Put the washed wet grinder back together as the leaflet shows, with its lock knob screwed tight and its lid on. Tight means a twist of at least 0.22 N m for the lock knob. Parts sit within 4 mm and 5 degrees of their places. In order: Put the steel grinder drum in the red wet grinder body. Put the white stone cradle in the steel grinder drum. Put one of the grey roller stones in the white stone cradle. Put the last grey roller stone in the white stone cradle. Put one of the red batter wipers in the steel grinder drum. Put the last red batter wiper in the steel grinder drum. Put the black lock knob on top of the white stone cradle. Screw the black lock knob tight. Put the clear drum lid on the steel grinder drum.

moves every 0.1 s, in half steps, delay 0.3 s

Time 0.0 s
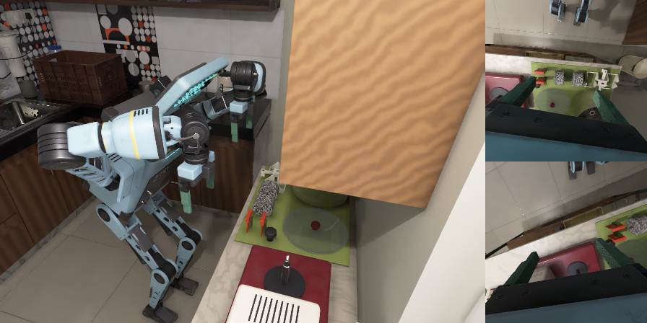C531 R471637421501600500542499591110e395589409 L501626499500600500541500591110e512606567

hold
R500494500 L500494500
R499482501e497480506 L499482501e496482501
R499464501499500499500e494460508 L497464500499500499500e494464503
R499450501e494448511 L497450500e491452503
R497444500e495448513 L499444501e489450500
R499446501e497450511 L499448501e489454500
R500454500e497452508 L499456501e490456501
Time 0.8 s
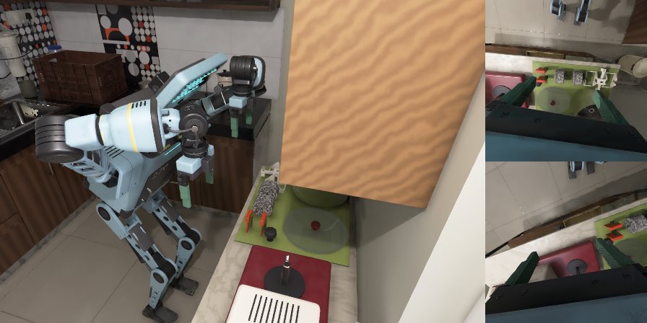C531 R471629422501600500542500591110e394582410 L501619500500600500541500591110e511599567

R500458500e496454507 L500458500500500497500e490456501
R500458500e496454507 L500458500e490458501
R500460500e496452507 L500458500500500500500e490458501
R500462500e497450508 L501462499e490460501
R501472499e500454506 L503472497e491464503
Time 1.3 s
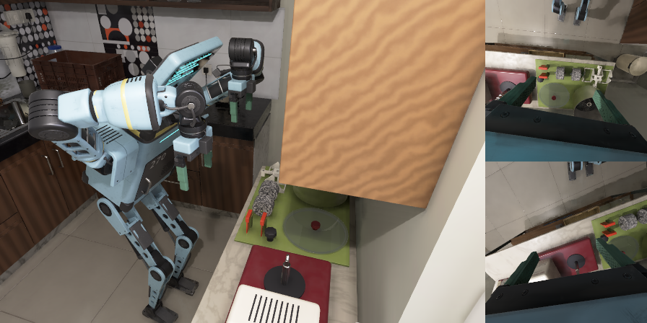C531 R470616422501600500542500591110e394569413 L500606500501600500541500591110e508587567

R504490499501500501500e504468502 L504488499501500501500e496478504
R506504497 L504502499e500494503
L504506499500500503500
hold
hold
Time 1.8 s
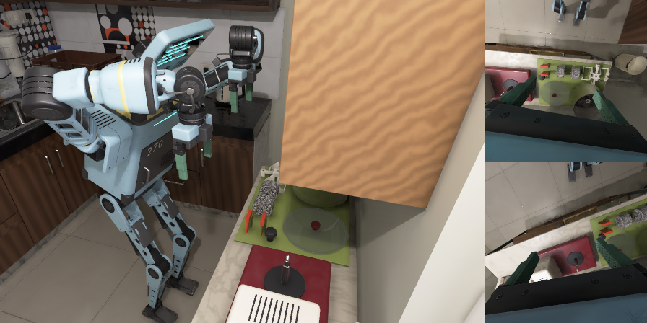C531 R471611421500600500542500591110e394559414 L501600499500600500541499591110e506580568

hold
B500499500
B502496498
B505492496
B508487494
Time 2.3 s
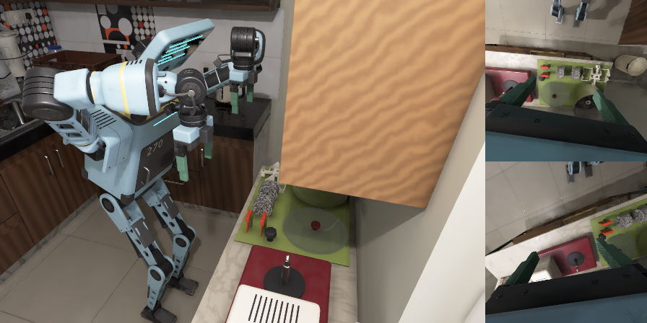C531 R471611421501600500542500591110e394559414 L501600499499600500541500591110e506580568

B511482492
B513478490
B515474488
B516471487
B518468486
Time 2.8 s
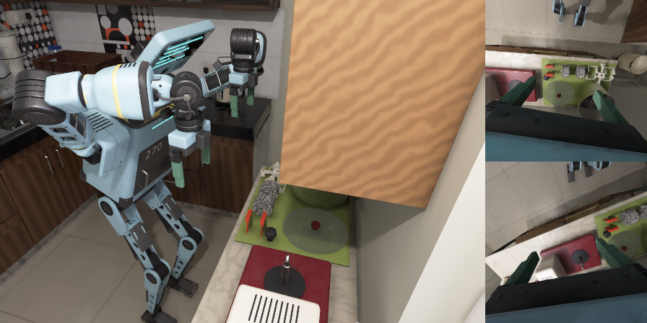C531 R469611411501600500544500590110e392559405 L501600488499600500543500590110e508580556

B519466484
B520464483
B521463483
B522462483
B522462483
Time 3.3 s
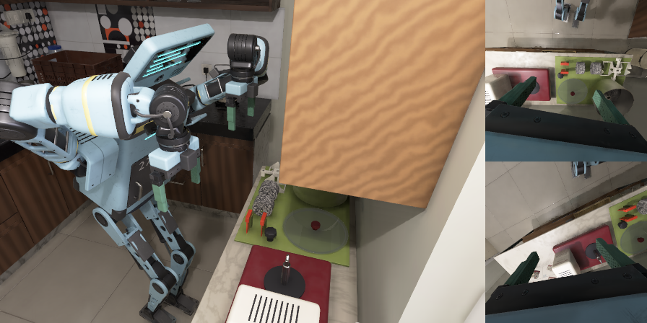C531 R464611387501600500549500587110e386559386 L500600462499600500548500587110e510580530

B521463483
B520464484
L499500501 B519466484
B518468485
B516471487
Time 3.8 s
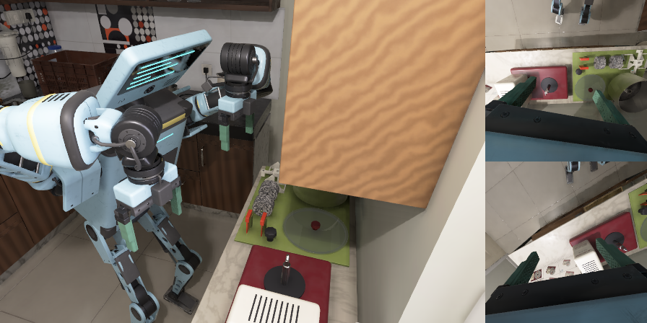C531 R457611362501600500554499584110e380559367 L497600435499600500553500585110e512580505

B514475489
B512479490
B510483492
B508487494
B505492496
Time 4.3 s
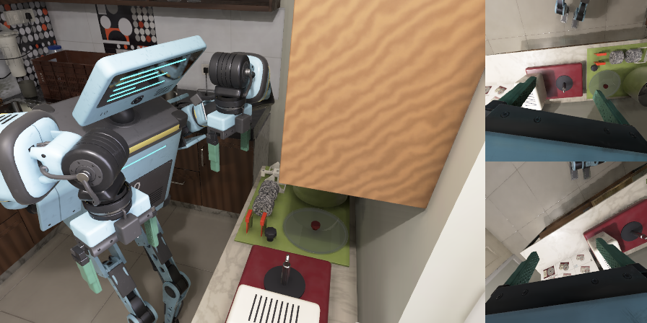C531 R449611339501600500559499581110e372559347 L493600410500600500558500582110e511580477

hold
hold
hold
hold
hold
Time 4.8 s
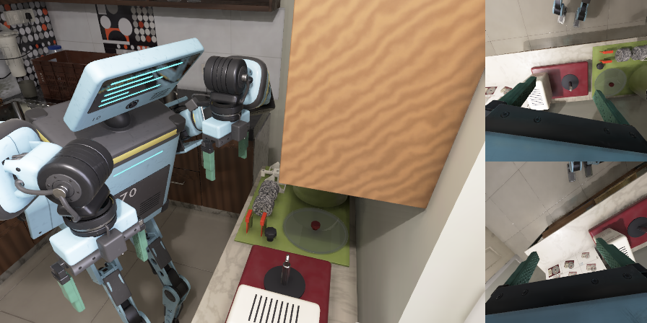C531 R447611335501600500560499580110e370559343 L492600405500600500559500581110e511580471

L514512517500506500500e510494531
L529524542499512499500e520488561
L542534565499516499500e525490584
L550540574500520497500e521490598
L554546578500522497500e521502601
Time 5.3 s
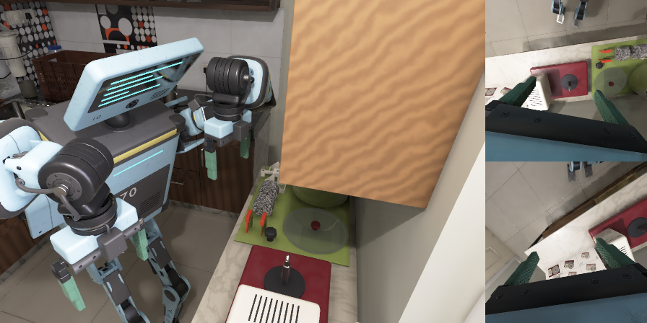C531 R447611335501600500560499580110e370559343 L495603409500600500562500578110e513579478

L554544581500522497500e524522595
L556548582501522499500e524538590
L557546581501524499500
L557548581500524497500
L557546581500522497500
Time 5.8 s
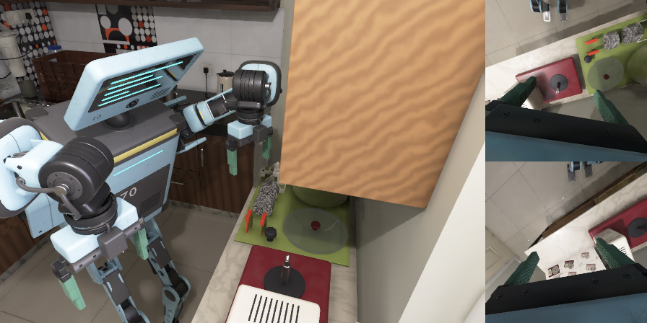C531 R447611335501600500560499580110e370559343 L509615430502600499577499564110e520582504

L556544582500522497500
L557544581502522496500
L559546579502522496500e486540582
L559546579502522496460
L559544579500522494460
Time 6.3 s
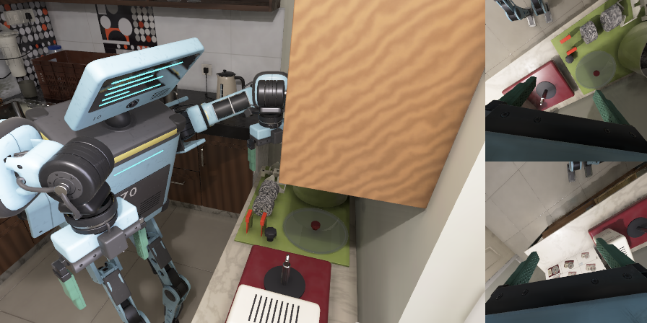C531 R447611335501600500560499580110e370559343 L525627452504600498589497546110e521596527

L559544579502522496460
L561542580503522497473
L563540578501524499500
L564540577503524500500
L567538577503522500500
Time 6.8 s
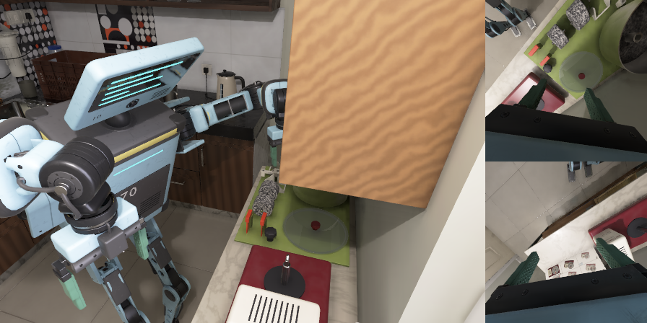C531 R447611335501600500560499580110e370559343 L541640474507600498596494526060e515607546

L567536577503522503500
L567536577503522503500
L569536575503524503500
L570534574503524503500e496504507
L570534574503522503500
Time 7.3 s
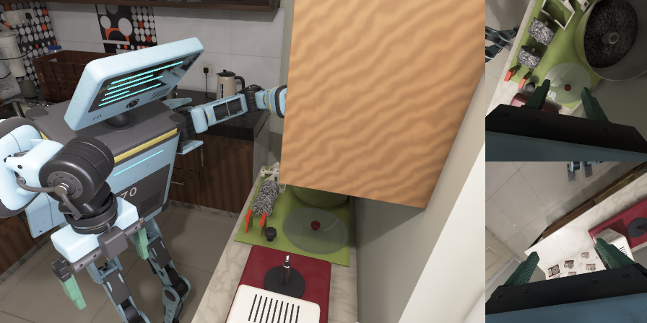C531 R447611335501600500560499580110e370559343 L559650495504600498600496505060e510613555

L570534574501522501500
L569536573501524501500
L567532568503522500500
L558526558503518500500
L544520544500514500500e518494478
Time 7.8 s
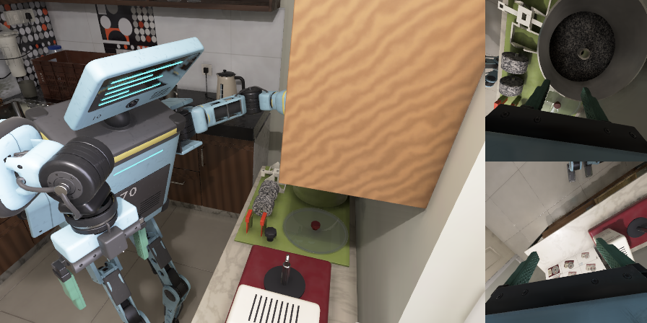C531 R447611335501600500560499580110e370559343 L577660516501600499599499483060e511615554

L523510522500508500500
L510500505
hold
hold
L500534497
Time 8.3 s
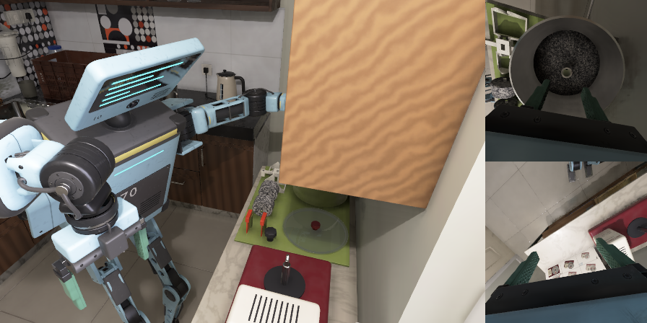C531 R447611335501600500560499580110e370559343 L587664526499600500596500473060e514614550

L502566496
L502580496
L503576494501500499500
L500566497
L500554497500500500500
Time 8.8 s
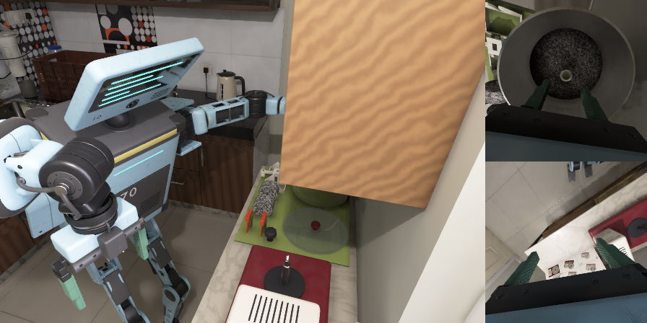C531 R447611335501600500560499580110e370559343 L587675525500600500596500473060e514617549

L500550500
L500552500
L500552500
L500546500
L500528500
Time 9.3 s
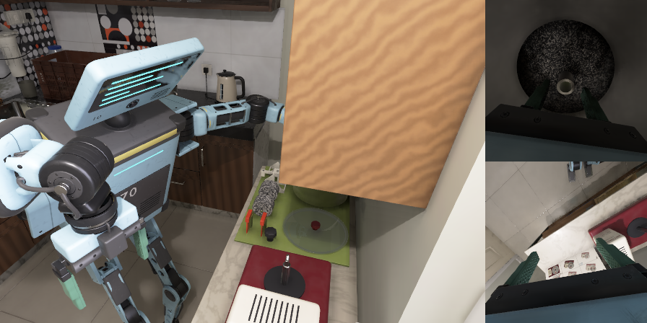C531 R447611335501600500560499580110e370559343 L587691525500600501596501473060e515622548

hold
L500500500
L500500500500500500460
L500500500500500500460
L500500500500500500460
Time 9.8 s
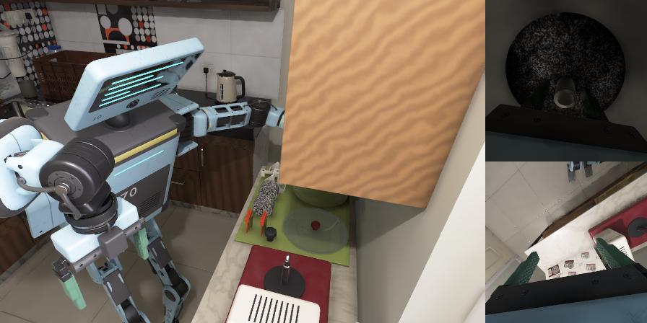C531 R447611335501600500560499580110e370559343 L587698525500600501596500473060e516624547

L500500500500500500460
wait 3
L503494500
L503488500
L501482499
L501476499
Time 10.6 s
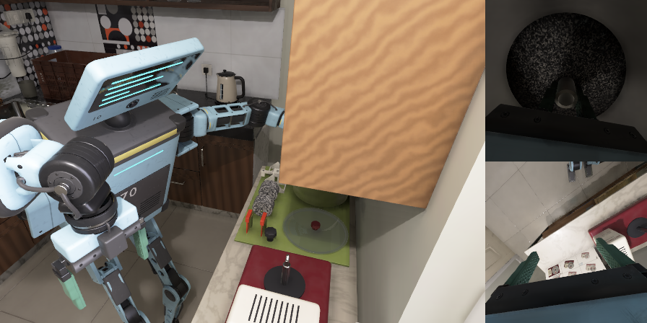C531 R447611335501600500560499580110e370559343 L587698525500600501596501473032e516624547

L501468499
L499460499e503482500
L499454496
L499440496
L499444499
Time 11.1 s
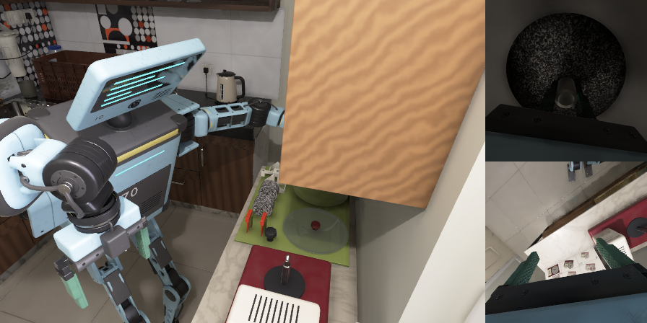C531 R448610335501600500560500580110e370559344 L587696525499600501596501473032e516623547

L499456499
L496474498
hold
hold
hold
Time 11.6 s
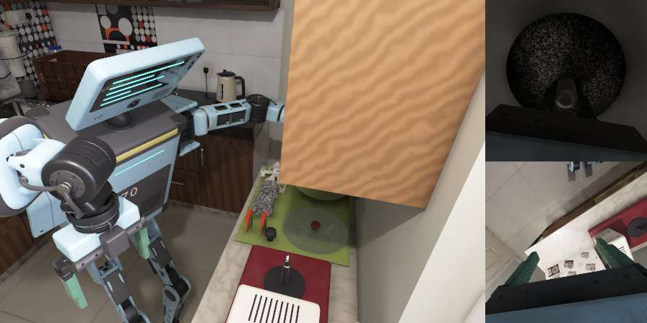C531 R447611335501600500560500580110e370559343 L587688525499600501596501473032e515620548

hold
hold
L496482498
L494480497
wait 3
L489468488
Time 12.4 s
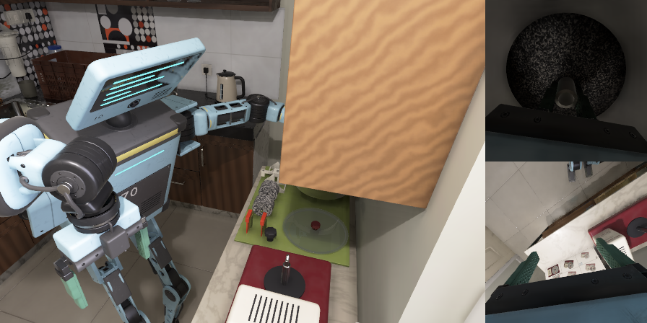C531 R447611335501600500560500580110e370559343 L587688525500600501596501473032e515620549

L481452474
L470440454
L461442438
L453444421
L450442409
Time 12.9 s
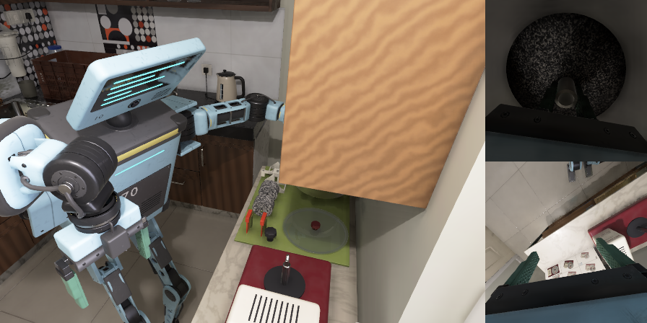C531 R447611335501600500560500580110e370559343 L584682520500600501596500474032e514619550

L450440404
L452440402e513482479
L453442401e519478468
L455442403e519482465
L453442401e522480457
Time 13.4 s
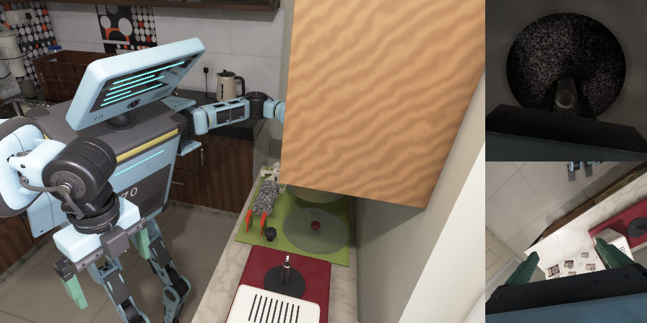C531 R447611335501600500560500580110e370559343 L572671497500600501597501474032e515616548

L453444401e524478450
L453444401e524476444
L453444401e523476440
L453446401e522476436
L455446400e519472430
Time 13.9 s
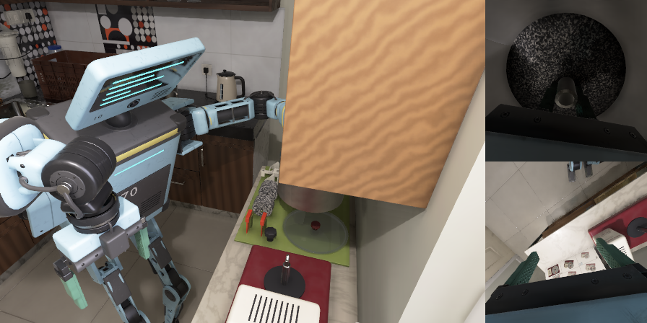C531 R447611335501600500560500580110e370559344 L560661471500600501597501474032e521612536

L453450401e516476427
L455450403e512472423
L455454400e508474418
L456458398e504474411
L459464396e498474405
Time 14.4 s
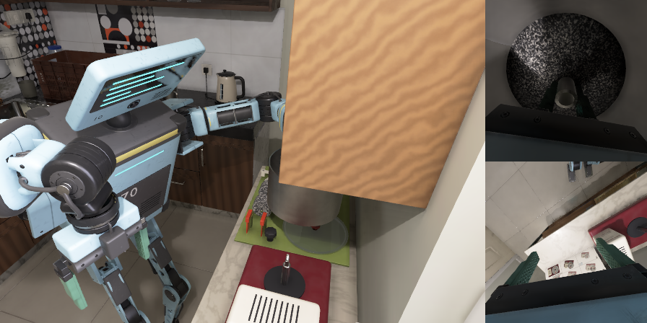C531 R447611335501600500560500580110e370559343 L548652444499600501596501474032e526606517

L460472397e493480405
L465476396499502499500e487484402
L466482397e482490402
L470484404e477494406
L475480416e473490416
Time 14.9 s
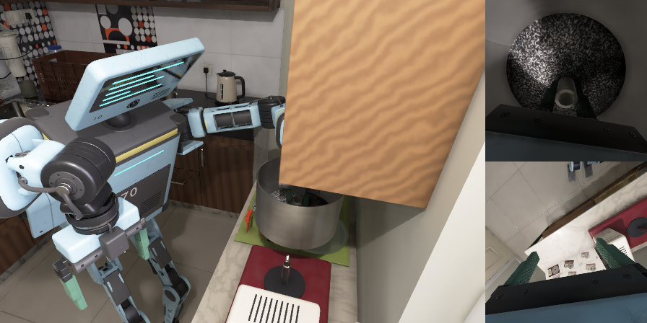C531 R447611335501600500560500580110e370559343 L538647416499600501596501473032e525602491

L482482432e472490430
L487482449e475488450
L494482476e487494474
L499480496e495492491
Le499494501
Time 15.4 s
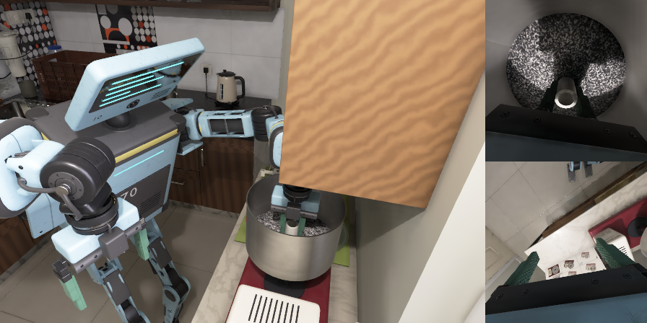C531 R447611335501600500560500580110e370559344 L532647395499600501596501473032e520601472

Le499492501
Le499494501
Le497492500
Le497490500
L497486503
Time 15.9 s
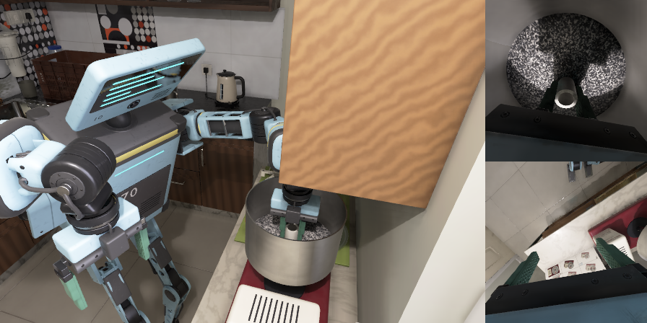C531 R447611335501600500560500580110e370560343 L532647394500600501596500473032e519602469

L496494504e500496506
L496502507e503500509
L496510507e504508507
L497518506e504510507
L497520503e504510504
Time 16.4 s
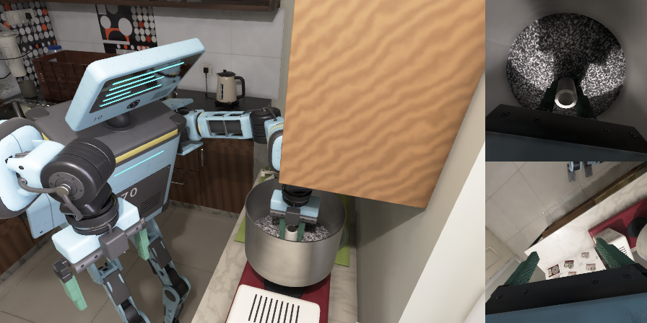C531 R447611335501600500560499580110e370559344 L532649394500600500596500473032e519602470

L497520503e504514504
L496520501e503512500
L497520500e501512501
L496526501e501512501
L496532501e501514499
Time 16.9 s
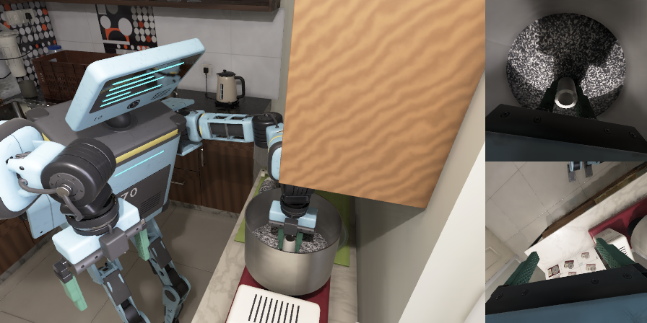C531 R447611335501600500560500580110e370560343 L532658395500600501596500473032e521607471

L497538503e501518499
L497542500e501522499
L499538501e501522499
L499534501e500518497
L496526501e500514497
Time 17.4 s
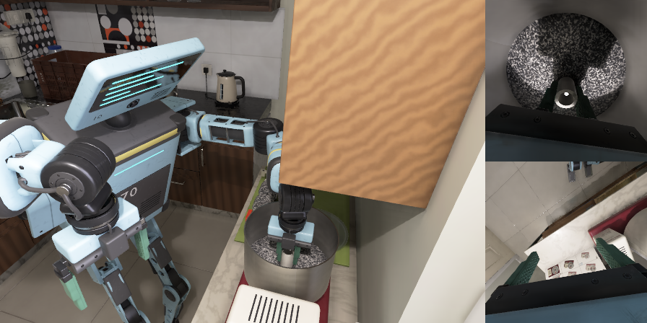C531 R447611335501600500560499580110e370559343 L532673395500600501596500473032e521614471

L496514501e500508497
L497498500e500500497
Le500494500
Le500492497
Le500492500
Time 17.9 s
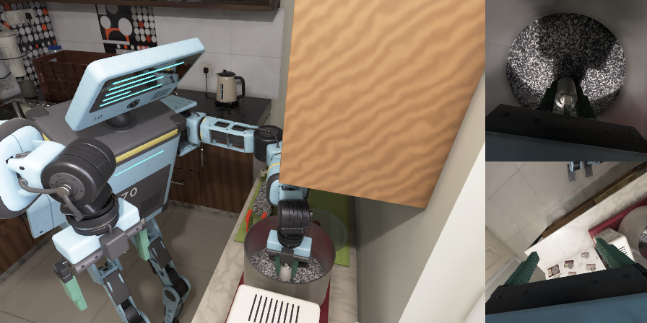C531 R447611335501600500560500580110e370559343 L532683395500600501596500473032e521619471

Le500492500
Le500492500
L499484501e500492500
L498482504e501492501
L498482504e501492501
Le501492501
Le501492499
hold
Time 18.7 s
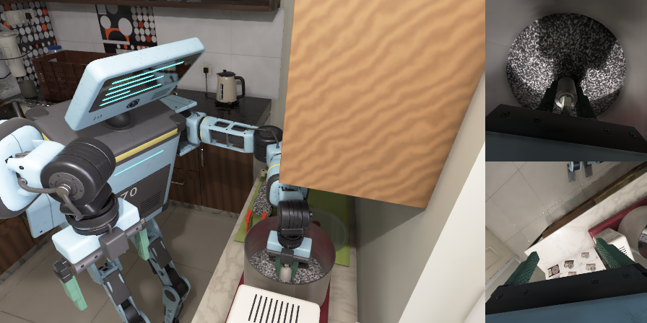C531 R447611335501600500560499580110e370559343 L532683395500600501596500473032e521619471

L499496501500500500524
hold
hold
hold
L500488500e500486500
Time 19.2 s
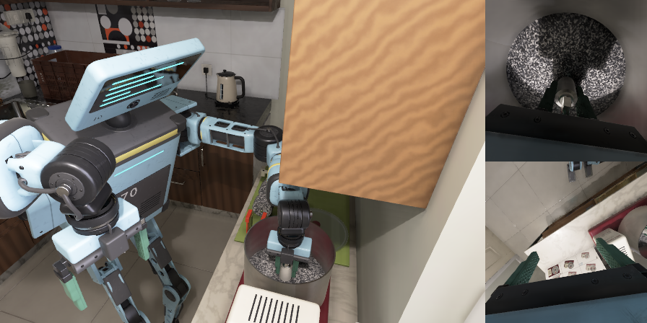C531 R447611335501600500560499580110e370559343 L532682395500600500596500473048e521619471

L499452501e500468503
L499422501e500458503
L499418501e497458503
L500438500
L501466499
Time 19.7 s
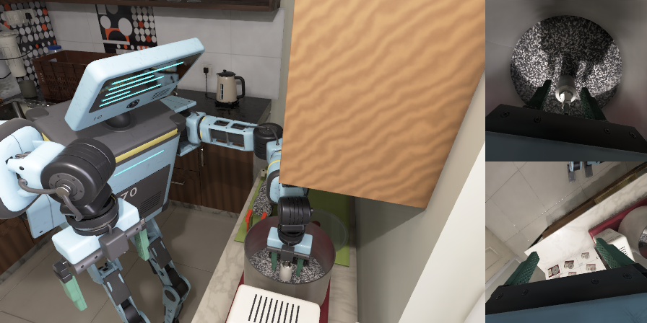C531 R447611335501600500560499580110e370559343 L532676395500600501596500473056e521613471

hold
hold
hold
hold
hold
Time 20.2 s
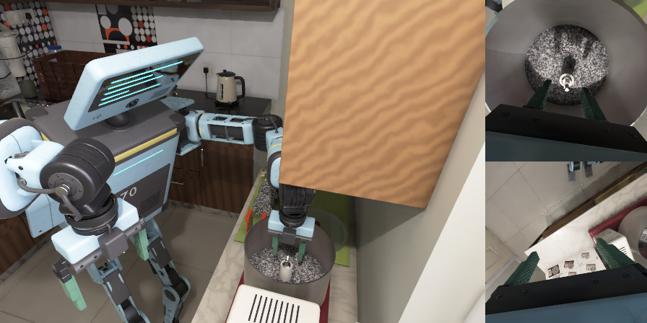C531 R447611335501600500560499580110e370559343 L532665395500600501596501473056e521610471

L501500499
hold
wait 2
L501476513
L501454530
L504440557500500503500
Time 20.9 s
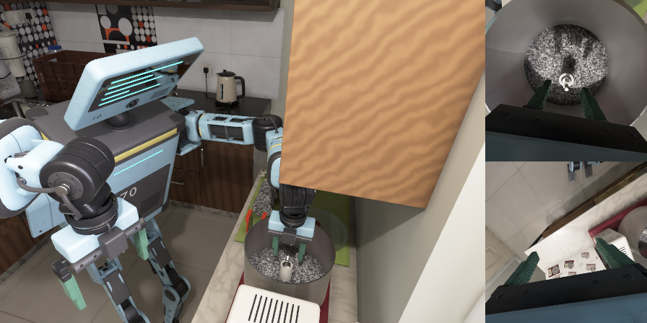C531 R447611335501600500560499580110e370559343 L532665395500600501596501473056e521610471

L503444582
L506454599e520476597
L506466605e515482604
L507480609e510492606
L507492612
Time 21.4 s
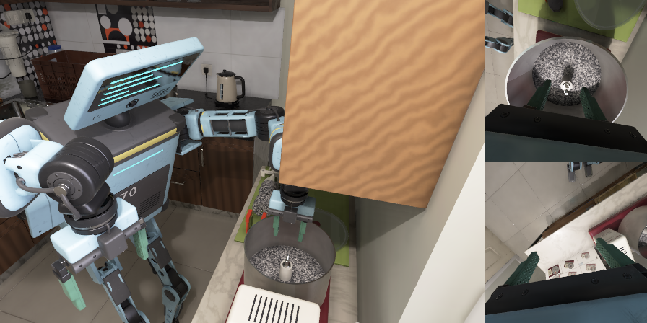C531 R447611335501600500560499580110e370559343 L532655406499600501596502473056e524605482

L507502612
L507514612501502499500
L508518611
L508520611
L507522609e469520604
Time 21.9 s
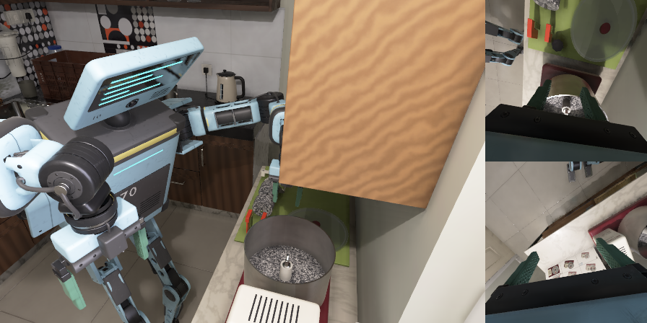C531 R447611335501600500560499580110e370559343 L534650439499600501596501472056e526605517

L507524609500500500497e462518597
L507526609
L507526609
L505528608
L507528606
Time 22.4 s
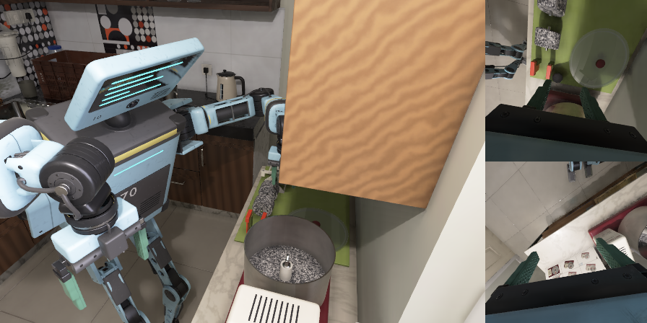C531 R447611335501600500560499580110e370559343 L536656468500600500596500472053e516611545

L508528608
L507526609
L507526609
L507528606
L507528606e434520546
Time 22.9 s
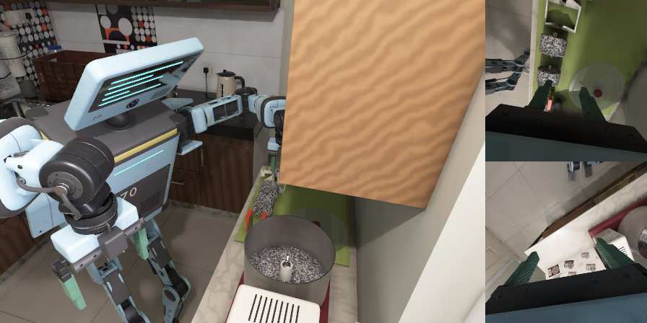C531 R447611335501600500560499580110e370559343 L538664498499600500596501472053e499618566

L507528606e434522541
L507528606e435516534
L507526601e445512527
L505524586
L507516565
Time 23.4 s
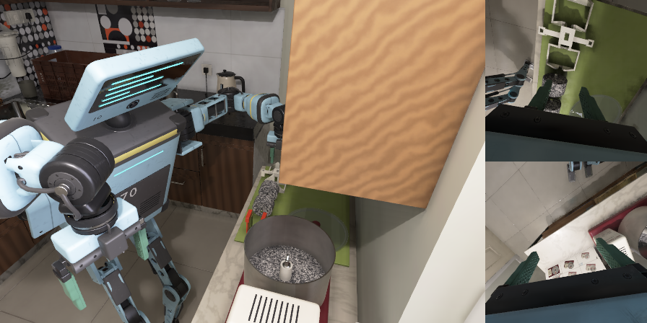C531 R447611335501600500560499580110e370559343 L540671527499600500596501472053e481623579

L503512538
hold
hold
L499500499
hold
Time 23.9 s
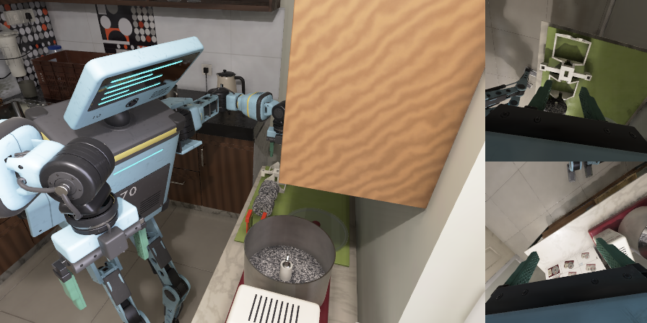C531 R447611335501600500560499580110e370559343 L541676544499600500596501471053e474624581

hold
hold
L500502500
hold
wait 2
L500524500
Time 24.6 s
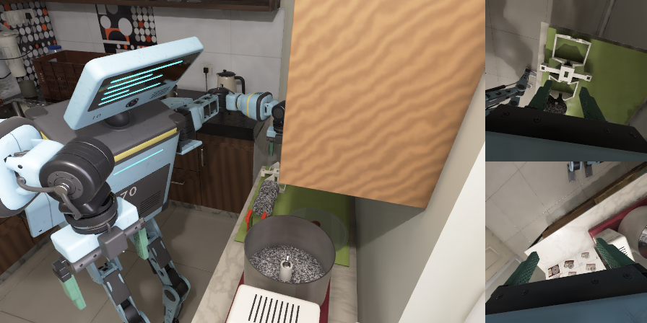C531 R447611335501600500560499580110e370559343 L541676544499600501596501472053e474624581

L499548499
L499558499
L501556499e500508500
L501548499e506508497
L501542499
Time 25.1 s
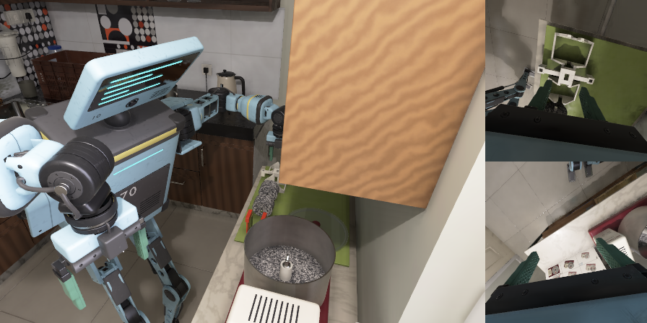C531 R447611335501600500560499580110e370559343 L541684544499600501596501472053e474624581

L500536500
L499534501
L500518500
L500506500
hold
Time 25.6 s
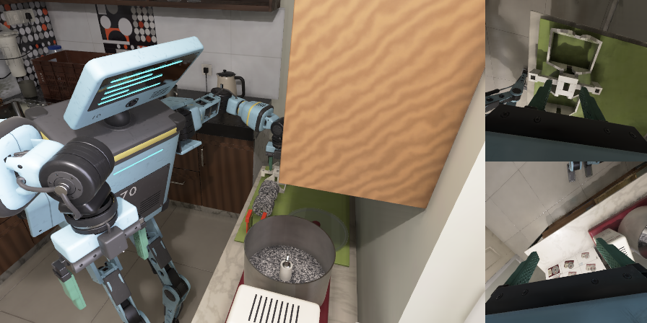C531 R447611335501600500560499580110e370559343 L541695544499600501596501472053e476624581

L500500500500500500460
L500500500500500500460
L500500500500500500460
L500500500500500500464
L500498500
L500490500
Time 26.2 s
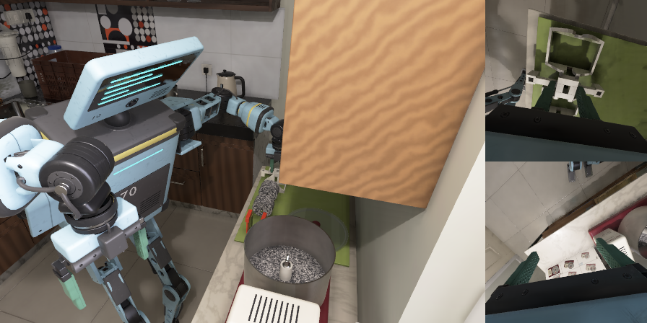C531 R447611335501600500560499580110e370559343 L541697544499600501596501472036e476624581

L499480499
L499468499
L500462500
L501464501
L500470500
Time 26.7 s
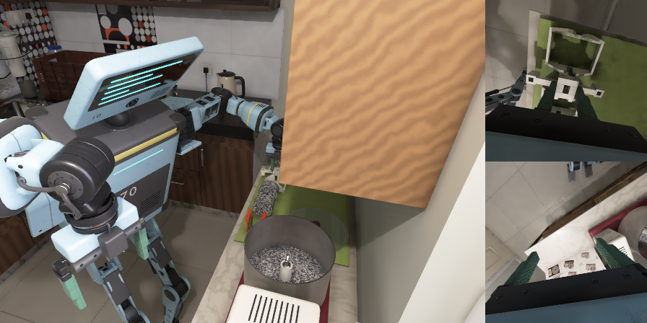C531 R447611335501600500560499580110e370559343 L541694544499600501596501472036e475624581

L500482500
hold
L500500500
hold
L499496499
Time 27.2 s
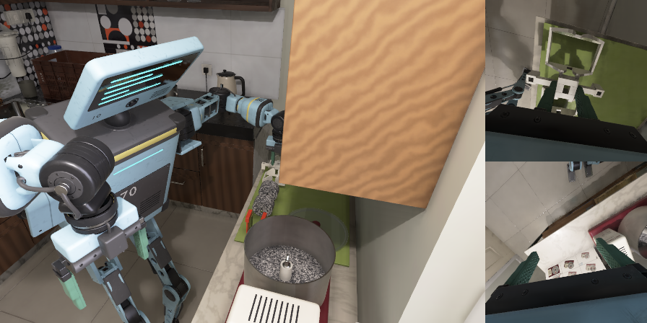C531 R447611335501600500560499580110e370559343 L541687544499600501596501472036e474624581

L500474494e501506499
L500448486500500503500e511504495
L501430466e521500491
L499422446
L495426428
L494432415500500497500
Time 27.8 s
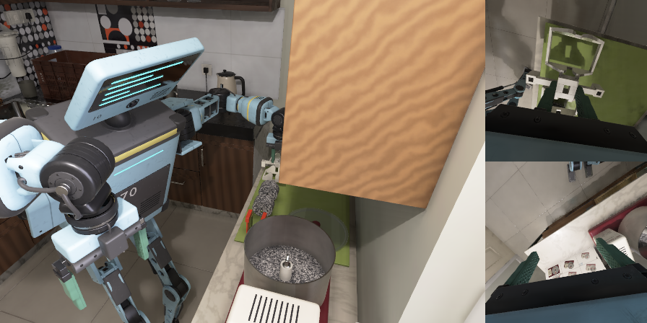C531 R447611335501600500560500580110e370559344 L541679542498600501596502472036e476624581

L494444406499500496500
L493450402499500496500
L491456401499500496500
L490460399499500496500
L490464396497500497500
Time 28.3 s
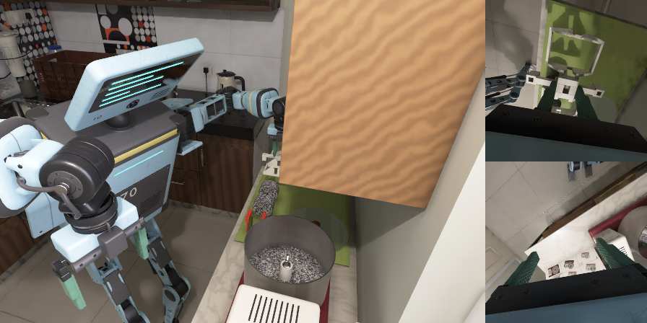C531 R447611335501600500560500580110e370559343 L540661520501600500596499472036e489620574

L490466396497500497500
L489468395499500496500e564470437
L489470395499500496500e560466432
L489472395497500497500
L489476395497502497500
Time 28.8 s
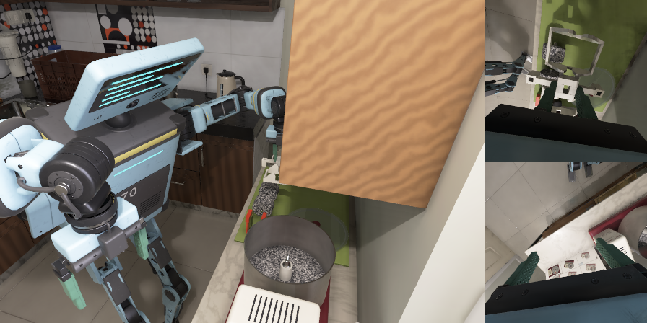C531 R447611335501600500560500580110e370559343 L537651492504600500596496472036e506614559

L490472394499502496500
L490474394499500496500
L489478392e535470406
L489478392499500496500e528470405
L490478394496500493500e520470407
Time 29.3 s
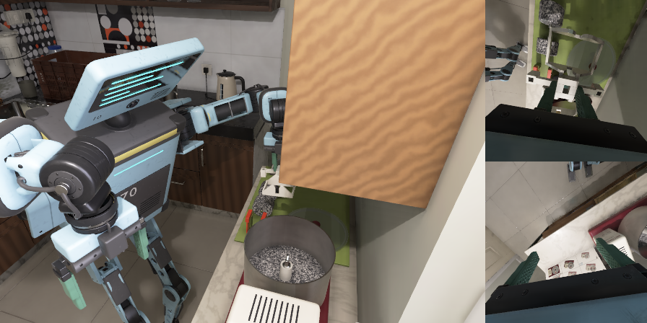C531 R447611335501600500560500580110e370559344 L534644464508600499596492472036e520606536

L490480394497500491500
L492478392496500490500
L492484392496502487500
L493486391495502486500
L493488391495500486500e487480402
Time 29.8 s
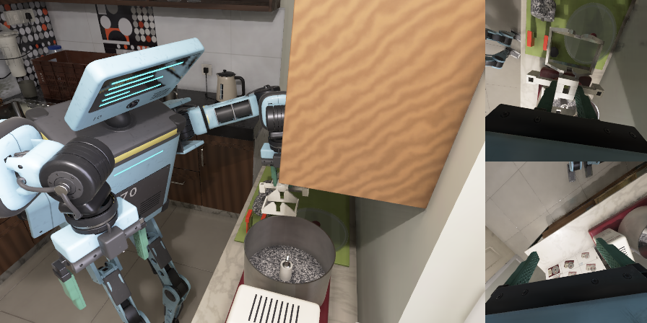C531 R447611335501600500560500580110e370559343 L531638435513599497595486472036e525599509

L495496392496500487500e482484402
L497506398497500491500e479494407
L501530417500500503500e482512420
L504546441504500513500e486522439
L509564469505500523500
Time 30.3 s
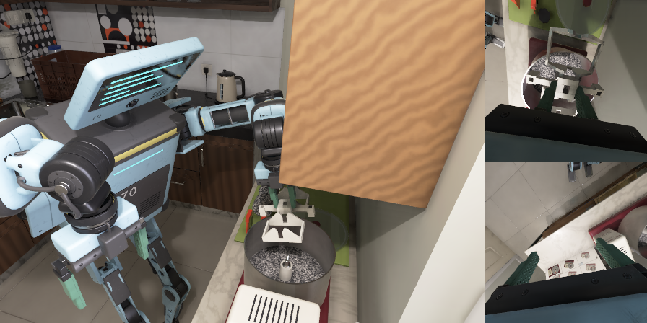C531 R447611335501600500560500580110e370559343 L529636405525597494593475472036e522595482

L512572489508500529500
L510566499506500527500
L506552500505500520500
L503528500
hold
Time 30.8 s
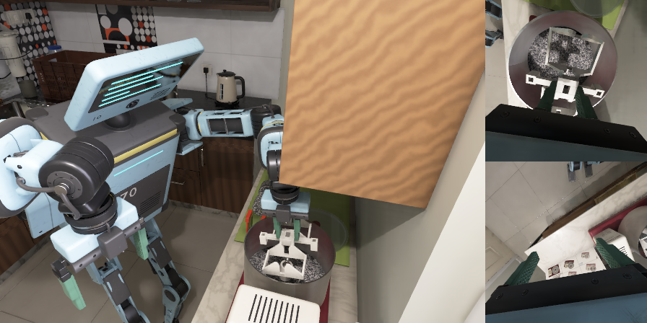C531 R447611335501600500560500580110e370559343 L531651394507600499596493472036e520605471

L501498501500500500500
hold
hold
L500500500
hold
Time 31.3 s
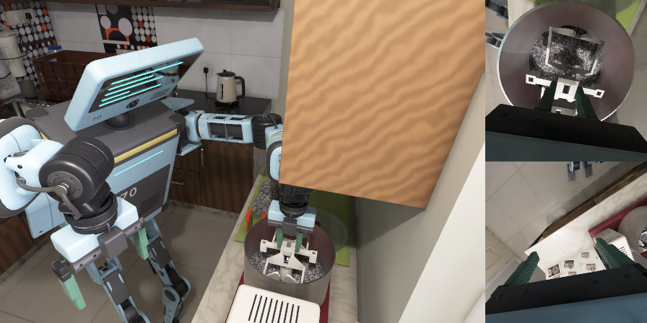C531 R447611335501600500560499580110e370559343 L532656394501600501596500472036e520607470

L499504501
L501510501
L503516503500500503500
L501518501
L501522501
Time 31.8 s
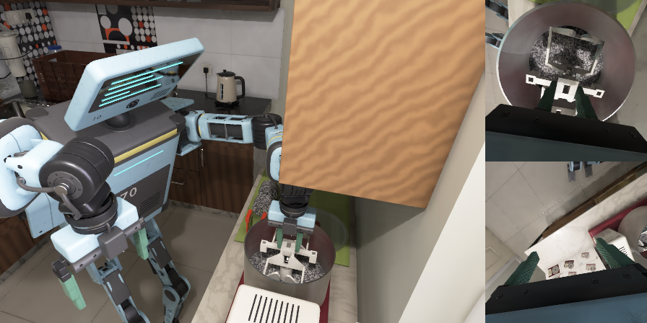C531 R447611335501600500560499580110e370559343 L532657394501600501596500472036e520608470

L500526500
L500530500
L499532501
L500524500
L499510499
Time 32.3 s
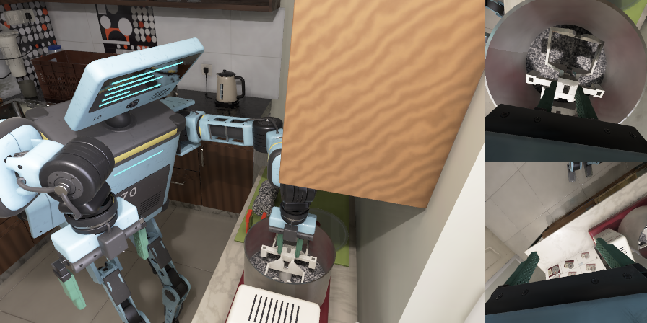C531 R447611335501600500560499580110e370559343 L532664395499600501596501472036e521612471

hold
hold
hold
L500506500e500496500
L500512500
L500516500
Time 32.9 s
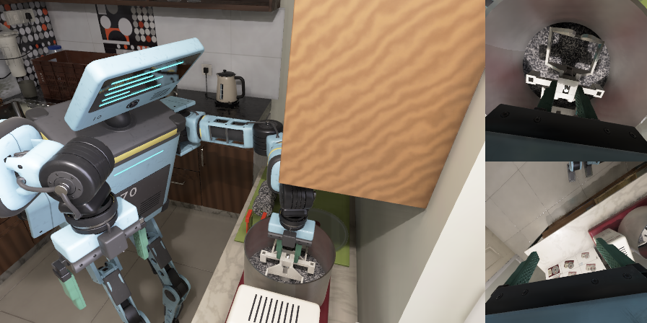C531 R447611335501600500560499580110e370559343 L532667395499600501596501472036e521614471

L500514500500502500515
L501510501
L501502501500500500500
L500500500
hold
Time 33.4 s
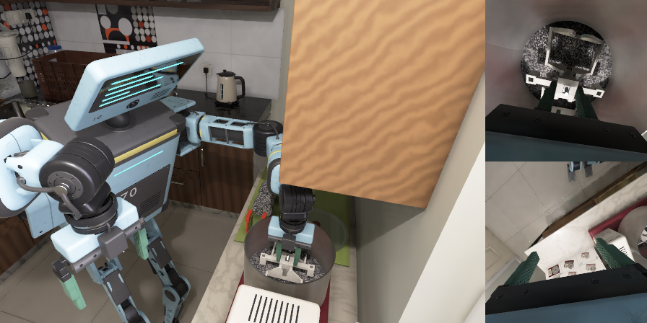C531 R447611335501600500560499580110e370559343 L532671395499600501596501471045e521615471

hold
L500478500
L500454503500498500500
L498440518500488500500
L498440538500478500500
L498444562500470500500e517466564
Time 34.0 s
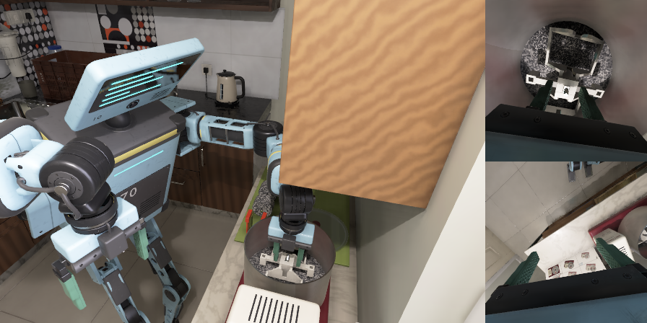C531 R447611335501600500560499580110e370559343 L532668395499600501596501471051e521612471

L498452582500466500500
L497464596500464500500
L496476600500462500500
L496488603500462500500
L496498603501464501500e503498602
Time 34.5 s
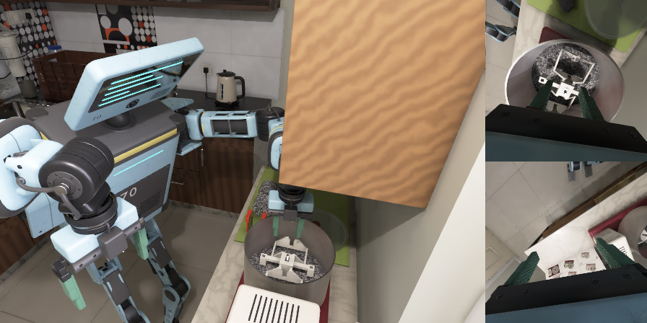C531 R447611335501600500560499580110e370559343 L531653410500600500600500495051e526605489

L496508603501464501500
L496514603501462501519
L497520602501462501500
L497524602501464501500
L497528602501464501500
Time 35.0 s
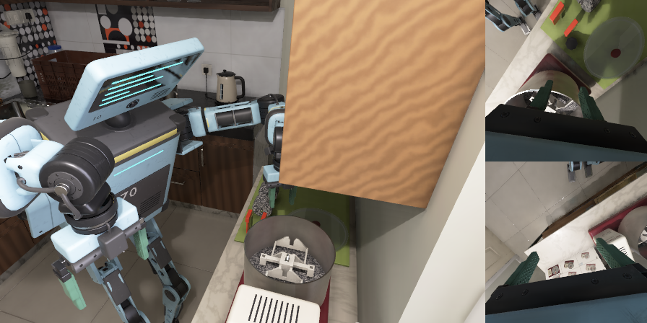C531 R447611335501600500560499580110e370559343 L530651437500600500595500530051e526606517

L497530599501464501500
L499530598501464501500
L499532598501462501500
L497534596500462500500
L499538595500464500500
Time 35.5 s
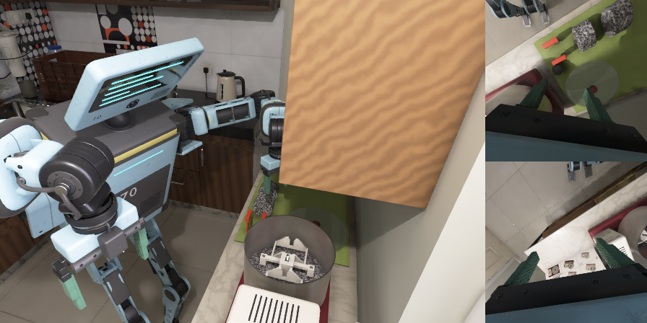C531 R447611335501600500560499580110e370559343 L529658464500600500580500560070e518613543

L499540595500464500500
L500542593503464500500
L500544591501464501500
L499544586500466500500
L499538572500470500500e441512545
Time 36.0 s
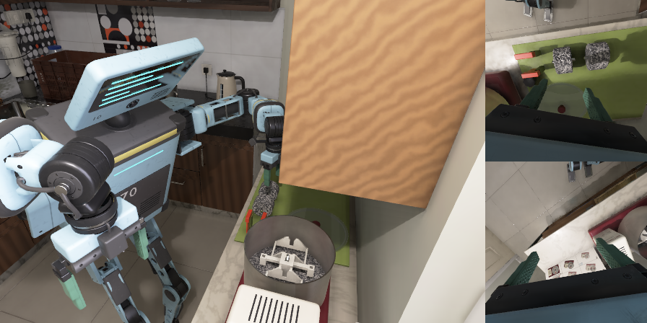C531 R447611335501600500560499580110e370559343 L529668490500600500554500584070e501618565

L498528554500478500500e458510531
L501516530501488499500e477508516
hold
hold
hold
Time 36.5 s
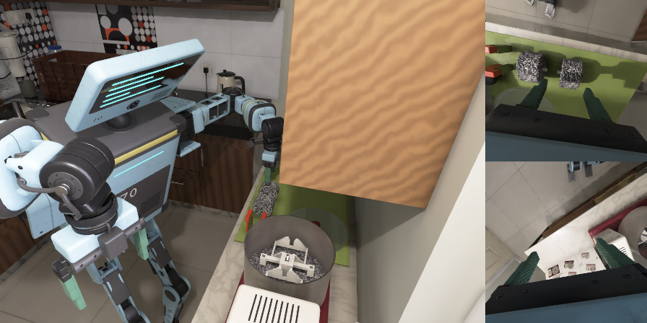C531 R447610335501600500560499580110e370559344 L529678509500600500530500595070e488621575

hold
hold
L500520500500496500500
L500542497500494500500
L500546497500494500500
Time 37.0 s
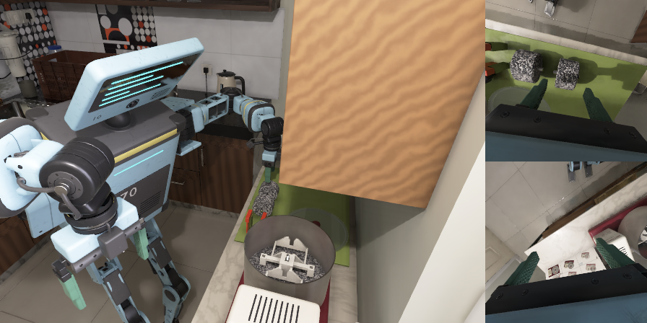C531 R447611335501600500560499580110e370559343 L529678510500600501530499596070e488621575

L501538499
L500532500
L500528500
L499518499
L500506500
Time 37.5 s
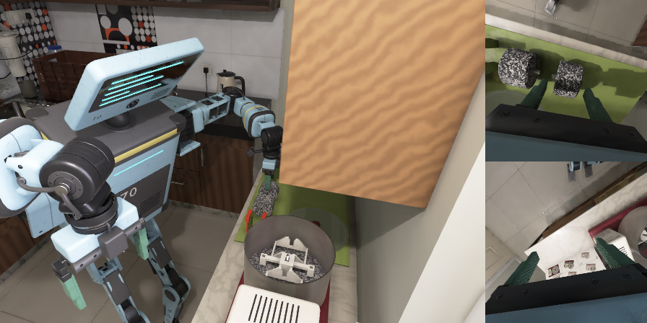C531 R447611335501600500560499580110e370559343 L529689510500600501526499597070e489621574

hold
L500500500500500500460
L500500500500500500460
L500500500500500500460
L500500500500500500460
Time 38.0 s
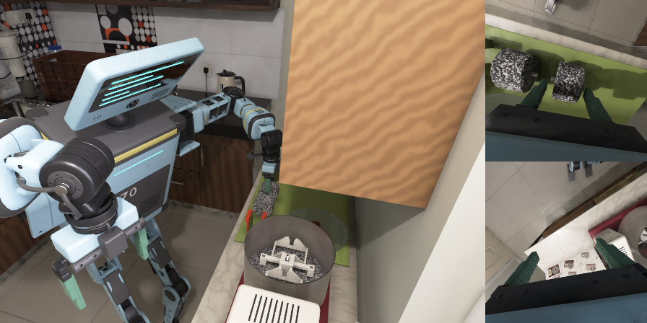C531 R447611335501600500560499580110e370559343 L529691510500600501526499597061e490621574

L500498500500500500490
L500488500500500500490
L500476500500500500490
L501460499
L499450499
L499452499
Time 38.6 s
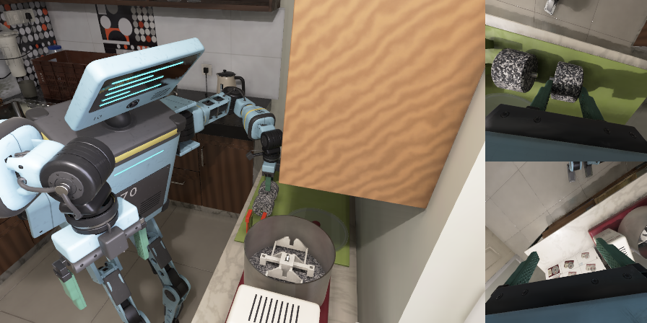C531 R447611335501600500560500580110e370559343 L529689510500600501526499597050e489621574

L500462500
L500478500
hold
hold
hold
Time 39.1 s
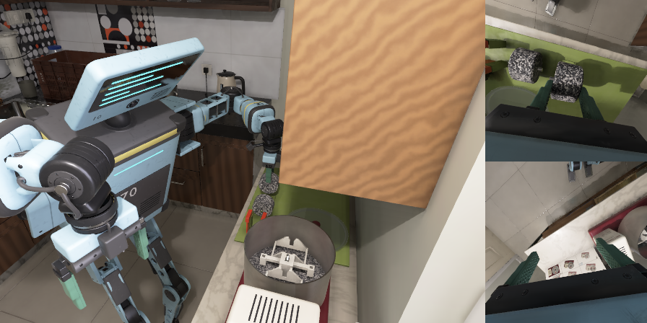C531 R447611335501600500560499580110e370559343 L529680510500600501526499597050e488620575

L502474490
L502450476500500503500
L500434450
L496432429499500499500
L494434415499500496500
L493438411499500496500
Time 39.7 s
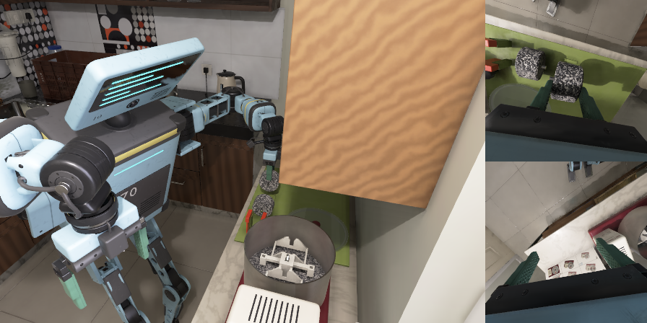C531 R447611335501600500560500580110e370559343 L529673506498600501526500597050e493619572

L493442408e567476434
L493444405499502496500e563466430
L493444405
L493446405
L493446405497500497500
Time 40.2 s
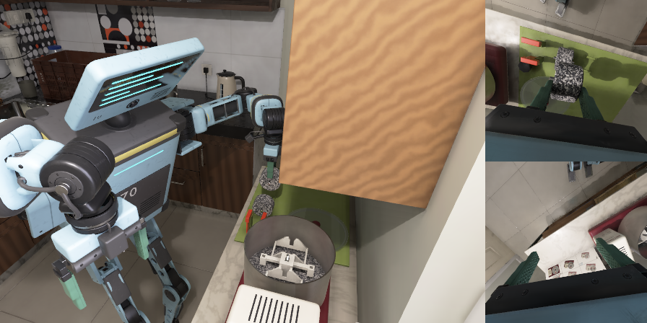C531 R447611335501600500560500580110e370559343 L528657483501600500526500597050e510614555

L491448406
L491450404
L490454402499502496500e524458406
L491456401
L493460399497500494500
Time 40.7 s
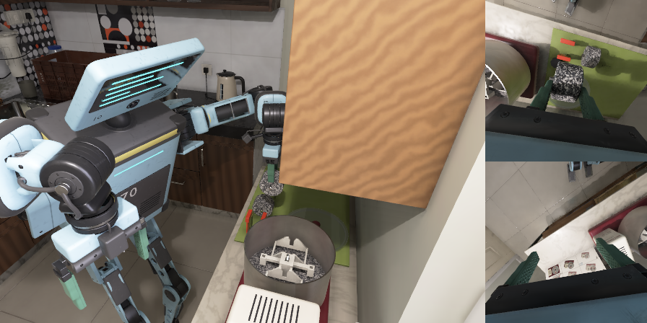C531 R447611335501600500560500580110e370559343 L526644457503600499526500596050e522604530

L493472397497500494500
L494478395497502494500
L493490394497502491500
L496502394497500491500e489488403
L497514395497500491500e484494408
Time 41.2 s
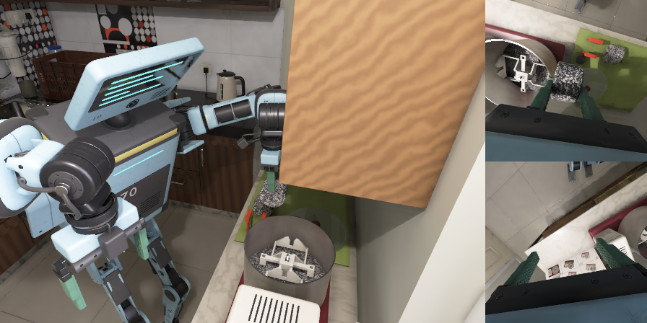C531 R447611335501600500560500580110e370559343 L524635429508600498527500596050e525596503

L501522397e480502409
L506528398e476512407
L511532401e471518409
L515540411501502507500e469526411
L521542423502502514500e464530413
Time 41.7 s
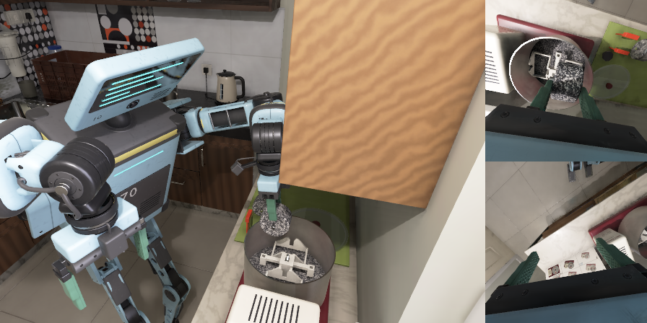C531 R447611335501600500560500580110e370559344 L523638401513599497528499596050e520596476

L520538448504500516500e468530431
L516534474504500516500e477528456
L512518492503500511500e488516478
Le496504493
L500496503
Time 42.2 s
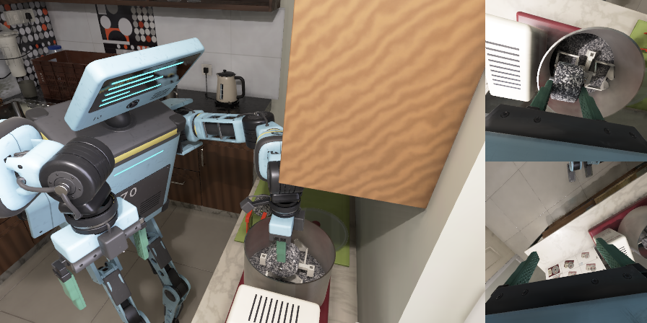C531 R447611335501600500560499580110e370559343 L527649381503600500528500596050e512604456

hold
hold
L500510503
L500526506500498500500
L498540504
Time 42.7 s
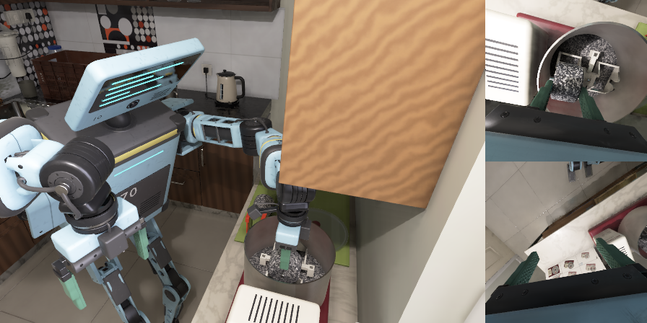C531 R447611335501600500560499580110e370559343 L528651380500600500528500596050e511605455

L500546503
L500548500
L500548500
L497540500e501516499
L499536501500500500514e501510501
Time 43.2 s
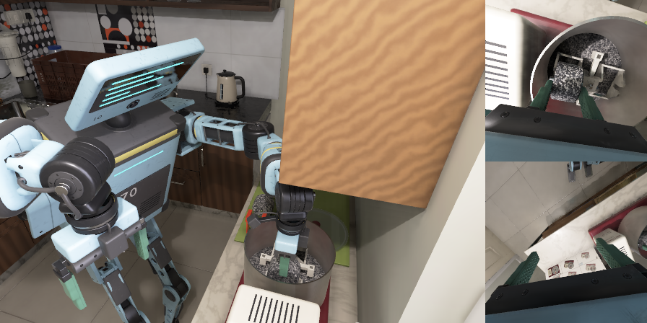C531 R447611335501600500560499580110e370559343 L528661381500600500527500596050e513611457

L500520500500500500507
hold
L500504503
hold
hold
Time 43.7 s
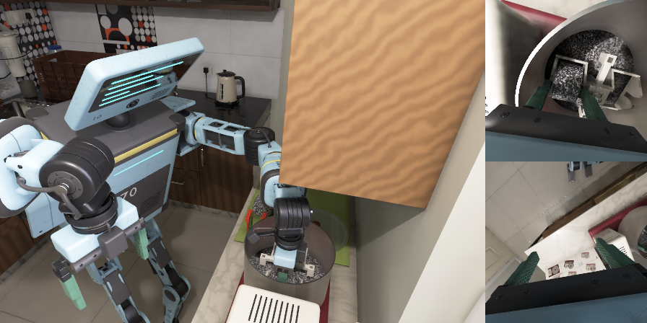C531 R447611335501600500560499580110e370559343 L528670381500600500527500596057e514614457

L500478503
L500456506
L501438518500500497500
L498436535500500494500
L495446562
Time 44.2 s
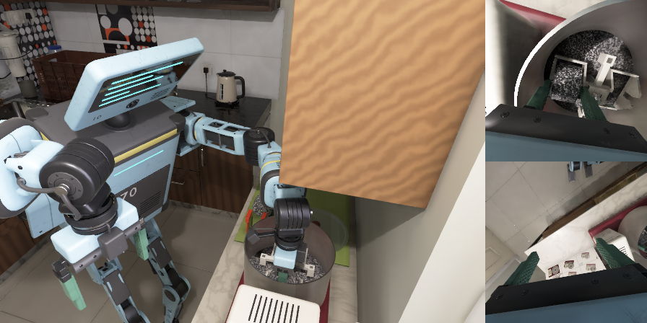C531 R447611335501600500560499580110e370559343 L528668381499600500527500596056e514612457

L493458586500500500500
L493468600e538478602
L493474603500502503500e531482603
L491482604e525492603
L490488606e518496601
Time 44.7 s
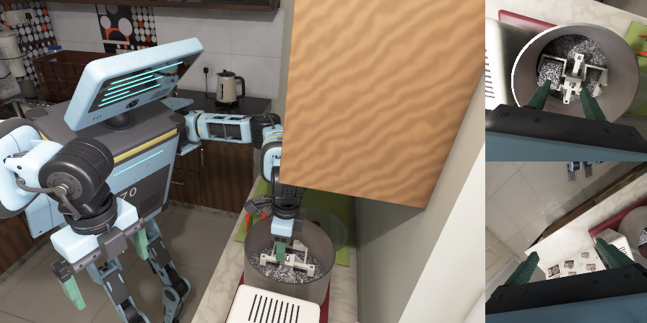C531 R447611335501600500560499580110e370559343 L527654396502600500527500596057e522605476

L490494606
L490498606501500501513
L493510606
L494518605501502501500
L494530602
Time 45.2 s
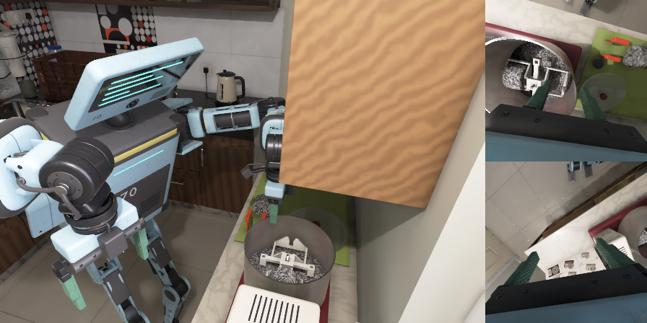C531 R447611335501600500560499580110e370559343 L524650425501600499528500596057e527604504

L494538599
L496548595
L497552590501500501500
L496556589
L496556589501502501500
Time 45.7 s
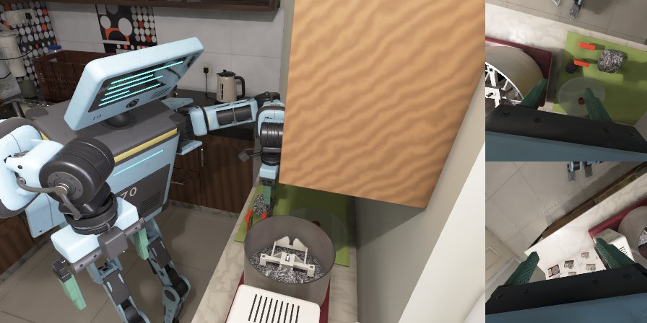C531 R447611335501600500560499580110e370559343 L523657452501600500529500596070e523611532

L498558588
L499554583
L497546569
L497534552
L499518528
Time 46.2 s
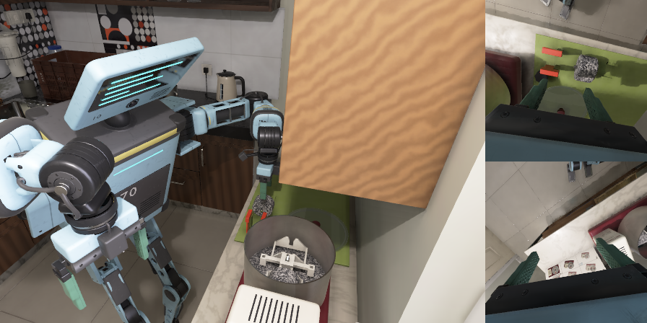C531 R447611335501600500560499580110e370559343 L522672476500600500530500595070e511618555

hold
hold
L501500499
hold
hold
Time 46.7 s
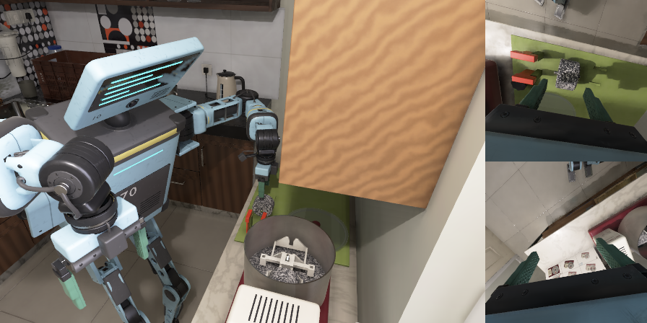C531 R447611335501600500560499580110e370559343 L521678485500600500530500595070e505619561

L500522500500498500500
L501542501500494500500
L501544501
L501536499500498500500
L500534500
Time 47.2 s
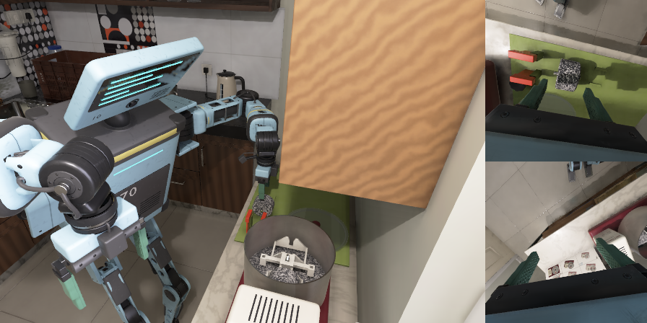C531 R447611335501600500560499580110e370559343 L522683486500600500528500596070e506620560

L500530500
L500518500
hold
hold
L500498500500500500460
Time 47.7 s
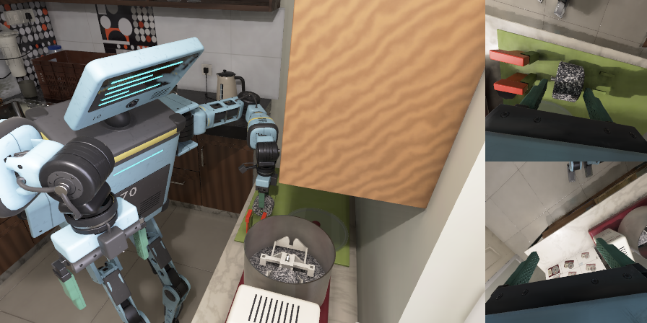C531 R447611335501600500560499580110e370559343 L522691485500600500527500596070e506622559

L500500500500500500460
L500500500500500500460
L500500500500500500460
L500498500500500500490
L500490500500500500490
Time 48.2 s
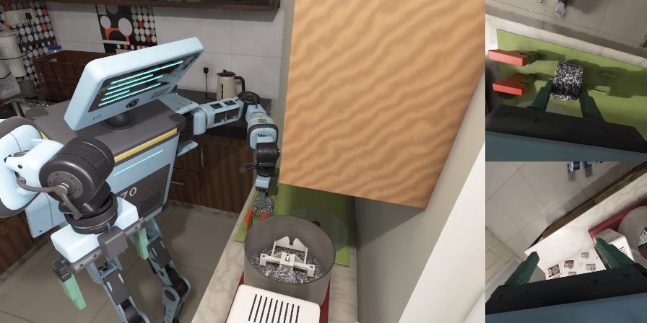C531 R447611335501600500560499580110e370559343 L522691486500600501527500596050e506622560

L500478500500500500490
L500460500
L499452499
L499452499
L500460500
L501476499
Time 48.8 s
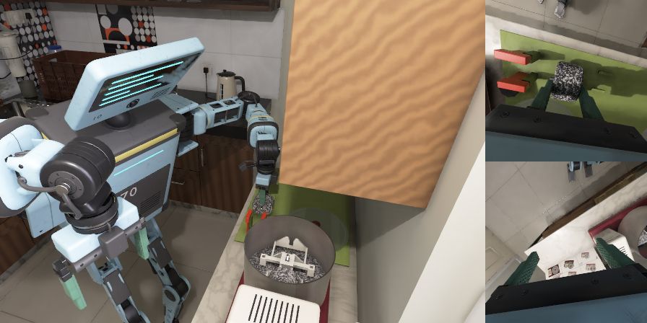C531 R447611335501600500560500580110e370559343 L522686486500600501527500596050e506621560

L500492500
hold
hold
L500472492
L503448480500500503500e518486481
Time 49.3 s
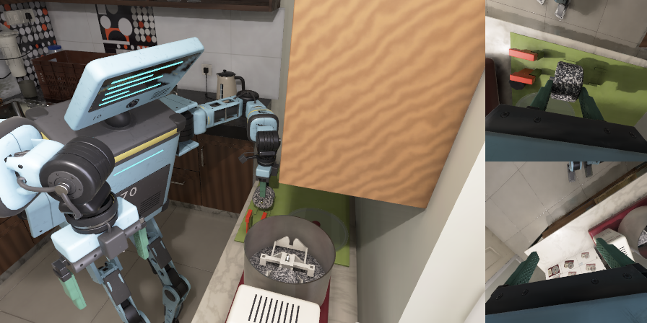C531 R447611335501600500560499580110e370559343 L522680486500600501527500596050e505620561

L507430458500500500500e532478461
L506424439500500497500e543476446
L504424425497500494500e546472435
L504426419497500494500e544468431
L502428418497500494500e542466422
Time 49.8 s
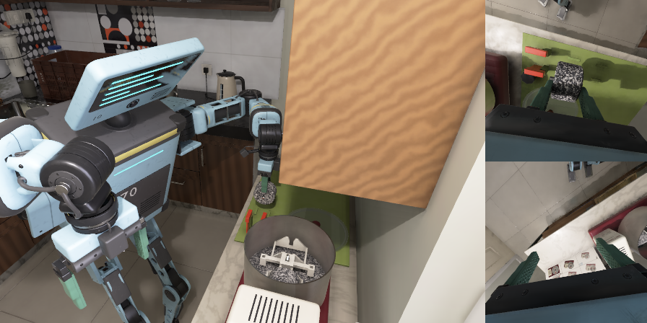C531 R447611335501600500560500580110e370559344 L523667477500600501527499596050e512616553

L504428417497500494500e536462419
L504432417499500496500e531460416
L502432415499500496500
L504438414497502494500
L505440410496502493500
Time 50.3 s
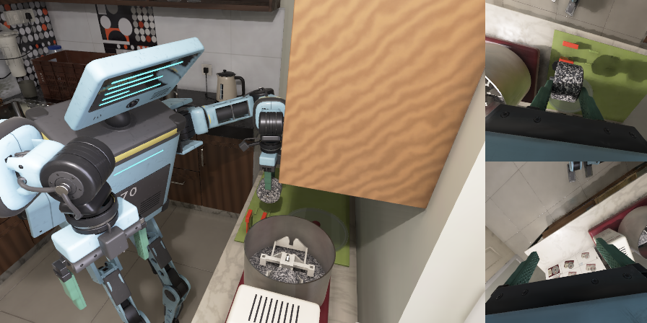C531 R447611335501600500560500580110e370559344 L524648455504600499527500596050e522606532

L507448405496500490500
L508458401496500487500
L511474398495500483500e497474409
L517494401495500483500e494484415
L524524417e495500428
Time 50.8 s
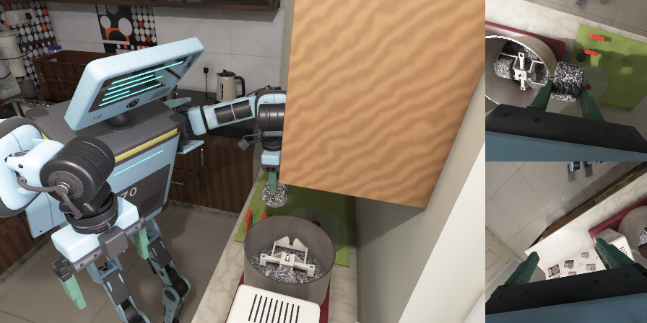C531 R447611335501600500560500580110e370559344 L526635430512599497528500596050e525598507

L530548436500500500500e499520446
L535562461502500514500e503534459
L535562478506500524500e502536468
L527548491508500526500
L516532496505500520500
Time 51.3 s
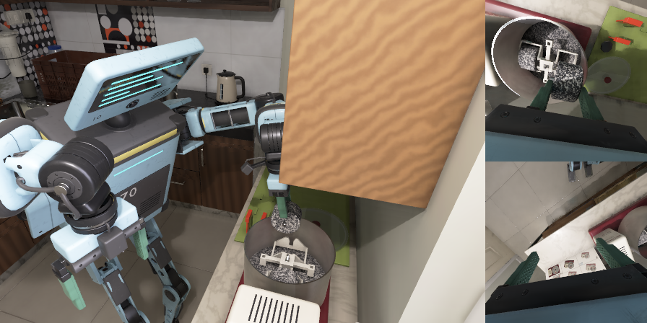C531 R447611335501600500560499580110e370559343 L532643410514599496528500596050e524600489

L506510500
L500502503501500501500
L499496501
hold
L500498500
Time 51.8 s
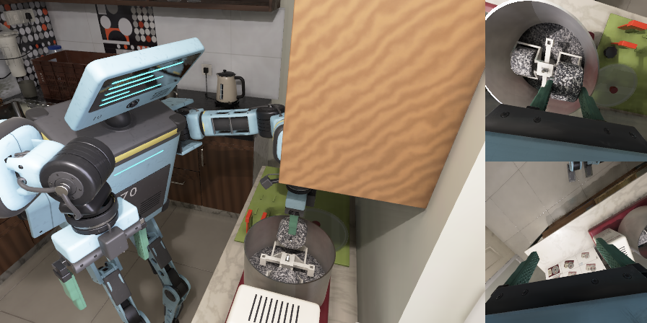C531 R447611335501600500560500580110e370559343 L536651409500600500527500596050e525605485

L501510504
L501526507
L500542506
L501550501
L500550500
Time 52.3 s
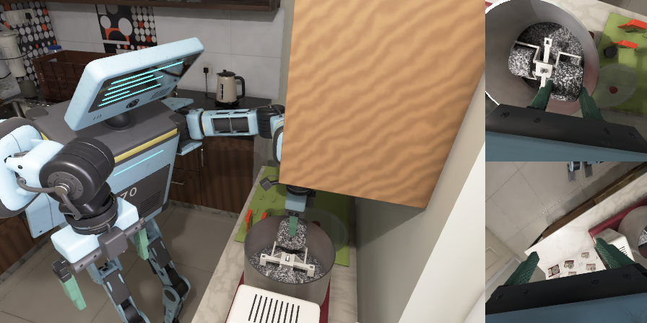C531 R447611335501600500560499580110e370559343 L537654409500600500528500596050e525607485

L499548499
L497540500e501516501
L499534501499500501515e501510501
L500518500499500501507
L499508501501500501500
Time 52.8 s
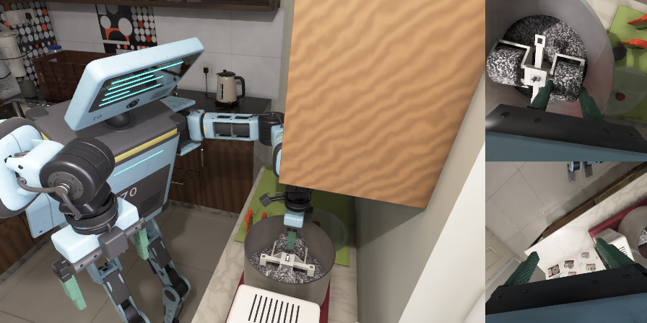C531 R447611335501600500560499580110e370559343 L537668409500600500528500596050e526614486

hold
L500500500
hold
hold
L500476500
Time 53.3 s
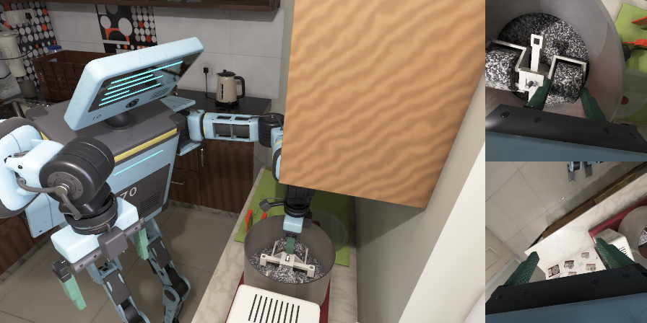C531 R447611335501600500560499580110e370559343 L536671409499600500528500596057e526614486

L500452500500504500500
L493438498500516500500
L484440498500526500500
L476444504500532500500
L471452511500532500500
L468464525500532500500
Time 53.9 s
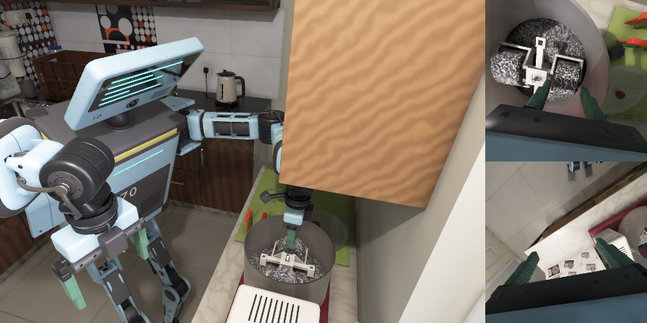C531 R447611335501600500560499580110e370559343 L536661409499600500535500594057e526609486

L466474537501532501500e505486537
L467484553500534503500e506488550
L469494560500536503500
L471500563500538503500
L473514564501538501475
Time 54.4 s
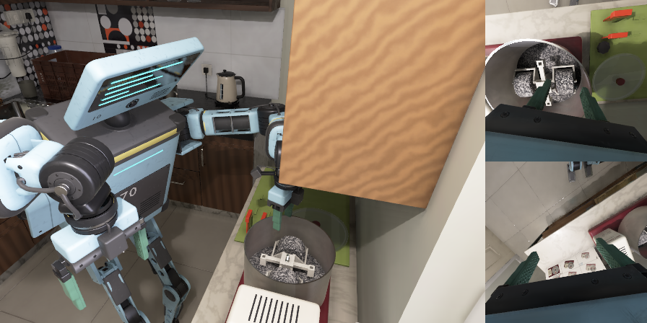C531 R447611335501600500560499580110e370559343 L527650415499600501562500579057e526605494

L476518562500538500500
L477526560500538500500
L479532559500538500500
L479536556500536500500
L482540553500536500500
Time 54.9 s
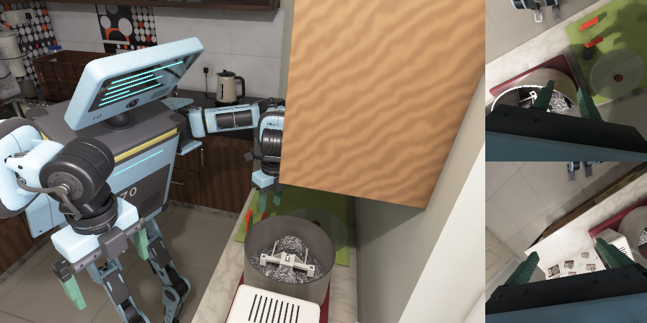C531 R447611335501600500560499580110e370559343 L520653432498600500585501552032e527609510

L483542552500538500500
L483544552500538500500
L483544552500538500500e486512549
L482546550501538499500
L482544550499536499500
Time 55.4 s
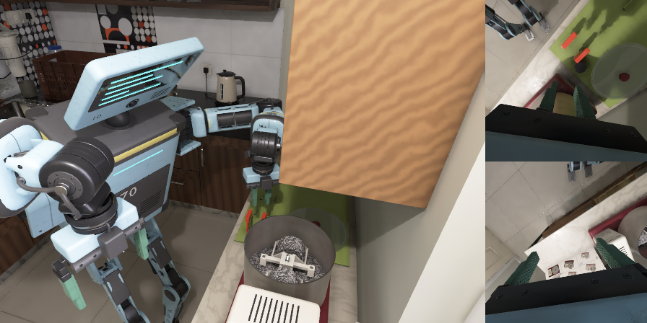C531 R447611335501600500560499580110e370559343 L515663447499600500598501519032e525615525

L482544550500536500500
L486542549500536500500
L488536539500530500500
L491528531500522500500
L494516517500512500500
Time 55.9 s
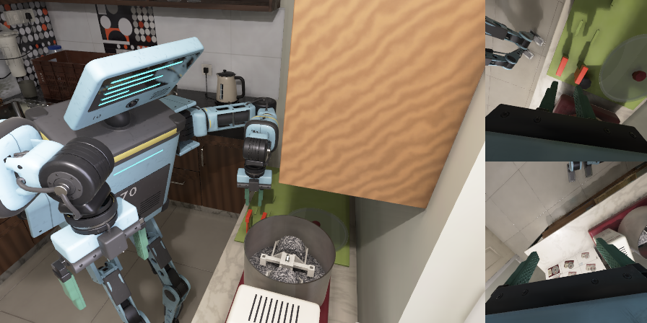C531 R447611335501600500560499580110e370559343 L510675461500600500599501484032e520619539

hold
hold
hold
L500522500
L497542500
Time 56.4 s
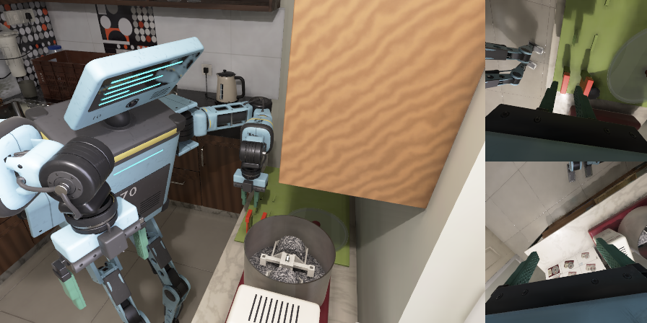C531 R447611335501600500560499580110e370559343 L508680467499600500596501470032e518621543

L497544500
L499536499
L500532500
L500530500
L500518500
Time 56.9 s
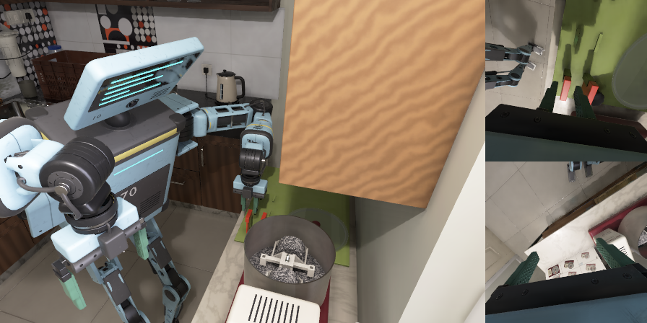C531 R447611335501600500560499580110e370559343 L508689467499600500596501471032e518624542

hold
hold
L500500500501498499468
hold
L500500500500500500500
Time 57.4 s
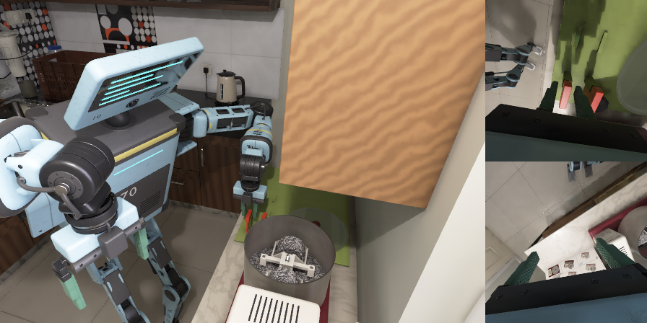C531 R447611335501600500560499580110e370559343 L508693467499600500596501471032e518626542

hold
L500498500
L500488500
L500476500
L500466500
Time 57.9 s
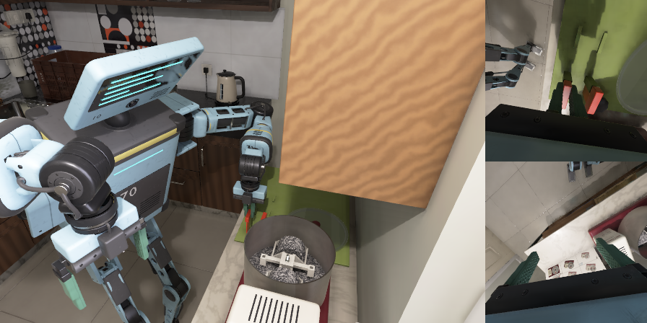C531 R447611335501600500560499580110e370559343 L508693467500600501596500471013e518626542

L500460500
L500460500
L500466500
L500482500e501486499
hold
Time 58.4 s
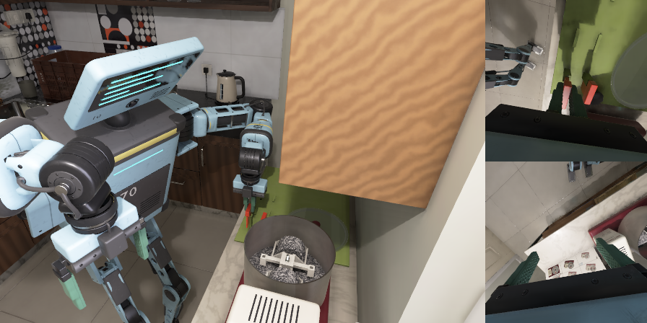C531 R447611335501600500560499580110e370559343 L508684467500600500596500471013e518623543

hold
hold
L502482496500508503500
L505462487501518504500
L509446475500528503500
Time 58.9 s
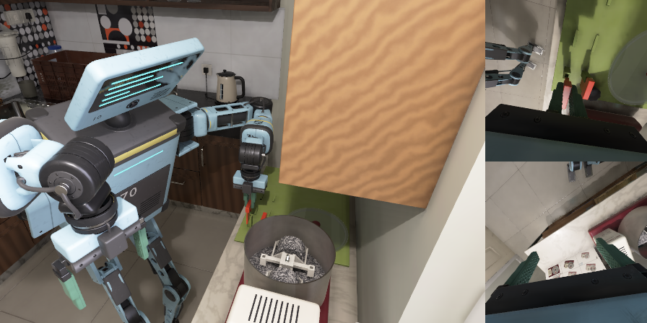C531 R447611335501600500560499580110e370559343 L508682467500600501596500471013e518621542

L511440462500534500500
L513438452499536499500
L513438447500536497500
L513440444500536497500
L513442441499536499500
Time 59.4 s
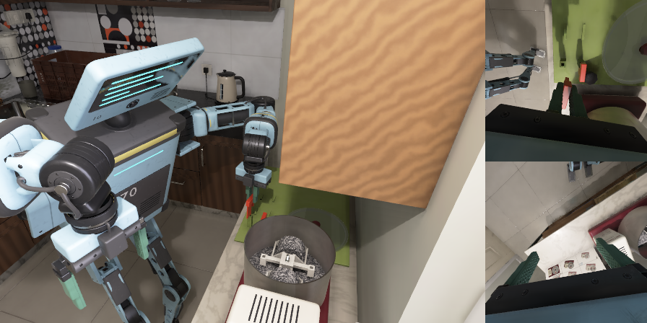C531 R447611335501600500560500580110e370559343 L510668459498600501585502448013e522616535

L513442441499536499500e513468441
L513444441499536499500
L512444439499536499500
L512446439500536500500
L512446437500536497500
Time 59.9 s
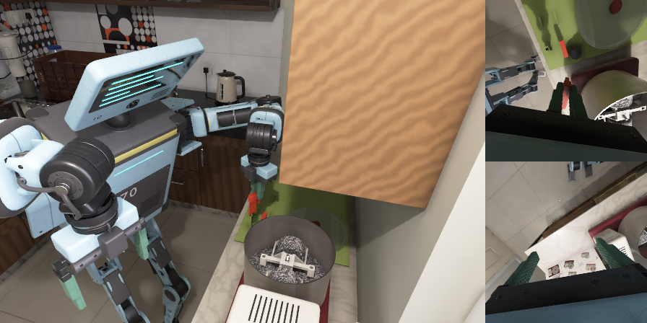C531 R447611335501600500560500580110e370559343 L514652443500600500563500422013e526609518

L512450434500538497500
L513458430499538496500
L513468427499536496500e489466433
L512486425499534493500e485462437
L509502425499534493500e485476437
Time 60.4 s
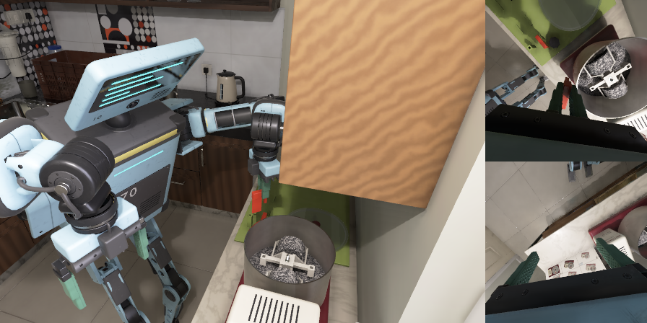C531 R447611335501600500560500580110e370559343 L517638425501600500532500405013e526603499

L502524429500536497500
L495544436501536501500
L486556447501534504500
L480562461503534509500
L481564474503532509500
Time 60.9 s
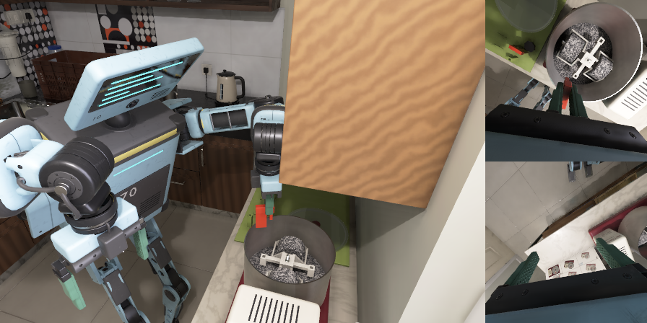C531 R447611335501600500560500580110e370559343 L518641406504600500499500400013e523600482

L485564484500528506500
L493558493500516503500
L499548499e503520500
L500526500
L500508500
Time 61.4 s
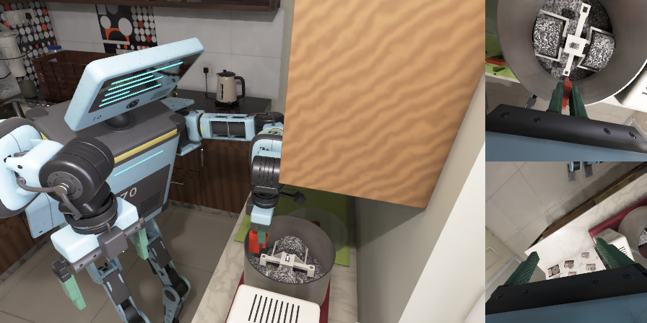C531 R447611335501600500560499580110e370559343 L514658399498600501473501404013e523610475

hold
hold
L501508501499502501500
L503516503497504503500
L503522503
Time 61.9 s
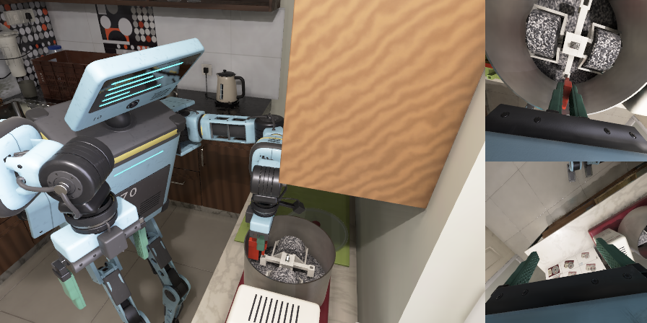C531 R447611335501600500560499580110e370560343 L514661399498600501473501404013e523611475

L501522501
L500514500
hold
hold
L500510500
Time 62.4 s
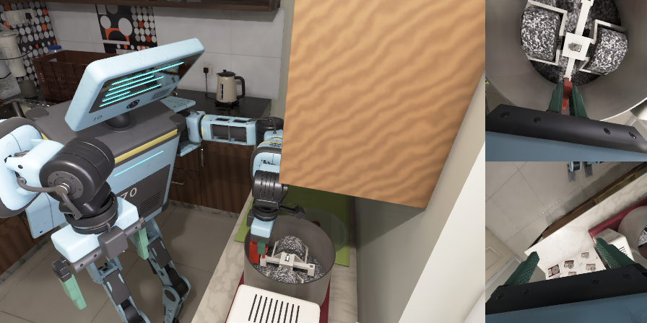C531 R447611335501600500560499580110e370560343 L515666400497600500472499404013e524614477

L500518500
L500524500
L499522499500500500517
L500520500
L500512500
hold
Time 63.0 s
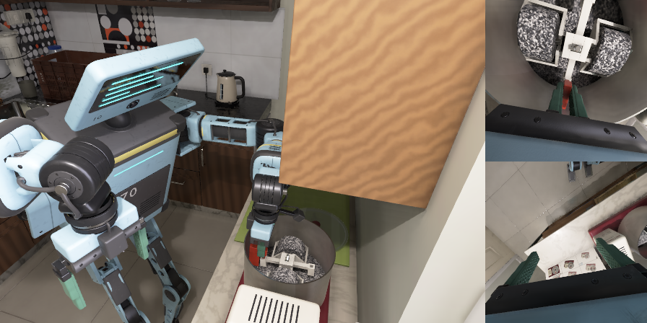C531 R447611335501600500560499580110e370560343 L515669400498600500472499404013e524616477

hold
hold
hold
hold
L500478500
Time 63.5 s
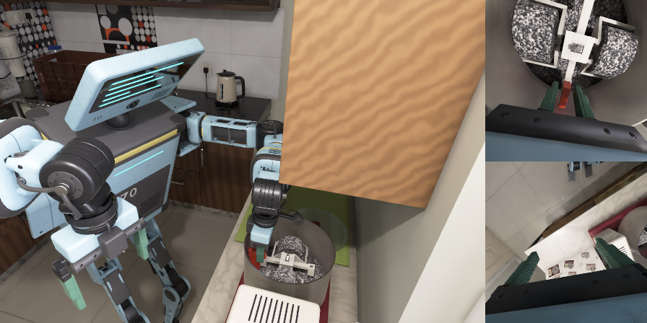C531 R447611335501600500560499580110e370560343 L514671400497600500472499404030e524616477

L501454501500498500500
L503442506500488500500e498464504
L504444513500476500500
L508446526501468499500
L512452539501466499500
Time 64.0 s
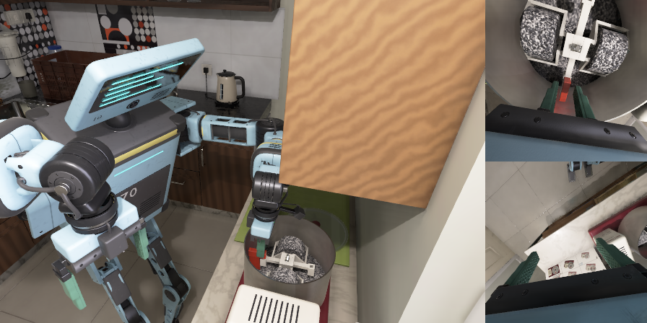C531 R447611335501600500560499580110e370559343 L515663400497600500475499403030e524612477

L511458550500464500500
L508466555500464500500
L505476561503464500500
L501488565503464500500
L501500565501464499500e507496568
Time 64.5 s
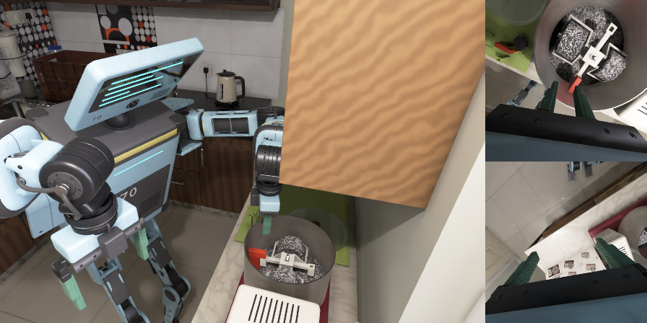C531 R447611335501600500560499580110e370559343 L517651409498600499504499400030e525607484

L502508567500464500505e504496568
L501518565500464500500
L501524562501464501500
L503530558501464501497
L504538557503464500500
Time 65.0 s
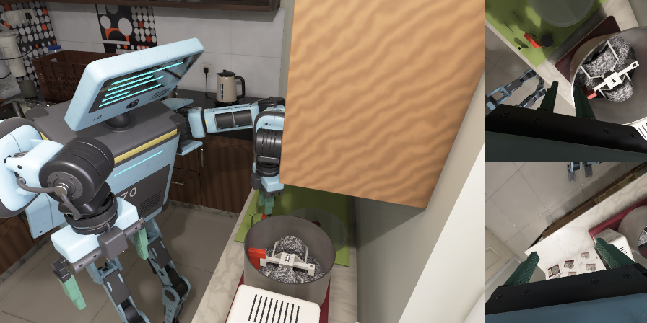C531 R447611335501600500560499580110e370560343 L518651429499600499540500409035e527606505

L504542554501464499500
L506544550500464500500
L507546548500464500500
L506548547501464501500
L506548547501464501500
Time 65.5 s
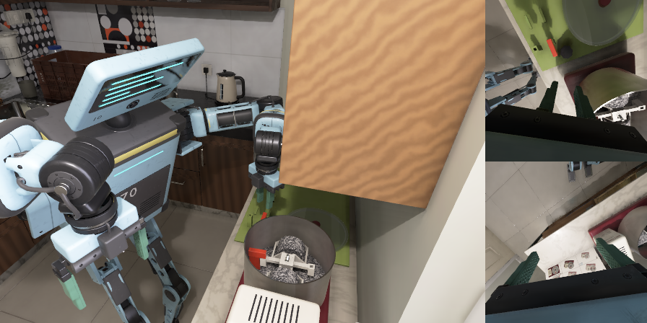C531 R447611335501600500560499580110e370560343 L519661444499600500569500427032e526611520

L506546547500464500500
L506546547501464499500e485512545
L506546544501466499500
L505538537500472500500
L503530527500480500500
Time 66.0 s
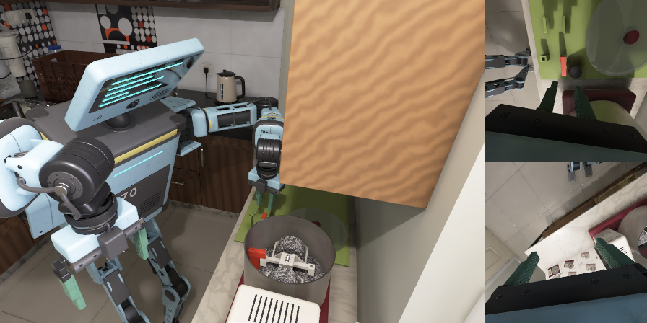C531 R447611335501600500560499580110e370560343 L520674457499600500589501455032e523617533

L502516514500490500500
L500504506500496500500
L500498500
hold
hold
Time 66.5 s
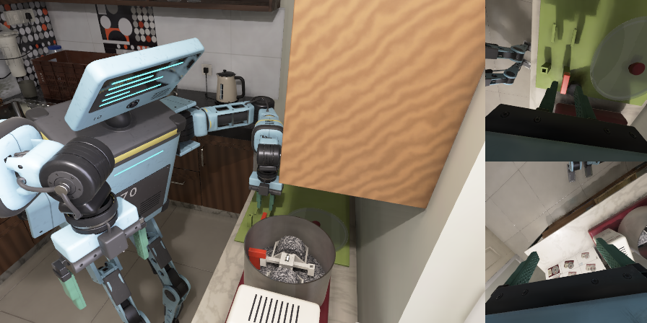C531 R447611335501600500560499580110e370559343 L521680463499600500595501470032e520619539

hold
L500522500
L499542499
L499546499
L501538499
L500534500
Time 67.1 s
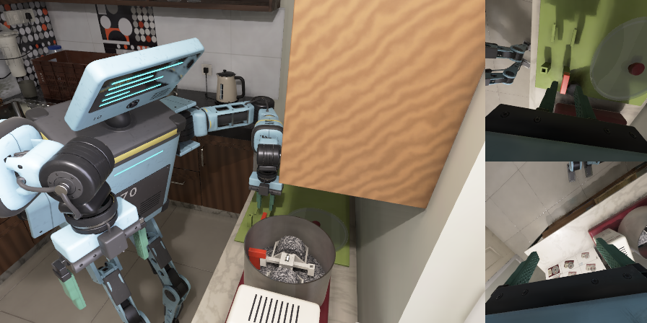C531 R447611335501600500560499580110e370559343 L521683463500600501595500470032e520620539

L500530500
L500518500
L500506500
hold
L500500500500500500468
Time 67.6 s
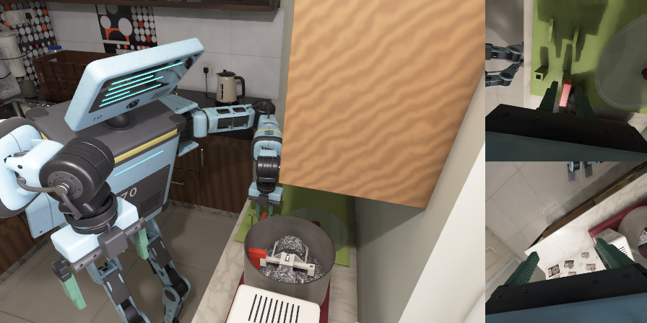C531 R447611335501600500560499580110e370559343 L521693462500600501595501470032e521624538

hold
hold
hold
L500498500
L500488500
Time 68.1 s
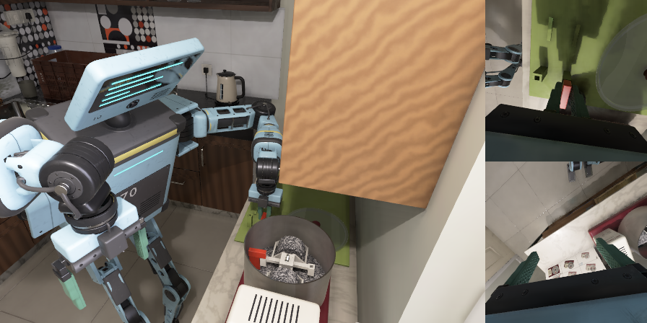C531 R447611335501600500560499580110e370559343 L521693462500600501595501470013e520624538

L500476500
L500466500
L500460500e498482504
L500460500e498480504
L500468500
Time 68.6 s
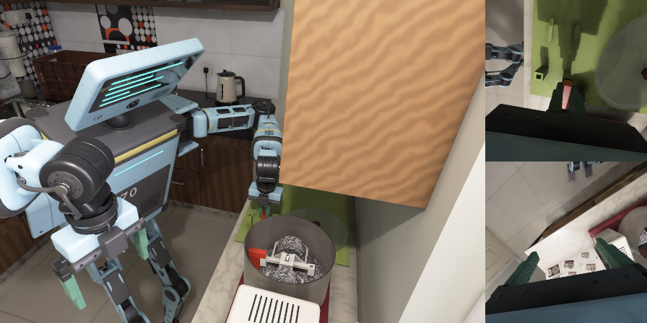C531 R447611335501600500560499580110e370559343 L521690462500600500595500470013e520622539

L500484500
hold
L500498500
hold
L500496500500498500500
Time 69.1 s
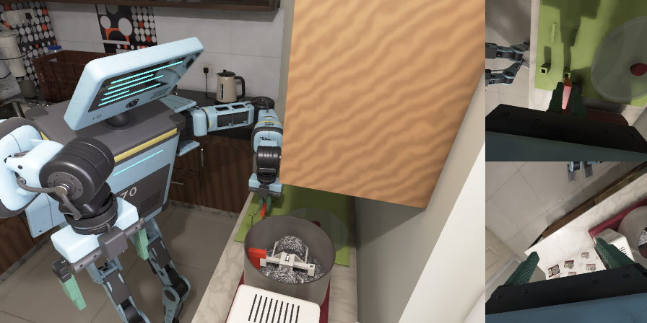C531 R447611335501600500560499580110e370559343 L521682462500600500595500470013e520619539

L500480497500492500500
L502460493501482501500
L506440483500474500500
L509428475499468496500
L511426468499464493500
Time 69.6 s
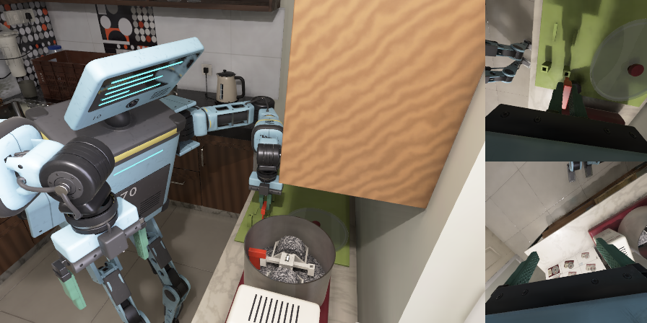C531 R447611335501600500560499580110e370559343 L521677462499600501597501476013e520618538

L512428461497464491500e512464464
L512430458495464491500
L514430457495464491500
L514430454496464493500
L514434451495464494500
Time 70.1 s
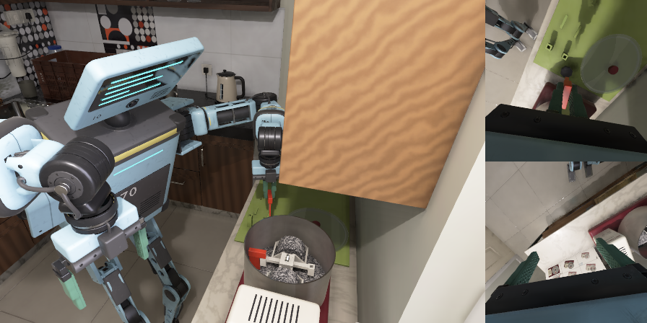C531 R447611335501600500560500580110e370559343 L524658453506600499599494509013e523610530

L516440447493464493500
L516446444493466490500e503462448
L516458435492466488500
L516472430489466488500
L519488424489466488500
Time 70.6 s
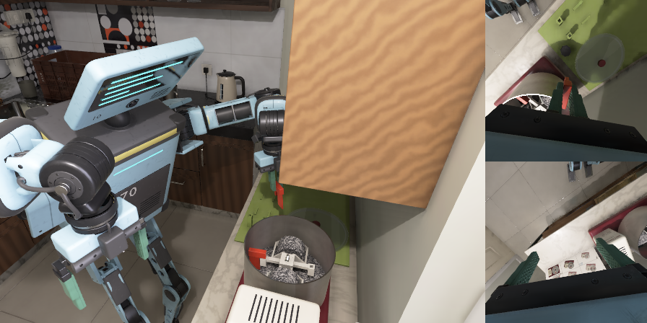C531 R447611335501600500560500580110e370559343 L528641439514599497590489542013e525601516

L523502423489466491500
L525518421490466495500
L526530423490466501500
L529536423493464507500
L533540427495464510500e489514425
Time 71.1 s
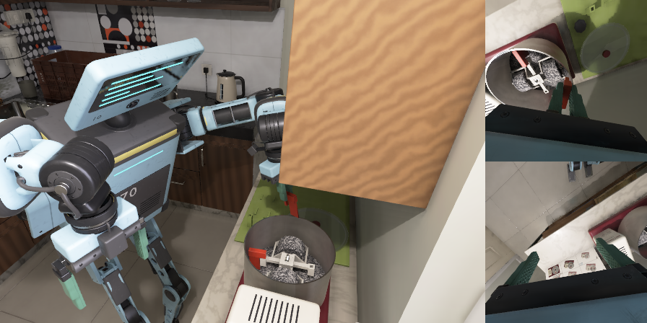C531 R447611335501600500560500580110e370559343 L534639419523597495571487569013e525598498

L535540429494466511500
L536538430494466511500
L539536436498470513500
L538530444500472514500
L532528458501478516500
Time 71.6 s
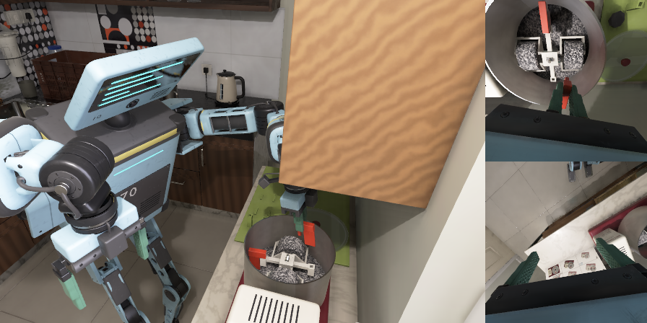C531 R447611335501600500560500580110e370559343 L542649399516599496545496589013e522603477

L522524474502486517500
L512530489504492513500
L506540497
L503534500
L501514501
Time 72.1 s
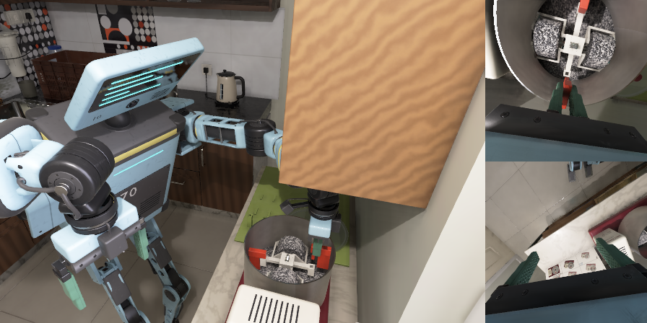C531 R447611335501600500560500580110e370559343 L549656389502600500528499596013e513609457

hold
hold
L499506501500500503500
L498512504501500504500
L500518503
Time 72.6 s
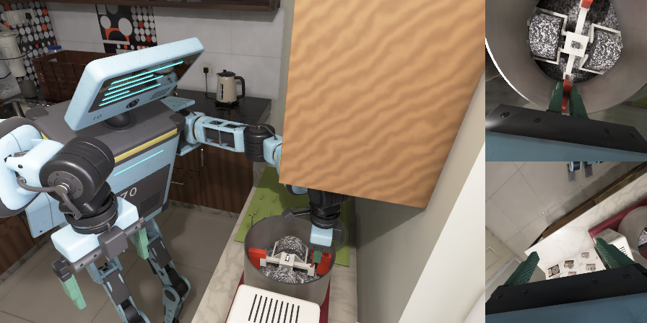C531 R447611335501600500560499580110e370559343 L550661389502600501528499596013e514611457

L500520500
hold
L500504500
L500500500
hold
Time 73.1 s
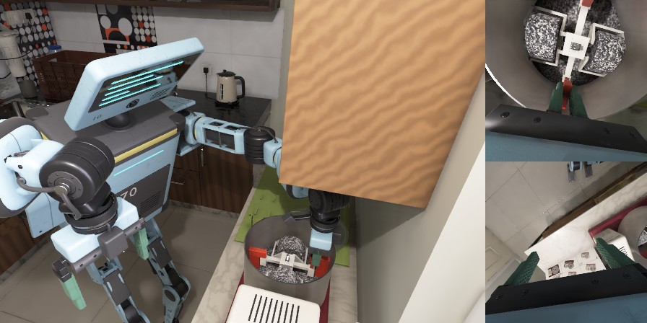C531 R447611335501600500560499580110e370559343 L549665390500600501528499596013e514613457

L500502500
L500512500
L500522500
L500526500
L500522500499500501517
L500514500
hold
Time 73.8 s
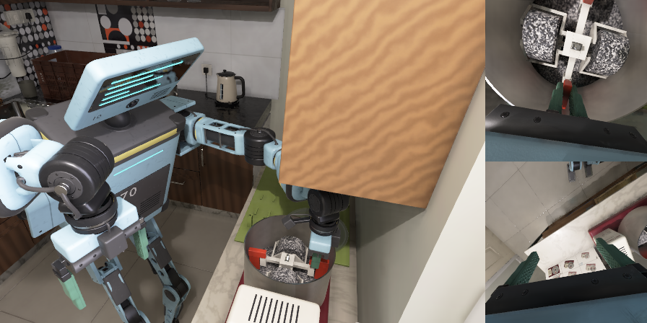C531 R447611335501600500560499580110e370559343 L549667390500600501528499596013e514615457

L500500500
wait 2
L500478500
L500456503e499470501
L495446515
L491448534
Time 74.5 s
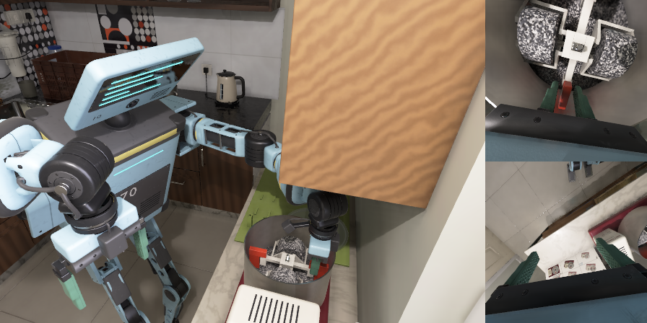C531 R447611335501600500560499580110e370559343 L549670390499600501528499596030e514616458

L484452559
L479452580500500500500
L478458593
L478466596500500500500e528480608
L476476597500500500500
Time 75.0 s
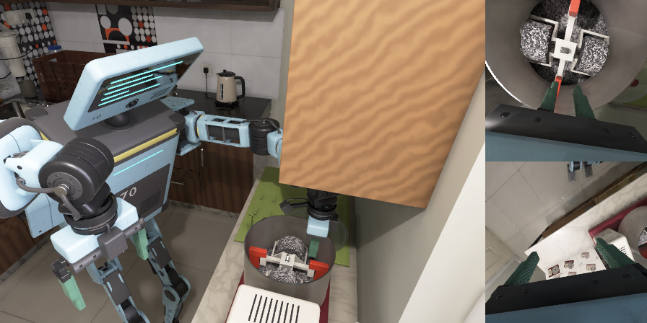C531 R447611335501600500560499580110e370559343 L547656399500600501528499596030e522608474

L476484600500500500526
L476498600
L473514597
L471542585
L471564571e494524578
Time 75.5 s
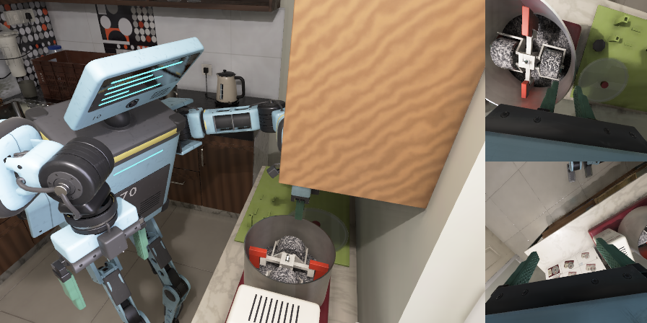C531 R447611335501600500560499580110e370559343 L541649425501600500528500596042e527606503

L470580556
L470586544
L469592535
L472590526
L477576519
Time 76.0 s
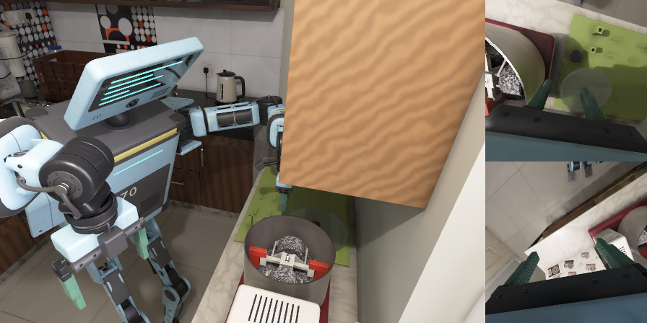C531 R447611335501600500560499580110e370559343 L533664445501600500528500596056e526614523

L481558512500500503500
L490532507
hold
hold
hold
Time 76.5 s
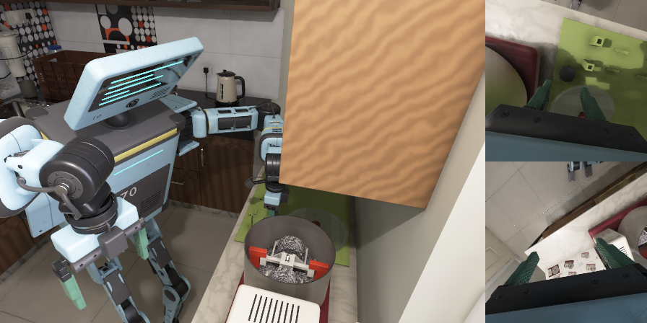C531 R447611335501600500560499580110e370559343 L526684450499600500528500596056e525621527

hold
L499522499e502502496
L499544499e502512496
L497550500e502516493
L499546499
L500542500
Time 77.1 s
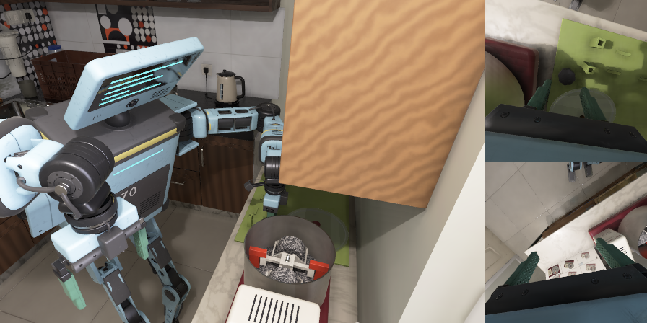C531 R447611335501600500560499580110e370559343 L526687450499600500528500596056e525622527

L500534500
L500532500
L500528500
L499518501
L500506500
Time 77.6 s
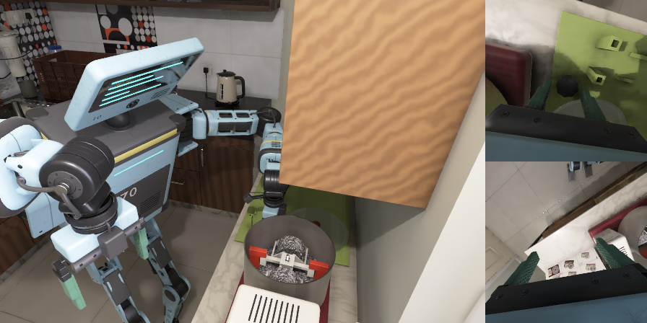C531 R447611335501600500560499580110e370559343 L526699450499600500528500596056e525627525

hold
L500500500500500500460
L500500500500500500460
L500500500500500500460
L500500500500500500460
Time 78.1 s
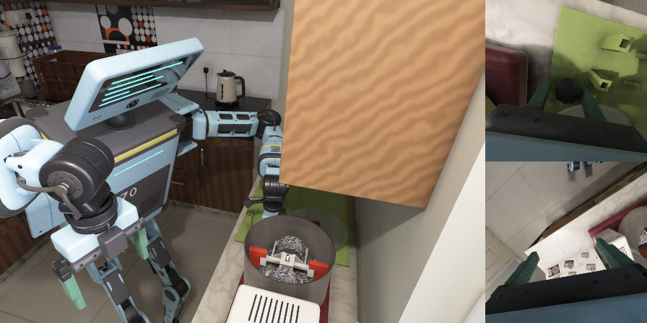C531 R447611335501600500560499580110e370559343 L526702450499600500528500596055e525628525

L500498500500500500490
L500490500500500500490
L500480500500500500490
L500468500
L500462500
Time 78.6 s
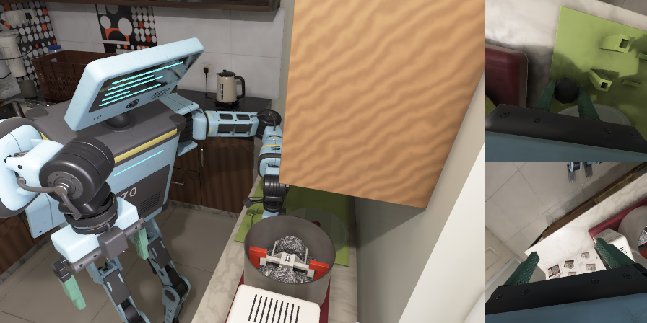C531 R447611335501600500560499580110e370559343 L526701450499600500528500596040e525627525

L500464500
L500472500
L500484500
hold
hold
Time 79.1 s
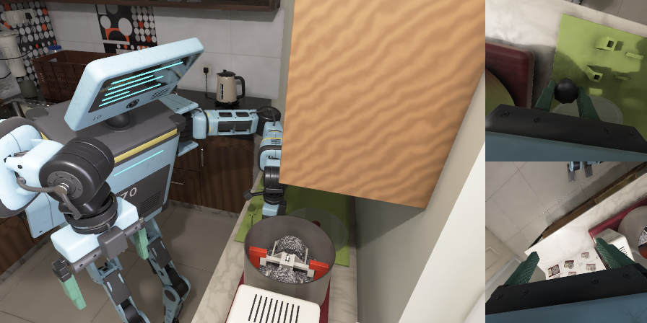C531 R447611335501600500560499580110e370559343 L526692450499600500528500596040e525624526

hold
L500482500500492500500
L500460497500482500500
L502442490500472500500e503472492
L499434484500464500500
L499428479500462500500
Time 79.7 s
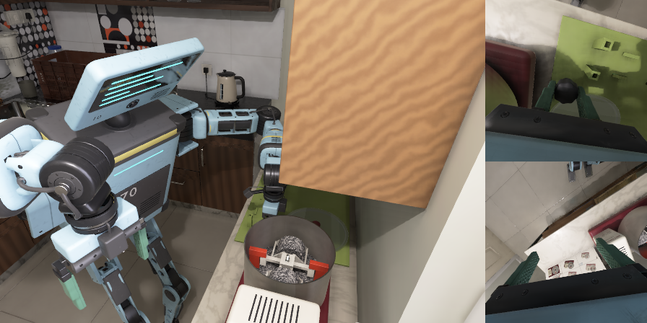C531 R447611335501600500560499580110e370559343 L526689450499600500524500597040e525623527

L499426476500462500500
L501426472501462499500
L499428470501462499500
L499430467500462500500e504464466
L501432466500462500500e502464465
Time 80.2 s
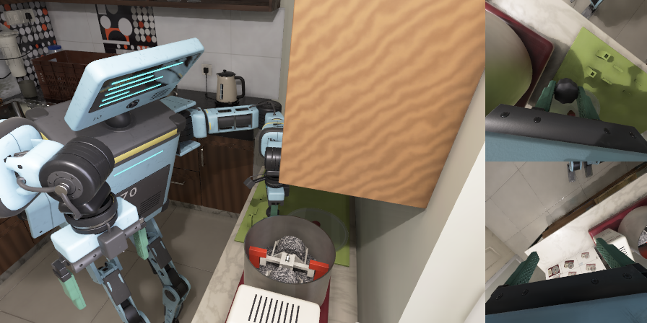C531 R447611335501600500560500580110e370559343 L526670445500600500491500600040e526615521

L502434462499462499500e501464460
L503438456499462499500
L502446446499462499500
L505458438497462497500
L506476431499462499500
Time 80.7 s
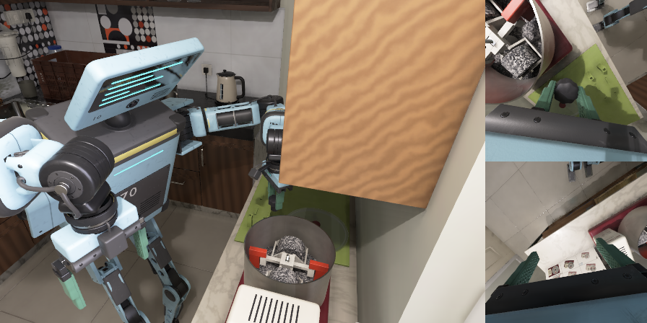C531 R447611335501600500560500580110e370559343 L527652435501600500456500590040e527606511

L508490427499462499500
L509504425499462499500
L509514425497462500500
L512520425497462500500
L513522427499462499500e482500429
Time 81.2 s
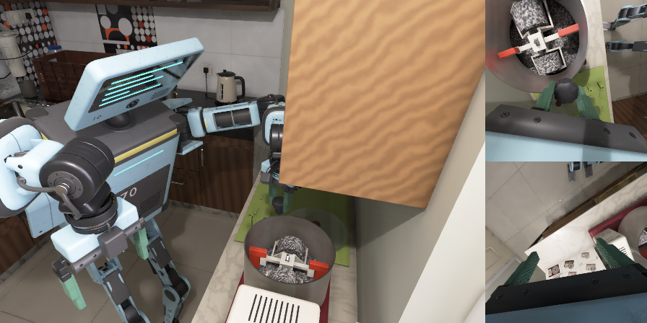C531 R447611335501600500560500580110e370559343 L528644418502600500427501568040e525601492

L512522431500464500500
L510522441499468501500
L508530462499478501500
L505530482500488503500
L503520494
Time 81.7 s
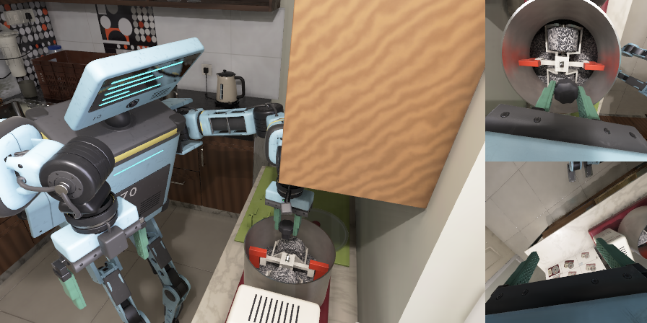C531 R447611335501600500560500580110e370559343 L531650398501600500408501539040e521603473

hold
hold
hold
L501514501
L503526503
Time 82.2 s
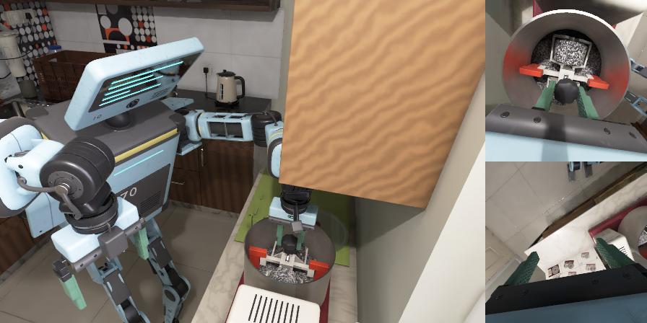C531 R447611335501600500560500580110e370559343 L532655394500600500405500531040e520605470

L501528501
L500520500
L499518499
L500518500
L500512500
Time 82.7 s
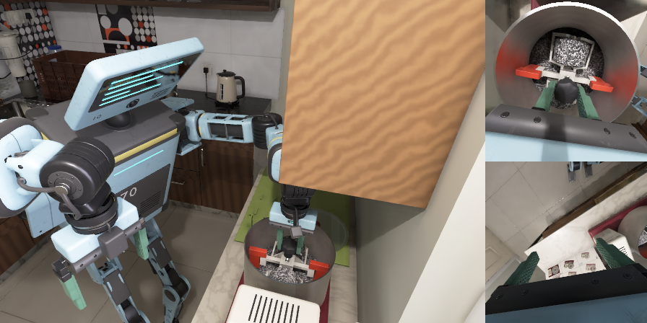C531 R447611335501600500560499580110e370559343 L532660395500600500405500531040e521608471

L500504500
hold
hold
L500504500500544500500
L500504500500590500500e501500501
L500504500500608500500
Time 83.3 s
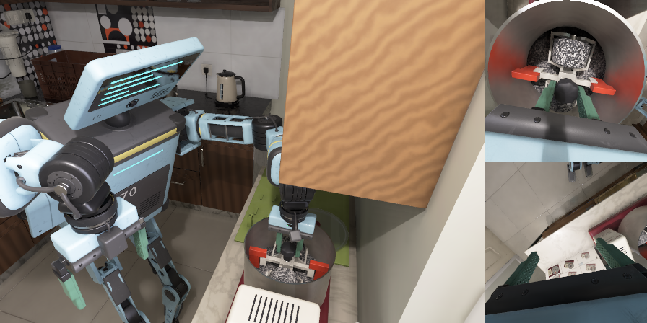C531 R447611335501600500560499580110e370559343 L532662395500600500405500532040e521609471

L501504499500610500500
L501504499500610500500e500504500
L501504499500610500500
L501504499500610500500
L501504499500610500500e500506503
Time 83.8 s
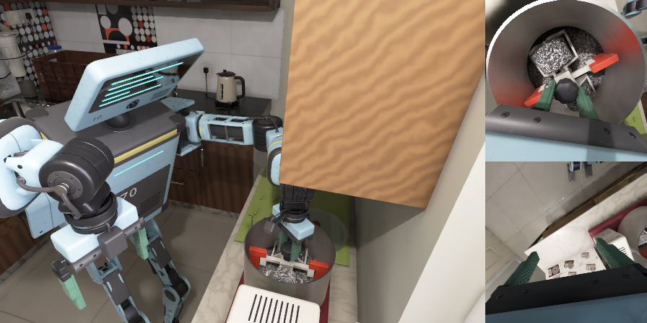C531 R447611335501600500560499580110e370560343 L532662395500600500468500595040e521610471

L501504499500610500500
L501504499499610499500
L501504499499610499500e501500501
L501504499500608500500
L501504499500608500500
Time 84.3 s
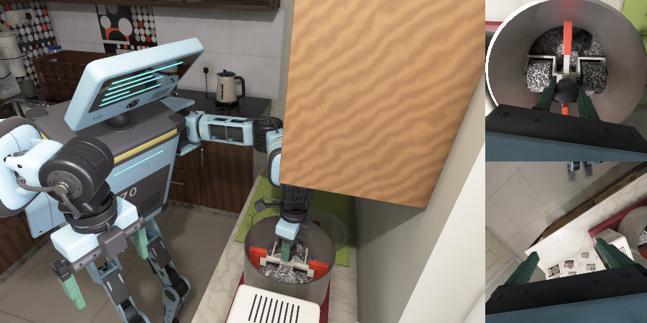C531 R447611335501600500560499580110e370559343 L532662395500600500564500577040e521612471

L501504499500610500500
L501504499500610500500e499500499
L501502499499610499500
L501502499499610499500
L501502499500610500500
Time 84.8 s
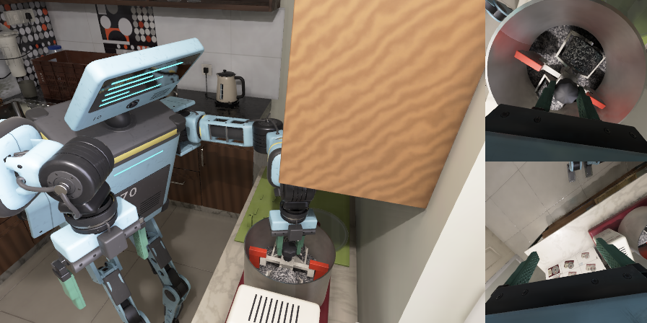C531 R447611335501600500560499580110e370559343 L532662395499600500599501488040e521612471

L501502499499610499500e501500501
L501502499499610499500
L501502499499608499500
L500502500499608499500e501500501
L500502500499608499500
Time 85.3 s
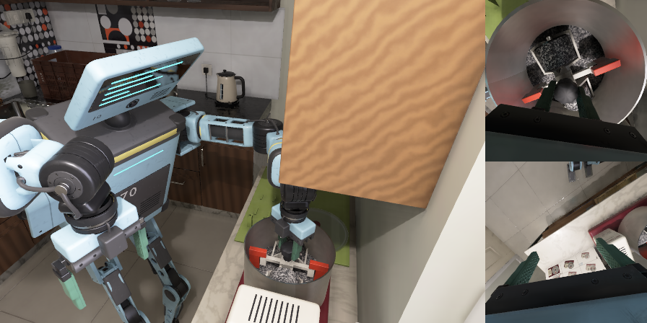C531 R447611335501600500560500580110e370559343 L532662395499600500541501409040e521612471

L500502500499610499500
L500502500499610499500e501502501
L500502500499608501500
L500502500499608501500
L500502500500602500500e500500500
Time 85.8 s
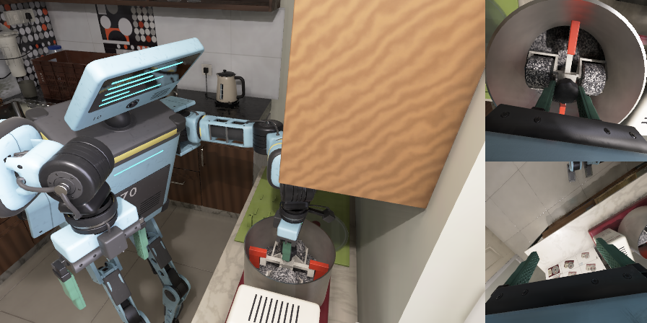C531 R447611335501600500560499580110e370559343 L532662395500600500444500417040e521613471

L500502500500564500500
hold
hold
hold
L500502500500500500514
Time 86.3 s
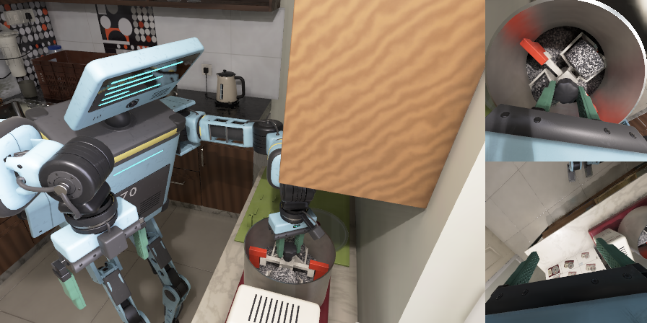C531 R447611335501600500560499580110e370559343 L532662395500600500404500471040e521613471

L500502500500500500510
hold
hold
L500500500499476501500
L500500500499432501500
L500500500500400500500
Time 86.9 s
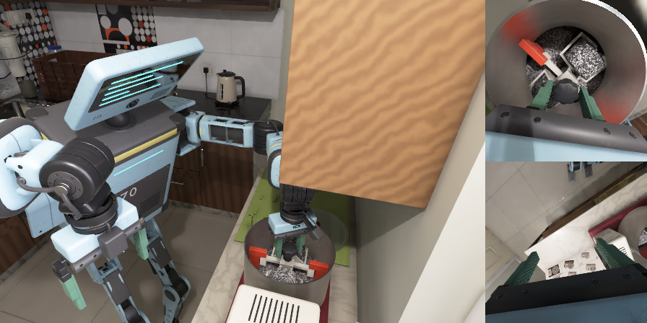C531 R447611335501600500560499580110e370559343 L532662395500600500404500471050e521613471

L500500500500390500500e500494497
L500500500500388500500
L500498500501388501500
L500500500501388501500e499496499
L501500499500388500500
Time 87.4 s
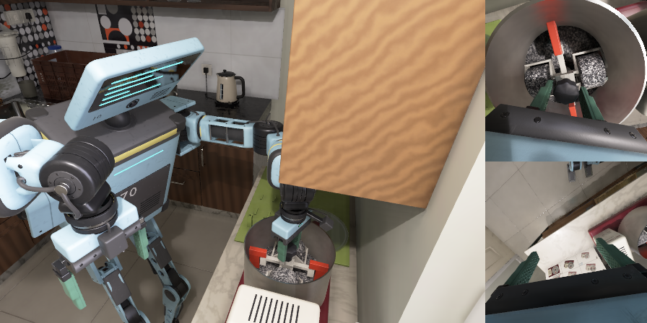C531 R447611335501600500560499580110e370559343 L532663395500600500441500420050e521613471

L500500500500390500500
L500502500500390500500e500496500
L500500500500388500500
L499500499500388500500
L499500499500388503500e499498499
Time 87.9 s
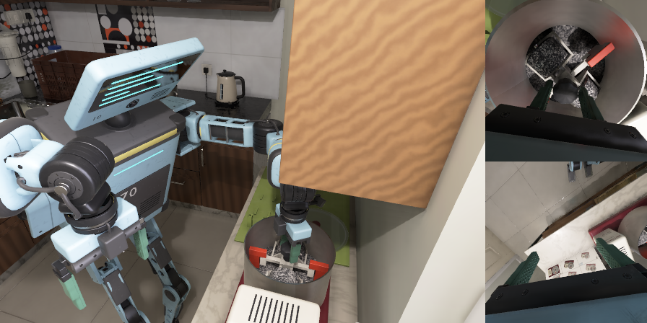C531 R447611335501600500560499580110e370559343 L532662395500600500549500413050e521612471

L500500500500390503500
L500498500500390500500
L500502500500388500500e500496500
L499500499500388500500
L500500500500388500500
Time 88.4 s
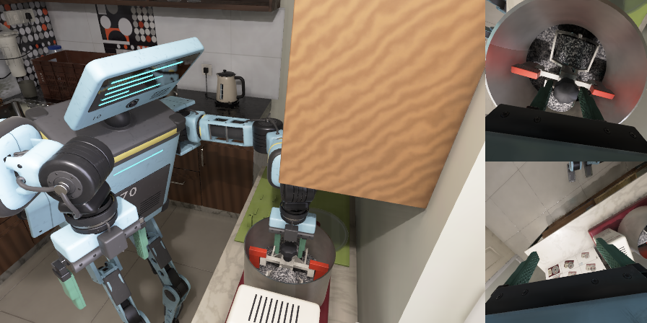C531 R447611335501600500560499580110e370559343 L532662395499600500600501498050e521612471

L500500500501390501500e499496499
L500500500501390501500
L499500499500388500500
L500500500500388500500e500494500
L500500500500390500500
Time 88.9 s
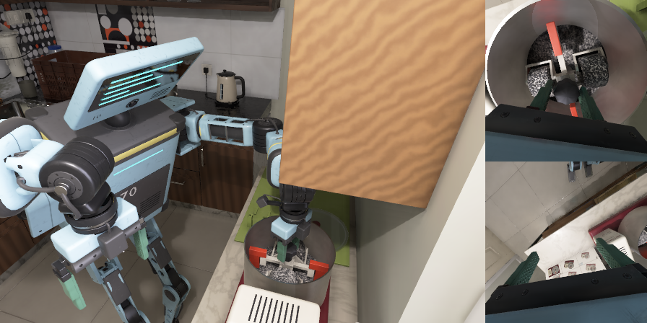C531 R447611335501600500560500580110e370559343 L532662394500600500552500585050e521611470

L500500500500390500500
L500500500499414501500
L500500500499458501500
L500500500500488500500
hold
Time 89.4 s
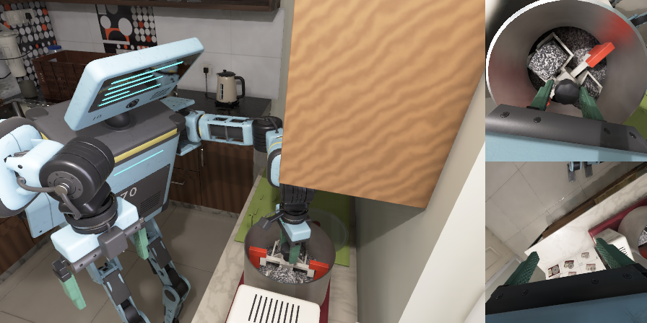C531 R447611335501600500560499580110e370559343 L532662394500600500455499589050e521611471

L500500500500500500460
L500500500500502500460
L500500500500502500460
L501500499499500499490
L501500499499524499490e500494500
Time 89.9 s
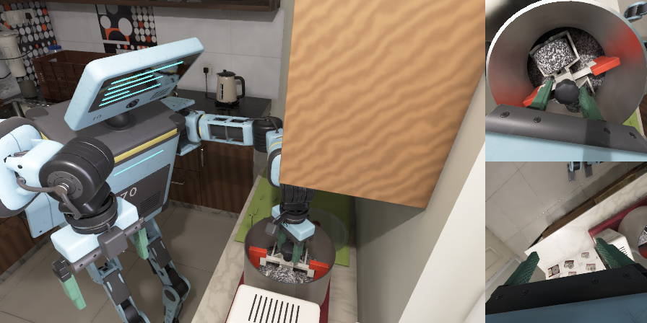C531 R447611335501600500560499580110e370559343 L532662394499600500446499584043e521611471

L501500499500570500490
L501500499499600499500
L502500496499610499500e500502500
L502500496499614499500
L502500496497614500500
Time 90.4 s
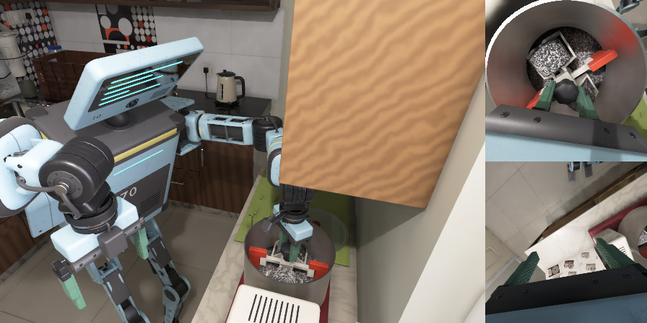C531 R447611335501600500560499580110e370559343 L532662395499600501476499597040e521611471

L502500496499612499500e500500500
L502500496497612500500
L500500494497612500500
L500500494497612500500e501502499
L500500494497614500500
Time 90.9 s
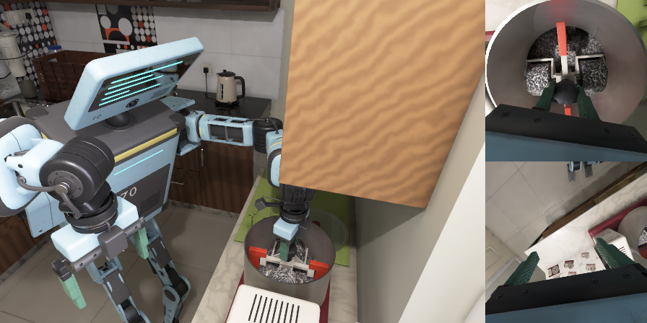C531 R447611335501600500560499580110e370559344 L532662395500600501571500570040e521611471

L500500494497614500500
L499500493499612501500e499500499
L499500493499612501500
L497500494499614501500
L497500494499614501500
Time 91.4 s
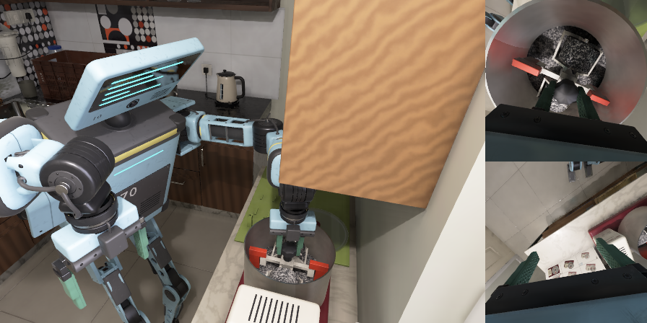C531 R447611335501600500560500580110e370559343 L532662395500600501596500474040e521612471

L497500494499612501500e499498499
L497500494499612501500
L496500496500612500500
L496500496500612500500
L496500496500614500500e500498500
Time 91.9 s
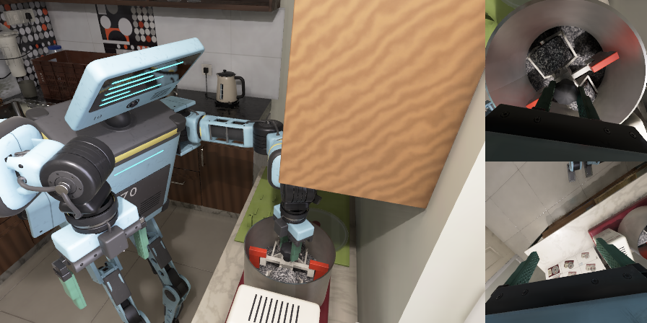C531 R447611335501600500560499580110e370559343 L532662395500600501526501403040e521613471

L497500497500614500500
L497500497500612500500
L497500497500612500500e499500501
L497500497500588500500
L499500499500544500500
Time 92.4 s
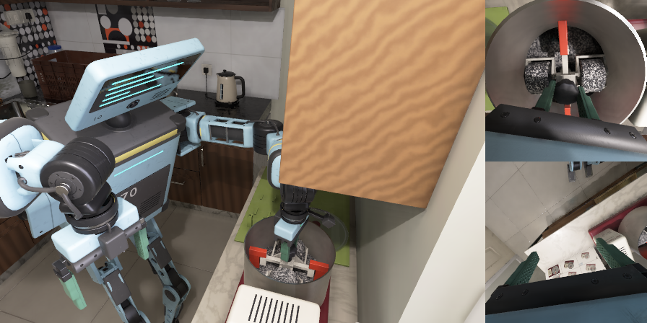C531 R447611335501600500560500580110e370560343 L532663395500600500430500429040e521614470

hold
L499500499
hold
L499500499499500501514
L499500499499500501510
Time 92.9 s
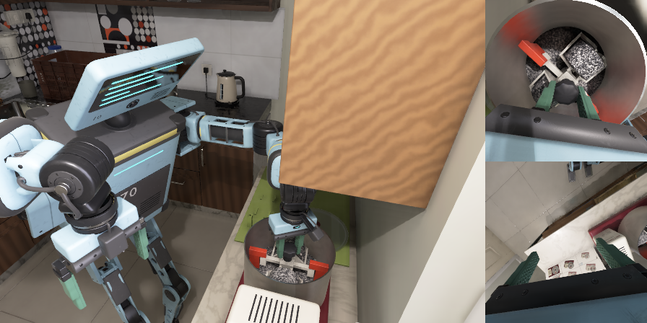C531 R447611335501600500560499580110e370559343 L532663394500600501404500472040e521613470

hold
hold
L501500501500474500500
L500500500500430500500
L500500500500400500500e500496500
L500500500500390500500
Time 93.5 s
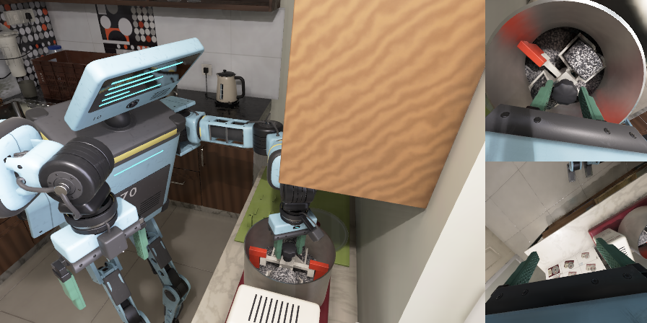C531 R447611335501600500560499580110e370559343 L532663394499600500405499470050e521614470

L500500500500388500500
L499502501501388501500e499496499
L500500500501388501500
L501498499500388500500
L500502500500390500500e501498501
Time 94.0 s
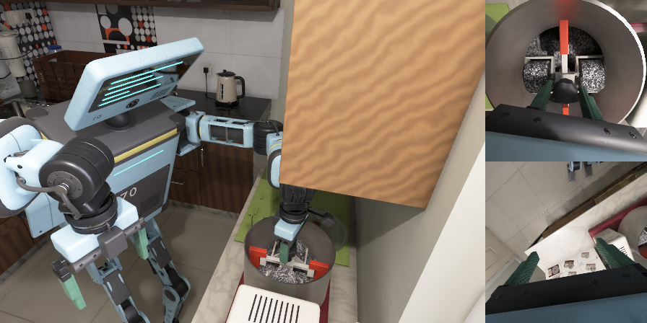C531 R447611335501600500560499580110e370559343 L532663394500600500468500405050e521613471

L500500500500390500500
L500500500501388501500
L500498500500388500500e499496499
L500500500500388500500
L500500500500388500500
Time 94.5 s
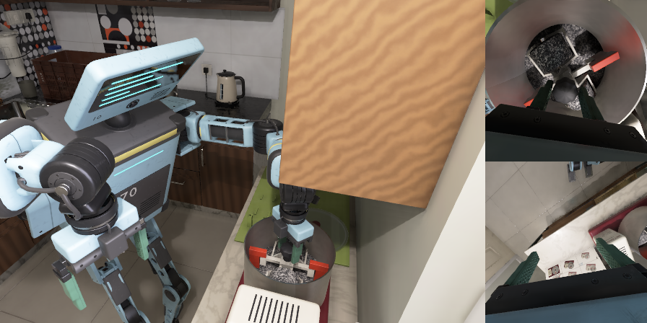C531 R447611335501600500560500580110e370559343 L532663394500600500566500424050e521613470

L500502500500388503500e500496500
L500500500499390501500
L500498500500390500500
L499500501501388501500e500496500
L500500500501388501500
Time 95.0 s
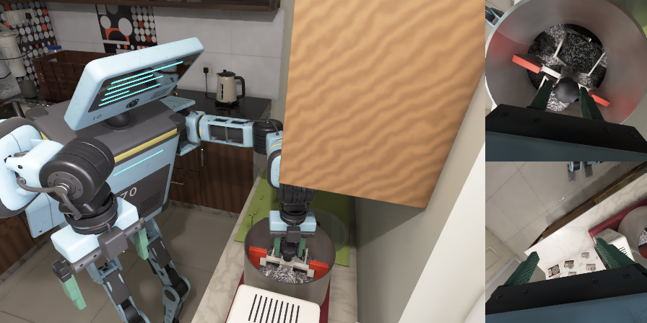C531 R447611335501600500560499580110e370559343 L532663394500600500600500509050e521612470

L500500500500388500500
L500500500500388500500e500498503
L500500500500388500500
L500500500500388500500e499490499
L500500500500390500500
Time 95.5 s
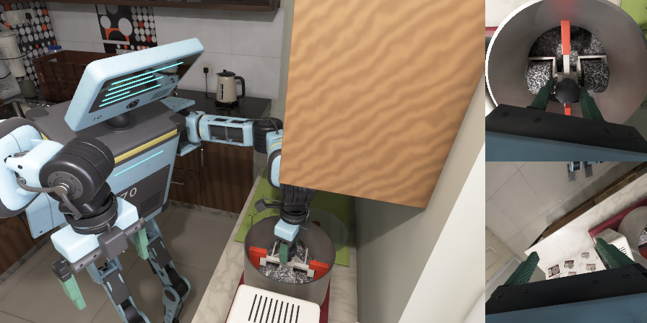C531 R447611335501600500560499580110e370559343 L532663394500600500533500594050e521611471

L500500500500414500500
L500500500499458501500
L500500500
L500500500500500500500
L500500500500500500460
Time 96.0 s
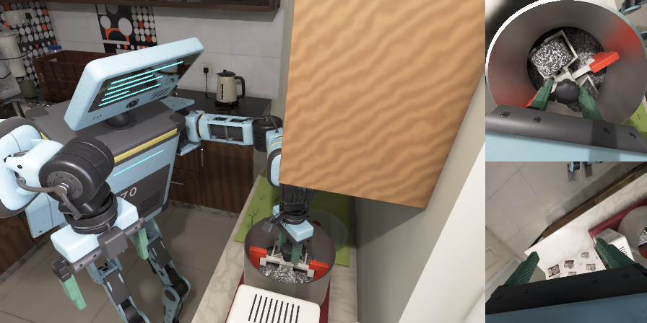C531 R447611335501600500560499580110e370559343 L532663394500600500447500585050e521610471

L500500500500500500460
L500500500500500500460
L501500499500500500490
L501500499500524500490
L501500499499570499490
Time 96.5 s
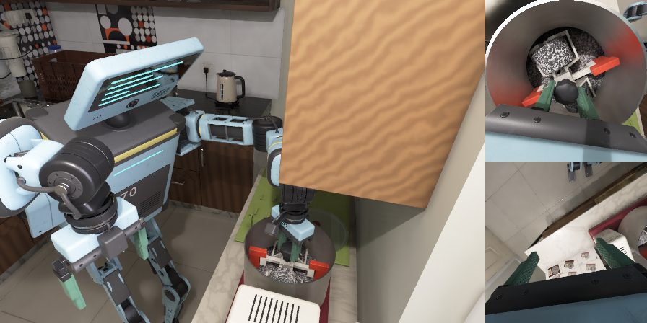C531 R447611335501600500560499580110e370559343 L532663395499600500445500584040e521610471

L501500499499602499500e501502501
L503500497499612499500
L502500496499612499500
L502500496499612499500e499500499
L502500496499612499500
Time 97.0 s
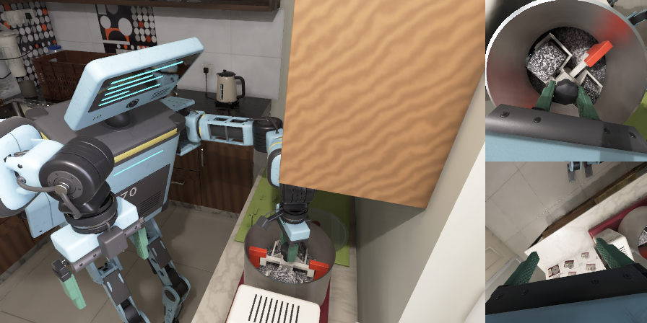C531 R447611335501600500560500580110e370559343 L532663395499600500496500600040e521611471

L502500496499612499500
L502500496497614500500e501502499
L500500494497614500500
L500500494497612500500
L499500493497612500500e500500497
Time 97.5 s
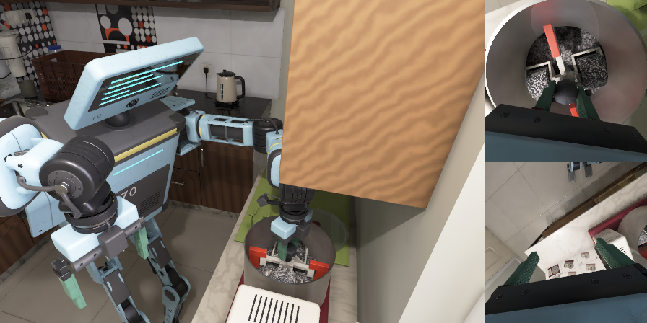C531 R447611335501600500560499580110e370559343 L532663395499600501584500554040e521612471

L499500493497614500500
L499500493497614500500
L499500493497614500500
L497500494499612501500e499498499
L497500494499612501500
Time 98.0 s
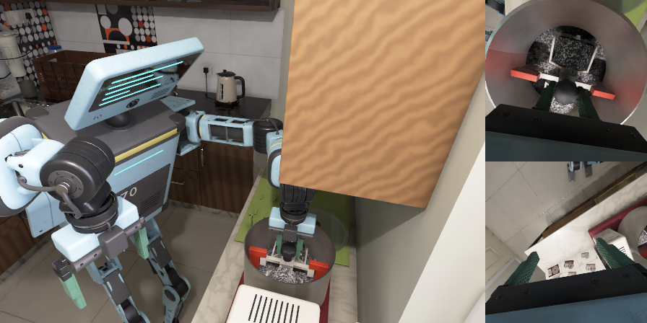C531 R447611335501600500560500580110e370559343 L532663395500600501589501455040e521613471

L497500494500614500500
L496500496499614499500
L496500496499614501500e500498500
L496500496499614501500
L496500496499612501500
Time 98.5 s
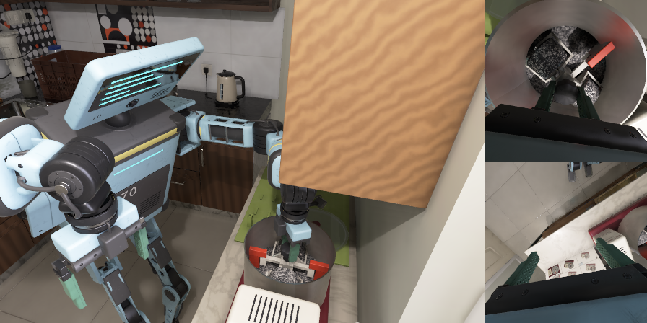C531 R447611335501600500560500580110e370559343 L532663395500600501506501400040e521614471

L497500497497612500500
L496500498497614500500e501498501
L496500498500588500500
L499500499500542500500
L499500499500512500500
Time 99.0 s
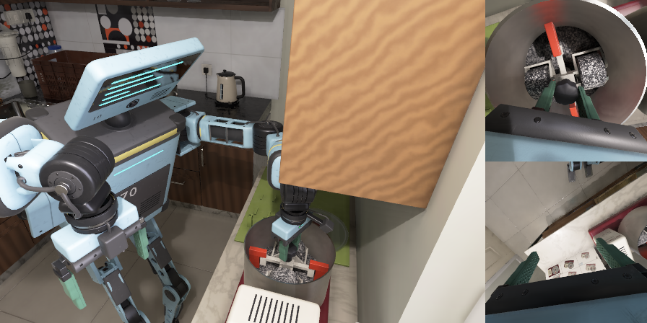C531 R447611335501600500560499580110e370559343 L532663394500600500417500444040e521614471

hold
hold
L499500499500500500514
L499500499500500500510
hold
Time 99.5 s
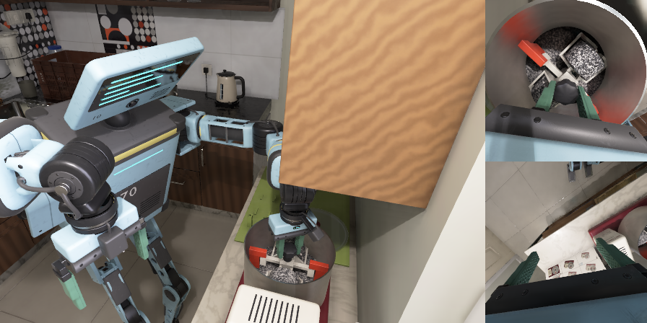C531 R447611335501600500560499580110e370559343 L532663394500600500404500471040e521613470

hold
L501500501500474500500
L501500501500430500500
L500500500500400500500e501498501
L500500500500390500500
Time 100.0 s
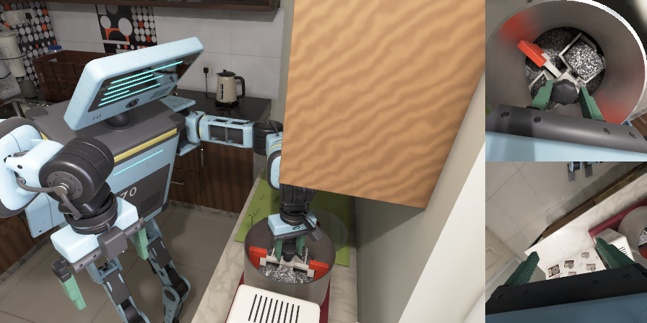C531 R447611335501600500560499580110e370559343 L532663394500600500406500465050e521613470

L500500500499388501500
L500498500499388501500e500494503
L499502501501388501500
L500500500501390501500
L500502500500390500500
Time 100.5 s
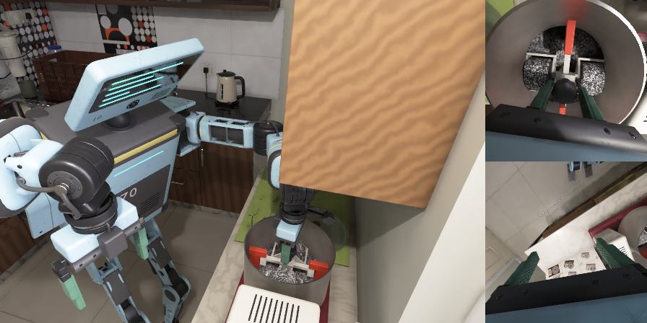C531 R447611335501600500560499580110e370559343 L532663394500600500479500402050e521613471

L500500500500388500500e500494500
L500500500500388500500
L500498500500388500500
L500500500501388501500e499496499
L500500500501390501500
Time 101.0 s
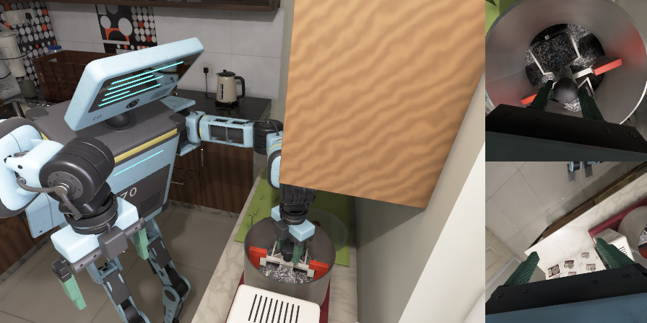C531 R447611335501600500560499580110e370559343 L532663394500600500573500432050e521613471

L500500500500390500500
L499500499500388500500e500496503
L500500500500388500500
L500500500500388500500
L500500500500388500500e500496503
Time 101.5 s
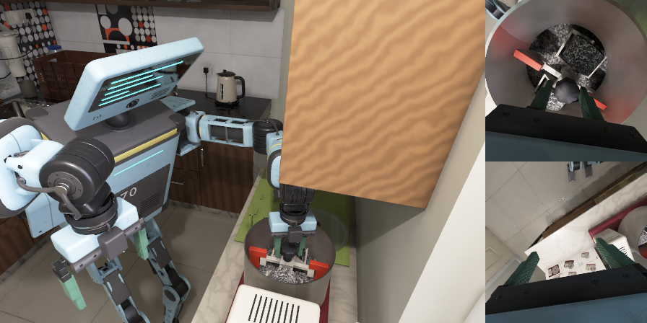C531 R447611335501600500560500580110e370559343 L532663394500600500596500529050e521612470

L500500500499390501500
L500500500499390501500
L500500500500388500500e499496499
L500500500501388501500
L500498500500388500500
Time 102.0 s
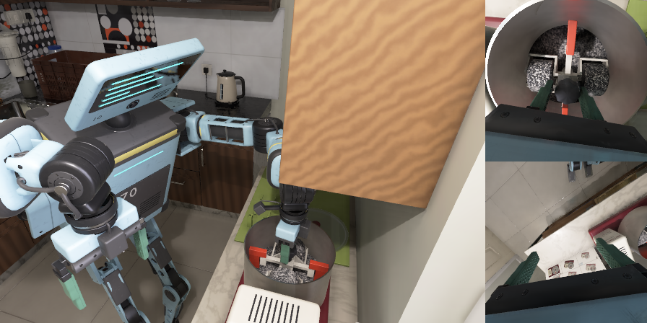C531 R447611335501600500560499580110e370560343 L532663394500600500524500597050e521612471

L500502500500414500500e500496503
L500500500500458500500
hold
hold
L500500500500500500460
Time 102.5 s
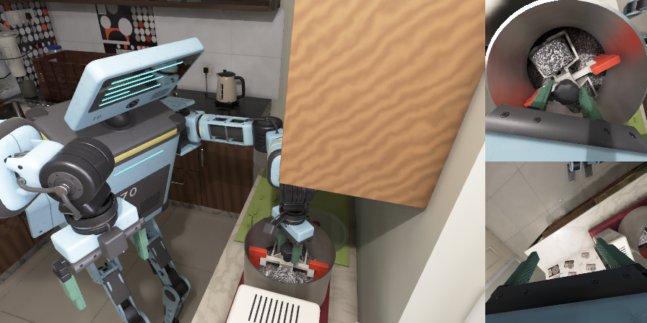C531 R447611335501600500560499580110e370559343 L532663394500600500446500584050e521610471

L500500500500500500460
L501500499500500500460
L501500499499500499490
L501500499499526499490
L501500499500570500490
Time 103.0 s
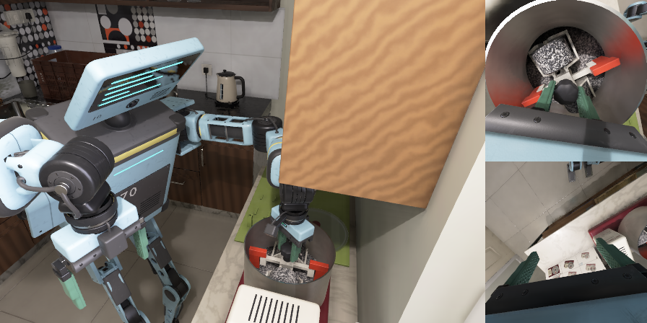C531 R447611335501600500560499580110e370559343 L532663395500600501445499584040e521610470

L501500499497600500500
L503500497497612500500e501500501
L503500497499612499500
L502500496499612499500
L502500496497612500500e501502501
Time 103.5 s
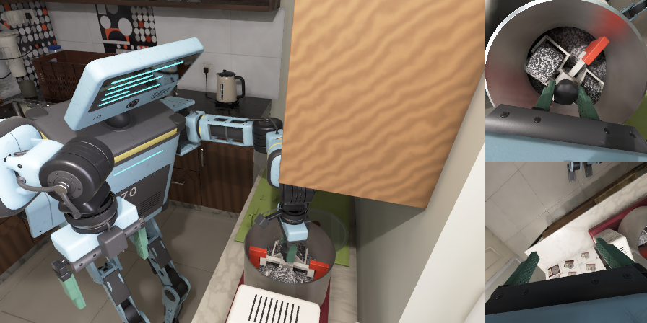C531 R447611335501600500560499580110e370559343 L531663395499600501507499600040e521611471

L503500494497614500500
L503500494497614500500
L502500493497612500500e500502500
L502500493497612500500
L499500493497612500500
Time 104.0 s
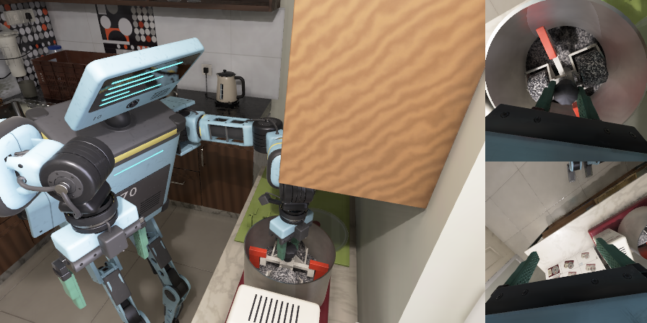C531 R447611335501600500560500580110e370559343 L532663395500600501589500545040e521612471

L499500493499612501500e499500499
L499500493499614501500
L499500493499614501500
L496500493499612501500
L496500493499612501500e499498499
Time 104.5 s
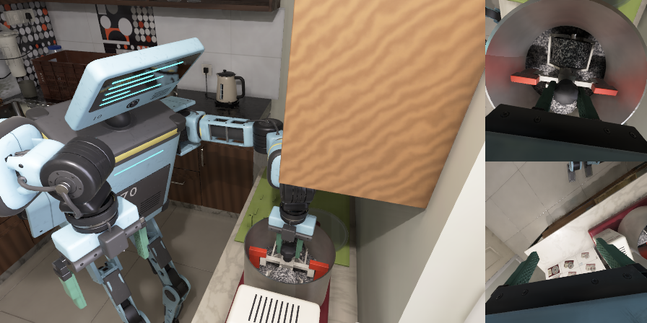C531 R447611335501600500560500580110e370559343 L532663395500600501584500446040e521612471

L495500494499614501500e500496500
L496500496499614501500e500500500
L496500496500612500500
L496500496500612500500
L494500497500614500500
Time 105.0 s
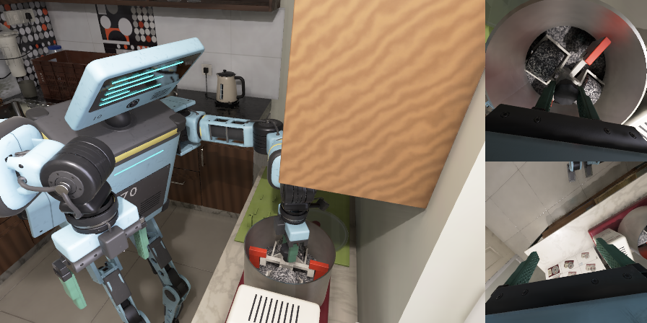C531 R447611335501600500560500580110e370559343 L532663395500600500495500400040e521613471

L496500498500614500500e500498500
L496500498500612500500
L496500498500588500500
L497500500500544500500
hold
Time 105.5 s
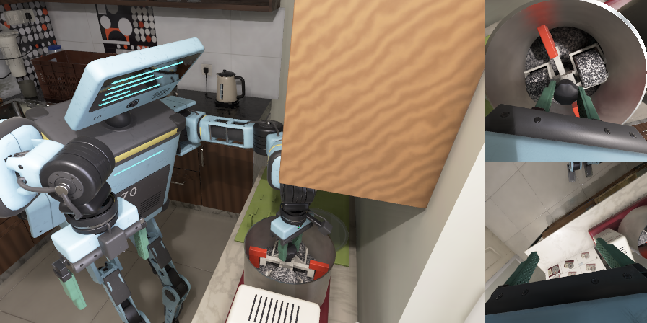C531 R447611335501600500560499580110e370559343 L532663394500600500412500453040e521614471

hold
L497500500500500500514
L497500500500500500510
hold
hold
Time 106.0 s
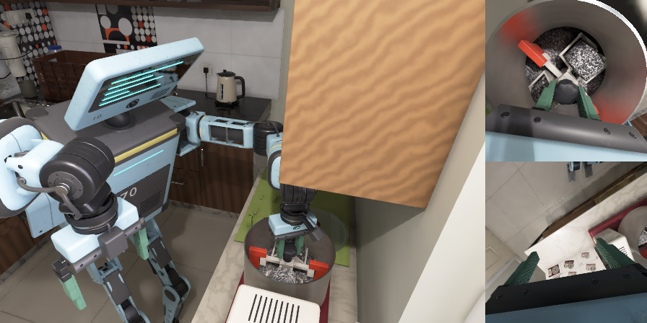C531 R447611335501600500560499580110e370559343 L532663394500600500404500472044e521614471

L503500500500492500500
L503500500500456500500
L500500500500416500500e500494500
L499500499500398500500
L500498500500394500500
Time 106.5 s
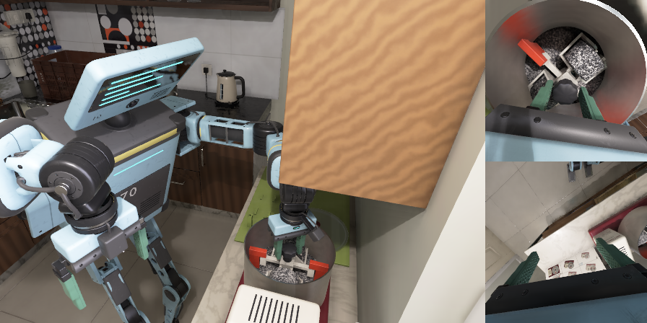C531 R447611335501600500560499580110e370559343 L532663394500600500409500459050e521614471

L500500500501394501500e499498501
L500500500500394500500
L500500500500396500500
L499502501499396501500e501498501
L500500500499394501500
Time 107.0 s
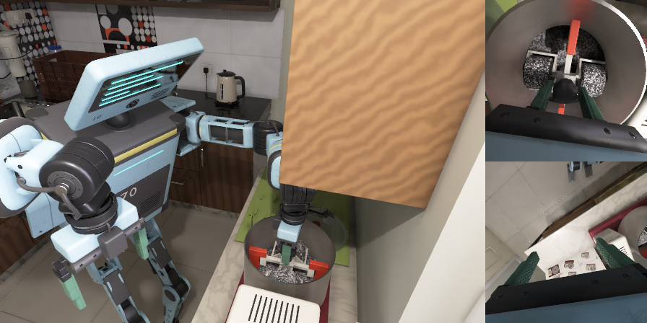C531 R447611335501600500560499580110e370559343 L532663394500600500483500401050e521613470

L500498500500394500500
L500502500501394501500e500498497
L500500500501394501500
L500500500500394500500
L500498500500396500500e499494501
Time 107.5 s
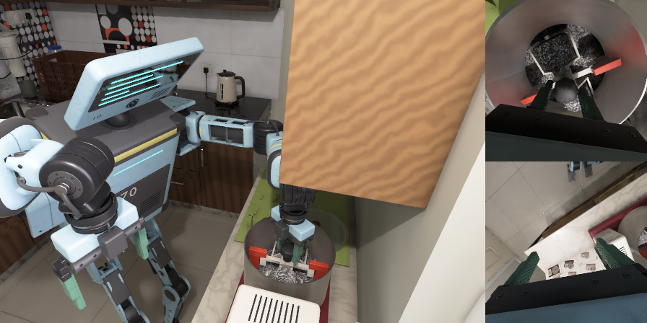C531 R447611335501600500560500580110e370559343 L532663394500600500573500431050e521613471

L500500500500396500500
L501500499500394500500
L500502500501394501500e499498499
L500500500499394501500
L499498499500396500500
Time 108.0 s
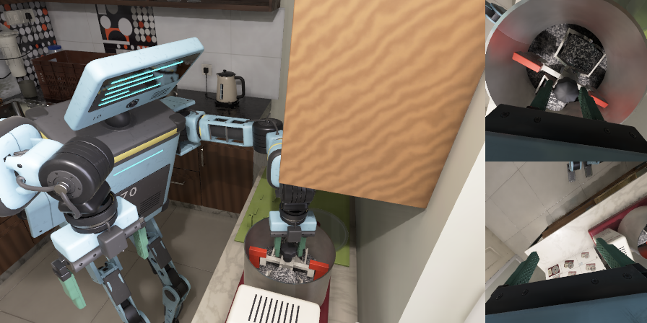C531 R447611335501600500560499580110e370559343 L532663394500600500597500522050e521612470

L499502501500396500500e500496500
L500500500500394500500
L501500501500394500500
L500500500499394501500e501496499
L500500500499394501500
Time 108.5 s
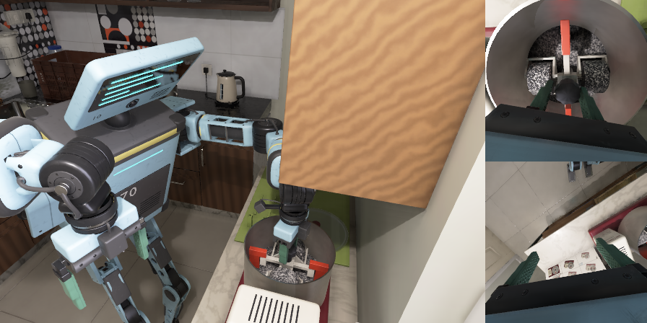C531 R447611335501600500560499580110e370559343 L532663394500600500544500590050e521612470

L500498500500394500500
L500500500501396501500e499494499
L500500500500396500500
L500500500500402500500
L500498500500438500500
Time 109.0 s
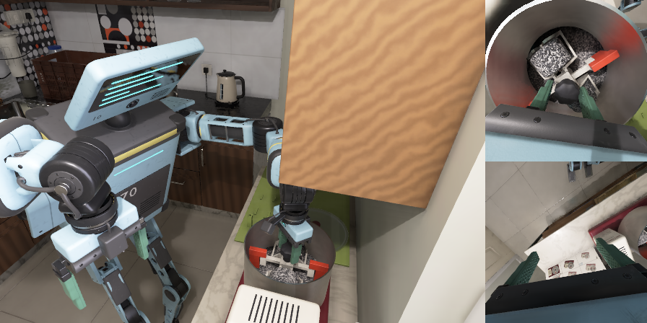C531 R447611335501600500560499580110e370559343 L532663394500600500441499581050e521611471

L500500500500478500500
L499500499500496500500
L500500500500500500460
L500500500500500500460
L500500500500500500460
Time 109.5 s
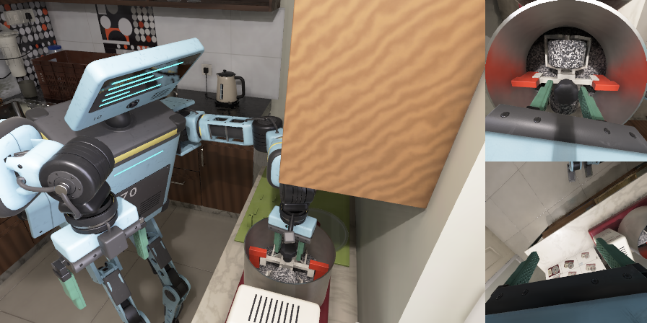C531 R447611335501600500560499580110e370559343 L532663394500600500411500545050e521610471

hold
L500500500500508500500
L500500500500548500500
L500502500500588500500e500502503
L503502500500606500500
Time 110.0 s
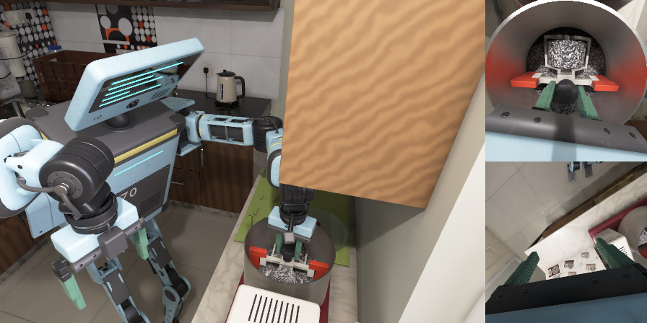C531 R447611335501600500560499580110e370559343 L532663394500600500412500547040e521610470

L503502500500610500500e500500500
L501502499499612499500
L503500497499612499500
L503500497499612499500e500502500
L504500496499612499500
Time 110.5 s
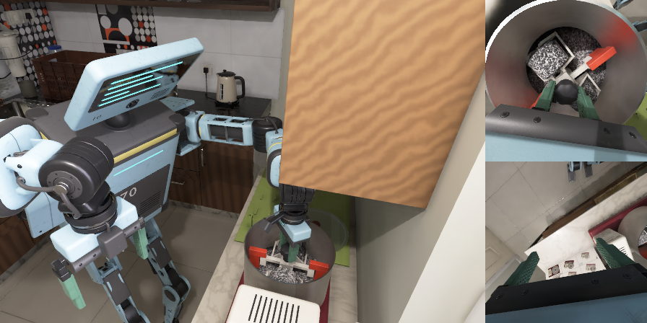C531 R447611335501600500560499580110e370559343 L531663395500600501486499599040e521611471

L503500494499612499500
L503500494497612500500e501502499
L503500494497612500500
L502502493497612500500
L502502493497612500500e500500497
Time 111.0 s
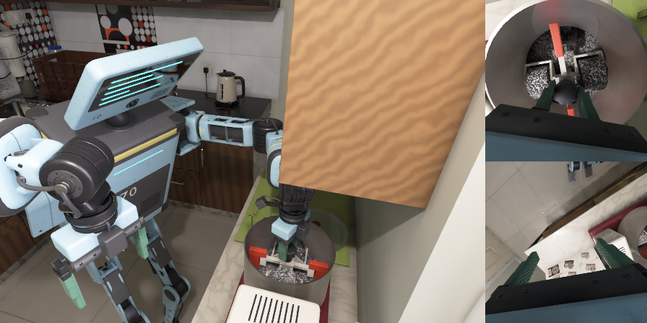C531 R447611335501600500560500580110e370559343 L532663395500600501578500562040e521612471

L500502492499612501500
L500502492499610501500
L497502491499612501500
L497502491499612501500e499500499
L496500493499612501500e499496499
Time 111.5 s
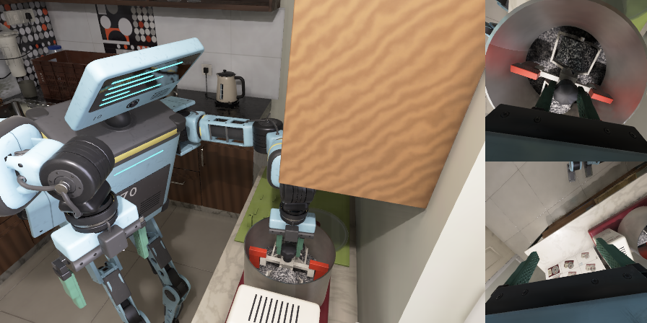C531 R447611335501600500560500580110e370559343 L532663395500600501593500464040e521613471

L496500493499612501500e499500499
L495500494499612501500e499504499
L495500494499612501500e499504499
L495500494499612501500e500502497
L493502496499612501500e500502497
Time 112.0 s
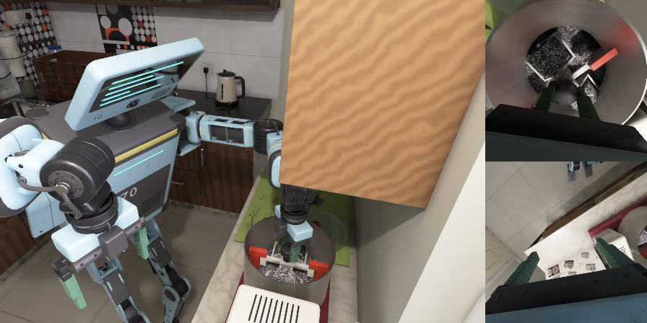C531 R447611335501600500560499580110e370559343 L532663395500600501517500401040e521613471

L494502497500606500500
L494502497500568500500
hold
hold
hold
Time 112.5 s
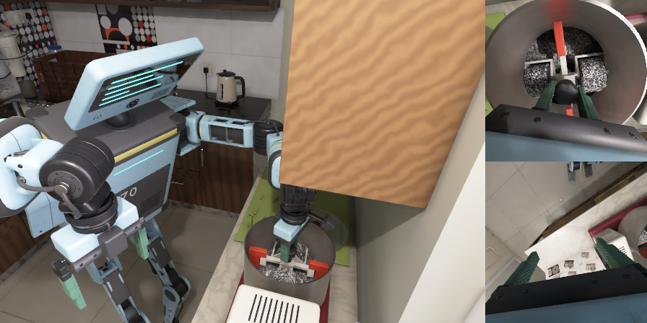C531 R447611335501600500560499580110e370559343 L532663394500600500434500425040e521613470

L496500498499506501515
L496500498499506501513
hold
hold
hold
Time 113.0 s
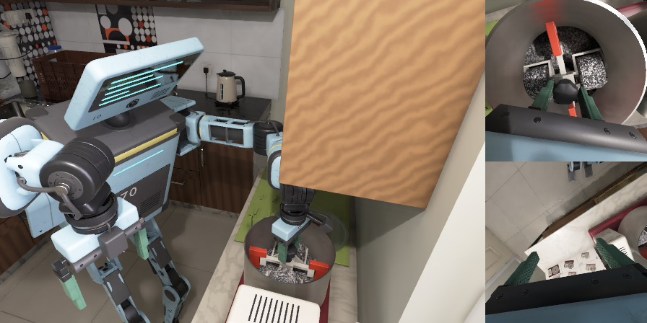C531 R447611335501600500560499580110e370559343 L532663394500600500432500427053e521614471

hold
L500478500
L500456503500498500500
L507452513501492499500
L516466529503482500500
L527472549501472501500
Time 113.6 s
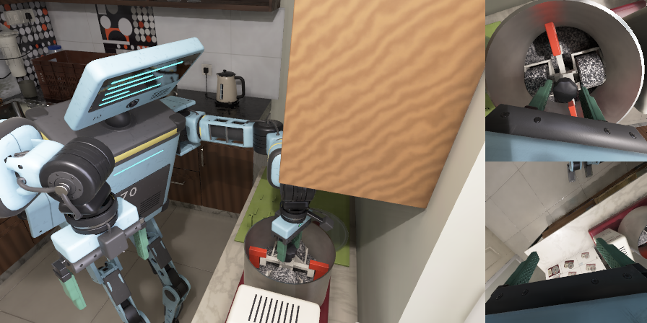C531 R447611335501600500560499580110e370559343 L532658394500600499432499427053e521611471

L535478563500466500500e518484563
L540480572500464500500
L540482575500462500500
L540490575501462501500
L540496575501462501500
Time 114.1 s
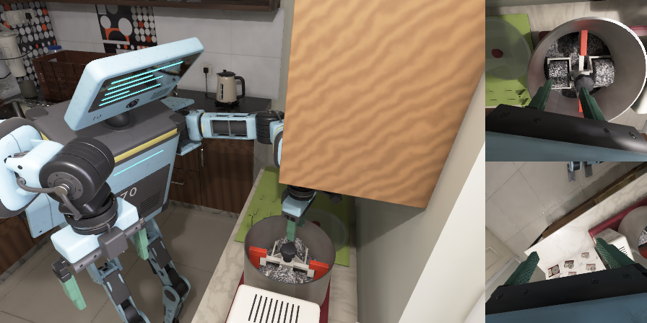C531 R447611335501600500560499580110e370559343 L539651408500600500453500412053e525607483

L540504575500464500500
L540512575500464500497
L539526570500462500500e504508560
L538536566501462501500
L534546562500462500500
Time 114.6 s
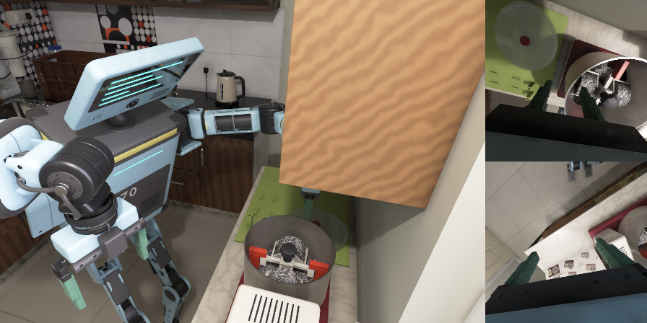C531 R447611335501600500560499580110e370559343 L550651428500600500486500401050e527609500

L532552557500462500500
L530558555500464500500
L530562552501464499500
L528564550501462499500
L528562550500462500500
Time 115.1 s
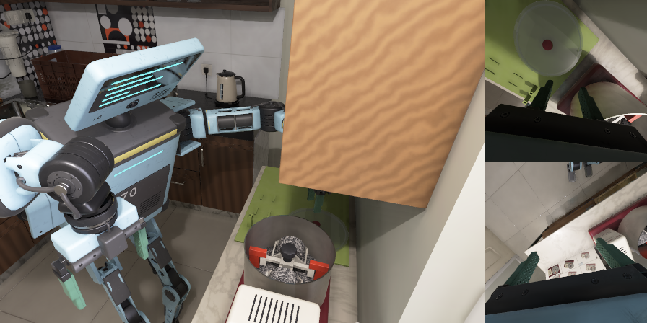C531 R447611335501600500560499580110e370559343 L559663445499600500521500402050e527615514

L528562550500464500500e493518531
L526560547500466500500e494514525
L523550539500470500500
L516540529500476500500
L509522516
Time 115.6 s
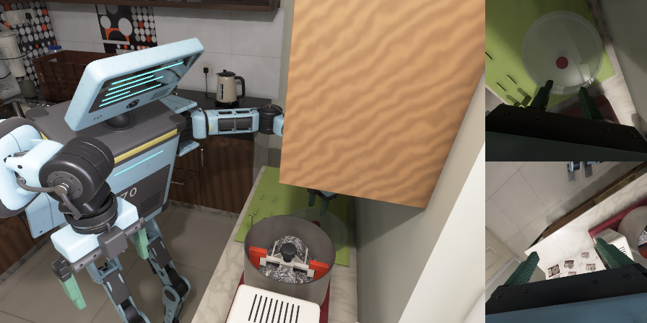C531 R447611335501600500560499580110e370559343 L566679457500600500551501414050e526620522

L503506506500496500500
hold
hold
L499528499
L499556499
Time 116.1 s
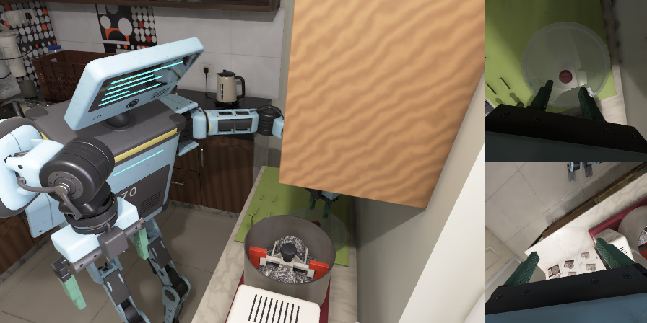C531 R447611335501600500560499580110e370559343 L569686462499600500563501422050e525623525

L499564501
L500556500499500499500
L500548500
L500540500
L500524500
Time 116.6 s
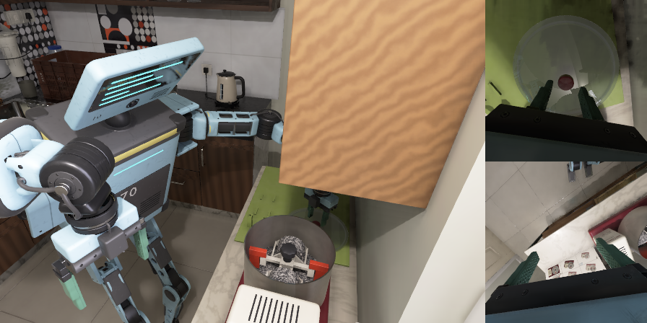C531 R447611335501600500560499580110e370559343 L569698462500600500562500422050e525628524

hold
hold
L500500500500500500460
L500500500500500500460
L500500500500500500460
L500500500500500500466
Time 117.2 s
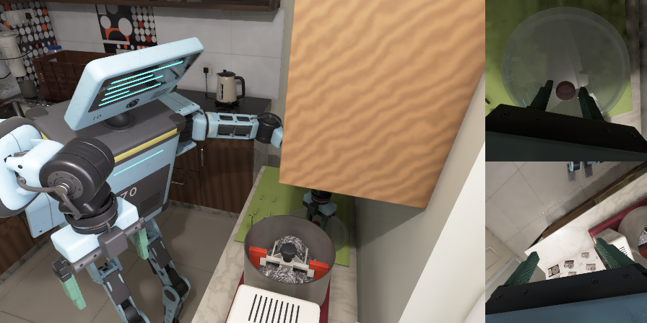C531 R447611335501600500560499580110e370559343 L569703462500600500562500422050e525630523

L500498500
L500490500
L500480500
L500466500
L500460500e503478503
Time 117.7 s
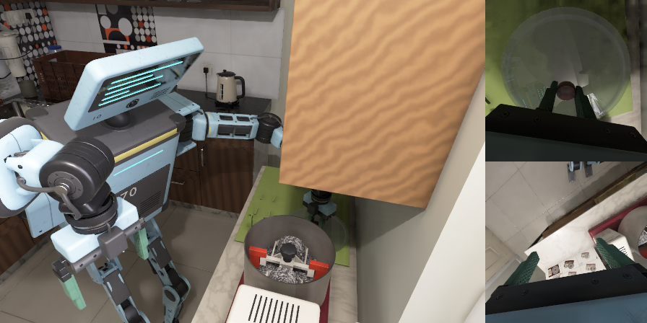C531 R447611335501600500560499580110e370559343 L569703462500600500562500422033e525630523

L500462500
L500470500
L500482500
hold
hold
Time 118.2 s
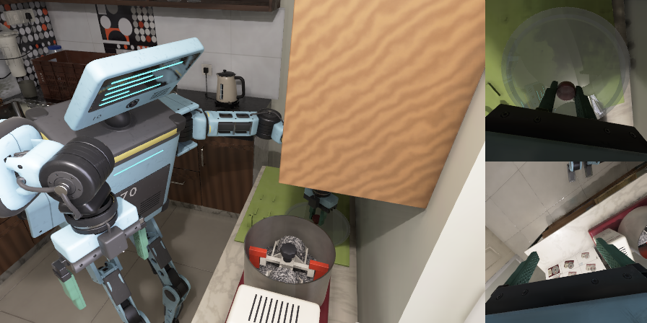C531 R447611335501600500560499580110e370559343 L569694462500600500563500422033e525626525

L499476499500496500500
L497448497500492500500
L495424494500490500500
L490410490500486500500
L488402484500484500500
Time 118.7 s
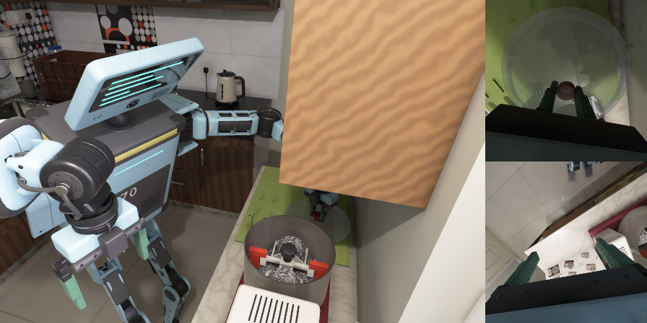C531 R447611335501600500560499580110e370559343 L569688462500600500565500424033e525624525

L486402480501484501500e503460486
L482404473501484501500e503458480
L478406463500484500500e505460470
L472414453500484500500e505464462
L466426441500484500500e506468453
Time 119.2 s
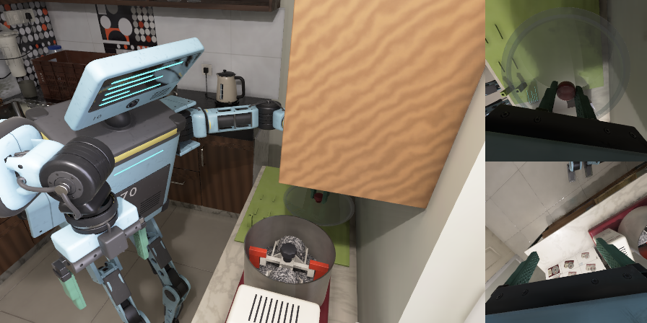C531 R447611335501600500560500580110e370559343 L565663457500600500575500434033e526614523

L461450427500484500500e506474442
L457472417500484500500e505482435
L453490412500484500500e503486431
L452502411500486500500
L452504408500486500500
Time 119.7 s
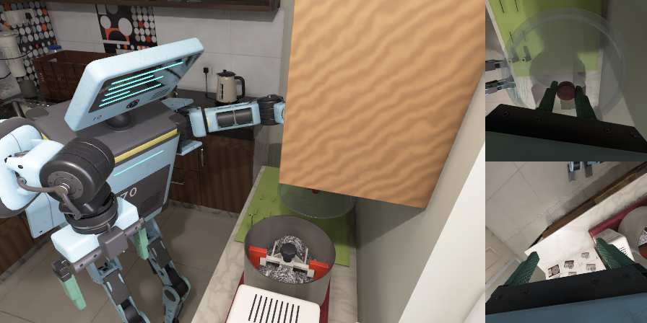C531 R447611335501600500560500580110e370559344 L556646440500600500584500446033e527607509

L452500408500484500500
L452498408500484500500
L453496410500484500500e482490420
L453494412499484499500e478486422
L456496415499484499500e474488423
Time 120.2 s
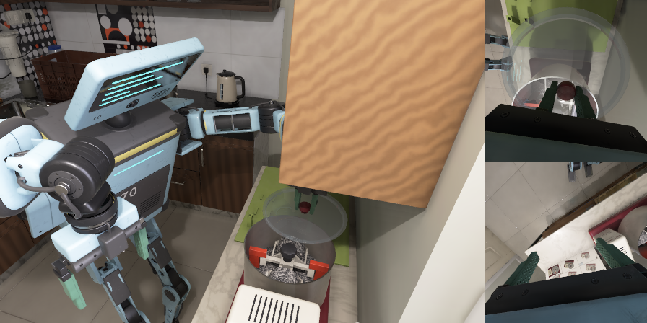C531 R447611335501600500560500580110e370559343 L543646415500600501591501459033e526606489

L464502430500488500500
L475510450500492500500
L487508474
hold
hold
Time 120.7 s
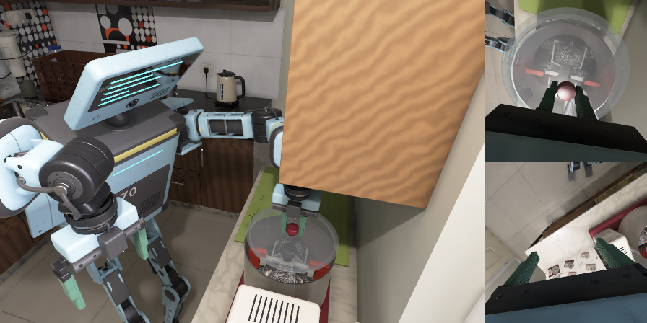C531 R447611335501600500560499580110e370559343 L532647395500600501596500471033e519604470

hold
L501510501499498501500
L501522504
L501524504
L501516501
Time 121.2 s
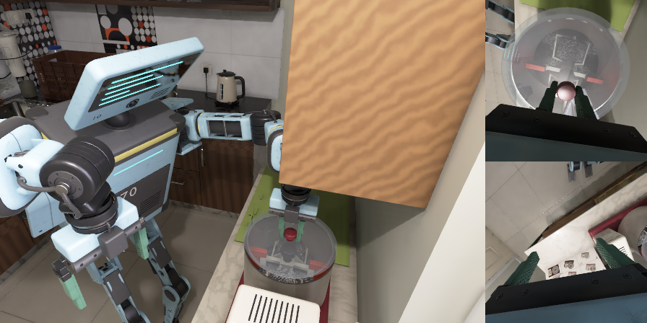C531 R447611335501600500560499580110e370559344 L532648394500600500596500472033e519605469

L500514500
L499514499
L500508500
hold
hold
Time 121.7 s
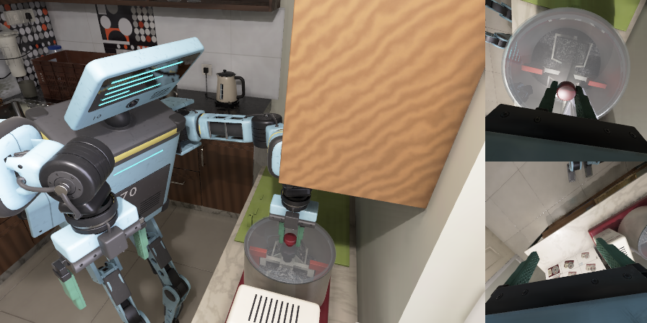C531 R447611335501600500560499580110e370559343 L532653395500600500596500472033e520608470

L500504500501500501515
L500504500501500501514
hold
hold
hold
hold
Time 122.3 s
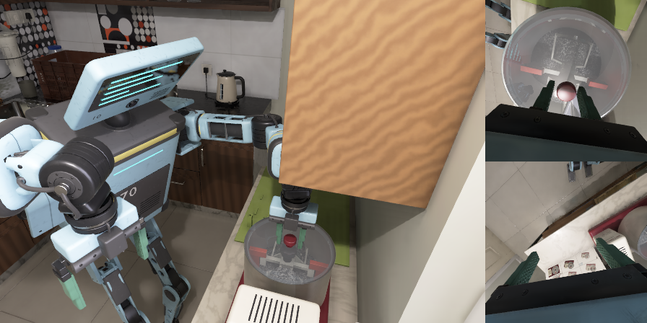C531 R447611335501600500560499580110e370559343 L532654395500600501596500472047e520608470

L500478500
L499458501
L491454508
L484464521
L469478540e514484544
L453490555
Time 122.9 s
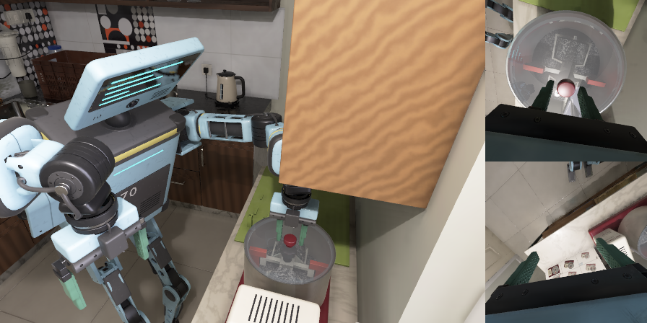C531 R447611335501600500560499580110e370559343 L532648395500600500596501472047e520605470

L442496566
L436496572
L433496572e514498564
L437496568e508492555
L448496555
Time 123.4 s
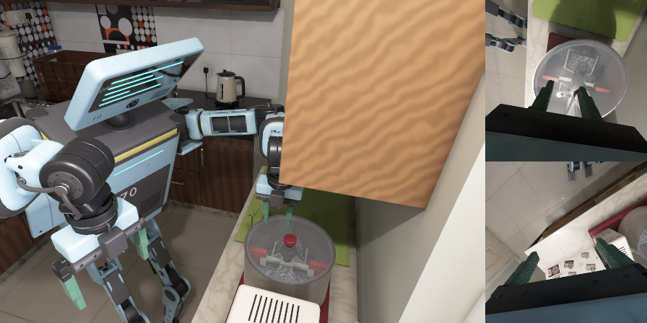C531 R447611335501600500560499580110e370559343 L520644408500600500596500472047e525603486

L461496543
L478500523
hold
L500500500
hold
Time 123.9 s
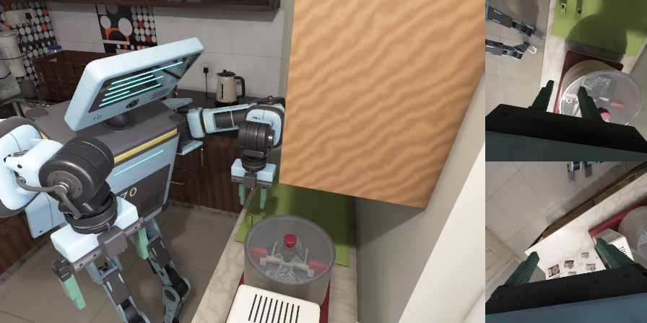C531 R447611335501600500560499580110e370559343 L507643423500600500596500472047e526602496

hold
hold
hold
hold
hold
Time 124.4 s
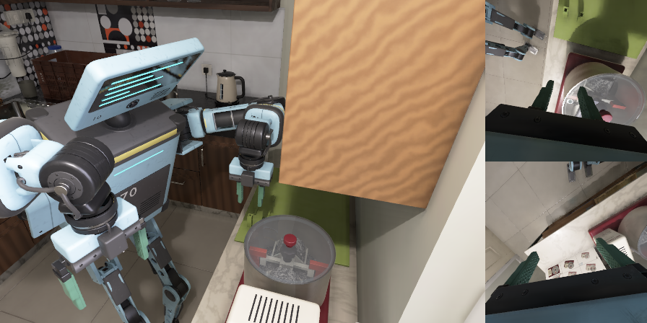C531 R447611335501600500560499580110e370559343 L507643423499600501596501472047e526602496

hold
hold
hold
hold
hold
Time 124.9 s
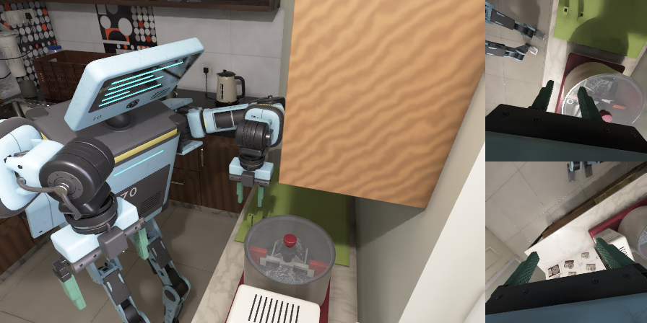C531 R447611335501600500560499580110e370559343 L507643423499600501596501472047e526602496

done
